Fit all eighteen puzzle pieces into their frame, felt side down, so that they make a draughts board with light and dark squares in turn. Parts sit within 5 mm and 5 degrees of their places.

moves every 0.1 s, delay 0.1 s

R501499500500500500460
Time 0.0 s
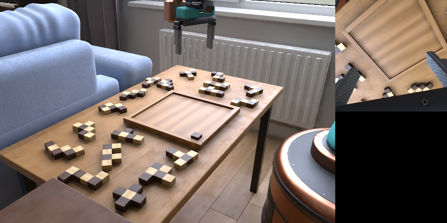C527 R521568483500600500416500445110

R502500502500500500460
R503502504500499500460
R506505510500497500464
R509510516500496500500
R513515523500494500500
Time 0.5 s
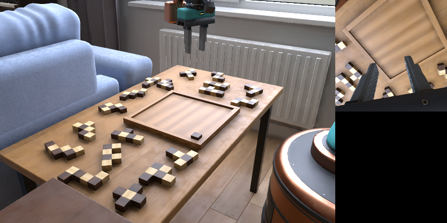C527 R521569485500600500417500444044

R515519528500493500500
R518522533500491501500
R520526536500490501500
R523528539501490500500
R524530542501489500500
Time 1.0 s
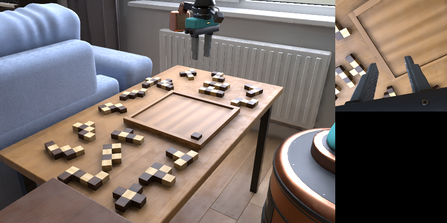C527 R529580500500600499426499433044

R524532543501489500500
R524533544500489500500
R523535543501489500500
R523535543501489500500
R521535540501490500500
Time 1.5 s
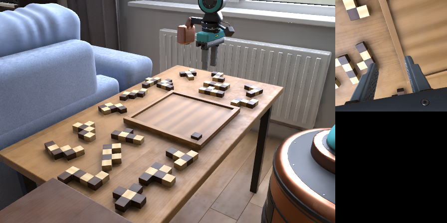C527 R539596520500600499439500421044

R520534537501491500500
R518532531501492500500
R516530526501493500500
R513527520500494500500
R508524514
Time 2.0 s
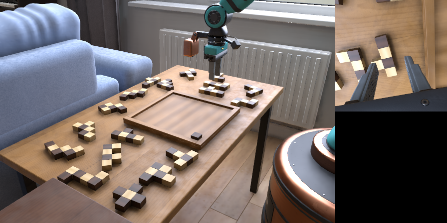C527 R546610533500600500449500414044

R505521508500498500500
R503518503
R502514501
R501509500
R500504500
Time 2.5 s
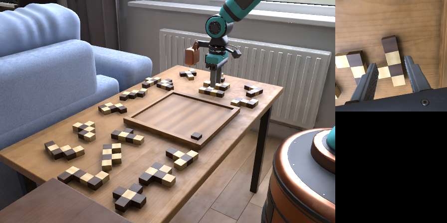C527 R547619535501600499450500413044

hold
hold
R501499500
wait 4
R501498499
hold
hold
R501498500
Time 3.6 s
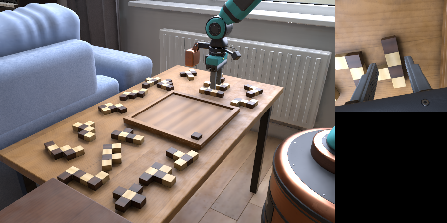C527 R547619535500600500450500413044

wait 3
R501500499
R500502499
R500505499
R499507499501500501500
R500509499
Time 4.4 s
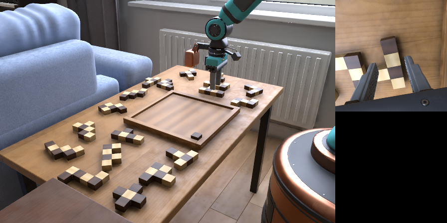C527 R547621535500600500450500413044

R500510498
R500510499
R500509499
R501507500
R501505500
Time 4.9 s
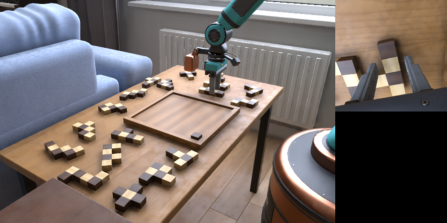C527 R547625535500600500450500413044

hold
hold
hold
R501499499500500500473
hold
hold
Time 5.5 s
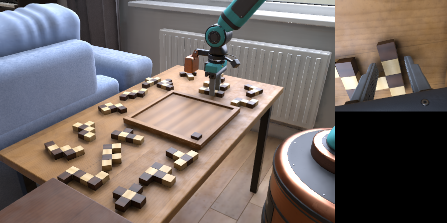C527 R547626535500600500450500413026

hold
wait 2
R501495500500500500490
R501490500
R501484500
R500479500
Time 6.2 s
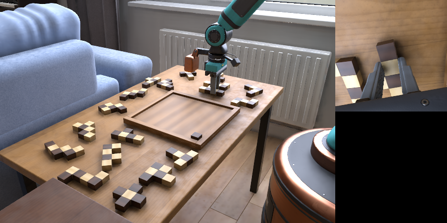C527 R547624535500600500450500413024

R500476500500499500500
R499476499500497500500
R498479499500493500500
R496483498500490500500
R495489498500486500500
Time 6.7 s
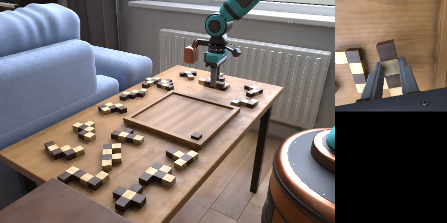C527 R546615534500600501456500410024

R494494498500484500500
R493497498500481500500
R493499497499479500500
R492499497499478500500
R492499497500478501500
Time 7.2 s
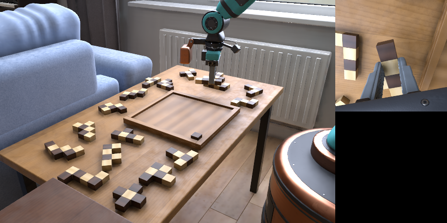C527 R542614533500600500484500401024

R491498497500478501500
R492498496500478500500
R492498496500478500500
R492499497500478500500
R492499497500477500500
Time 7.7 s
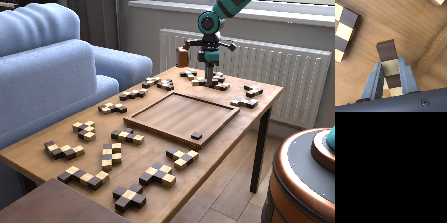C527 R538613532500600500518500402024

R491499497500477500500
R491498497500477500500
R491498497499478500500
R492498497499478500500
R492499497500478500500
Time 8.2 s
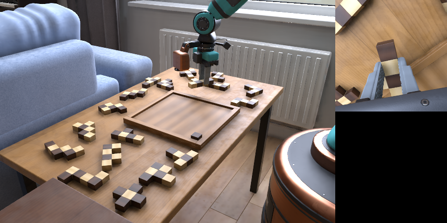C527 R534613531500600500551500414024

R492499497500478501500
R491498497500478501500
R491498497500478500500
R491498497500478500500
R492499496500477500500
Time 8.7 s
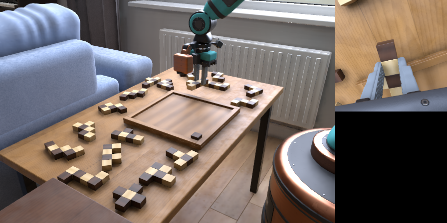C527 R530613529500600500577500436024

R492499496500477500500
R492499496500477500500
R492499497500478500500
R492499497499478500500
R492498497500478500500
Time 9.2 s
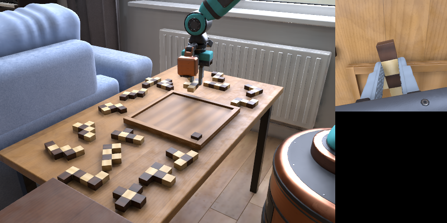C527 R526614528500600500594500467024

R491498497500478500500
R491498497500478500500
R492499497500478500500
R492499496500477500500
R492498496500477501500
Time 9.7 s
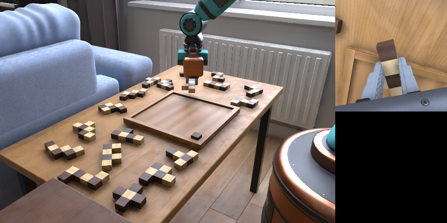C527 R522613527501600500600499501024

R492498496499478500500
R492498497499478500500
R492499497500478500500
R491498497500477500500
R491498497500478501500
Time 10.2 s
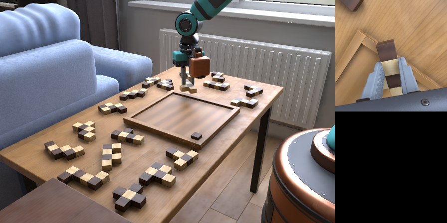C527 R518613525501600500594500535024

R491498497500478500500
R491499496500478500500
R492498496500477500500
R492499497500478500500
R493498498500479501500
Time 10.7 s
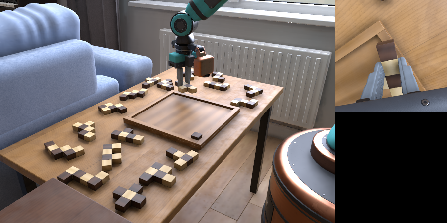C527 R514613524501600500576500565024

R493499498500481500500
R494501498500483500500
R495504498500486500500
R497507498500490501500
R498509498500494501500
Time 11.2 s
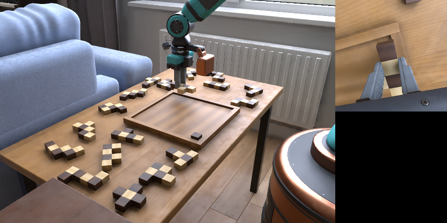C527 R511614523501600500559500581024

R499511499
R500511499
R501509500
R501506500
hold
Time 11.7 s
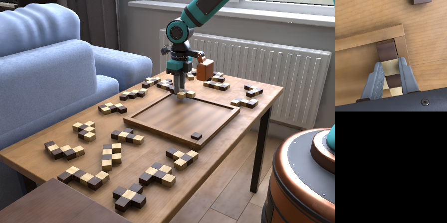C527 R510620523500600500556500583024

hold
R501499500500499500500
hold
hold
R501498499
hold
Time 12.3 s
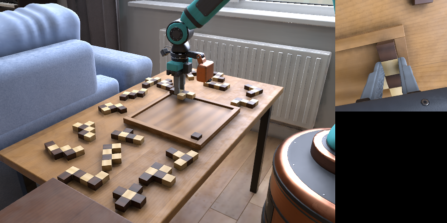C527 R510620522500600500555500583024

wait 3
R501499500500501500500
R502500500
hold
R502500499
R501500499
R500501499
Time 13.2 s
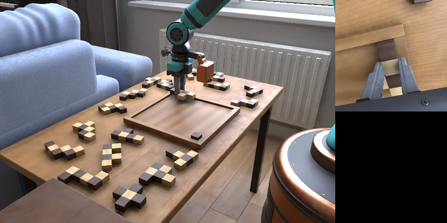C527 R511621522500600500556500583024

R500502500
R501503500
R501503500
R501503500
hold
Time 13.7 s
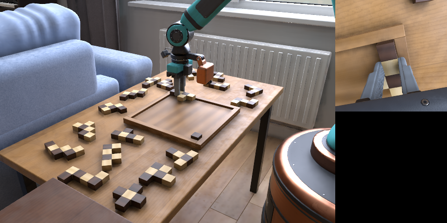C527 R511622522500600500556500583024

R501501500
hold
hold
hold
R501499499500500500515
R501499499500500500509
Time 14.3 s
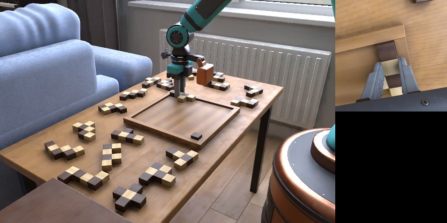C527 R511623522500600500556500583024

hold
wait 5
R501498500
R501496500
R501492500
R501488500
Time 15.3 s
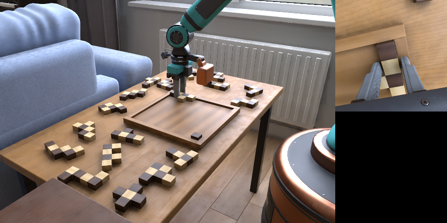C527 R511623522500600500556500583033

R501484500
R500483500
R500483500
R500486500
R501491500
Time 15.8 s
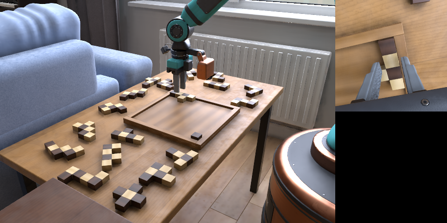C527 R511616522500600500556500583033

R501495500
hold
hold
hold
R498497498500502500540
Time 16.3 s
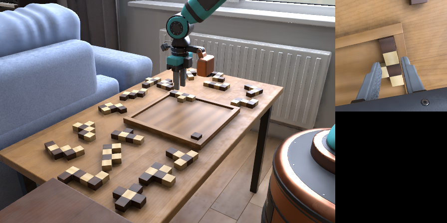C527 R511615522500600500556500583033

R495495496500503500540
R490493492500506500540
R485493488500509500528
R478494482500513500500
R472496478500516500500
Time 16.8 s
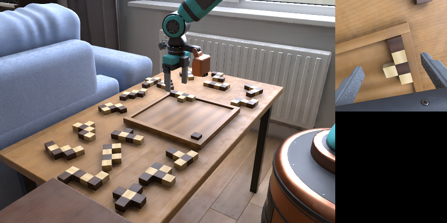C527 R505613518501600500565500576093

R467497473500519500500
R463498471500521501500
R461499469500522501500
R460499469500522501500
R460499469500522500500
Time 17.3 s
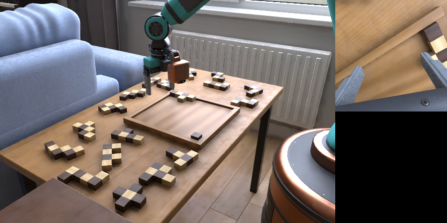C527 R489613506501600500585499552093

R460499469500522500500
R459498469500522501500
R459498469499522501500
R459498469499522501500
R459498469500522501500
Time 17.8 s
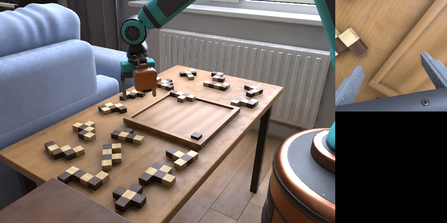C527 R471613492501600500598499520093

R459498469500522501500
R459498469500522501500
R460499469500523501500
R460500468500523501500
R459503468500522501500
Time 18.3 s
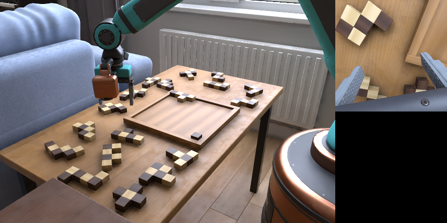C527 R455613480501600500599499489093

R460507470500521500500
R462510472500520500500
R466512474500519501500
R472512478500516501500
R478512482500513501500
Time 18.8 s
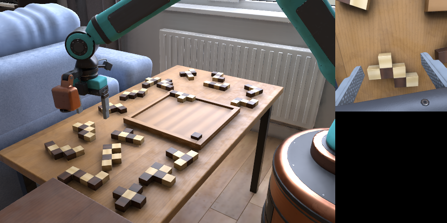C527 R437618466501600500590499456093

R484509488500509501500
R490507492500506501500
R495503496
hold
hold
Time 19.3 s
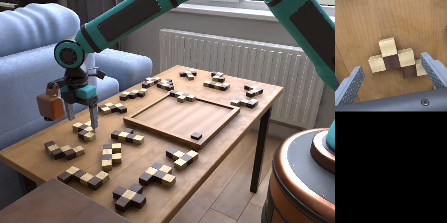C527 R432621462500600500585500448093

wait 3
R501500499
R501502499
R502505499499500500500
R502507499
R502508500
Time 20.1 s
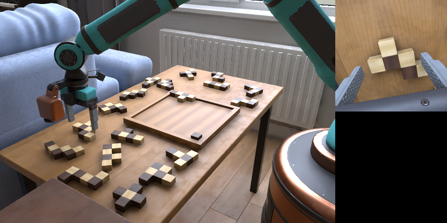C527 R432623462500600500585500448093

R501508500
R501506500
R501504500
R501502500
hold
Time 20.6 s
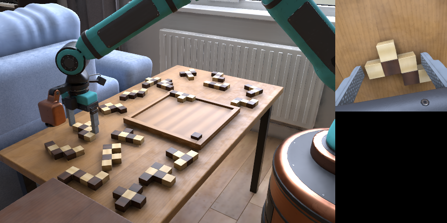C527 R432626462500600499585499448093

hold
hold
R501498499500500500476
hold
hold
hold
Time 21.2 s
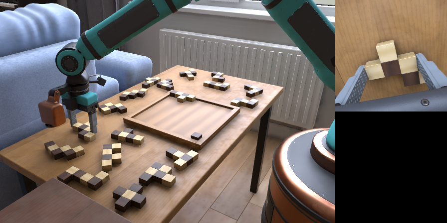C527 R432627462501600499585499448077

hold
hold
R501498500500500501490
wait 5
R501495500
R501490500
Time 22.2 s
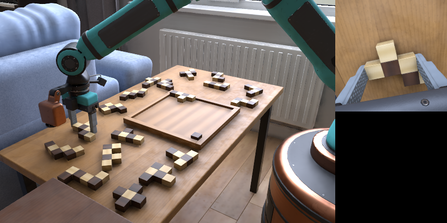C527 R432626462500600499585500448076

R501483500
R501477500
R502474501500502500500
R504473502500504500500
R507476503500507499500
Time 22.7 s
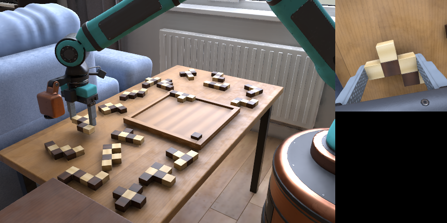C527 R433618462500600499584500446076

R510480505500510500500
R514486507500515500500
R516492509500518500500
R518496510500521500500
R519498511500522500500
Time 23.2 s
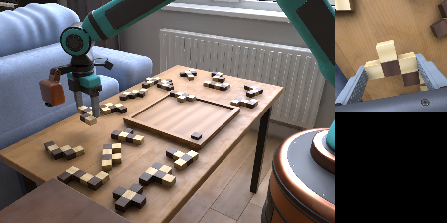C527 R438613466500600499570500429076

R520498511501522500500
R520498511501522500500
R520498510500523500500
R521498510500523500500
R521498511500523500500
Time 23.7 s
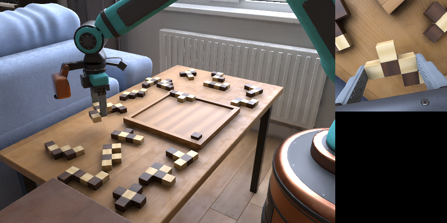C527 R446613470500600500541500409076

R521498512500523500500
R520498512500523500500
R520498511500523499500
R520498510500522499500
R520498511501523500500
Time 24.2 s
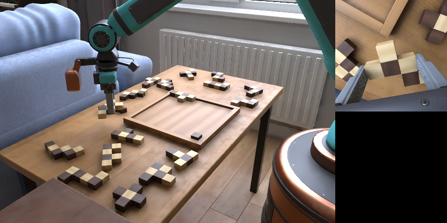C527 R455613476500600499507499400076

R520499511501523500500
R520498511501523500500
R521498511500523500500
R521499511500523500500
R521499511500523500500
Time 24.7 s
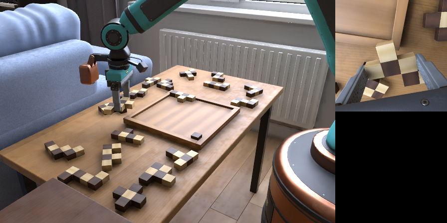C527 R464613481500600500471500404076

R520498511500522500500
R520498511500522500500
R520498511500523500500
R521497511501523500500
R521497511501523500500
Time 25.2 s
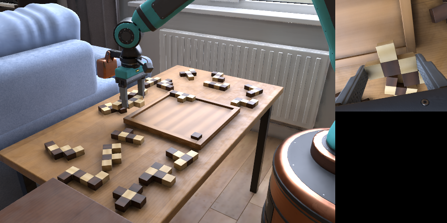C527 R472613486500600500440500420076

R520498511501523500500
R520499511500523500500
R520499512500523500500
R521499512500522500500
R521498511500522500500
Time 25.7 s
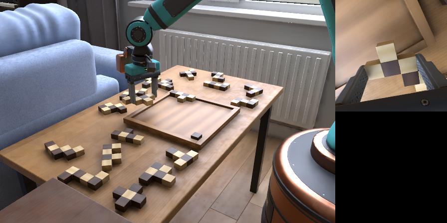C527 R481613491500600500416500446076

R521497511500523500500
R521498511500523500500
R521499511501523500500
R520499511501523500500
R520498511501523500500
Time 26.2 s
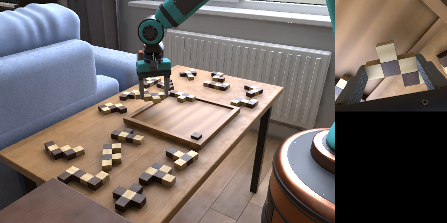C527 R489613495500600500403500475076

R520498511500523500500
R520498511500523500500
R520498511500523500500
R520498511500522500500
R521499511500522500500
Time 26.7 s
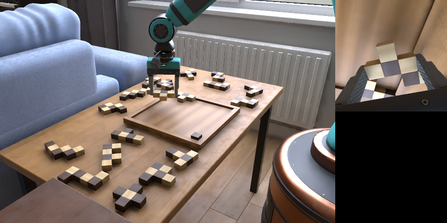C527 R497613500500600500401500511076

R521498512500522500500
R520498511500522500500
R518498510500521499500
R516500509501519499500
R514502508501516500500
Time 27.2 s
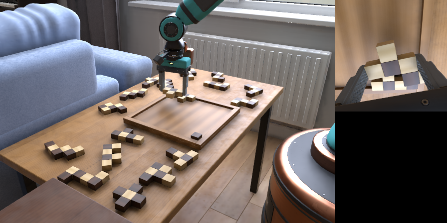C527 R506613506500600500411500545076

R511505506500512500500
R508507504500508500500
R505510502
R503510500
R502508500
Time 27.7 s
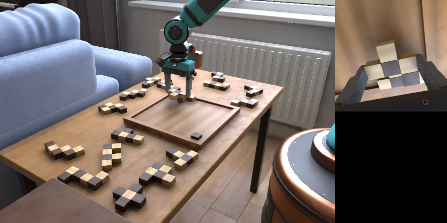C527 R509617508501600500417500556076

R501506499
hold
R500500500500501501500
hold
R501498500
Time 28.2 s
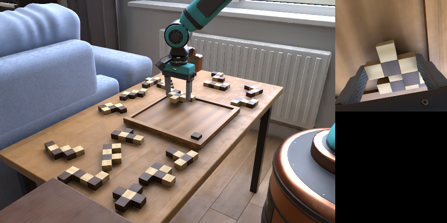C527 R509619508500600500417500556076

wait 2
R501499500
hold
R501500500500499500500
hold
R500500500
R500500500
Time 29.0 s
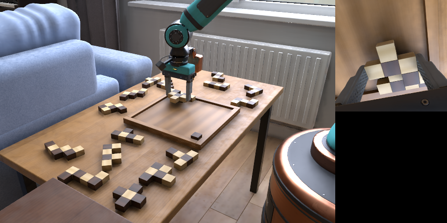C527 R509619508500600500417500556076

R501501500
R501501500
R501502499
R501502499
R501503499
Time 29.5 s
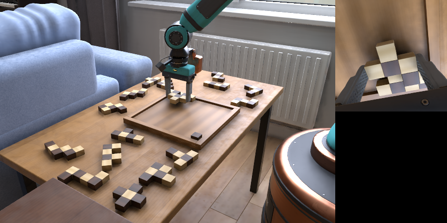C527 R509620508500600500417500556076

R501502500
R501502500
R500502500
R500503500
R501503500
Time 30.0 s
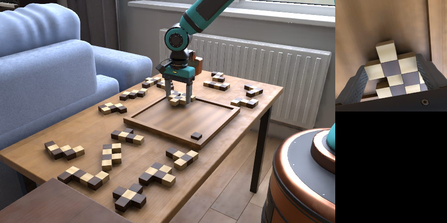C527 R509622507500600500417500556076

R501502500
R501501500
R501500500
hold
hold
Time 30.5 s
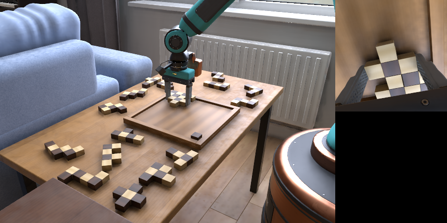C527 R509623508500600500417500556076

hold
R501499499
R501499499500501500500
hold
R501499500
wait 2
R501499500500500500514
R501499500500500500509
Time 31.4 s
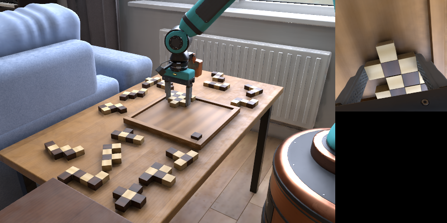C527 R509624507500600500417500556076

hold
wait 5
R501498500
R501496500
R501492500
R501488500
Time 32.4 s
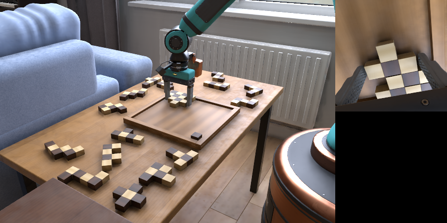C527 R509623508500600500417500556085

R501485500
R501483500
R501484499
R501486499
R501490500
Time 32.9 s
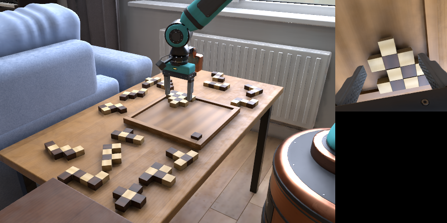C527 R509618508500600500417500556085

hold
hold
hold
R500497502500500500508
R499495506
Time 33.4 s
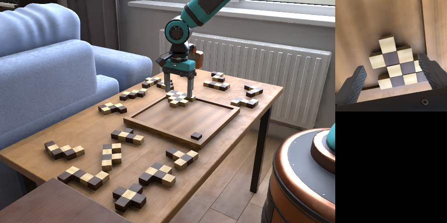C527 R509616508500600500417500556093

R497493513500501500500
R495492520
R493492529500502500500
R490493537500502500500
R489496544500503500500
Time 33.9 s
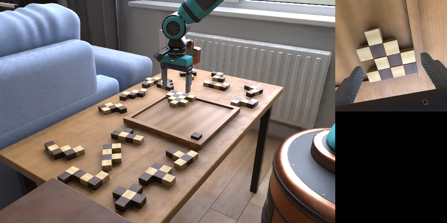C527 R506613517500600500419500558093

R487500549500503500500
R487504552500504501500
R486508552
R488511549501503501500
R489513545501503500500
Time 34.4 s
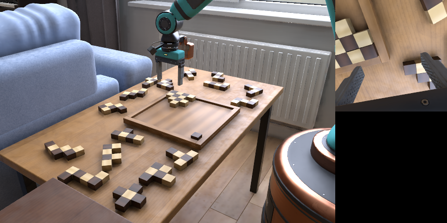C527 R500615537500600499421500561093

R491513537
R493512529500502500500
R495509520
R497506513
hold
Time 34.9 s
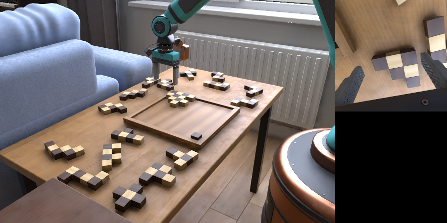C527 R496621552500600499423501564093

hold
hold
R501500500
R501502500500501500500
R501505500
R501506499
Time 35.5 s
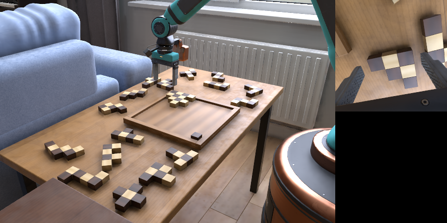C527 R496622553500600500423500564093

R501507499
R501507499
R501506499
R501504500
hold
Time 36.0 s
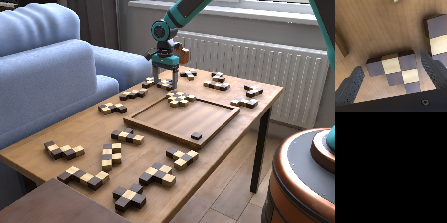C527 R496626552500600500424501564093

R500500500
hold
hold
R501498500500500501476
hold
hold
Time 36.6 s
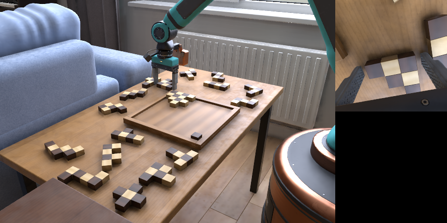C527 R496626552500600500424500564078

hold
hold
hold
R501498500500500500490
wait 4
R500495499
R500491499
R500484499
R501479500
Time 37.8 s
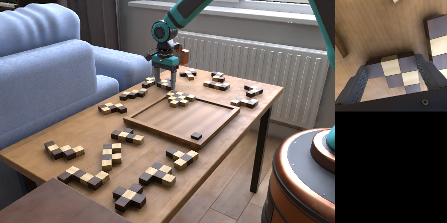C527 R496625552500600500424500564076

R501475497
R501474492
R501477484500499500500
R501480476
R501487466500498500500
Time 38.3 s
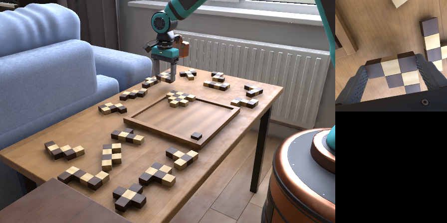C527 R496615549500600500423500564076

R500492458500498500500
R500496449500497500500
R500498445500497500500
R500499442499496500500
R500498442499496500500
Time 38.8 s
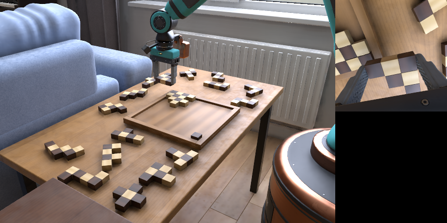C527 R496613531500600500421500562076

R501499445
R501500449499497500500
R501501457
R501501465500498500500
R501503475
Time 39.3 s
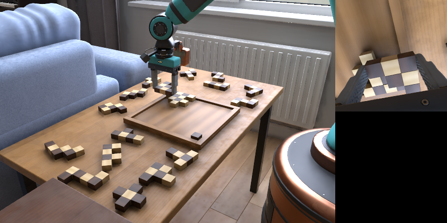C527 R496613506500600500418500558076

R501506483500499500500
R501508491
R501509496
R501507499
R500505500
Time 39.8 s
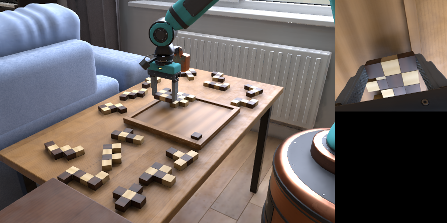C527 R496616500500600500418500557076

hold
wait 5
R501499499
hold
R501500499
R501500500
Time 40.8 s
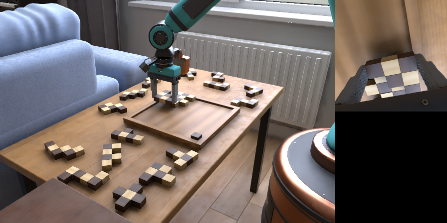C527 R496618500500600500418500557076

R501501500
R501502500
R501503500
R501503500
R501503500
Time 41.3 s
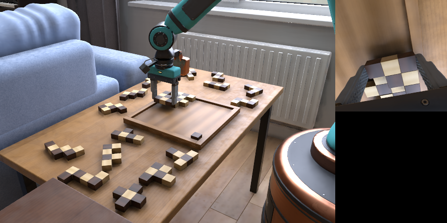C527 R496620500500600500418500557076

R501502500
R501503500
R501502500
R501503499
R501502499
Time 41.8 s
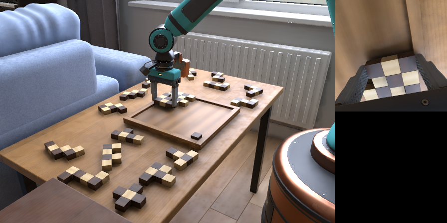C527 R496621500500600500418500557076

R501502499
R500501500
hold
hold
hold
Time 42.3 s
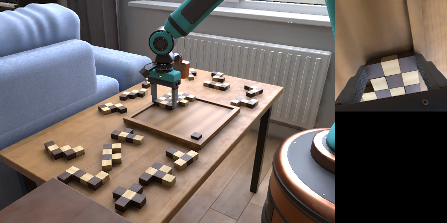C527 R496623500500600500418500557076

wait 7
R502499500
hold
hold
R501498500
hold
hold
R501498500500500500514
R501498500500500501509
hold
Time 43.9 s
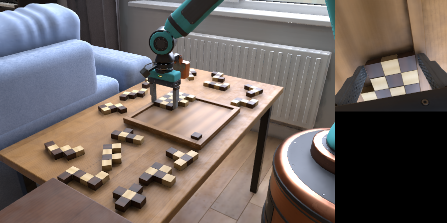C527 R496623500500600500418500557087

hold
R501499500
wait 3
R501498500
R501496500
R501492500
R501488500
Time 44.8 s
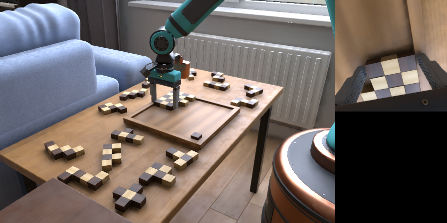C527 R496622501500600500418500557085

R501485500
R500483500
R500484499
R500486499
R501490500
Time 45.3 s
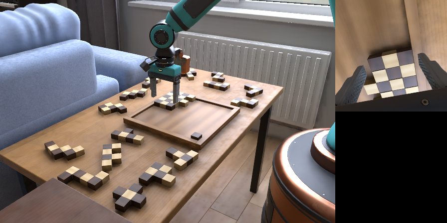C527 R496617501500600500418500557085

hold
R501497500
hold
hold
R503497500500498500460
R506496501500497500460
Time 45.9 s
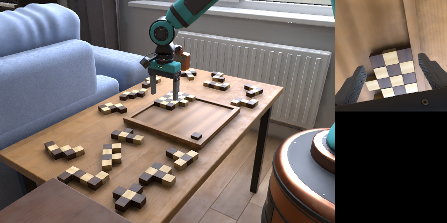C527 R496615500500600500417500556077

R511494501500494500465
R516493502500491500500
R523494503500488500500
R529495504500485500500
R534497504500482500500
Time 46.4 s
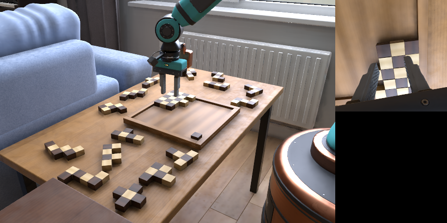C527 R504613502500600500410500544042

R537497504500479500500
R539498504500478500500
R540499505500478500500
R541499505500478500500
R541499505500478500500
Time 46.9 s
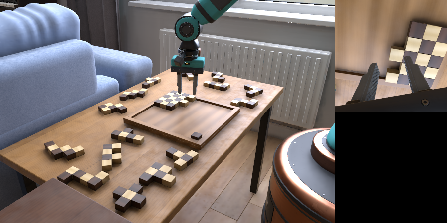C527 R519613504500600499401500515042

R541498505501478500500
R540499505501478500500
R540499505501478500500
R540499504500478500500
R541499504500478500500
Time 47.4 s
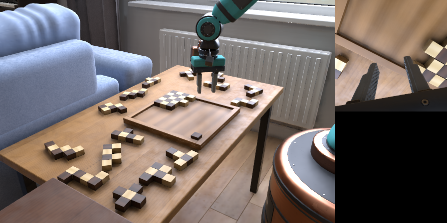C527 R538613506500600500402500478042

R540499505500478500500
R540500504500478500500
R540501505500478500500
R540503504500478500500
R539506505501478500500
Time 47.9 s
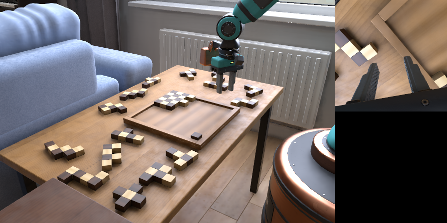C527 R555613509500600499416499446042

R537510504501479500500
R534513504500481500500
R529514504500485500500
R523513503500488499500
R517510502501491499500
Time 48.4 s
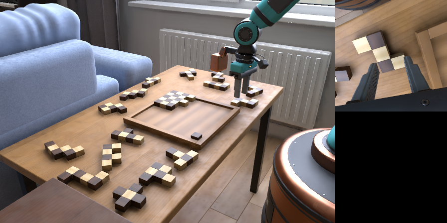C527 R569619511500600499433499426042

R511506501500494500500
R506503500
hold
hold
hold
R501501500
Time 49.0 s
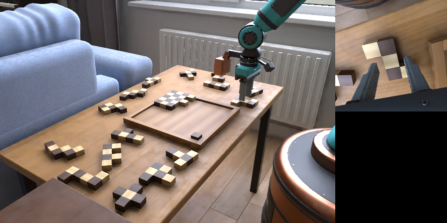C527 R572621511500600499437499422042

R501503499
R501506499
R501508499
R501509499
R501509500
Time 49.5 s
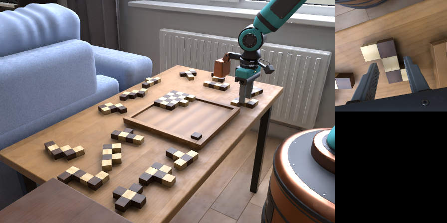C527 R572624511500600499437499422042

R501507500
R501505500
hold
R501501499
hold
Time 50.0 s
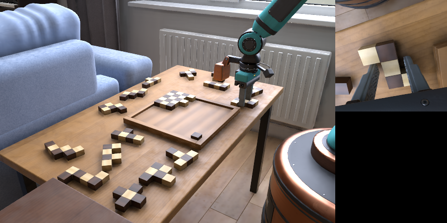C527 R572627511500600499437499422042

hold
hold
R500499500500500500475
hold
hold
hold
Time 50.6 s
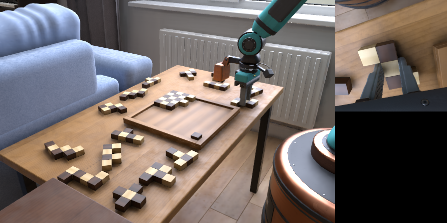C527 R572627511500600499437500422024

hold
hold
R501499500501500500490
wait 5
R501495499
R501491499
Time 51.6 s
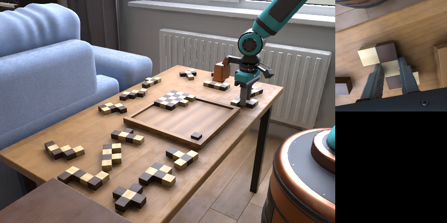C527 R572627511500600500437500422024

R501485499
R500480499
R498476499500499500500
R495474499500497500500
R490476498500494500500
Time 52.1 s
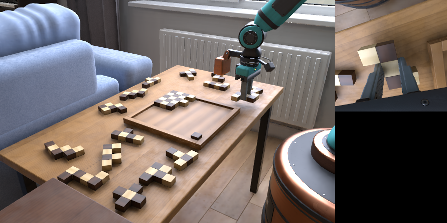C527 R571618511500600500438500421024

R485480496499491500500
R478486494499487500500
R472491493500484500500
R467496492500481500500
R464498491500480500500
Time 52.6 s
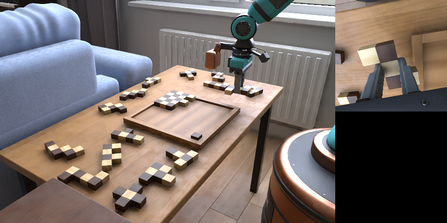C527 R561613508501600500455501411024

R463499491499479501500
R463499490500478501500
R462499490500478501500
R462499490500478500500
R462499490499478500500
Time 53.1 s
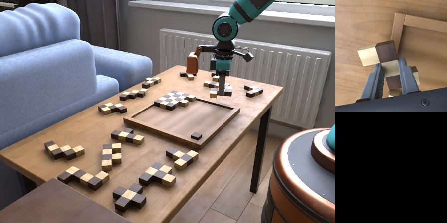C527 R546613504500600501484501401024

R462499491499478501500
R463499491499478501500
R462498491500478501500
R462498491500478500500
R462498490500478500500
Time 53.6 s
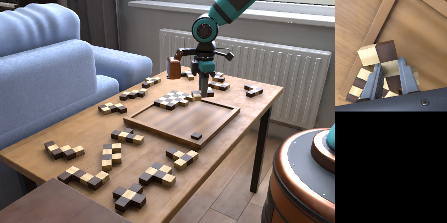C527 R527613500500600500521500402024

R463499491500478500500
R462498491500478501500
R462498491500478501500
R462498491499478501500
R463498490500478500500
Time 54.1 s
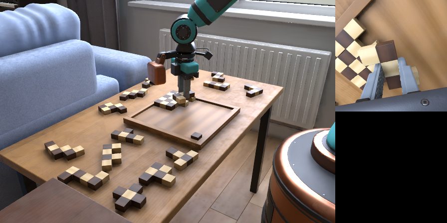C527 R512613496500600500550500413024

R463498490500479500500
R464498491500479501500
R467499492500481501500
R472501493500483501500
R477503493500486500500
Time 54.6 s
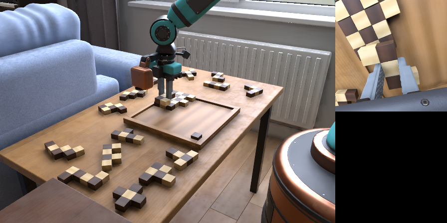C527 R495613492500600501576500435024

R482505495500490500500
R488508496500493500500
R493509498
R498510499
R500508500
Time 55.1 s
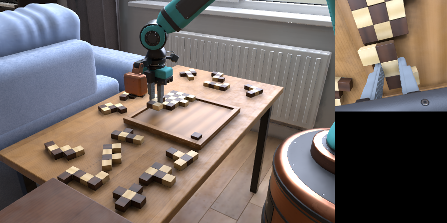C527 R489617490500600501583500444024

R501505500
hold
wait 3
R501499499
R501500499
hold
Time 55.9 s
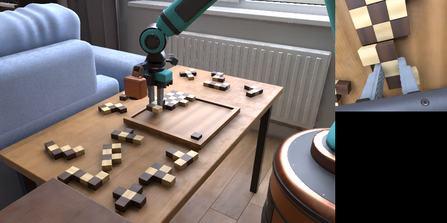C527 R489618490500600500583500444024

R501500500
R500500500
R500501500
R501502500
R501502500
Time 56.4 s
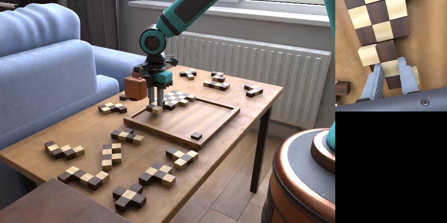C527 R489619490500600500583500444024

R501502500
R501502500
R501503500
R501503500
R501503499
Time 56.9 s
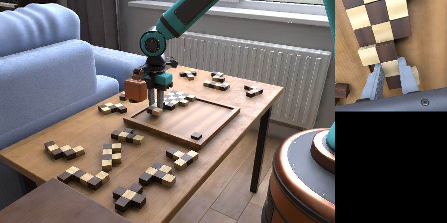C527 R489621490500600500583500444024

R501502499
R501502499
R500502500
R500502500
hold
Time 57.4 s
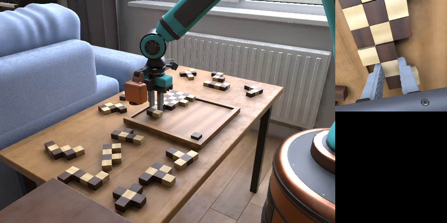C527 R489623490500600500583500444024

R501499500
hold
hold
R501499500500500500514
R501499500500500500509
hold
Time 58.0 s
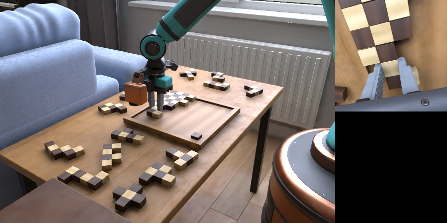C527 R489624490500600500583500444036

hold
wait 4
R501497500
R501495500
R500492500
R500489499
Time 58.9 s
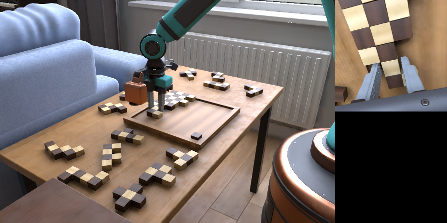C527 R489623490500600500583500444033

R500486499
R501483499
R502484500
R502486500
R501490500
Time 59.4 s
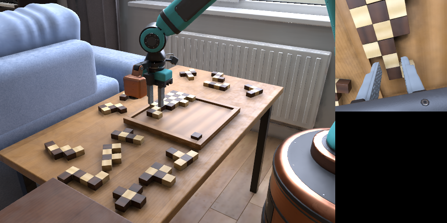C527 R489617490500600500583500444033

hold
hold
hold
R504497501500500500540
R508495504500500500540
R515492507500501501540
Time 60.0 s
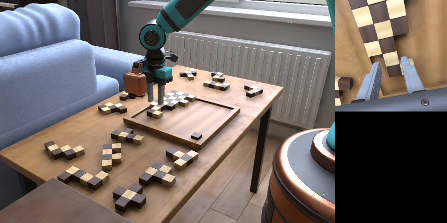C527 R490615490500600500583500444048

R522491511500502501535
R531492516500503500500
R538494520500503500500
R545497524500504500500
R549497526500504500500
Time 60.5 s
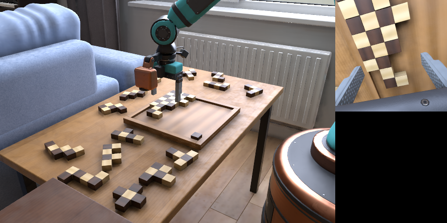C527 R501613497500600500581500441094

R552498528500505500500
R553498528500505499500
R553499528500505499500
R552499527500504500500
R552499527501504500500
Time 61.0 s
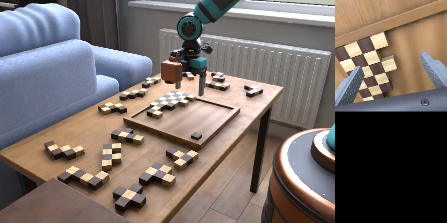C527 R523613509500600500576500435094

R552498528501504500500
R553499528501505499500
R553499528500505499500
R553499528500505499500
R553499528500504500500
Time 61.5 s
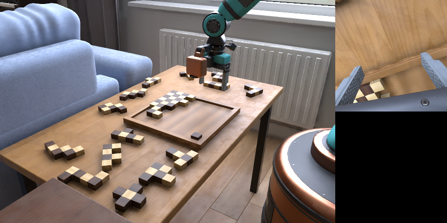C527 R546613522500600499572500430094

R552499528501504500500
R553500528501505500500
R553503528501505499500
R553507528501505499500
R550511526501504499500
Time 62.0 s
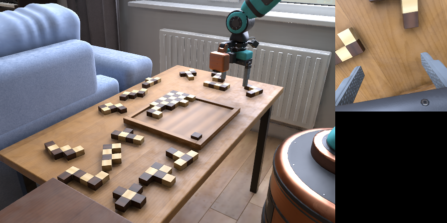C527 R567613533499600499567500426094

R545513524501504499500
R538514520
R531513516500502499500
R522510511500502499500
R514507508
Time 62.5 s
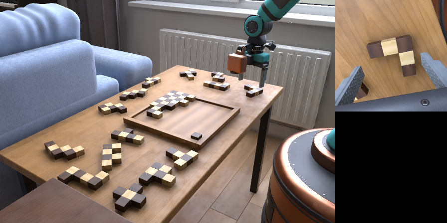C527 R586620543500600499563500422094

hold
hold
hold
hold
R500501500
R500503500
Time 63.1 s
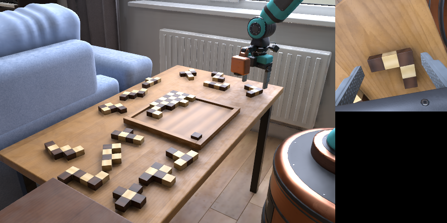C527 R589621545501600500562499422094

R500505500
R500506500
R500508499
R500508499
R500507499
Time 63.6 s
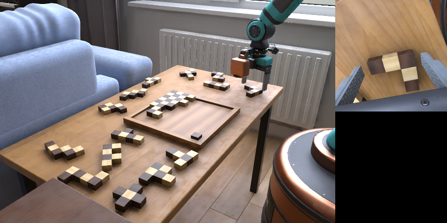C527 R589624545501600500562499422094

R500505500
hold
hold
hold
R500499500500500501476
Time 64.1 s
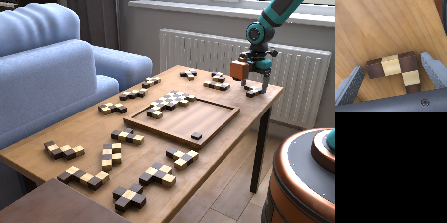C527 R589626545501600500562499422094

hold
hold
R501499499
hold
hold
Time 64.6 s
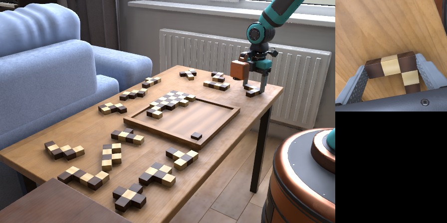C527 R588626545500600500562500422076

R500499500501500500490
hold
hold
R501499500500500500500
hold
hold
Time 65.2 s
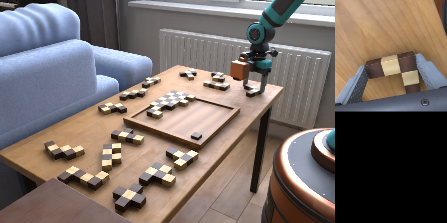C527 R589626545500600500562500422076

R500499499
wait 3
R501495500
R501491500
R500484500
R500480499
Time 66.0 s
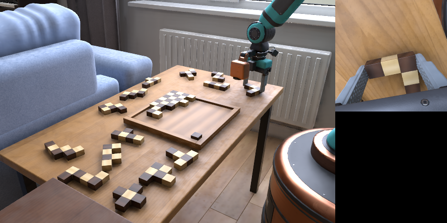C527 R589624545500600500562500422076

R498476498500502500500
R496475496500504500500
R492477494500507500500
R487480492500510500500
R482487489500514500500
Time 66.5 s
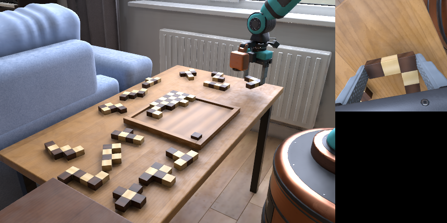C527 R587615544500600500558500418076

R478493486500517500500
R474497483500519500500
R472498482500521500500
R470499482500522501500
R470499482500523501500
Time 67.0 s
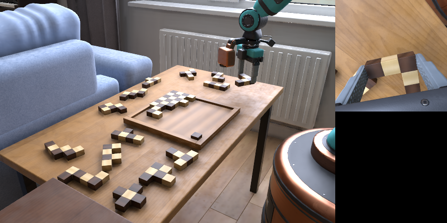C527 R576612537501600500533500405076

R470499482499523501500
R470499481499523501500
R470499481500522501500
R471499481500522500500
R471499481500522500500
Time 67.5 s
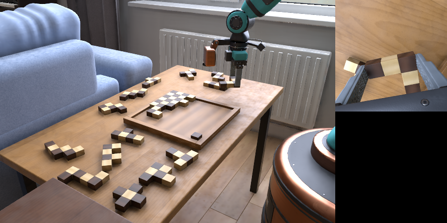C527 R563613529500600500498500400076

R471498482500523501500
R471499482500523501500
R471499482500523501500
R471499482500522500500
R471499481500522500500
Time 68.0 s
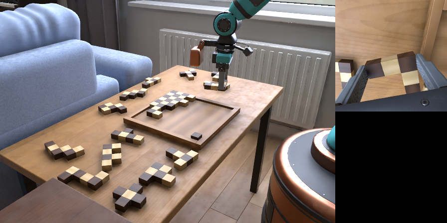C527 R549613521500600500463500407076

R472499481499522500500
R471499481500523501500
R472499482500523501500
R471499482500523501500
R471498482500522501500
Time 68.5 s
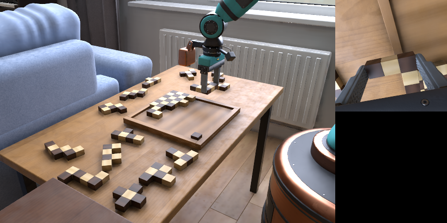C527 R536613513500600500434501425076

R471498482500522500500
R471499482500522500500
R471499482499523500500
R470499482500523501500
R470499482500523501500
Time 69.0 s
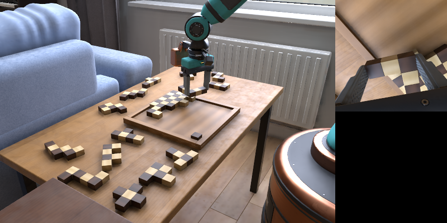C527 R523613505501600500412501452076

R471498481500522501500
R471499481500522500500
R471498481500522500500
R471498481500523500500
R471498482500523501500
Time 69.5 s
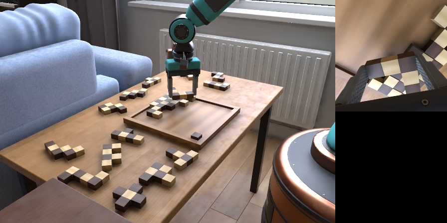C527 R510613496501600500401501485076

R471498482500522501500
R471499482499522500500
R470498481499522500500
R470498481500523500500
R471499481500522501500
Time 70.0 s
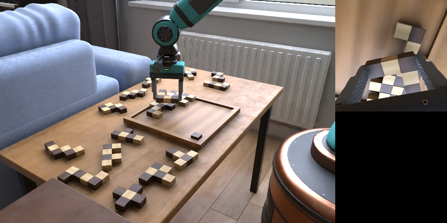C527 R497613488501600500402501520076

R472499483500522501500
R474499485500520501500
R477499486500517500500
R482501488500514500500
R487504492500511500500
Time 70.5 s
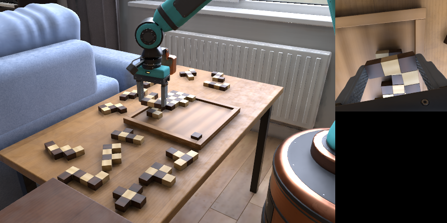C527 R485613481500600500413500549076

R492506494500507501500
R496509497
R499509498500501500500
R501507500
R501505500
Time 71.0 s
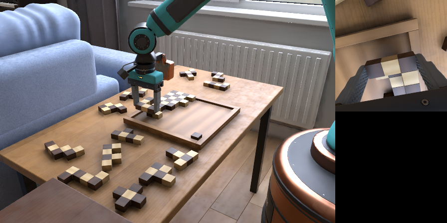C527 R482617479500600500417500556076

hold
hold
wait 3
R501499499
R501500499
hold
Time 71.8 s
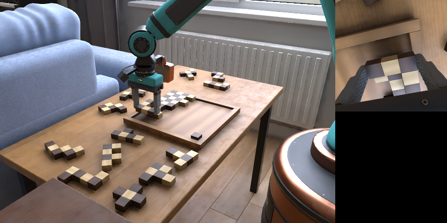C527 R482618479500600500417500556076

R500500500
R500500500
R501501500
R501502499
R501502499
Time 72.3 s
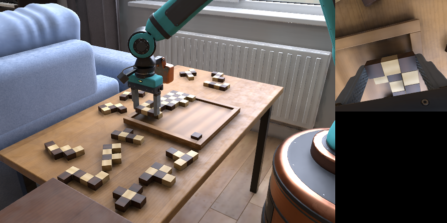C527 R482619479500600500417500556076

R500502499
R501502500
R501502500
R502502501
R501502501
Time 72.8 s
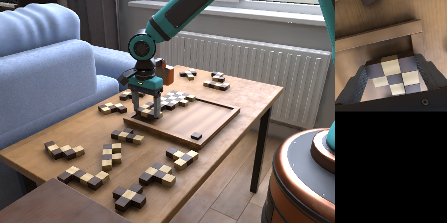C527 R482621479500600500417500556076

R501502501
R501503500
hold
R501501500
R501500500
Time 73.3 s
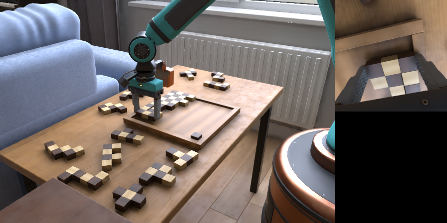C527 R482623479500600500417500556076

hold
hold
hold
R501498499500500500514
R501499499500500500509
hold
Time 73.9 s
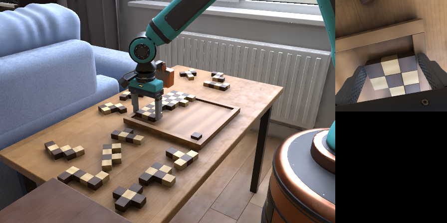C527 R482623479501600500417500556086

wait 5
R500498500
R501496500
R501494500
R501490500
R501487500
R501484500
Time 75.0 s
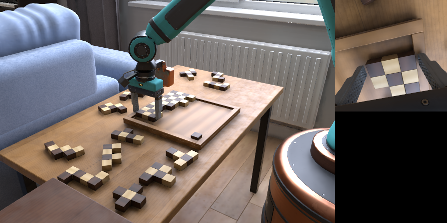C527 R482621479501600500417500556085

R501483500
R501485500
R500488500
R501492499
hold
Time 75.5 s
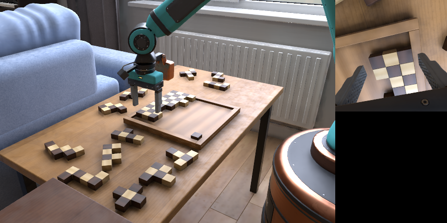C527 R482616479501600500417500556085

hold
hold
R503497502500499501482
R506496505500497501500
R512493510500494500500
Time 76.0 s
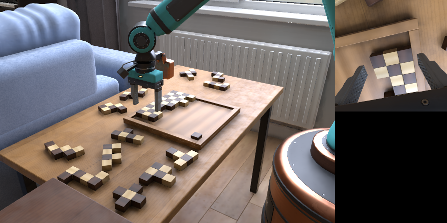C527 R482615479500600500417500556072

R518493515500491500500
R524494522500487500500
R530496527500484500500
R536497532500480500500
R539498534500478500500
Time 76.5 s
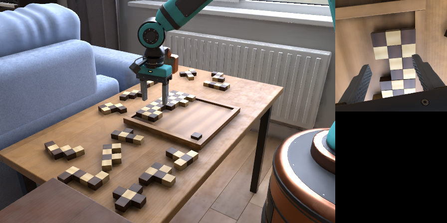C527 R491613488500600500408500540067

R541498536500477500500
R541499536500478500500
R542499537500478500500
R541499536501477500500
R541498536501477500500
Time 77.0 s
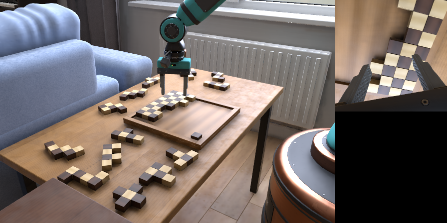C527 R509613504500600499400500506067

R541499536501477500500
R542498537500478500500
R541499537500477500500
R542498537501477500500
R541498537501477500500
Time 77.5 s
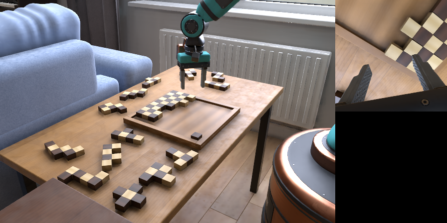C527 R526613520500600499404499471067

R542498537501478500500
R541499537501478500500
R541503536501477500500
R540507536501477500500
R539511534500478499500
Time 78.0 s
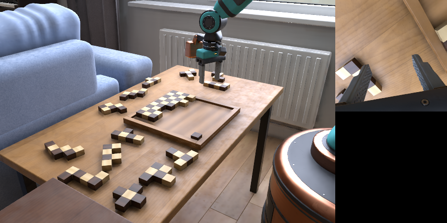C527 R544613537499600500420499440067

R536513531500481499500
R530514526500484500500
R525513521501487500500
R517510515501490500500
R511507509501494500500
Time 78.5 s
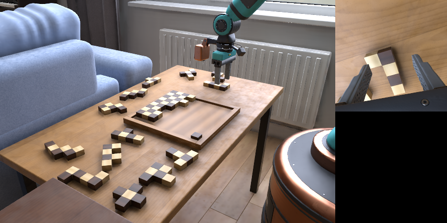C527 R558620549500600499439499421067

R506504504
R503501502500499500500
hold
hold
hold
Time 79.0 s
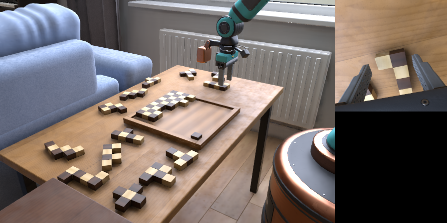C527 R560621551500600500442500419067

R501500499
R501502499
R501505499
R501507499
R501508499
R501508499
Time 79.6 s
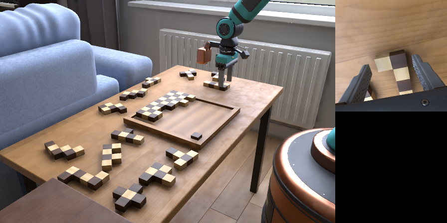C527 R560623551500600500442500419067

R501506499
R501504500
hold
R500500500
hold
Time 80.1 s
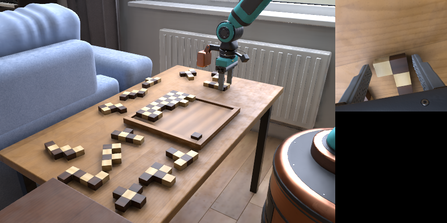C527 R560626551500600500442500419067

hold
hold
R501499500500500500476
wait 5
R501498499500500500490
hold
hold
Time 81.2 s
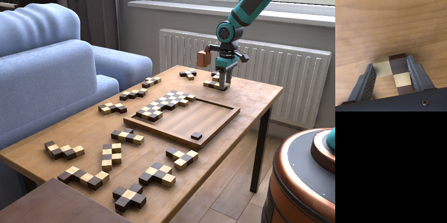C527 R560626551500600500442500419050

hold
R500499500
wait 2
R501495500
R501491500
R501484500
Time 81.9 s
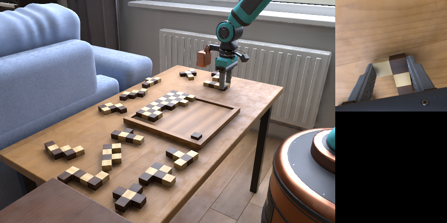C527 R560625551500600500442500419050

R501479499
R498476496
R495475493
R490478486
R484481480
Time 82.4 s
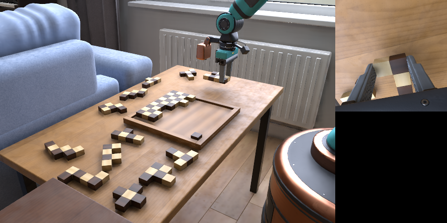C527 R558616549500600500442500419050

R477488472
R471493466
R466497460
R464498456
R463498454
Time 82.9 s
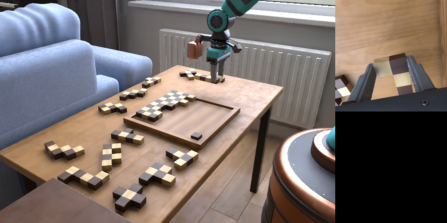C527 R545613534501600500442500419050

R463499454
R462499455
R462499455499499501500
R462499455
R462498454
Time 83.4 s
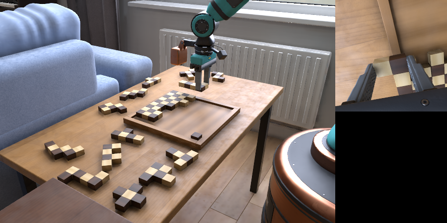C527 R529612514500600500443500418050

R462498454
R462499454
R462499455
R462499454
R462499454
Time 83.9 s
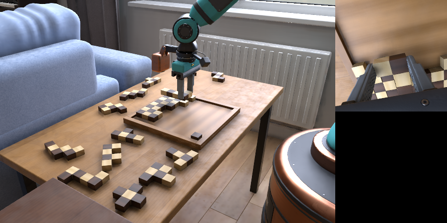C527 R512612494500600500443500418050

R462499454499499500500
R464499456
R466499460
R470500466
R475501472
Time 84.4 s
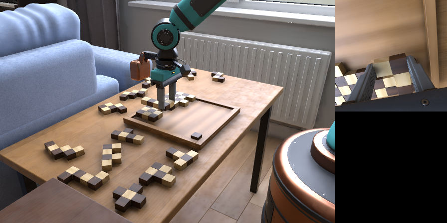C527 R496613475501600500444500417050

R483504480
R489506486
R495509493
R498508497
R500507499
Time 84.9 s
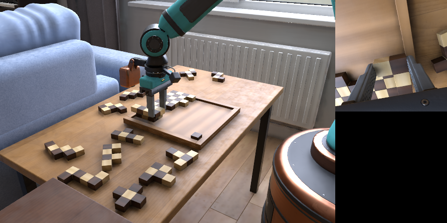C527 R491616469500600499443499418050

R500505500
hold
hold
R501499500
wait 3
R501499500
R501500500
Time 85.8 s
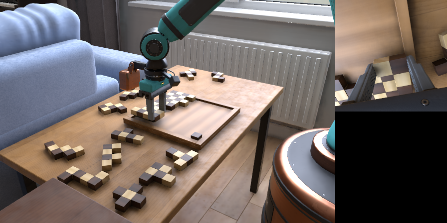C527 R491618469500600499443499418050

R501501500
hold
R501500500
R501501500
R501502500
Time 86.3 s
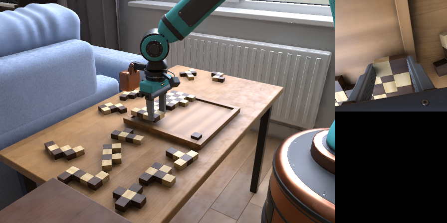C527 R491619469500600499443499418050

R501503500
R501502500
R501502500
R501502500
R501503499
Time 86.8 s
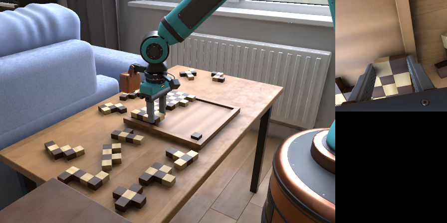C527 R491621469500600499443499418050

R501503499
R501503499
R501502500
R500502500
R500501500
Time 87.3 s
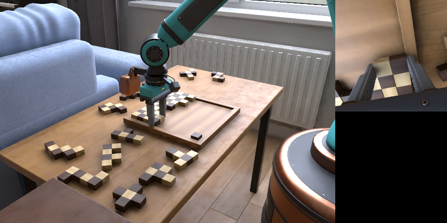C527 R491622469500600499443499418050

hold
R501499500
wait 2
R501499500500500500514
R501499500500500500509
hold
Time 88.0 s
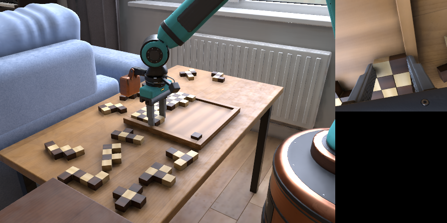C527 R491623469500600499443499418063

hold
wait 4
R501497500
R501495500
R500492500
R501488499
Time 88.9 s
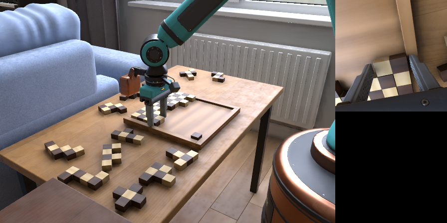C527 R491622469500600499443499418059

R501485499
R501483499
R501484500
R501487500
R501491500
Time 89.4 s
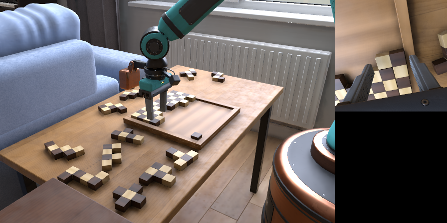C527 R491616469500600499443499418059

hold
R500497500
hold
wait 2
R503497502501500500534
R505495506
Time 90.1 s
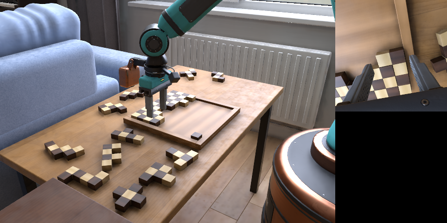C527 R491615469501600499443500418060

R509493513
R512493519
R517494527500499501500
R521495534
R525497541500499500500
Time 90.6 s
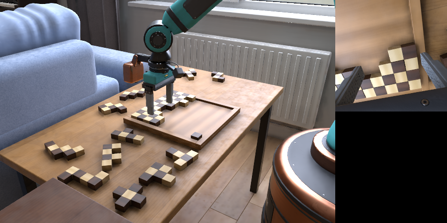C527 R494613475500600500444500417093

R528497545500499500500
R530498548
R531498549500499500500
R531498550
R531499549501498500500
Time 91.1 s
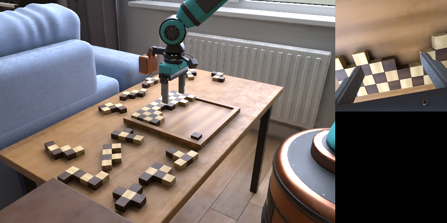C527 R506613495500600499445499417093

R531499549
R530499549501498500500
R530499549
R530499549
R531499549501499500500
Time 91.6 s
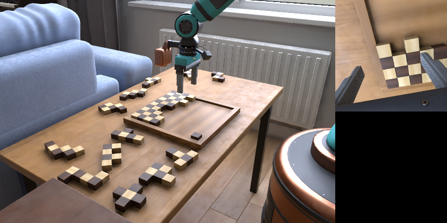C527 R520613519500600499447499415093

R531499549
R531499549501498500500
R531499549
R530499550
R530499550501499499500
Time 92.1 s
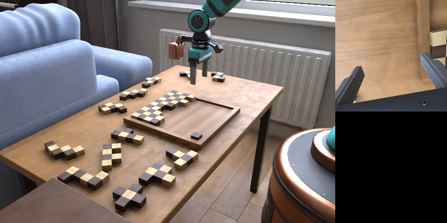C527 R533613541499600499449499414093

R529499550501498499500
R530500550
R530503549
R530507549501499500500
R529511546
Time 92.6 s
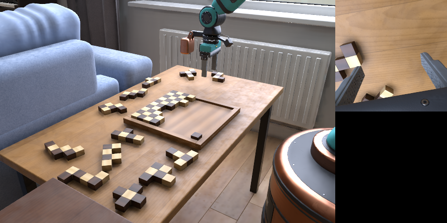C527 R546614563500600499450499413093

R526513542
R522514534500499500500
R517513527
R512510519
R507507513
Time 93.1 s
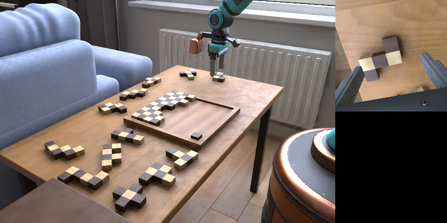C527 R556620579500600499451499413093

R504503507
hold
hold
R500499499
hold
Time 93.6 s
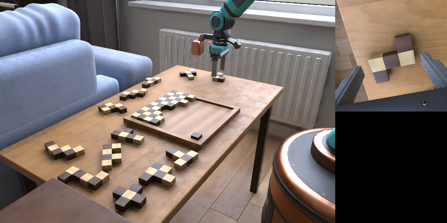C527 R557621582500600499451499413093

hold
hold
R501500500
R501502500
R501504499
R500506499
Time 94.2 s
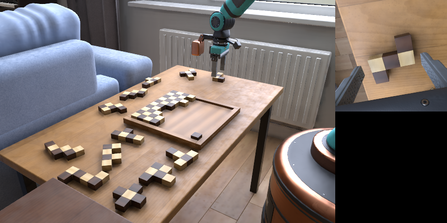C527 R557622582500600499451499413093

R500507499
R500508499
R501506500
R501504500
hold
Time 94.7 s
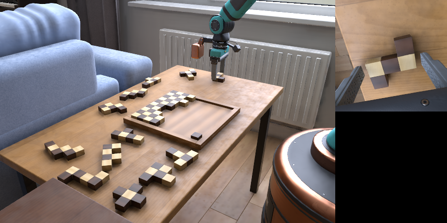C527 R557625581500600499451499413093

hold
R500499499
hold
hold
R501499500501499500476
hold
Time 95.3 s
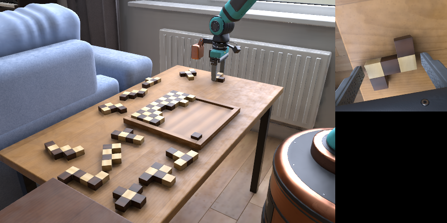C527 R557626581500600499451499413093

R501499500500500500500
hold
hold
hold
R500499499500500500490
hold
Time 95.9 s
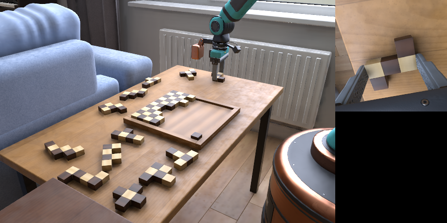C527 R557626581500600500451500413076

hold
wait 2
R501495500
R501491500
R501484500
R500479500
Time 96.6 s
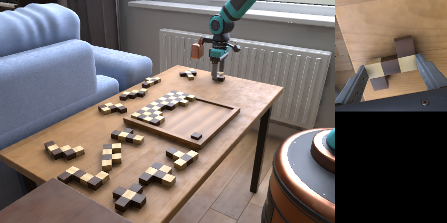C527 R557624581500600500452500413076

R498475497
R496475492
R492477484
R489481477
R484487468500501500500
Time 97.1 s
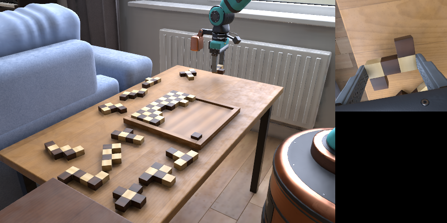C527 R554614577500600500452500413076

R480493461
R476497454
R474499450500501500500
R473498448
R473498447
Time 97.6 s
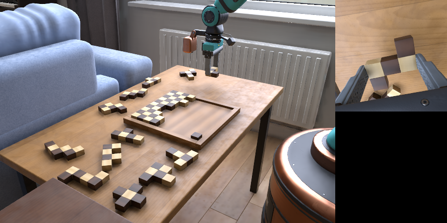C527 R544613557501600501450501413076

R473498447499501501500
R473499447499502501500
R473499447
R473499447
R473499447499501500500
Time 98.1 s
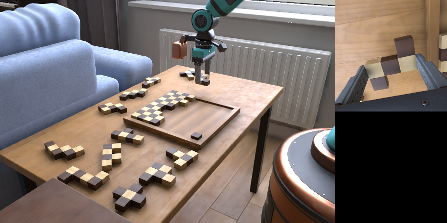C527 R532613534500600500448501414076

R473500447
R473500447499502501500
R473499447
R473498447
R472498447499501500500
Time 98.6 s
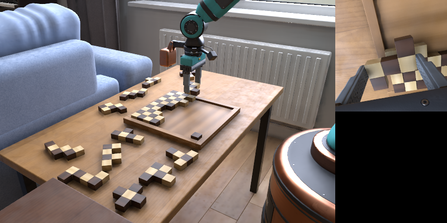C527 R520613511500600500447500415076

R472498447
R473498447500502500500
R473498448
R473499449
R474499451499501501500
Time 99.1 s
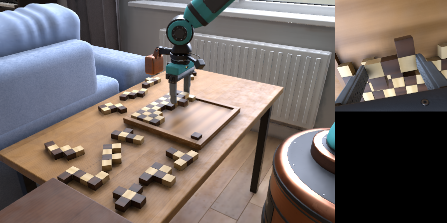C527 R508613487501600501445501416076

R476499453
R479500459
R483502466499501500500
R487504476
R492506483
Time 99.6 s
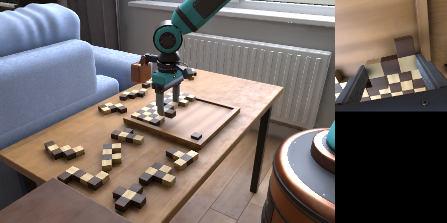C527 R499614470500600500444500417076

R496508491
R499509496
R501508499
R501506500
hold
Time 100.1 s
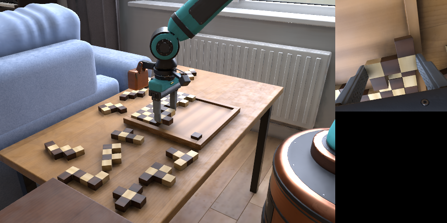C527 R498618468500600499444500417076

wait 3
R501499500
hold
R501500500
hold
R501500500
R501500500
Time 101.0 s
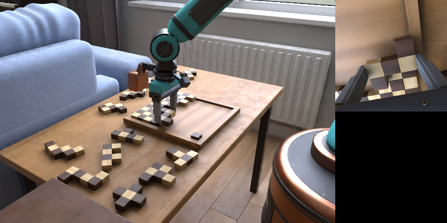C527 R498618468500600499444500417076

R501502500
R501503500
R501504500
R500503500
R500503499
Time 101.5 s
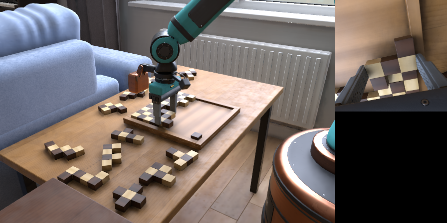C527 R498620468500600499444500417076

R500503499
R501503499
R501503500
R501502500
R501502500
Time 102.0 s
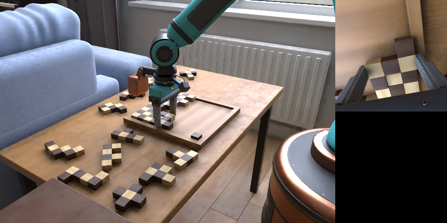C527 R498622468500600499444500417076

hold
hold
hold
R500498500500500500514
R500498500500500500509
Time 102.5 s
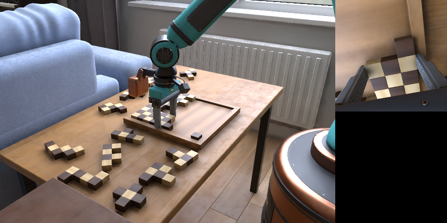C527 R498623468500600499444500417078

hold
hold
hold
hold
hold
hold
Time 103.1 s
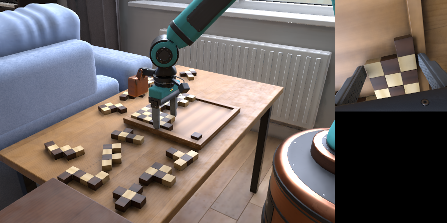C527 R498623468501600499444500417085

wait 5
R501497500
R501495500
R501490499
R501486499
R501483499
R501483500
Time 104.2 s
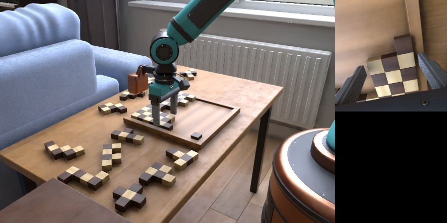C527 R498619468500600499444500417085

R501486500
R500489500
R500493500
hold
hold
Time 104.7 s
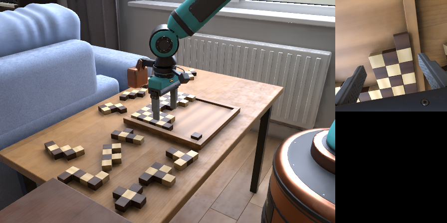C527 R498615468501600499444500417085

R501498500
hold
R501498500500500501482
R500497500500501501500
R498495501500503500500
R495494503500506500500
R493493505500509500500
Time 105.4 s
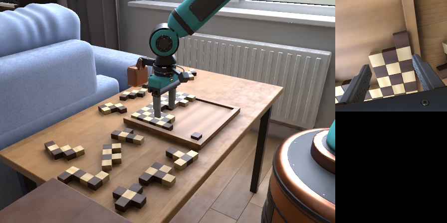C527 R497614469500600499441500419067

R490494508500513500500
R487496510500516500500
R483498512501519500500
R482499513501520500500
R481498513500521500500
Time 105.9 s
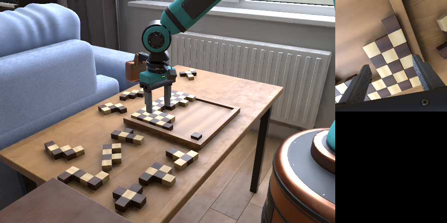C527 R491613473500600500423500436067

R480498513500522500500
R480498513500522500500
R480499513500522500500
R481498513500522501500
R480498513501522501500
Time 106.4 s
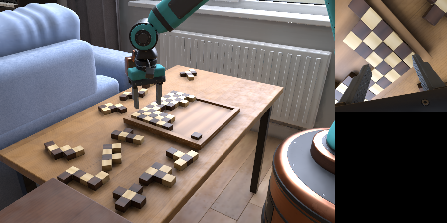C527 R481613479500600499406500465067

R480498513501522500500
R480498513500522500500
R481499513500522500500
R481499514500522500500
R480498513500522500500
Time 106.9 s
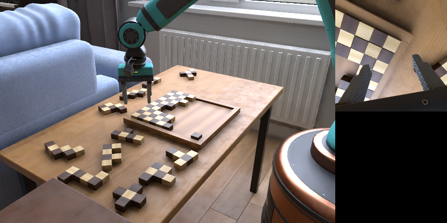C527 R472613484500600500400500498067

R480498513500522500500
R480499513500522500500
R481498513501522500500
R480498514501522501500
R480499514500522501500
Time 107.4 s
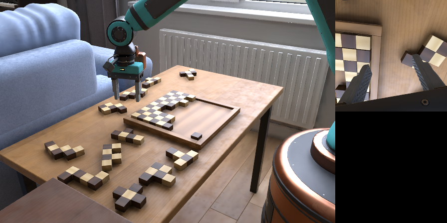C527 R463613490500600500405500532067

R480499514500522500500
R481501514500522500500
R481504513500522500500
R480507513500522501500
R481511512500521500500
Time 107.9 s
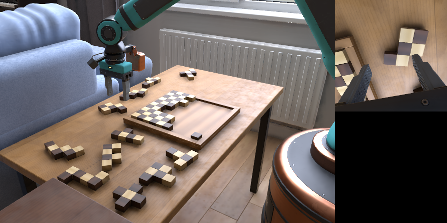C527 R454614496500600500422500562067

R483513512500519500500
R487513510500516500500
R490512508500512501500
R493509504500508501500
R495506502500505500500
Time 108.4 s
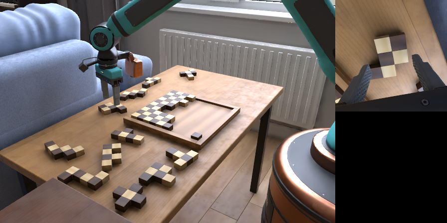C527 R448620500500600500438500578067

R498502501500503500500
hold
hold
hold
R501500500
R501501500
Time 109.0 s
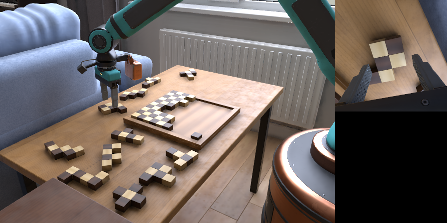C527 R447621501500600500440500580067

R502504499
R502505499
R502507499
R501507500
R501506500
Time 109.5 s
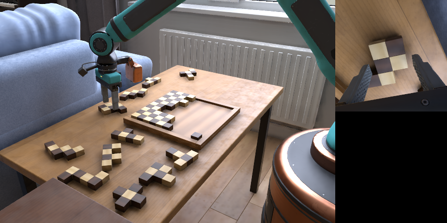C527 R447625501500600500440500580067

R500504500
hold
hold
hold
R501498500501500500476
hold
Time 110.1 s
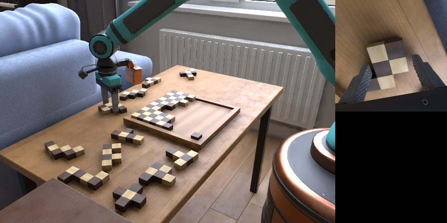C527 R447626501500600500440500580067

hold
hold
hold
hold
R501499499500500500490
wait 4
R501495500
R501490500
R501483500
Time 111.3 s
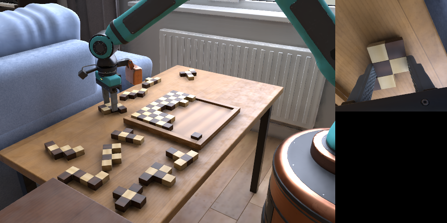C527 R447625501500600500440500580050

R501477499
R502474498500498500500
R504474497500496500500
R509477494500493500500
R513481492500490500500
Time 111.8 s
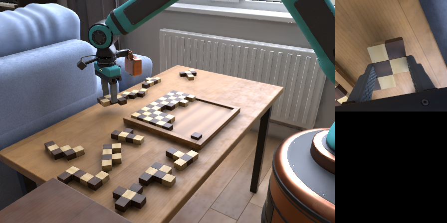C527 R448616500500600500438500578050

R517488488500486501500
R520492486500482501500
R524497484500480500500
R525498482500478500500
R526498481500477500500
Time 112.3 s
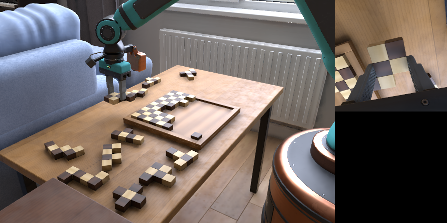C527 R457613494500600500419500558050

R526498481500477500500
R526497481500477500500
R526498482500477500500
R526498482500477500500
R527498482500477499500
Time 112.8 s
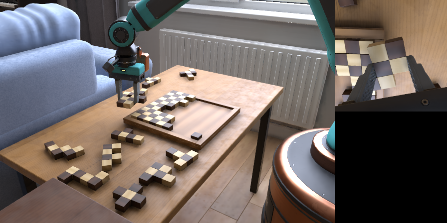C527 R468613486499600500403499526050

R526498482500477500500
R526498482500477500500
R526499482499477500500
R526498482499477500500
R526499481500477500500
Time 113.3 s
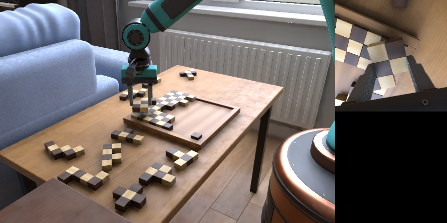C527 R478613479500600500400500494050

R526498481500477500500
R526498481500478500500
R526498482500478500500
R526498481500477500500
R526498482500477500500
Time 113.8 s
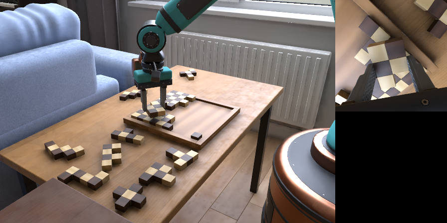C527 R491613470500600500410500456050

R526498482500477500500
R526498481500477500500
R525499482500478500500
R524499483500479500500
R521500486499482500500
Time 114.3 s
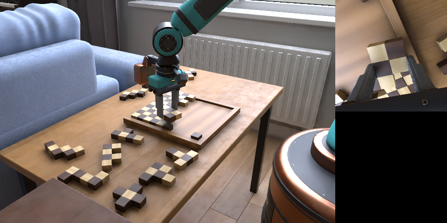C527 R502613462500600500430500428050

R517500488499485500500
R512503492500489500500
R509507494500493500500
R506509496500496500500
R503509498
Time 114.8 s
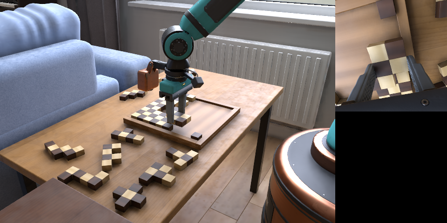C527 R507615458500600500443500418050

R502508499
R501506500
hold
hold
hold
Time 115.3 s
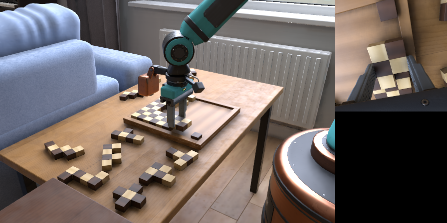C527 R507618458500600500443500417050

hold
R501499499
hold
R501500500
hold
R501500500
R500501500
R500502500
R500503500
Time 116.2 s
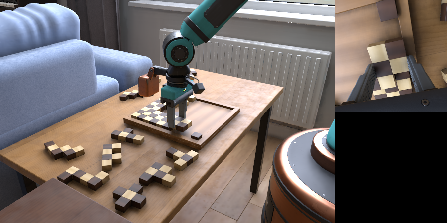C527 R507619458500600500443500417050

R501503500
R501503500
R501503500
R501503500
R501504499
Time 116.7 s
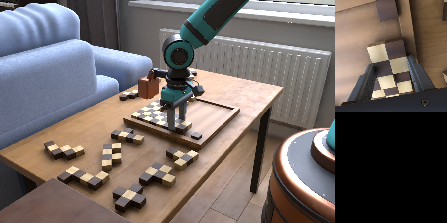C527 R507621458500600500443500418050

R501504500
R501503500
R501501500
hold
hold
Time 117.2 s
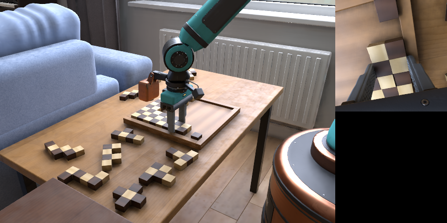C527 R507623458500600500443500418050

R500499500
hold
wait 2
R501498500500499500514
R501498500500499500509
hold
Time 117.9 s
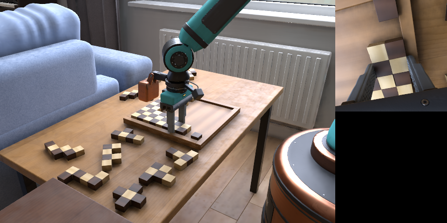C527 R507623458500600500444500417063

R501499499
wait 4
R501498500
R501497500
R501494500
R501490500
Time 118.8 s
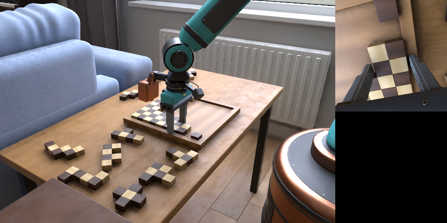C527 R507622458500600500444500417059

R501486500
R501484500
R501483500
R501485499
R501488499
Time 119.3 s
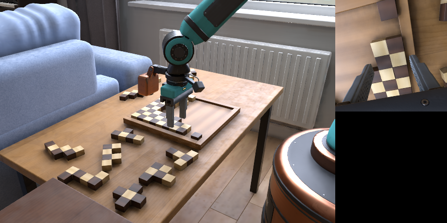C527 R507617458500600500444500417059

hold
hold
R501498500
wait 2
R500497499500499500534
R500496497500498500500
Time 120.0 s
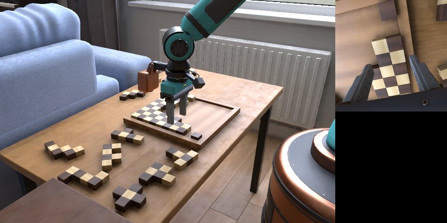C527 R507615458500600500444500417068

R499494493500495500500
R499494489500492500500
R498494485500487500500
R497496481500484500500
R496497478500481500500
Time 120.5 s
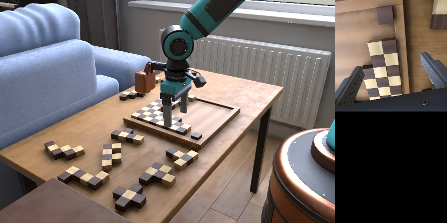C527 R506613453500600500457500410093

R495498475500480500500
R495498474500479501500
R495498473500478501500
R495498473500478500500
R495499473500478500500
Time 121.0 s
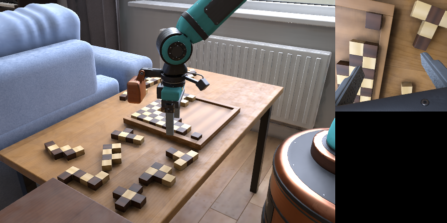C527 R504613443500600500485500401093

R495499473499478500500
R496499473499478500500
R495499473499478500500
R495499473500479500500
R495499472500479500500
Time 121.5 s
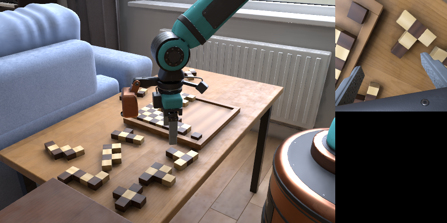C527 R501613430500600500522500402093

R495498473500478500500
R495498473500478500500
R495499474499478500500
R495500473499478500500
R495500473499478500500
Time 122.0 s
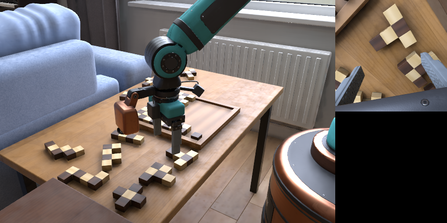C527 R499613419500600500550500414093

R495503473500478500500
R496507474500479500500
R495511475500480500500
R495512477499482500500
R497513481499485500500
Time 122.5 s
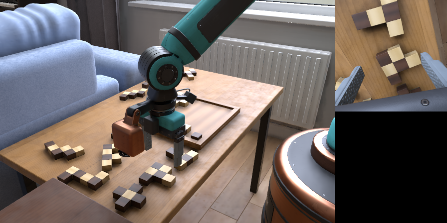C527 R496616407501600500577500437093

R498513485500488501500
R499510490500491501500
R500506493500494500500
R500503496
hold
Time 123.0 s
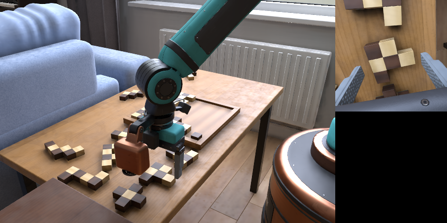C527 R495621402501600500585500448093

hold
hold
R501500500
R501502500
R502504499
R502506499
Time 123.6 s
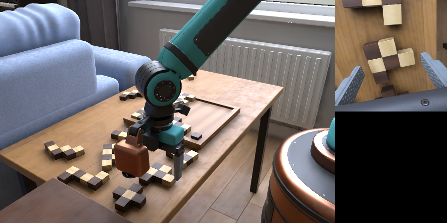C527 R495622402501600500585500448093

R501507499
R501508500
R501506500
R501504500
hold
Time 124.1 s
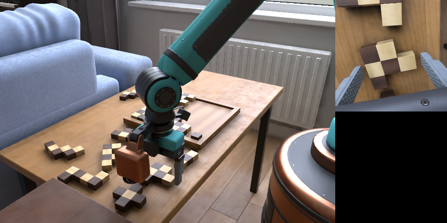C527 R495626402501600500585500448093

hold
hold
R501499500500500501476
hold
hold
hold
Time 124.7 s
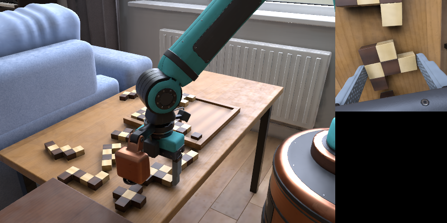C527 R495626402500600500585500448077

hold
hold
R501498499500500500490
hold
hold
R500499500
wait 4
R501495500
R501490500
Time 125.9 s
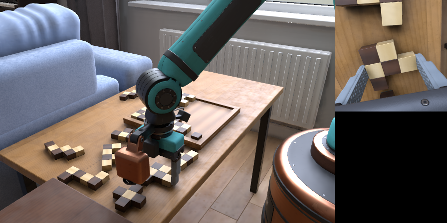C527 R495626402500600500585500448076

R501483500
R501478500
R502474502500501500500
R503474504500504500500
R505477508500507500500
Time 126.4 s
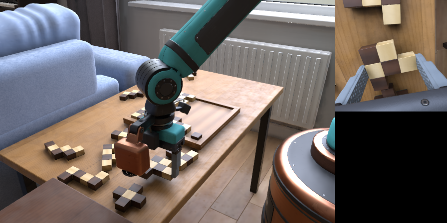C527 R495618402500600500585500447076

R506481511500511500500
R508488516500514500500
R510494519500518500500
R512497523500520500500
R513498524501522500500
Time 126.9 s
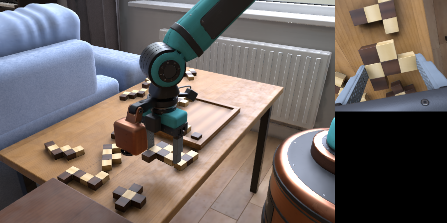C527 R498613407500600500575500433076

R513499525501523500500
R514499525501523500500
R514498525500523500500
R514499525500523500500
R513499525500523500500
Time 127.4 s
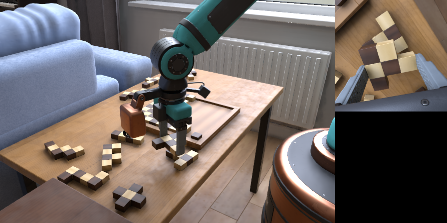C527 R504613420500600500544500410076

R513499526501523500500
R513498526501523500500
R514498526501523500500
R514498526500523500500
R514498525500523500500
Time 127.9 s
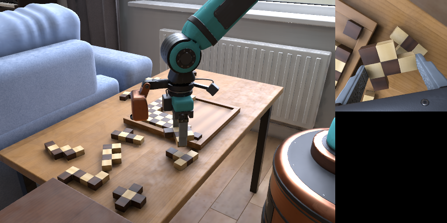C527 R509613431500600500510500400076

R513499525500523500500
R513498525501522500500
R513499526501522500500
R513499526501523500500
R512499525500522500500
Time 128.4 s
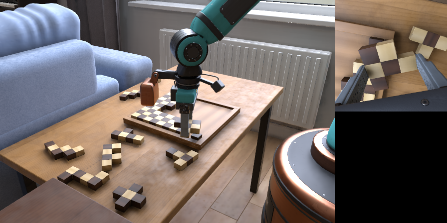C527 R515613442500600500475500403076

R512498523500521500500
R511499520501518500500
R509500516501515500500
R507504512501511500500
R505506508500508500500
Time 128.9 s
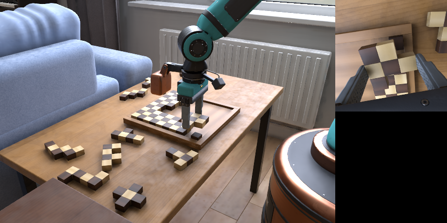C527 R519613452500600500448500415076

R503508505
R502508502
R501507501
R501506500
hold
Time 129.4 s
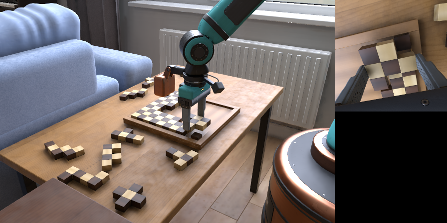C527 R520617453501600500444500417076

hold
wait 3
R501499500
R501500500
R501501500
hold
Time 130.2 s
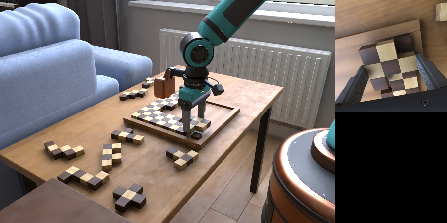C527 R520618453500600500444500417076

R501501500
R501501500
R501503499
R501503499
R501503500
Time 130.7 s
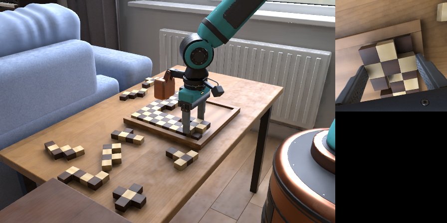C527 R520619453501600500444500417076

R501503500
R500504500
R500504499
R500504499
R501503500
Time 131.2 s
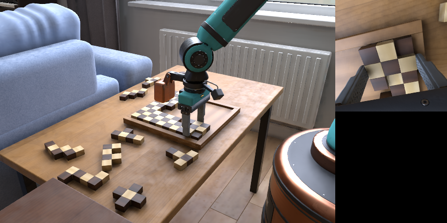C527 R520622453501600500444500417076

R501502500
R501501500
hold
hold
hold
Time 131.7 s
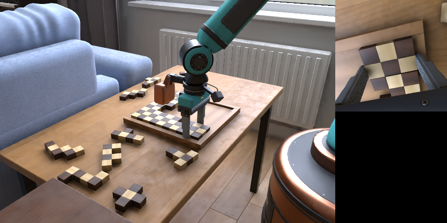C527 R520623453500600500444500417076

R501499500500500500514
R501499500500500500509
hold
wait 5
R501497500
R501495500
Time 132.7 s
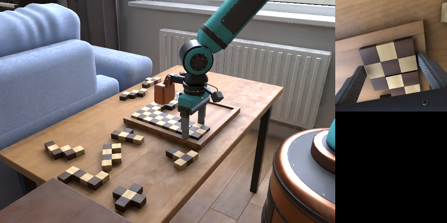C527 R520623453501600500444500417085

R501492500
R501489500
R500486500
R500483500
R501483500
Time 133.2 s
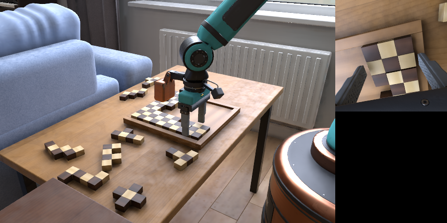C527 R520620453501600500444500417085

R501486500
R501491499
R501495499
hold
R501498500
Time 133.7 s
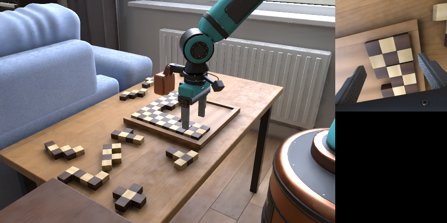C527 R520615453501600500444500417085

hold
hold
R499497497500500501505
R497496493
R493494486
R489494480500499500500
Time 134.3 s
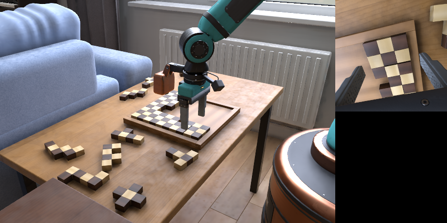C527 R519614451500600500444500417090

R484494472
R479496465500498500500
R475497458500498500500
R473499453500498500500
R471499451500498500500
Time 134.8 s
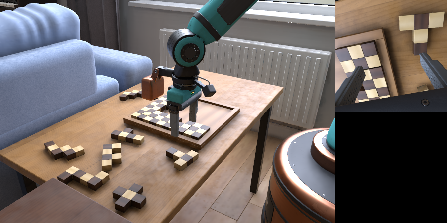C527 R509613436500600500446500416090

R469499451
R469498450499498500500
R470499449499497500500
R471499450499497501500
R471500450
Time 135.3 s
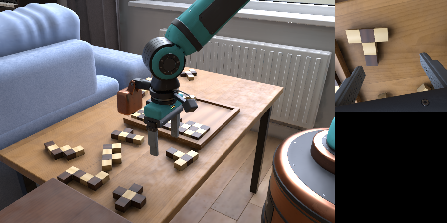C527 R496613414501600500449500414090

R471503450500498501500
R470507451500498500500
R472511453500497500500
R475514458
R480514465499498501500
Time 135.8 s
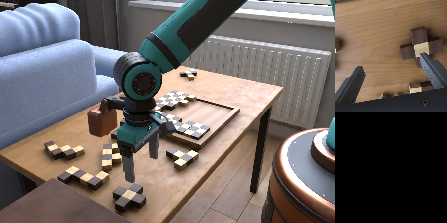C527 R483617392501600501452501412090

R484513472
R489509480
R493506487
R497503494
R499501497
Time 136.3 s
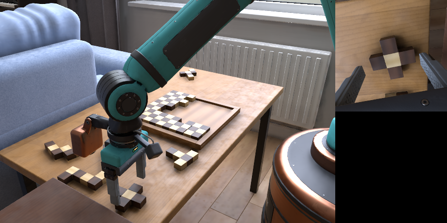C527 R478621384500600500453500412090

hold
hold
hold
R501500500
R502501501
R502504501
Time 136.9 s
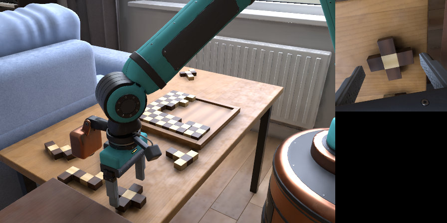C527 R478622384500600500453500412090

R502506501
R501508500
R501508500
R501506499
R501503499
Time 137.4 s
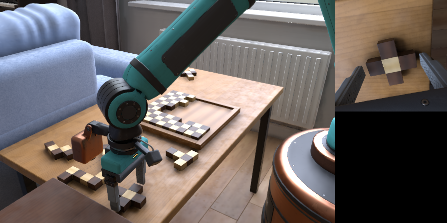C527 R478625384500600500453500412090

R501501499
hold
R501499500
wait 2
R501498500500500500479
hold
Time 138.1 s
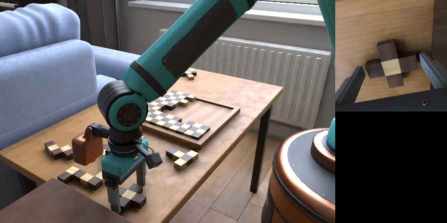C527 R478626384500600500453500412090

hold
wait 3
R500499500500500500490
hold
hold
hold
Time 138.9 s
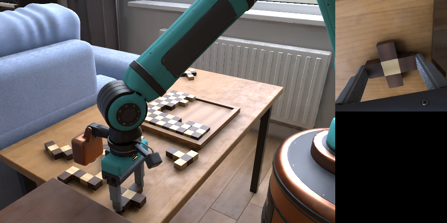C527 R478626384500600500453500412076

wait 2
R501495500
R501490500
R501483500
R502478501
R503475504
R505475509
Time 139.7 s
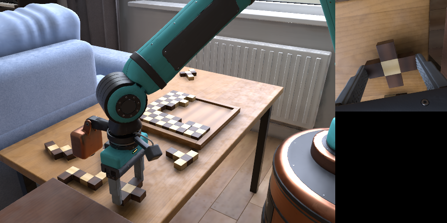C527 R478620384500600500453500412076

R507477516
R511481524
R514487534500501500500
R517493543
R519496550
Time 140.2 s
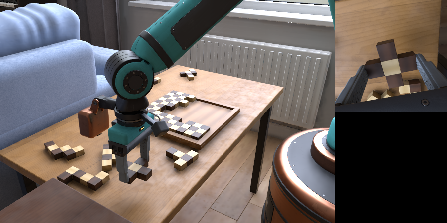C527 R483613396500600499452499412076

R520498554501501500500
R522498555501502500500
R523498555
R523498556500502500500
R523498556
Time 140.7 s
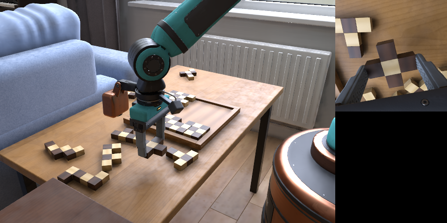C527 R492613420500600499450499413076

R523499556
R523499556501501500500
R523499556501502500500
R523499556
R523498556
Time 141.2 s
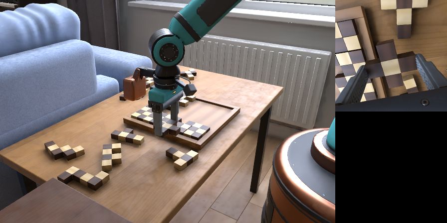C527 R501613445500600499448499415076

R522497556501501500500
R522497556
R522498556501502500500
R522499556
R522498556501502500500
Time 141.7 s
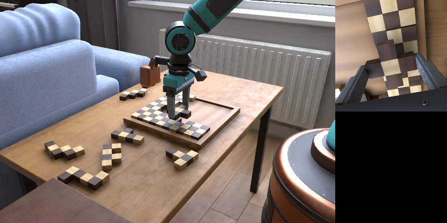C527 R510613470500600499446499416076

R522498556
R522498555
R522498553501501500500
R520499550
R517500543501502500500
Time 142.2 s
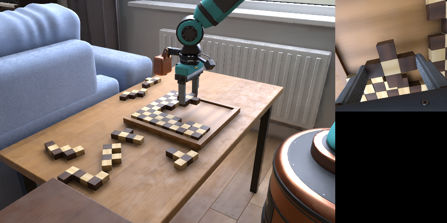C527 R519612494500600499445499417076

R514501536
R510503526
R507506518
R504508509500500500500
R502509504
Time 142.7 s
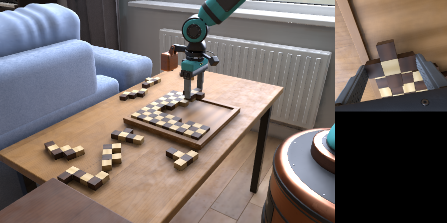C527 R523615505500600500444500417076

R502508501
R501506500
hold
hold
hold
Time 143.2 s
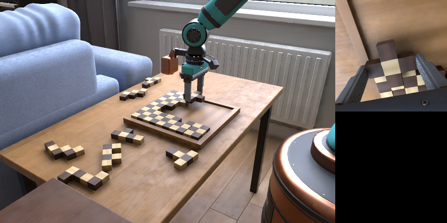C527 R524618506500600500444500417076

hold
R502499500
R502500500
R502501500
R501501500
R501501500
R501501500
R501502500
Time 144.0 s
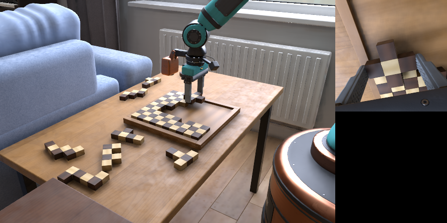C527 R524619506500600500444500417076

R501503500
R500503499
R500503499
R500503499
R501504500
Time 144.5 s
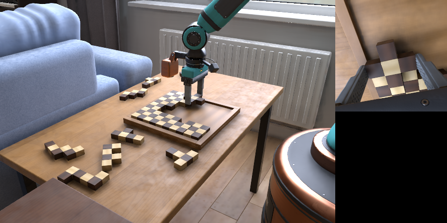C527 R524621506500600500444500417076

R501504500
R500503500
R500502500
R500501500
hold
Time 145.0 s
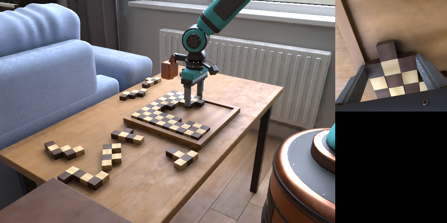C527 R524623506500600500444500417076

hold
hold
R501499500500500500514
R501499500500500500509
hold
hold
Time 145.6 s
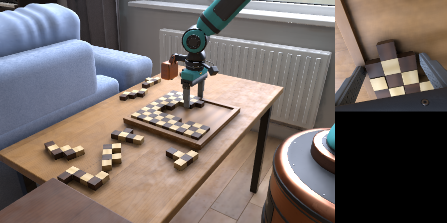C527 R524623506500600500444500417085

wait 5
R501497499
R501494499
R501490500
R501486500
R501484500
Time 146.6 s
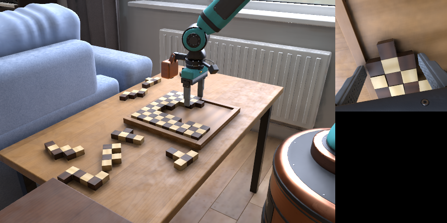C527 R524620506500600500444500417085

R501483500
R501485500
R501488500
hold
hold
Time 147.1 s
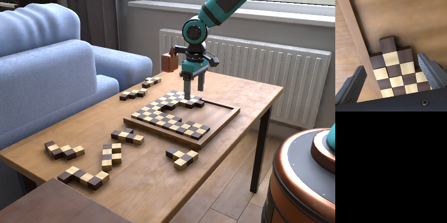C527 R524615506500600500444500417085

hold
R500497498500499500482
R498495497500497500500
R494494494500494500500
R491494492500491500500
R487495488500488500500
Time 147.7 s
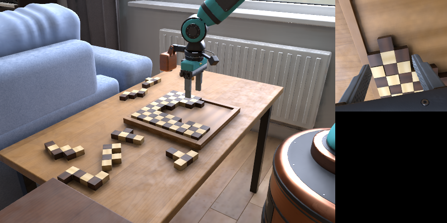C527 R522614504500600500448500415067

R484496485500485500500
R481497482500481500500
R478498480500479501500
R476498479500478501500
R476499479499478501500
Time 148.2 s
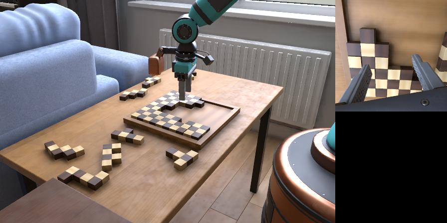C527 R513613496500600500475500403067

R476499479499478500500
R477499479499478500500
R476498479500478500500
R476498480500478501500
R476498480500478501500
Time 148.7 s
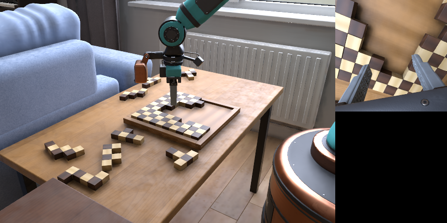C527 R502613487501600500509500400067

R477498480500478501500
R477499479500478500500
R477499479499478500500
R476499479499478500500
R476499479499478500500
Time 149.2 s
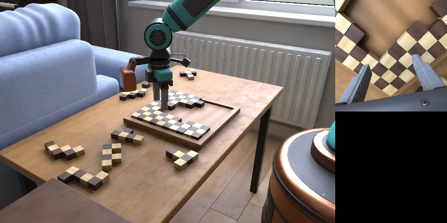C527 R492613478501600500542500409067

R475498479500478500500
R476498479500478501500
R476498479500478501500
R477498479500478501500
R477498479500478500500
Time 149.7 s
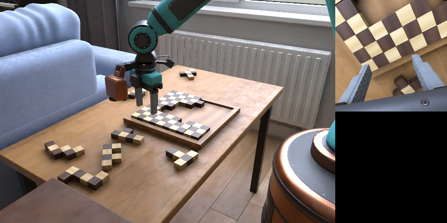C527 R480613469500600500570500429067

R476499479500478500500
R476499479499478500500
R476499480499478500500
R477499480500478500500
R477498479500478501500
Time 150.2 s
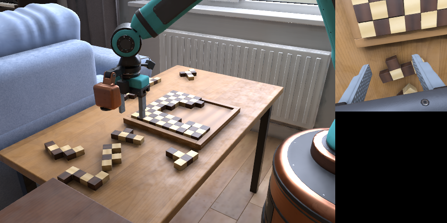C527 R470613460501600500590499456067

R477499479500478501500
R477498480500478500500
R476499479500478500500
R476498479500478500500
R476498479499478500500
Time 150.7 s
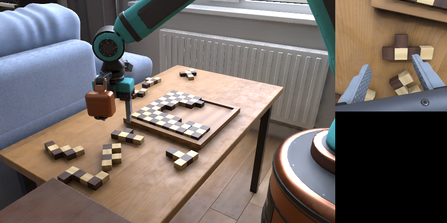C527 R460613451500600500599500486067

R477498479499478500500
R476498479500478501500
R476499479500478501500
R476499479500478500500
R476501479500478500500
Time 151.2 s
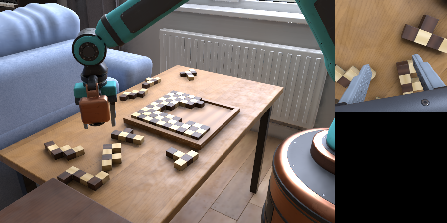C527 R448613441500600500597500523067

R476504479500478500500
R477507480500478501500
R478510481500480501500
R481513483500482500500
R484513485500485500500
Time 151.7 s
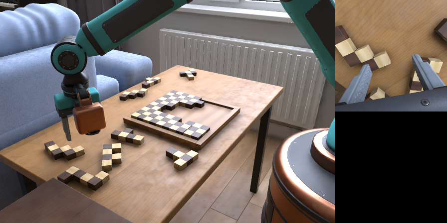C527 R438617432500600500585500553067

R487513488500487500500
R491509491500491501500
R494506494500494500500
hold
R499500499
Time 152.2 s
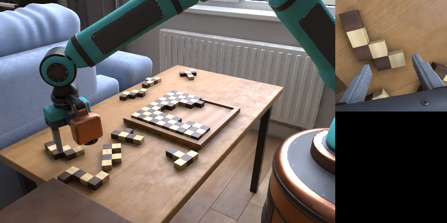C527 R433621428501600500577499564067

hold
hold
R501500500
R502502499
R502505499
R502507499
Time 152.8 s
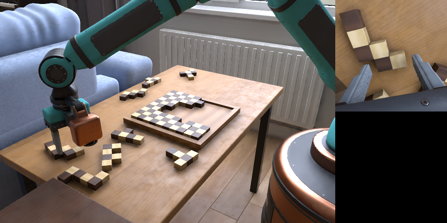C527 R434622428501600500577499564067

R501508500
R501509500
R501507500
R501505500
hold
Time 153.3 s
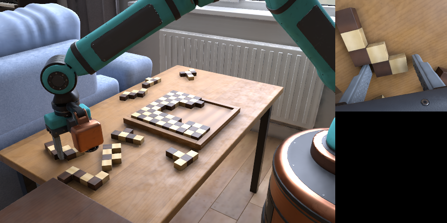C527 R434626428501600500577499564067

hold
hold
R500498499500500501476
hold
hold
R501498500
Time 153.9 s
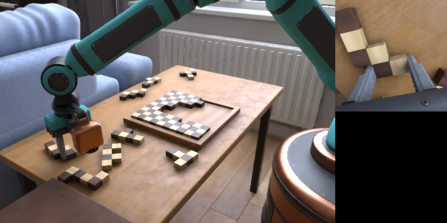C527 R434627428500600500577500564051

hold
hold
R501498500500500500490
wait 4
R501495500
R501491500
R501483500
R501478500
R504474502
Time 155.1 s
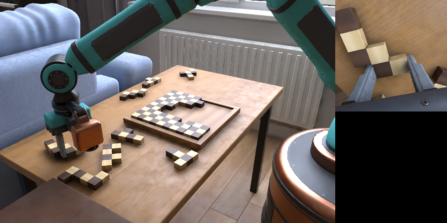C527 R434624428500600500577500564050

R508473505500499500500
R516475510
R523479515500498500500
R532485521500498500500
R539491525500497500500
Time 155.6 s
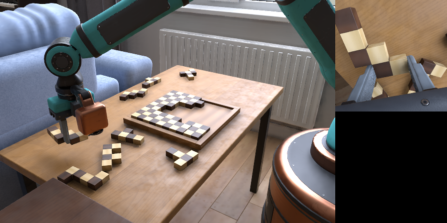C527 R439614432500600500576500565050

R545495529500496500500
R548497531500496500500
R550498533500496500500
R550499533500496499500
R550499533501496499500
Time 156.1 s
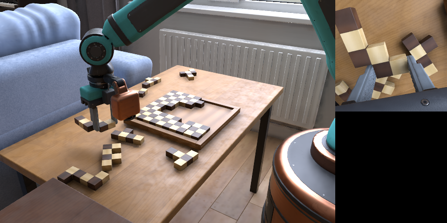C527 R459613446499600500572501570050

R550498533501497499500
R551498532501497500500
R551498533500496500500
R551499533500496500500
R550498533500496500500
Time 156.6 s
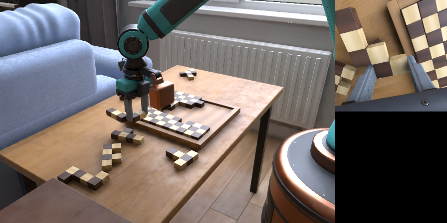C527 R481613460500600500568500574050

R550498532501496499500
R550498532501496499500
R551499532501496500500
R551499533500496500500
R551498533500496500500
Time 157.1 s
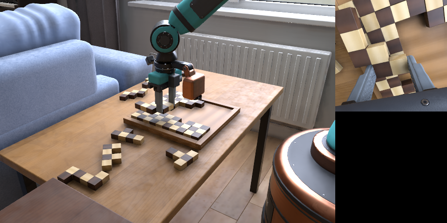C527 R502613475500600500563500578050

R550498534500497499500
R549498532501497499500
R546498530501497500500
R540499526501497500500
R534501522
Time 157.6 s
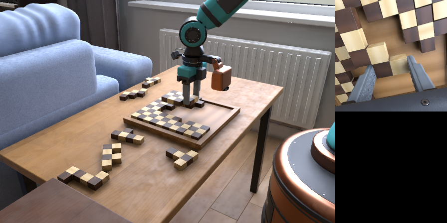C527 R523613490500600500558500581050

R525504516500498499500
R518507511
R510509506
R505510503
R502508501
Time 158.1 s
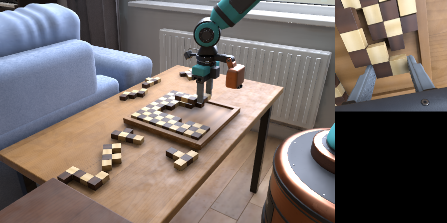C527 R532616496501600500557500582050

R501505500
hold
R500500500
hold
hold
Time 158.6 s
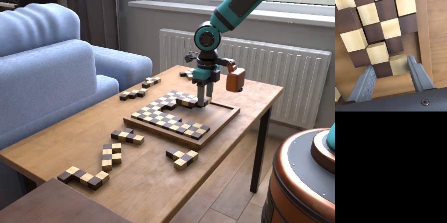C527 R532618496501600500557499582050

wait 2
R501499499
R501500499
hold
R501501500
R501501500
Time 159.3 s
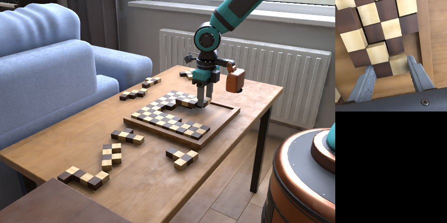C527 R532619496501600500557499582050

R501501500
R501501500
R501502500
R501503500
R501503500
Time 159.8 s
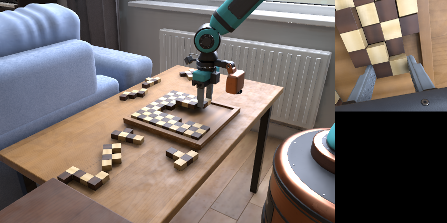C527 R532620496501600500557500582050

R501503500
R501503500
R501503500
R501503500
R501503500
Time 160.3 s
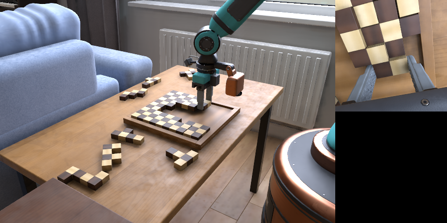C527 R532622496501600500557499582050

R501502500
R501502500
hold
hold
hold
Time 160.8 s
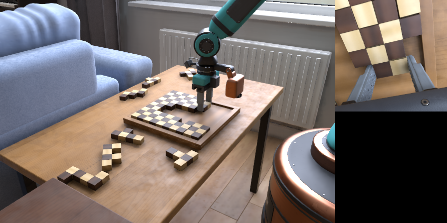C527 R532623496501600500557500582050

hold
R501499499500500501515
R501499500500500501509
hold
hold
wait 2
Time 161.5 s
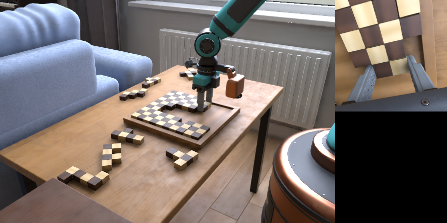C527 R532623496500600500557500582059

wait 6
R501498499
R501496499
R501493499
R501489500
R501485500
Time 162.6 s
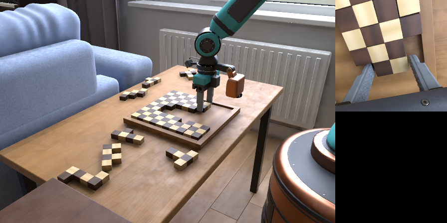C527 R532622496500600500557500582059

R500483500
R500484500
R500487499
R501491499
R501494500
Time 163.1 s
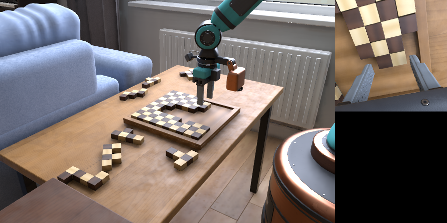C527 R532616496500600500557500582059

R501497500
hold
hold
R498497498501499500508
R495495497
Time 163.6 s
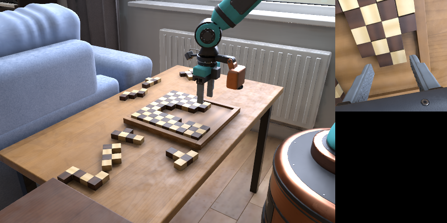C527 R532615496500600500556500583067

R488492493500499500500
R482491489500499500500
R474493484500498500500
R468495479500497500500
R462497475500496500500
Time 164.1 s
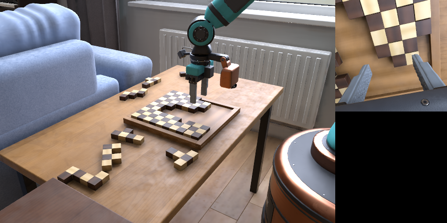C527 R523613490500600501554499584067

R457497471499496500500
R454498470499495501500
R453498469499496501500
R453498469500496501500
R453498469500496500500
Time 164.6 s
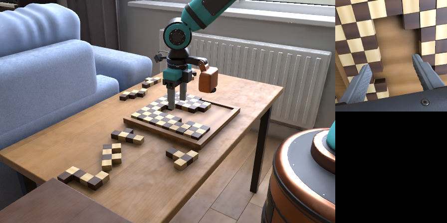C527 R505612479500600500549499587067

R453500469500495500500
R453502470499495501500
R453505470499496501500
R455507471499496501500
R458511472500496501500
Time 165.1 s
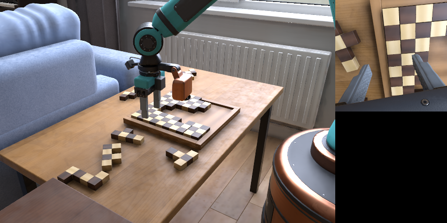C527 R482614464501600500543500590067

R461513475500496501500
R468513478500497501500
R474511483
R483509488500498500500
R489506492
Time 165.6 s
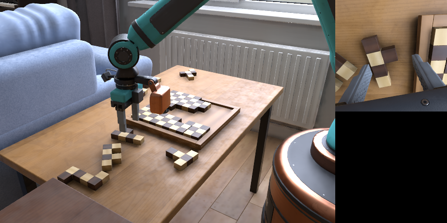C527 R468620454500600501539499592067

R495503496
hold
hold
R501499500
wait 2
R501500500
R501502499
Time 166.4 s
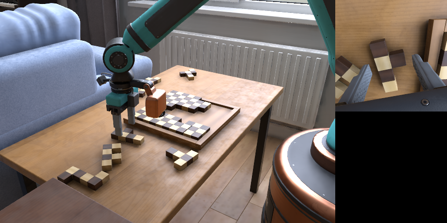C527 R467621453501600501538499592067

R501505499
R501507499
R500508500
R500507500
R500506500
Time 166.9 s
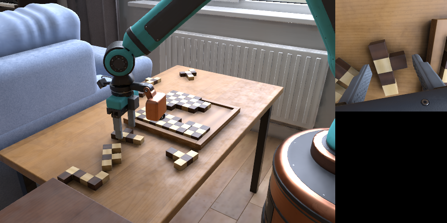C527 R467624453500600501538499592067

R501504499
hold
hold
hold
R501498500500500501476
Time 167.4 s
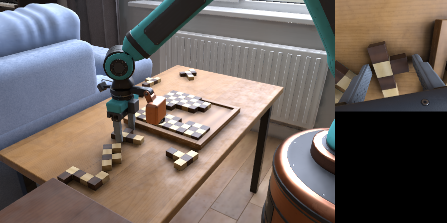C527 R467626453501600501538499592067

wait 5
R501498500500500500490
hold
hold
hold
hold
R500495500
R500491500
R500484500
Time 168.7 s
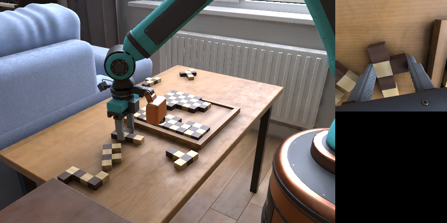C527 R467626453500600500538500592050

R501479500
R502475500500501500500
R504475501500503500500
R506477503500507500500
R509480505500510500500
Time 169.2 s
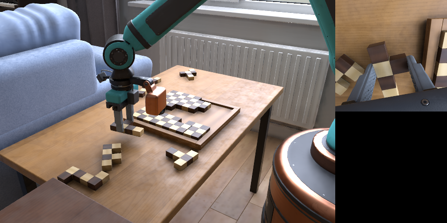C527 R467617453500600500540500592050

R511487506500513500500
R514492507500516500500
R516496508500519500500
R518497509500521500500
R519498510500522500500
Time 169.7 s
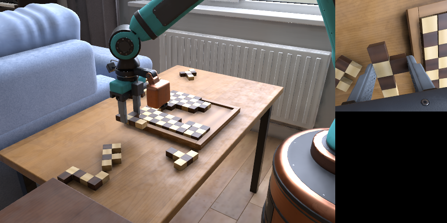C527 R472613457500600500560500580050

R518498510500522500500
R518498510500522500500
R518499510500523500500
R519498510500523500500
R519498510500522500500
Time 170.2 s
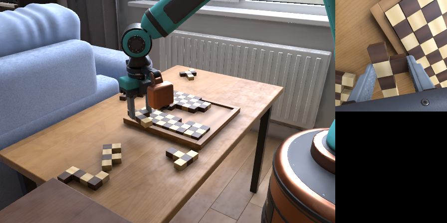C527 R480613461500600500584500554050

R519498510500522500500
R519499509500522500500
R519498510500522500500
R519498510500522500500
R518498511500522500500
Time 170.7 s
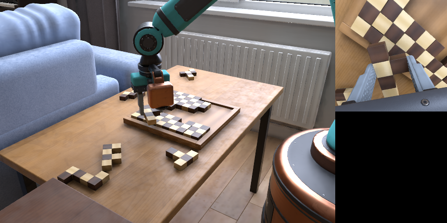C527 R488613466500600500597500523050

R518499510500523500500
R519498510500522500500
R519498510500522500500
R519499510500522500500
R518498510500523501500
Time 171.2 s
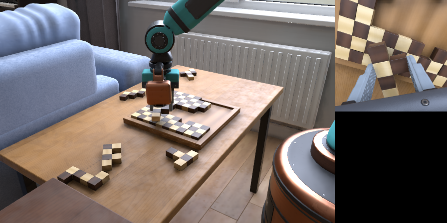C527 R496613470501600500599499489050

R518498510500522500500
R518498510500522500500
R518498510500522500500
R519498510501522500500
R519498510501522500500
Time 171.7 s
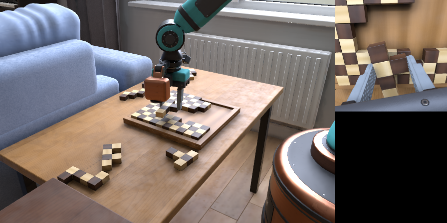C527 R504613475500600499590499455050

R519499510500522500500
R518499510500523500500
R518498510500522500500
R519498510500522500500
R519499510500522500500
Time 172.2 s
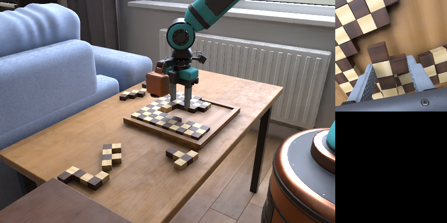C527 R511613480500600500569499428050

R518499510500523500500
R518499510501522500500
R518498510501522500500
R518498510500522500500
R518498510500522500500
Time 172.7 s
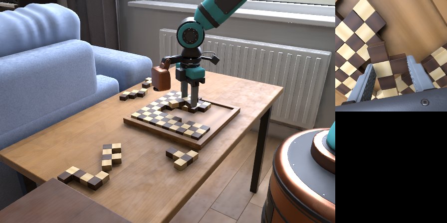C527 R518613484500600500544500410050

R518498510500522500500
R519499510501522500500
R519499510500523500500
R519499510500523500500
R519499510500522500500
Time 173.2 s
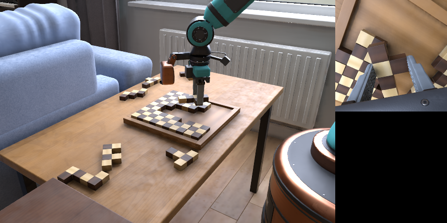C527 R527613489500600499507499400050

R519499510501522500500
R518498510501522500500
R518498510500522500500
R518498509500522500500
R517499509500521500500
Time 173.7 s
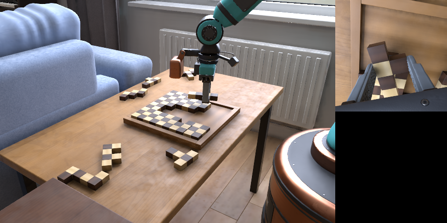C527 R535613493500600499473499404050

R516499509500520500500
R514500507500517500500
R512501506501514500500
R510504504501510500500
R507507503500507500500
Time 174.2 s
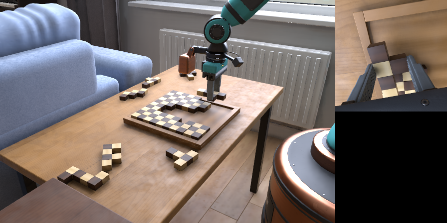C527 R540613497500600499449499414050

R504509502
R502510501
R501508500
R501505500
hold
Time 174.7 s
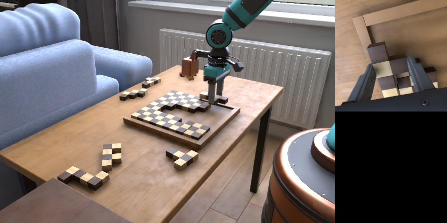C527 R542617498500600499444499417050

R501500500
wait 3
R501499499
R501500499
R501501500
R501502500
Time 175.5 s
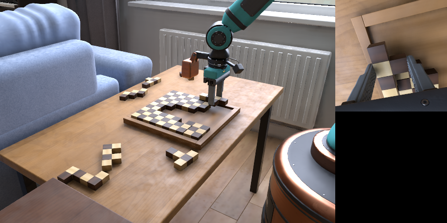C527 R542618497500600499444499417050

R500503500
R500503500
R500504500
R501503500
R501503499
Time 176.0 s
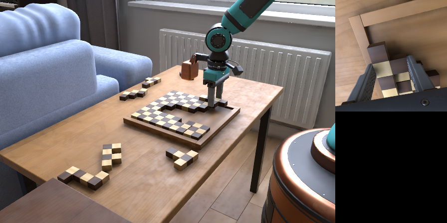C527 R542620498500600499444499417050

R501503499
R501503499
R501503500
R501502500
R501501500
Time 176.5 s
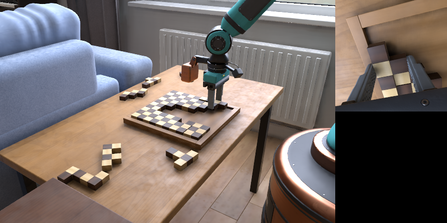C527 R542622497500600499444499417050

R500501500
hold
hold
R501499500
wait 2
R501499500500501500514
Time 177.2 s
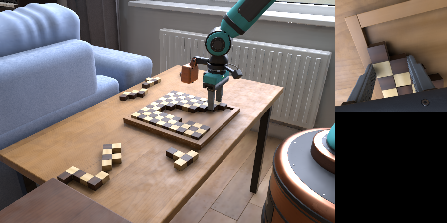C527 R542623497500600499444499417050

R501499500500501500509
hold
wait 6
R501498500
R501496500
R501492500
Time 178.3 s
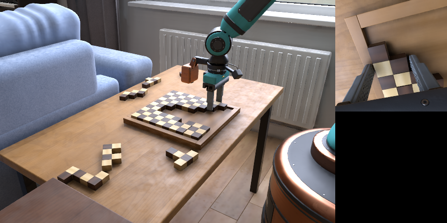C527 R542623498500600499443499418059

R501488500
R501484500
R501483500
R501485500
R501488499
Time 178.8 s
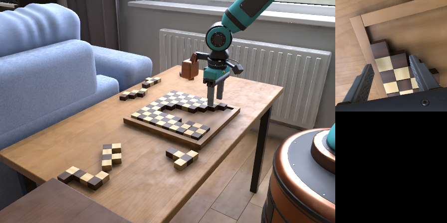C527 R542618498500600499443499418059

R500491499
hold
hold
R501499500
hold
R501499500500500500508
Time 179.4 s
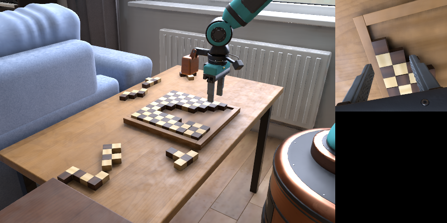C527 R542615497500600499443499418059

R499498501500499500500
R496496502
R490494506
R484493509500498500500
R476493514500497500500
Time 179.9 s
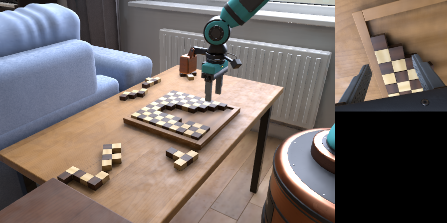C527 R539614499500600499444499417067

R469495518500496500500
R462496522501496500500
R457497525501495500500
R453497527500495501500
R452498528500494501500
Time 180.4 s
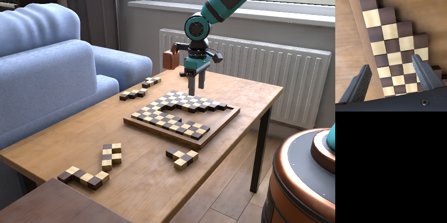C527 R521612509501600499450500413067

R452498528500494501500
R452498528501494500500
R451499528501495500500
R451501527500495500500
R452505527500495501500
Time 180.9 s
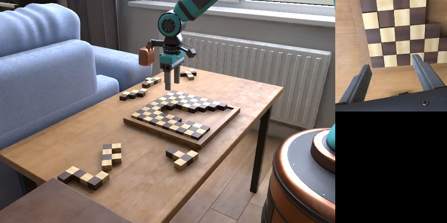C527 R499612521501600500458500409067

R452508527500494501500
R455511526501495501500
R459512525501495501500
R466513521500496501500
R472512517500496501500
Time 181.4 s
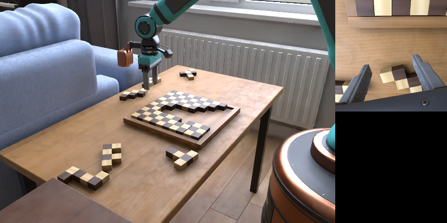C527 R480618532500600500465500406067

R480510511
R487507507
R493503504
hold
hold
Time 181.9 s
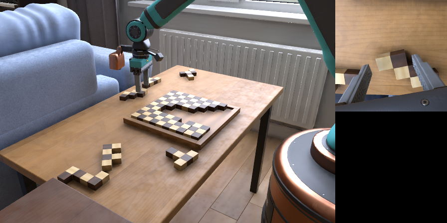C527 R474621535500600500467500406067

hold
R501500499
R501502499
R501505499
R501506499
R501507499
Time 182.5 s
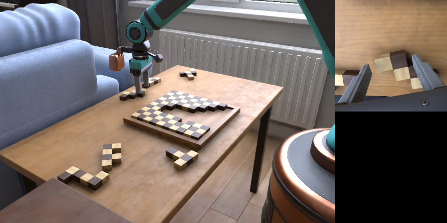C527 R474623535500600500467500406067

R501507500
R500506500
R500505500
hold
hold
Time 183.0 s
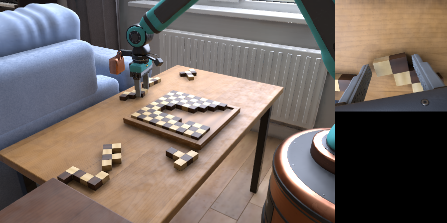C527 R473626535500600500467500406067

hold
R501498500500500500476
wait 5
R501498500500500500490
hold
hold
hold
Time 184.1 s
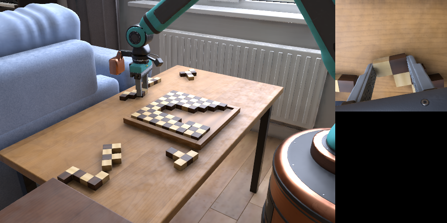C527 R473626535500600500467500406050

hold
R501495500
R501491499
R501484500
R501479499
R503475499
R507474496
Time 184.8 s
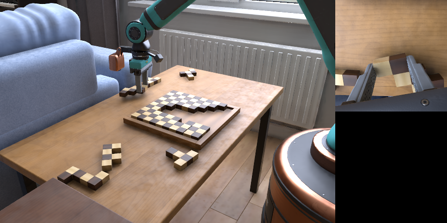C527 R474620535500600500467500406050

R514476492500501500500
R521480488500502500500
R529486483500503500500
R536491479500503500500
R543496475500504500500
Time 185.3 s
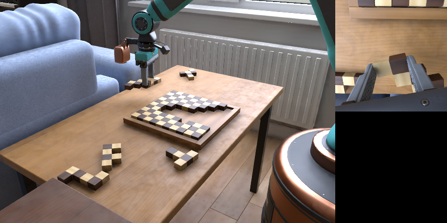C527 R483613530500600500464500407050

R547498473500504500500
R550499472500505500500
R550499471500505500500
R550498471499505499500
R549498471499505499500
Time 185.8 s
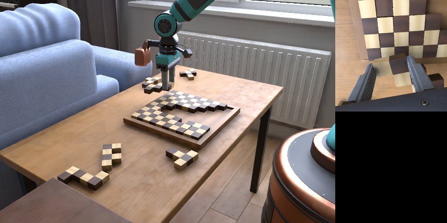C527 R504613518500600500458500409050

R550498471500505500500
R551499470500505500500
R551499470500504500500
R550499471499504500500
R550499471500505500500
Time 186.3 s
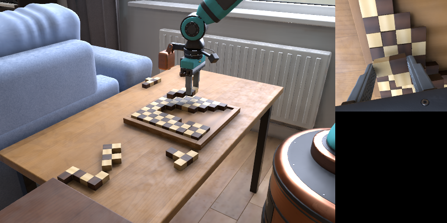C527 R524613506500600500452500412050

R550499471500505500500
R548499472500505499500
R543498475499504499500
R537499479499503500500
R530501483500503500500
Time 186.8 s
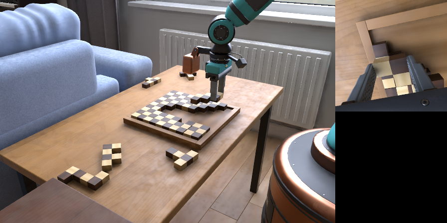C527 R546613494500600500446500416050

R522504487500502500500
R514507492
R508508496
R504509498
R502507499
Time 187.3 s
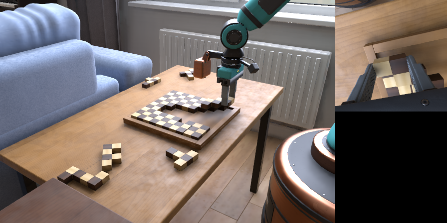C527 R552616490500600500444500417050

R501505499
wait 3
R501499500
hold
R501500500
R500500500
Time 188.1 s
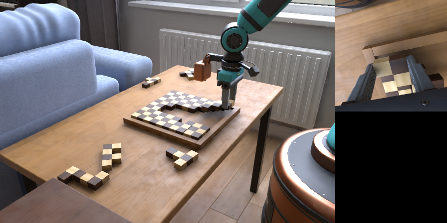C527 R552618490500600500444500417050

R500501501
R500501501
R501502500
R501502500
hold
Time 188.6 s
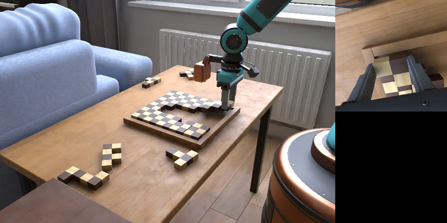C527 R552619490500600500444500417050

R501501501
R501501500
R501502500
hold
hold
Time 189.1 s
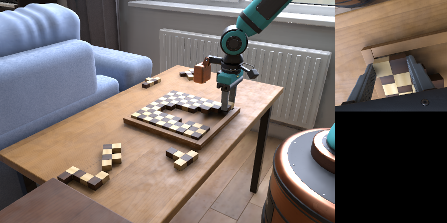C527 R552620490500600500444500417050

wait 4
R500499500
hold
R501500500
R501501500
R501502500
R501503500
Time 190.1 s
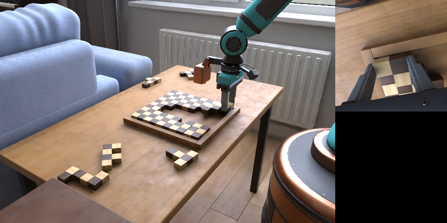C527 R552621490500600500444500417050

R501503500
R501503500
R500502500
R501501500
R501500500
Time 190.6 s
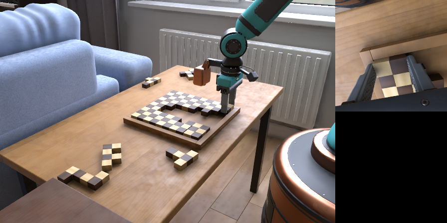C527 R552623490500600500444500417050

hold
hold
hold
R501499500500501500514
R501499500500501500509
hold
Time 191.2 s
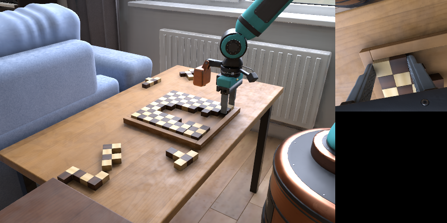C527 R552623490500600500444500417062

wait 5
R500498499
R501496500
R501493500
R501488500
R500485500
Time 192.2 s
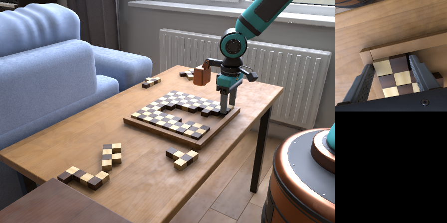C527 R552622490500600500443500418059

R500483500
R501484500
R501487500
R501491500
hold
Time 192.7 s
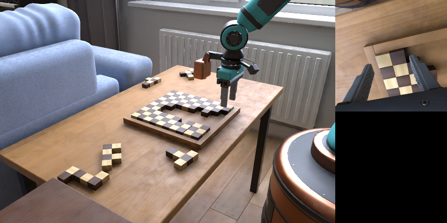C527 R552616491500600500443500418059

hold
hold
R499497502500498500482
R496495505500497500500
R491494510500494500500
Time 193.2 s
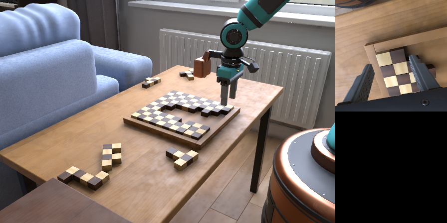C527 R552615491500600500444500417049

R486493514500491500500
R479494521500487500500
R473495526500484501500
R468497531500481501500
R466498534500479501500
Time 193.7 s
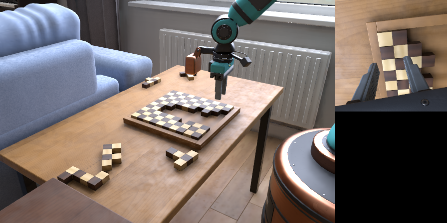C527 R543613499500600499460500409041

R465499536501477500500
R464499537501477500500
R463499537501477500500
R463499537500478501500
R463499537500478501500
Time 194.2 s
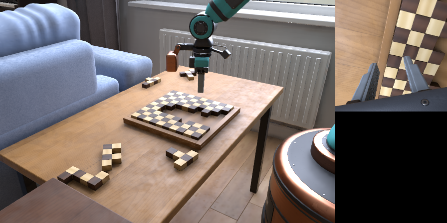C527 R527613515501600500493500400041

R464499537500478501500
R464499536500477500500
R464498536500477500500
R463498537501477500500
R464498537501478501500
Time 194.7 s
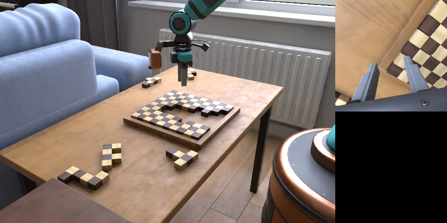C527 R510613531501600499528499404041

R464499537500478501500
R465500536500478501500
R465503537500477500500
R464506537501478500500
R466510535500479500500
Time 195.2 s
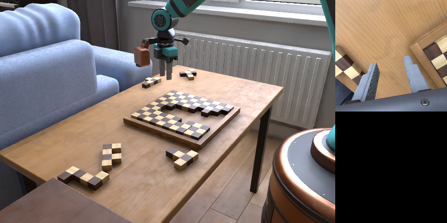C527 R494613547501600500559499419041

R469513532500481501500
R474514526500484501500
R479513521501487501500
R486510514501491500500
R491507509501494500500
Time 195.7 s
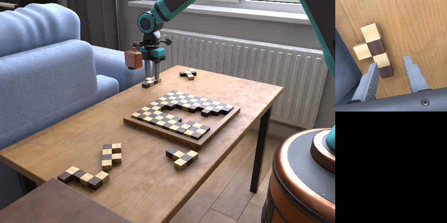C527 R481620560500600500578500437041

R496503504500497500500
R499501502
hold
hold
hold
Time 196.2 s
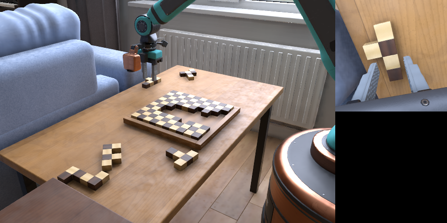C527 R479621561501600500580499440041

R501499499
R501501499
R501504499
R501506499
R501507499
R501507499
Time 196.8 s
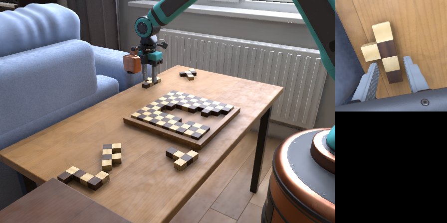C527 R479624561501600500580499440041

R501506500
R501504500
hold
hold
hold
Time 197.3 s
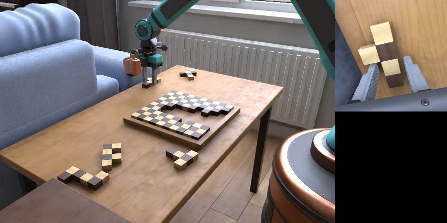C527 R479626561501600500580500440041

R501499500500500500476
hold
hold
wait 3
R501499499500500501490
hold
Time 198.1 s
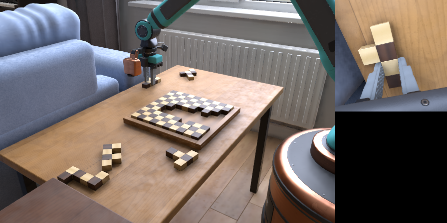C527 R480626561501600500580500440024

hold
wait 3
R500495500
R500490500
R501483500500500500500
R501478499
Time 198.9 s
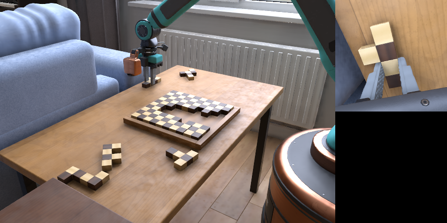C527 R479625561500600500580500440024

R503475496
R505474492
R510476485
R515480478
R521487470
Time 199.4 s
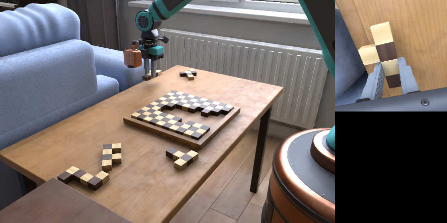C527 R481615558500600500580500440024

R527493463500499500500
R531497457
R533498453
R533498450
R533498450
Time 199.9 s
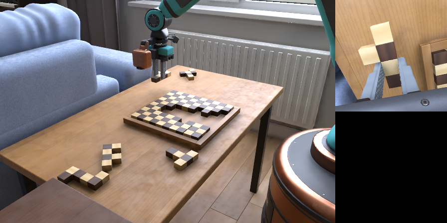C527 R494613540500600501581500441024

R533497450499499500500
R534497450
R533498450
R533498450
R533499451
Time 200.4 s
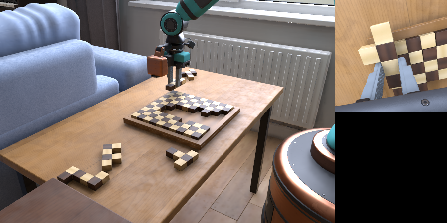C527 R508612518500600500581500442024

R534499451500499500500
R534499450
R534499450
R534499449
R533499450
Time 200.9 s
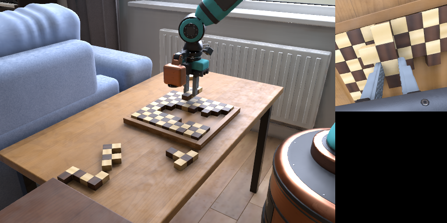C527 R523613497500600501582501443024

R532499452499499499500
R530498456
R526499462
R521500468
R516504476
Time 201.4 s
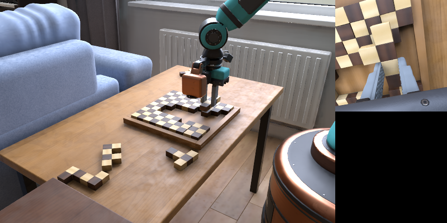C527 R535613479501600501582500443024

R511507483
R507510491
R504510496
R502508499
R501505500
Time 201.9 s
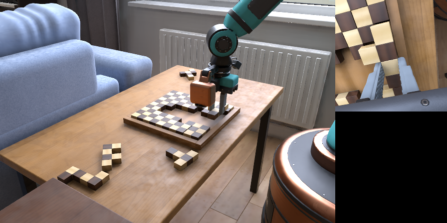C527 R540617472501600500582499443024

R501502500500500501500
hold
hold
hold
hold
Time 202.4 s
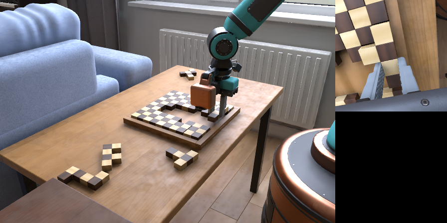C527 R540618472500600500582500443024

hold
R501500500
R501502500
R501503500
R500504500
R500503500
R501503500
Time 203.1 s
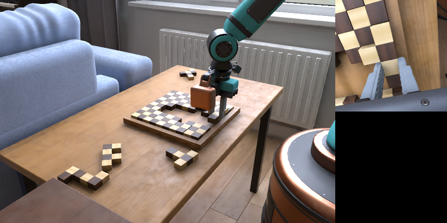C527 R540620472500600500582500443024

R501503500
R501503500
R501503500
R501503500
R501503500
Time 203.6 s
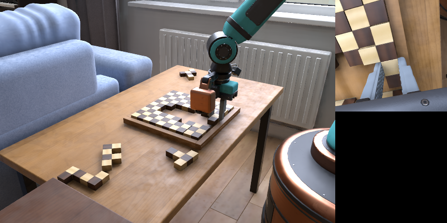C527 R540622472500600500582500443024

R501503499
hold
hold
hold
hold
R501499500500500500515
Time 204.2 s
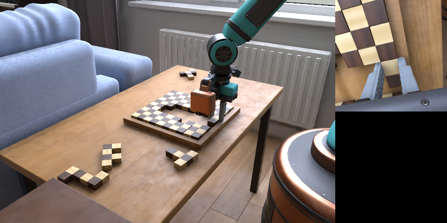C527 R540623472500600500583500444024

R501499500500500500509
hold
hold
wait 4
R500498500
R500496500
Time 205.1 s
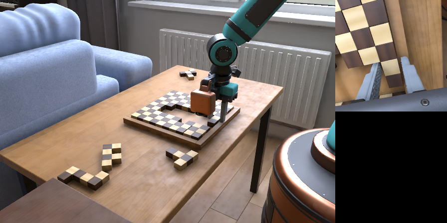C527 R540623472500600500583500444033

R500493500
R501489500
R501485500
R501483500
R501484500
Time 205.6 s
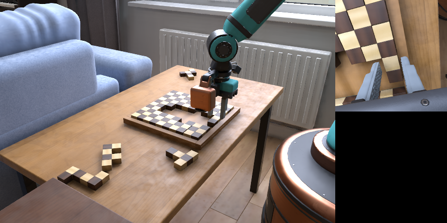C527 R539618472500600500583500444033

R502487499
R501491499
hold
hold
hold
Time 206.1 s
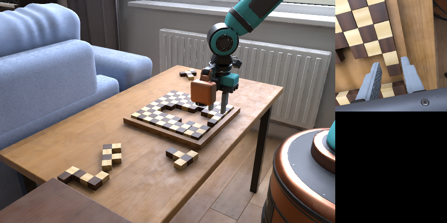C527 R540615472500600500583500444033

R500497499500499500540
R499496497500497500540
R497494493500495500540
R496493489500492500524
R493494485500488500500
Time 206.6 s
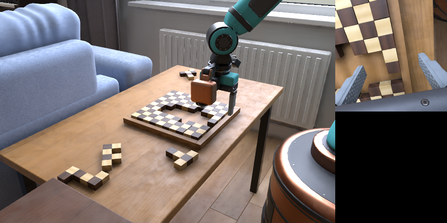C527 R539613470500600500585500448094

R491496481500485500500
R489498477500482500500
R488498475500480500500
R487498473500479500500
R487498474499478500500
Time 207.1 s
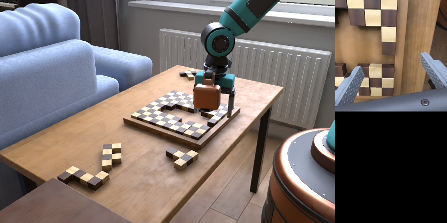C527 R533613460501600501596500473094

R487499473499478500500
R486499473499478500500
R486499472500478501500
R486499472500479501500
R486499473500479500500
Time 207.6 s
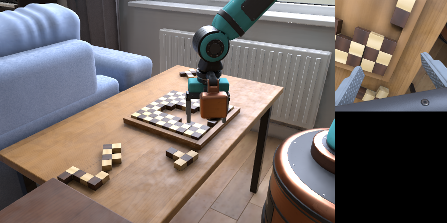C527 R528613449500600501600500504094

R486499473499479500500
R486498473499478500500
R486498473499478500500
R487499473500478500500
R487501473500479500500
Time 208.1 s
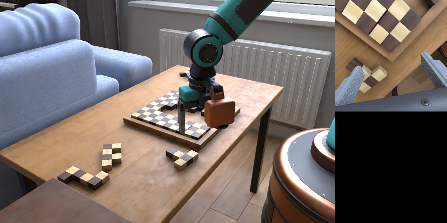C527 R521613436500600500592499539094

R487505472500479500500
R486508473500479500500
R487511474499480500500
R489513478499482501500
R491513481499485501500
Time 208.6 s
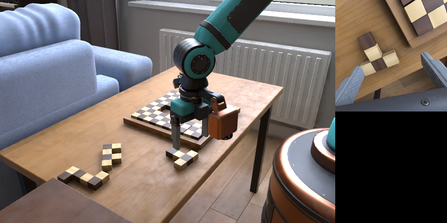C527 R515617424500600500575499566094

R493512485500488501500
R495509490500491500500
R497506493500494500500
R499503496
R500501498
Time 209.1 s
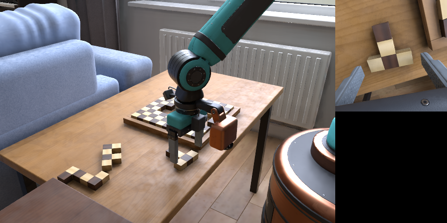C527 R512621420500600500566500575094

hold
hold
R501500500
R501502500
R501505500
R501506500
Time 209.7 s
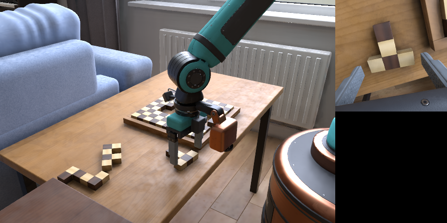C527 R512622420500600500566500575094

R501507500
R501508500
R501507500
R501505500
hold
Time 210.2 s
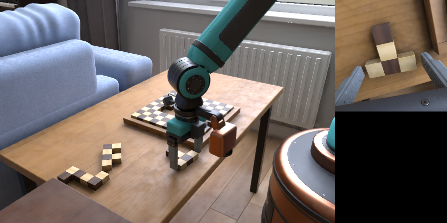C527 R512626420500600500566500575094

hold
hold
R501499500500500500476
hold
hold
hold
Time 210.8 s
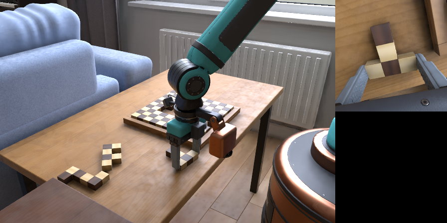C527 R512626420500600500566500575076

hold
hold
R501499499500500500490
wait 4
R501495500
R501491500
R501484500
R501478500
R501474501500502500500
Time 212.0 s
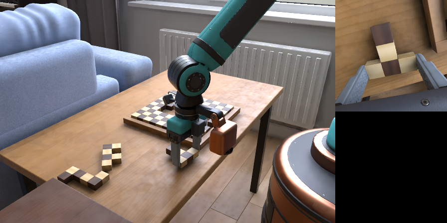C527 R512623420500600500566500575076

R502473504500504500500
R503477507500507500500
R504481511500510500500
R505487515500514500500
R507493519501517500500
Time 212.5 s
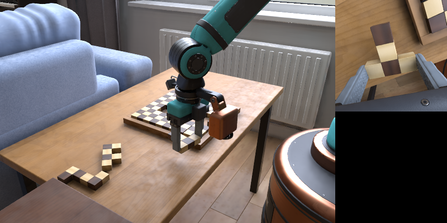C527 R513613422500600500572500569076

R508497522501520500500
R509499523501521501500
R509499524500522501500
R509499524500523500500
R509498524500523500500
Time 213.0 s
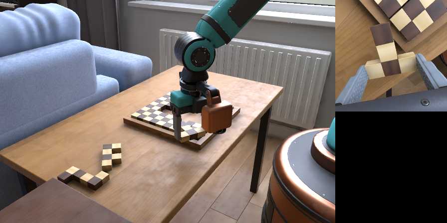C527 R517613434500600500592500540076

R510498524500523500500
R510498524500522500500
R510498524500522500500
R509499525501523500500
R509498525501523500500
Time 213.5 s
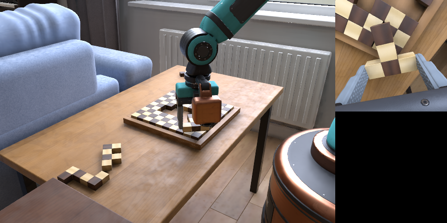C527 R521613444501600500600499506076

R509498525501523501500
R509498524500522501500
R509499524500523500500
R509499524500523500500
R508499524501522500500
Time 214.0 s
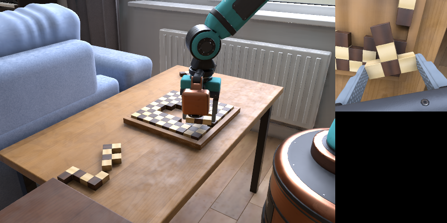C527 R524613455500600500596500470076

R508499522501520500500
R507500519501517500500
R506501515500515500500
R505504511500511500500
R504507508500508500500
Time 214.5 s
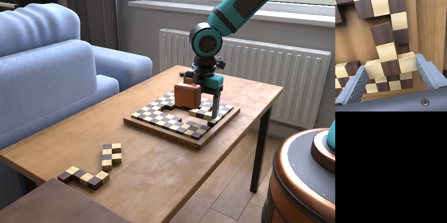C527 R526613463500600500585500448076

R502509504
R501509502
R501508501
R501506500
hold
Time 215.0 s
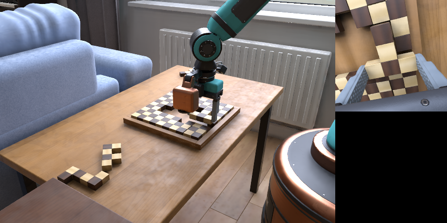C527 R527618465500600500583500444076

hold
R501499500
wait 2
R501499500
hold
R501501500
R501502499
R501503499
R501503499
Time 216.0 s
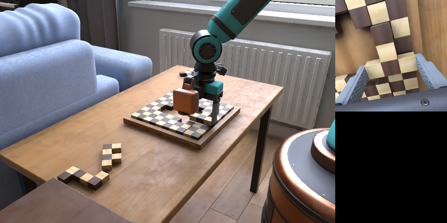C527 R527619465500600500583500444076

R501503500
R501503500
R501503500
R501504500
R501504499
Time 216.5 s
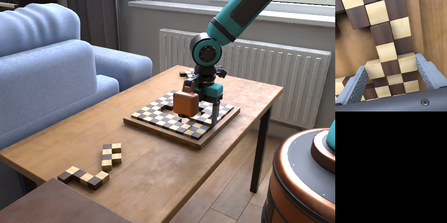C527 R527621465500600500583500444076

R501503499
R501502499
R501502500
hold
hold
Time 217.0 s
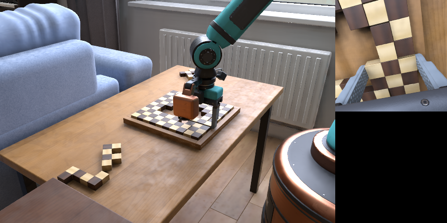C527 R527623465500600500583500444076

hold
hold
R501499500500500500514
R501499500500500500509
hold
hold
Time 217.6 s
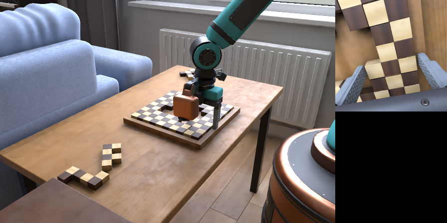C527 R527623465501600500583499444085

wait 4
R500498499
R500496499
R501492499
R501488500
R501485500
R501483500
R501484500
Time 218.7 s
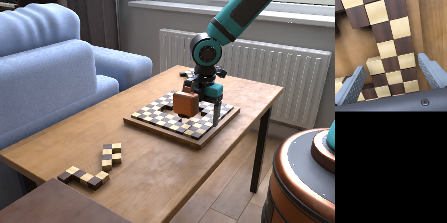C527 R527619464500600500583500444085

R501487500
R501491500
hold
R501497500
hold
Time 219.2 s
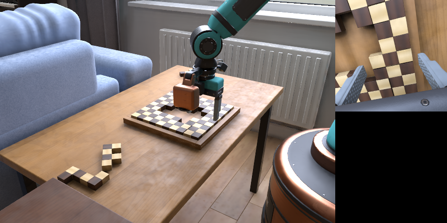C527 R527615465501600500583499444085

hold
R500497503500501501460
R500495508500502501460
R499493516500503500469
R499492524500504500500
R498494535500506500500
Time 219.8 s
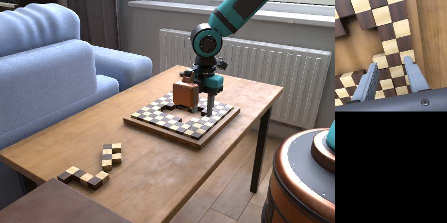C527 R527614467500600500582500442041

R498495543500508500500
R497497551500509500500
R497498556501510500500
R497499559501510500500
R497499560501510500500
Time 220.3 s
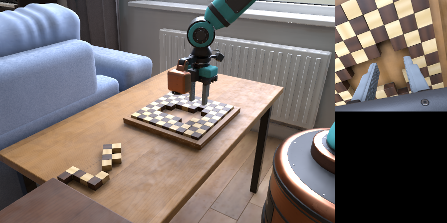C527 R525612486500600499574499433041

R496499560501510500500
R496499560501511500500
R496499560501511500500
R496498560501511500500
R497498560501510500500
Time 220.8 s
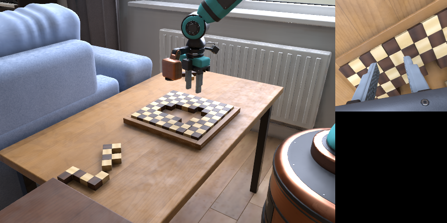C527 R523612515500600499561499421041

R497498561501510500500
R497499561501510500500
R497499560501510500500
R496499560501510500500
R497499560501511500500
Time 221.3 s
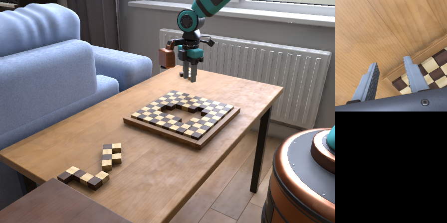C527 R521612541500600499548499412041

R497500561501511500500
R497501561501511500500
R497503560501510500500
R496507559501510500500
R496510556501510500500
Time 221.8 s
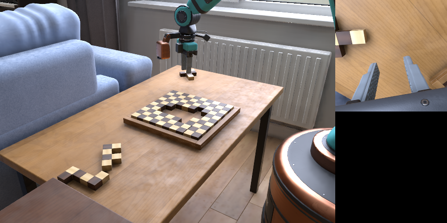C527 R519613568500600499533499406041

R497512552501509500500
R498513544501507500500
R498512535501506500500
R499510524
R499507515501503500500
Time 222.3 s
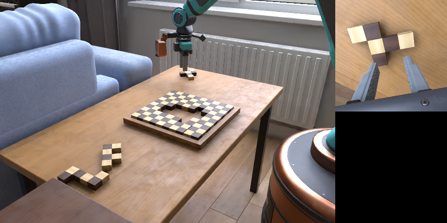C527 R517619588501600500521499402041

R500504507
hold
R501499500500500501500
hold
hold
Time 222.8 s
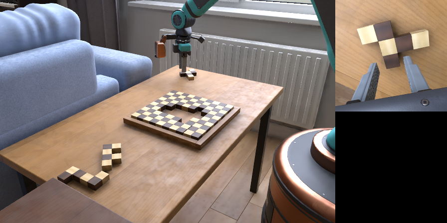C527 R516621591500600500520500402041

hold
R500501500
R500503500
R501506499
R501507499
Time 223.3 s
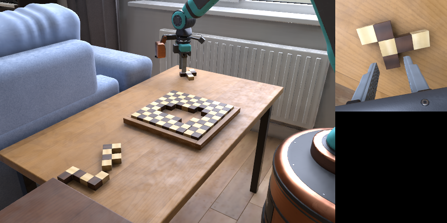C527 R516622591500600500520500402041

R501509499
R500509500
R501508500
R501505500
R501502500
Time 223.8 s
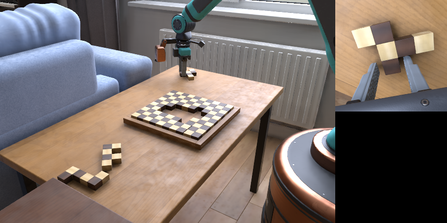C527 R516626591500600500520500402041

hold
hold
hold
R501498500500500500476
hold
hold
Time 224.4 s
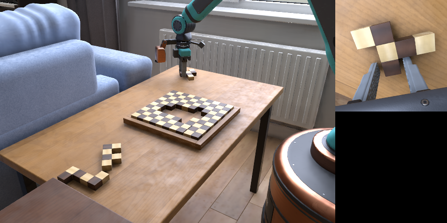C527 R516627591500600500520500402025

hold
hold
hold
R500499499500500500490
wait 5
R501495500
R501491500
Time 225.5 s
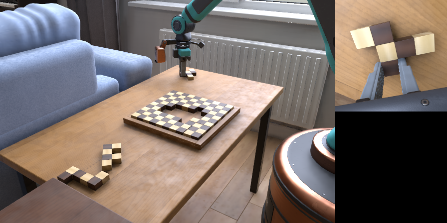C527 R516627591500600500520500402024

R501484499
R501478498
R501474495500501500500
R501473491500502500500
R501476482500504500500
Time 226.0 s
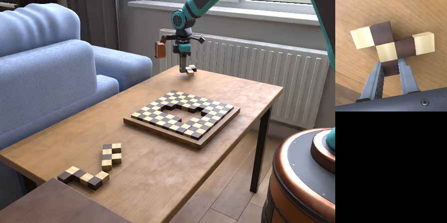C527 R516619590500600500519500402024

R500479474500506500500
R500486463500507500500
R499491454500509500500
R500496447500511500500
R499498442500512500500
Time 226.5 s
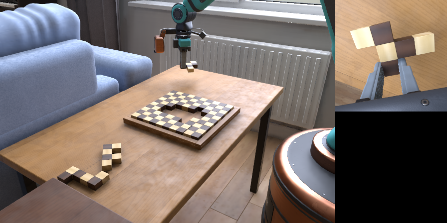C527 R516613578500600500511500401024

R499499440499512500500
R499498440499512500500
R499498440499512500500
R499498440500512500500
R499499440500512500500
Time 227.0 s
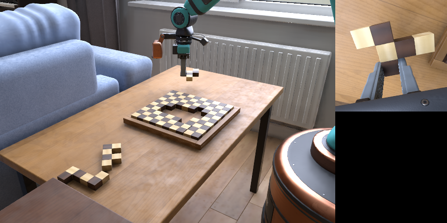C527 R516613549501600500490500400024

R499499440500512501500
R499499440499512501500
R499498439499512500500
R499498439499512500500
R500498439499512500500
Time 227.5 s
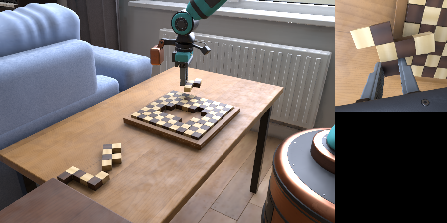C527 R515613523500600500472500404024

R500498440499512500500
R500498441499512500500
R500499442500512500500
R499499445500511500500
R499500451499510500500
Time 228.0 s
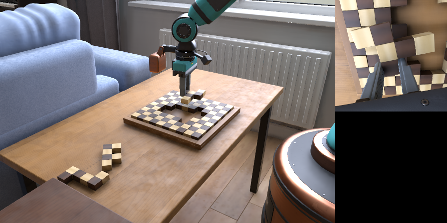C527 R515613497500600501454501411024

R500502459499508500500
R500505470499506500500
R500507479500504500500
R500509489
R501510494500501501500
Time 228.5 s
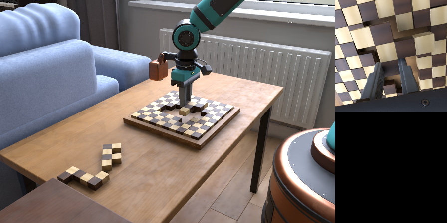C527 R515615482501600500445501416024

R501508498
R501506500
hold
hold
hold
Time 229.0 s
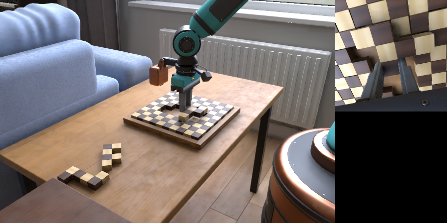C527 R514619481500600500445500416024

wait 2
R501500499
hold
R501502499
R501502500
R501503500
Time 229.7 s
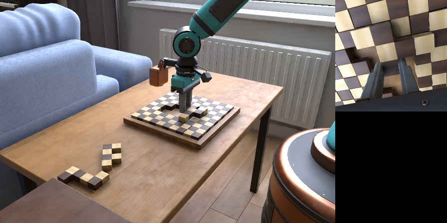C527 R514619481500600500445500416024

R501502500
R501502500
R501502500
R500503499
R500503499
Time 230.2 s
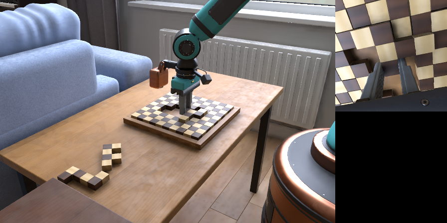C527 R515621481500600500445500416024

R500503499
R501502500
R501502500
R501502500
R501502500
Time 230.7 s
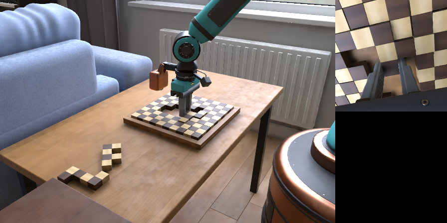C527 R514623481500600500445500416024

hold
hold
hold
hold
R501499500500500500515
R501499500500500500509
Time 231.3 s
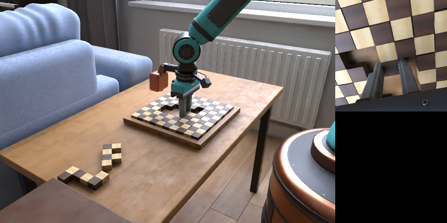C527 R514624481500600500445500416033

hold
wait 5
R501497499
R501496499
R500492499
R500488500
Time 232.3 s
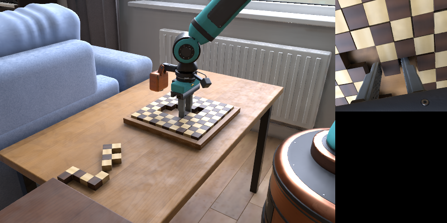C527 R515623480500600500445500416033

R501485500
R501483500
R501484500
R501487500
R501491500
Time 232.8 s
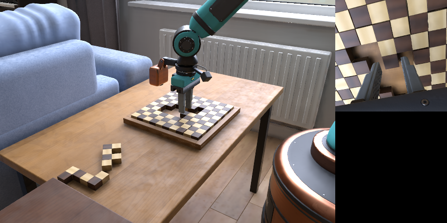C527 R514617481500600500445500416033

hold
hold
hold
R499496498500502500508
R495494495500504500500
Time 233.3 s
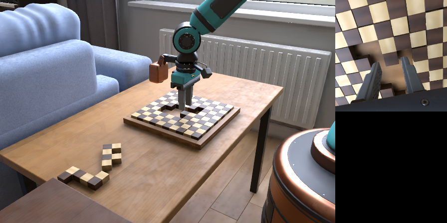C527 R514616481500600500445500416033

R490492489500506500500
R484491483500509500500
R477493476500513500500
R471495469500517500500
R465498464500520500500
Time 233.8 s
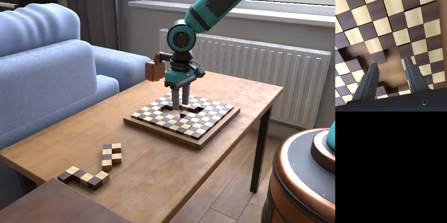C527 R508613474500600500434500425041

R461498461500521501500
R460499460500522501500
R460498459499523501500
R460499459499523500500
R460499459499523500500
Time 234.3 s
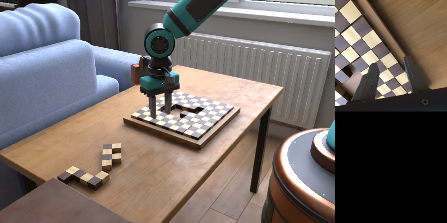C527 R491613457500600500413500451041

R460499459500523500500
R460498459500523501500
R460499460500523501500
R460499459500522501500
R459499459499522500500
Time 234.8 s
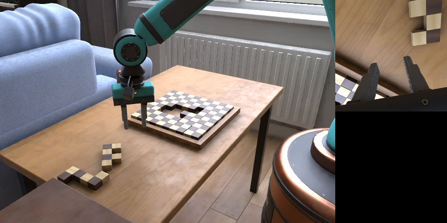C527 R474613440500600500402500481041

R460498459499522500500
R460499460499523500500
R460499459500523501500
R460503459500523501500
R461507459500522501500
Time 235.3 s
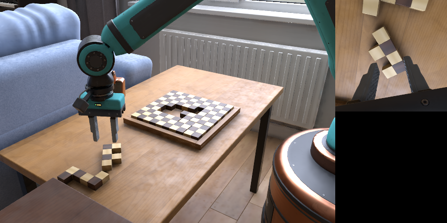C527 R455613420500600500402500519041

R463511461500521500500
R466513465499520500500
R471513470499517501500
R477512476499513501500
R484509483500509501500
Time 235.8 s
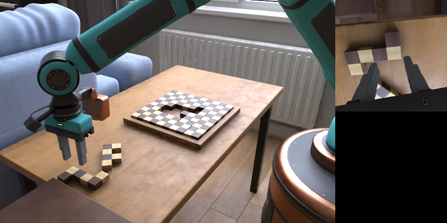C527 R439619405500600500412500548041

R490507489500506500500
R496504494
hold
hold
R501498500
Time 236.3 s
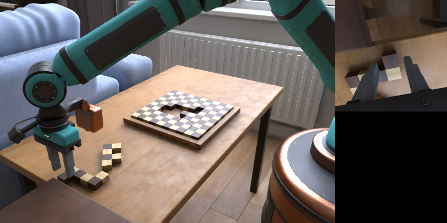C527 R436621400500600500416500554041

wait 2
R501500500
R501501500
R501504499
R501507499
R501509499
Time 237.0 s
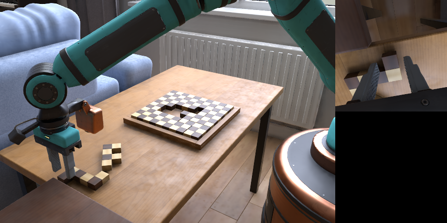C527 R436623400500600500416500554041

R501509500
R501507500
R501505500
hold
hold
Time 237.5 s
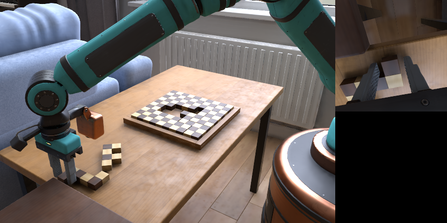C527 R436627400500600500416500554041

hold
R500498500500500501476
hold
hold
R501499500500500500500
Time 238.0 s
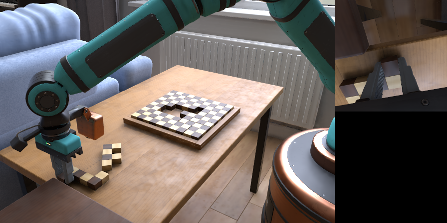C527 R435627400500600500416500554024

hold
hold
R501498500500500500490
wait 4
R501495499
R501490499
R501483500
R501478501
R504474504
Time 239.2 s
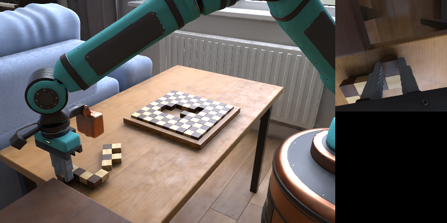C527 R436624400500600500416500554024

R507472507
R513474514
R518479521
R525486529
R530492536
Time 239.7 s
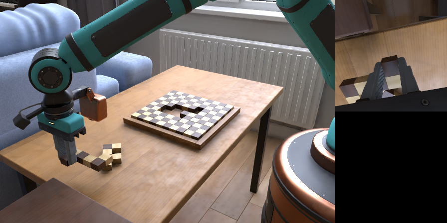C527 R440614406500600500416500554024

R534496542500501500500
R537498545
R538498546
R539497547
R539497547
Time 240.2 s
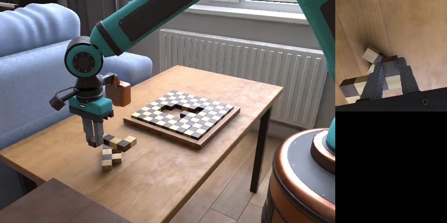C527 R453613423500600499416500554024

R539498548
R539498547501501499500
R538498547
R538497547
R539498548
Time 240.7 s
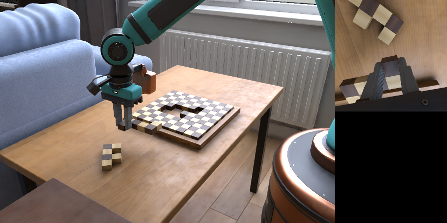C527 R471613446500600500416500555024

R539498548
R538499547
R538499547500501500500
R538499547
R538498546
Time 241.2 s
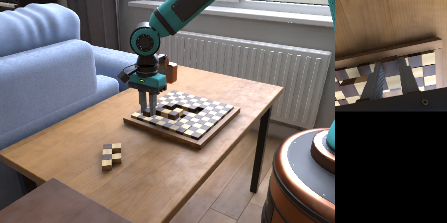C527 R486613465500600499417500555024

R536498543
R531499537
R526501531
R519505523
R514508516
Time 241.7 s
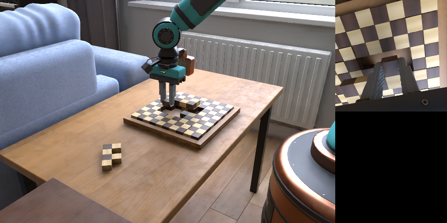C527 R501613485500600499417500556024

R508510509
R504509504
R502507501
R501506500
hold
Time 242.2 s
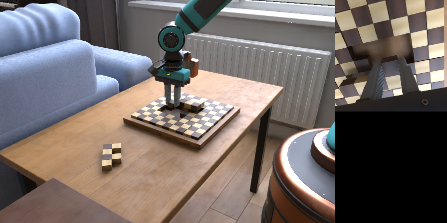C527 R504618488500600500417500556024

hold
hold
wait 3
R501500499500501500500
hold
R501501500
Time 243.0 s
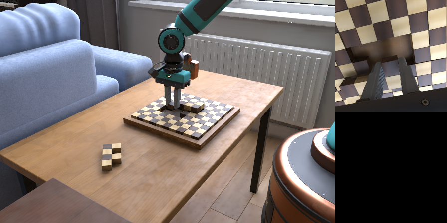C527 R504619488500600500417500556024

R501500500
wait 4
R501499500
hold
R501500500
R501501500
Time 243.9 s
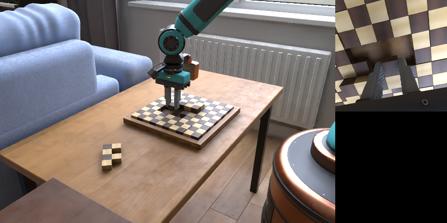C527 R504619488500600500417500556024

R501502500
R501503500
R501503500
R501503500
R501503500
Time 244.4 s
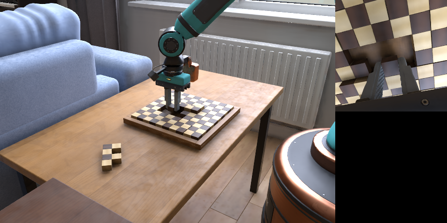C527 R504621488500600500417500556024

R500502500
R500502500
R500502500
R501503500
hold
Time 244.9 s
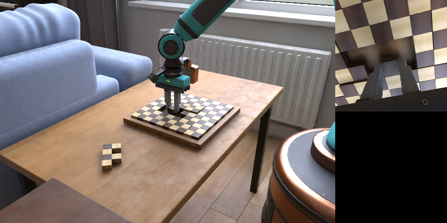C527 R504623488500600500417500556024

R501501500
hold
hold
hold
R501498499500500500514
R501498499500500500509
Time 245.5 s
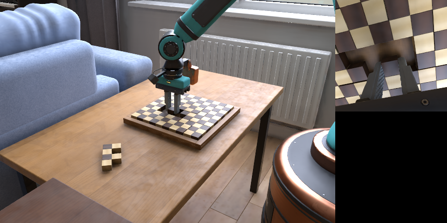C527 R504624488500600500417500556024

hold
R501499500
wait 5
R501497500
R501494500
R501490500
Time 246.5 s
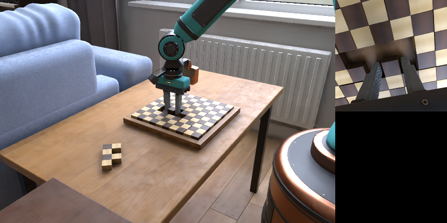C527 R504623488500600500417500556033

R501487499
R501484499
R501483500
R501484500
R501488500
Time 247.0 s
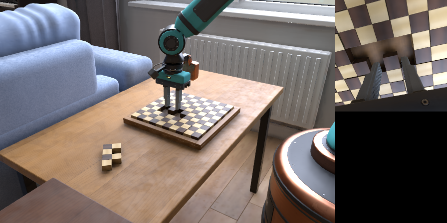C527 R504618488500600500417500556033

hold
hold
hold
R499496497500499500508
R496494494500498500500
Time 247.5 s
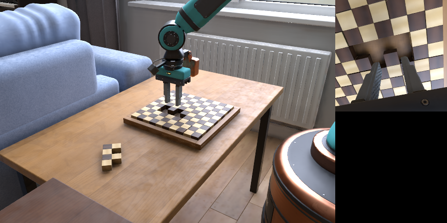C527 R504616488500600500417500556037

R492492489500496501500
R487491484500494501500
R482492476500491500500
R477494470500489500500
R472497463500487500500
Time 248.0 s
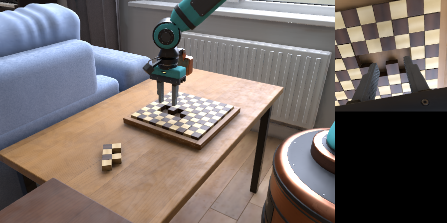C527 R499613481500600500413500549041

R469498460500486500500
R467498456500485501500
R468498455500484501500
R468498455500484501500
R468499456500484500500
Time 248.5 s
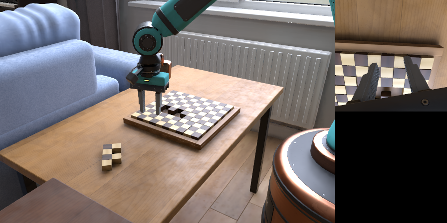C527 R483613461500600500403500526041

R467500456499484500500
R467501456499484500500
R467504456499485501500
R468507456500485501500
R470511460500486501500
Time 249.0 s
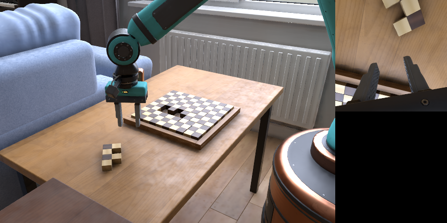C527 R469614441500600500400500502041

R473512463500487500500
R477513470499489500500
R482512475499492500500
R487509483499494501500
R492506488
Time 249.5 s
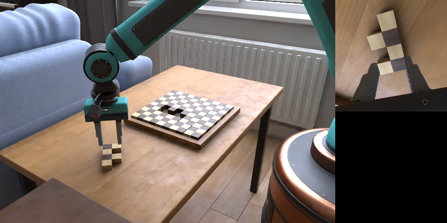C527 R459620428501600500401501486041

R496502494500498501500
hold
hold
hold
R502500500
R502502500
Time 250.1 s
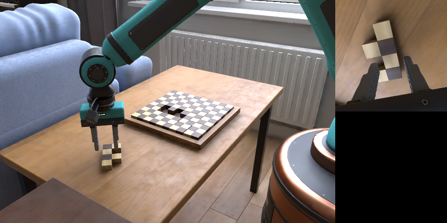C527 R458621427500600500401500484041

R502504499
R501505499
R501506499
R501506500
R501505500
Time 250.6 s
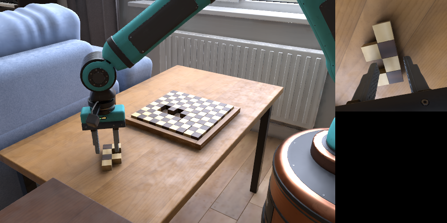C527 R458624427500600500401500484041

R500503500
R500501500
hold
R501499500
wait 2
R501498500500500500476
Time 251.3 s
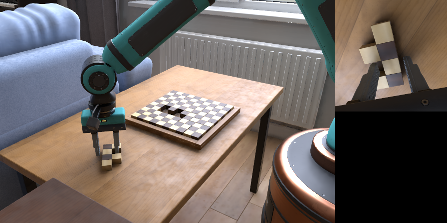C527 R458626427500600500401500484041

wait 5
R501498499500500500490
hold
hold
hold
hold
R500495500
R500491500
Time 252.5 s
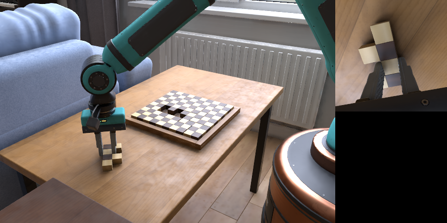C527 R458626427500600500401500484024

R500484500
R501479500
R503476503500499500500
R506476506500497500500
R510478513500495500500
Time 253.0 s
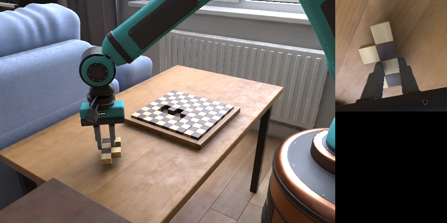C527 R458618427500600500401500484024

R515481518500492500500
R521487526500489500500
R526493532500487500500
R530497539500484500500
R533499542500482500500
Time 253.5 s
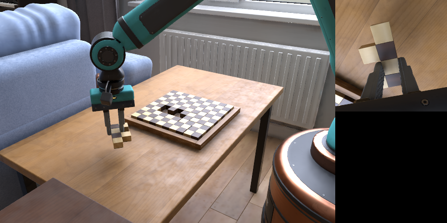C527 R466613438500600500405500469024

R535498544501481500500
R536499545501481500500
R536498545501481500500
R536498545500481500500
R537498545500481500500
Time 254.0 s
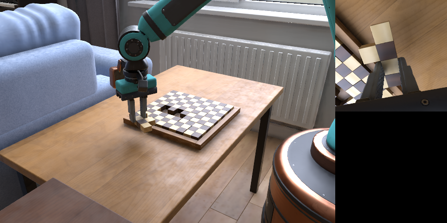C527 R480613457500600500418500443024

R536498545500481500500
R534498542501482500500
R530498539501484500500
R525499532501487500500
R521501525500489500500
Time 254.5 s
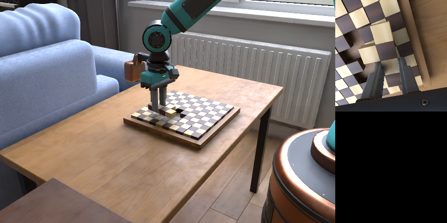C527 R495613476500600500436500423024

R515503518500492500500
R511505511500495500500
R506506506
R503507502
R501506500
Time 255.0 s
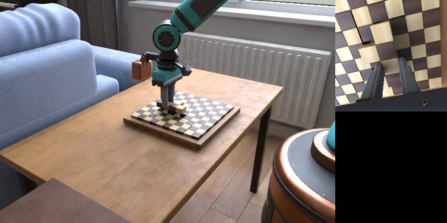C527 R500615483500600500444500417024

R501505500
hold
hold
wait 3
R500499499
hold
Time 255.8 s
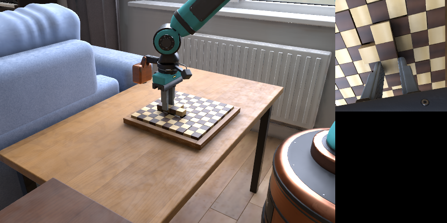C527 R500617483500600500444500417024

R501500499
R501500499
hold
hold
hold
hold
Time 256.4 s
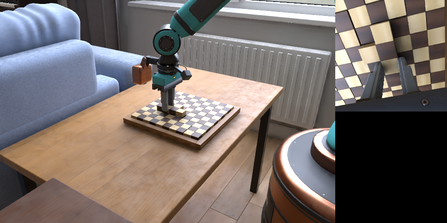C527 R500618482500600500444500417024

R501499500
hold
R501500500
R501501500
R501502500
R501503500
R501503500
R501503500
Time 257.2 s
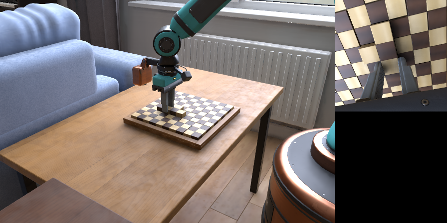C527 R500619483500600500444500417024

R501502500
R501502500
hold
hold
hold
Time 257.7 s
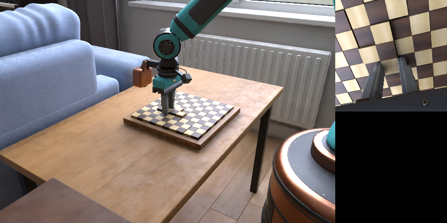C527 R500621483500600500444500417024

hold
R501499499500500500515
R501499499500500500509
hold
hold
hold
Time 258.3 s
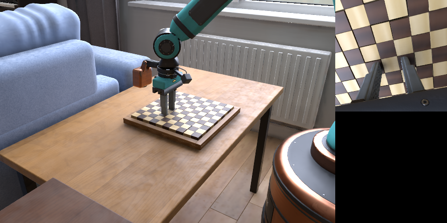C527 R500621482500600500444500417033

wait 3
R501498500
R500496500
R500493500
R501488500
R501485500
R501483500
R501484500
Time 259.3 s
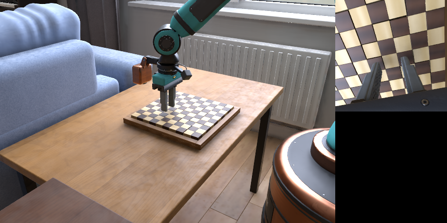C527 R500616483500600500444500417033

R501486500
R501490500
hold
hold
hold
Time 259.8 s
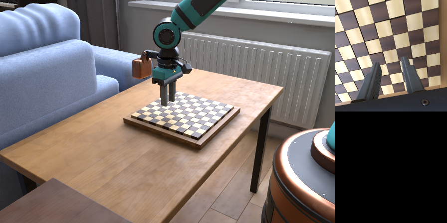C527 R500613483500600500444500417033

R501492500500500500540
R501486500500500500540
R502479501500500500540
R503476501500500500540
R505473503500500500537
R506471505
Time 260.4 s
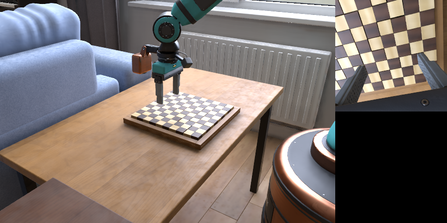C527 R500607483500600500444500417094

R508470507
R510469509
R513469513
R515469516
R519470520
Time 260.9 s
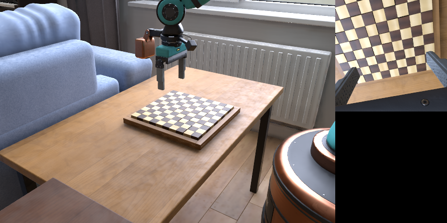C527 R504595486500600500444500417110

R521470522
R525472526
R528473529
R532475532
R534476535
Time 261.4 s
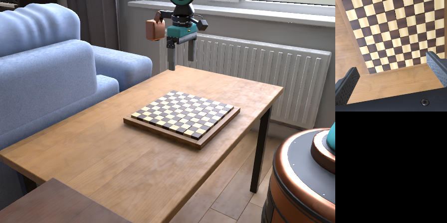C527 R514581498500600499444500417110

R537479538
R539481540501500500500
R541483542
R543485544
R544487545
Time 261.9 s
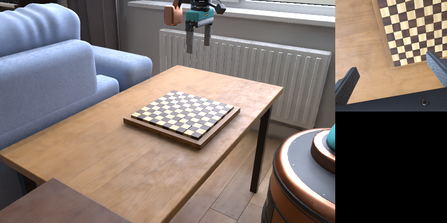C527 R530573516500600500444499417110

R544490545
R543491544
R542493543
R540494541
R538496538
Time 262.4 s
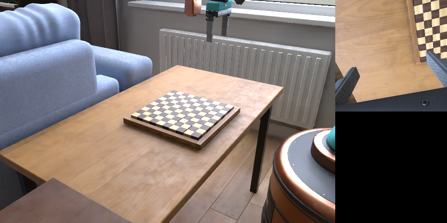C527 R549569535500600499444499417110

R533497534
R528498528
R518498518
hold
hold
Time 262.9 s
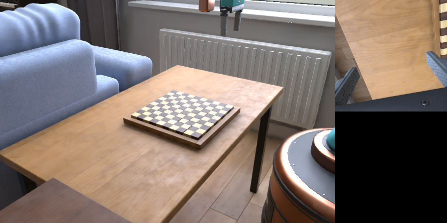C527 R560568548500600500444500417110

hold
hold
hold
hold
hold
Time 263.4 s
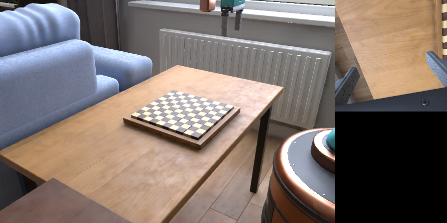C527 R561568548500600500444500417110

hold
hold
hold
hold
hold
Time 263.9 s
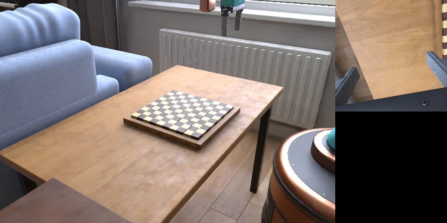C527 R561568548500600500444500417110

done
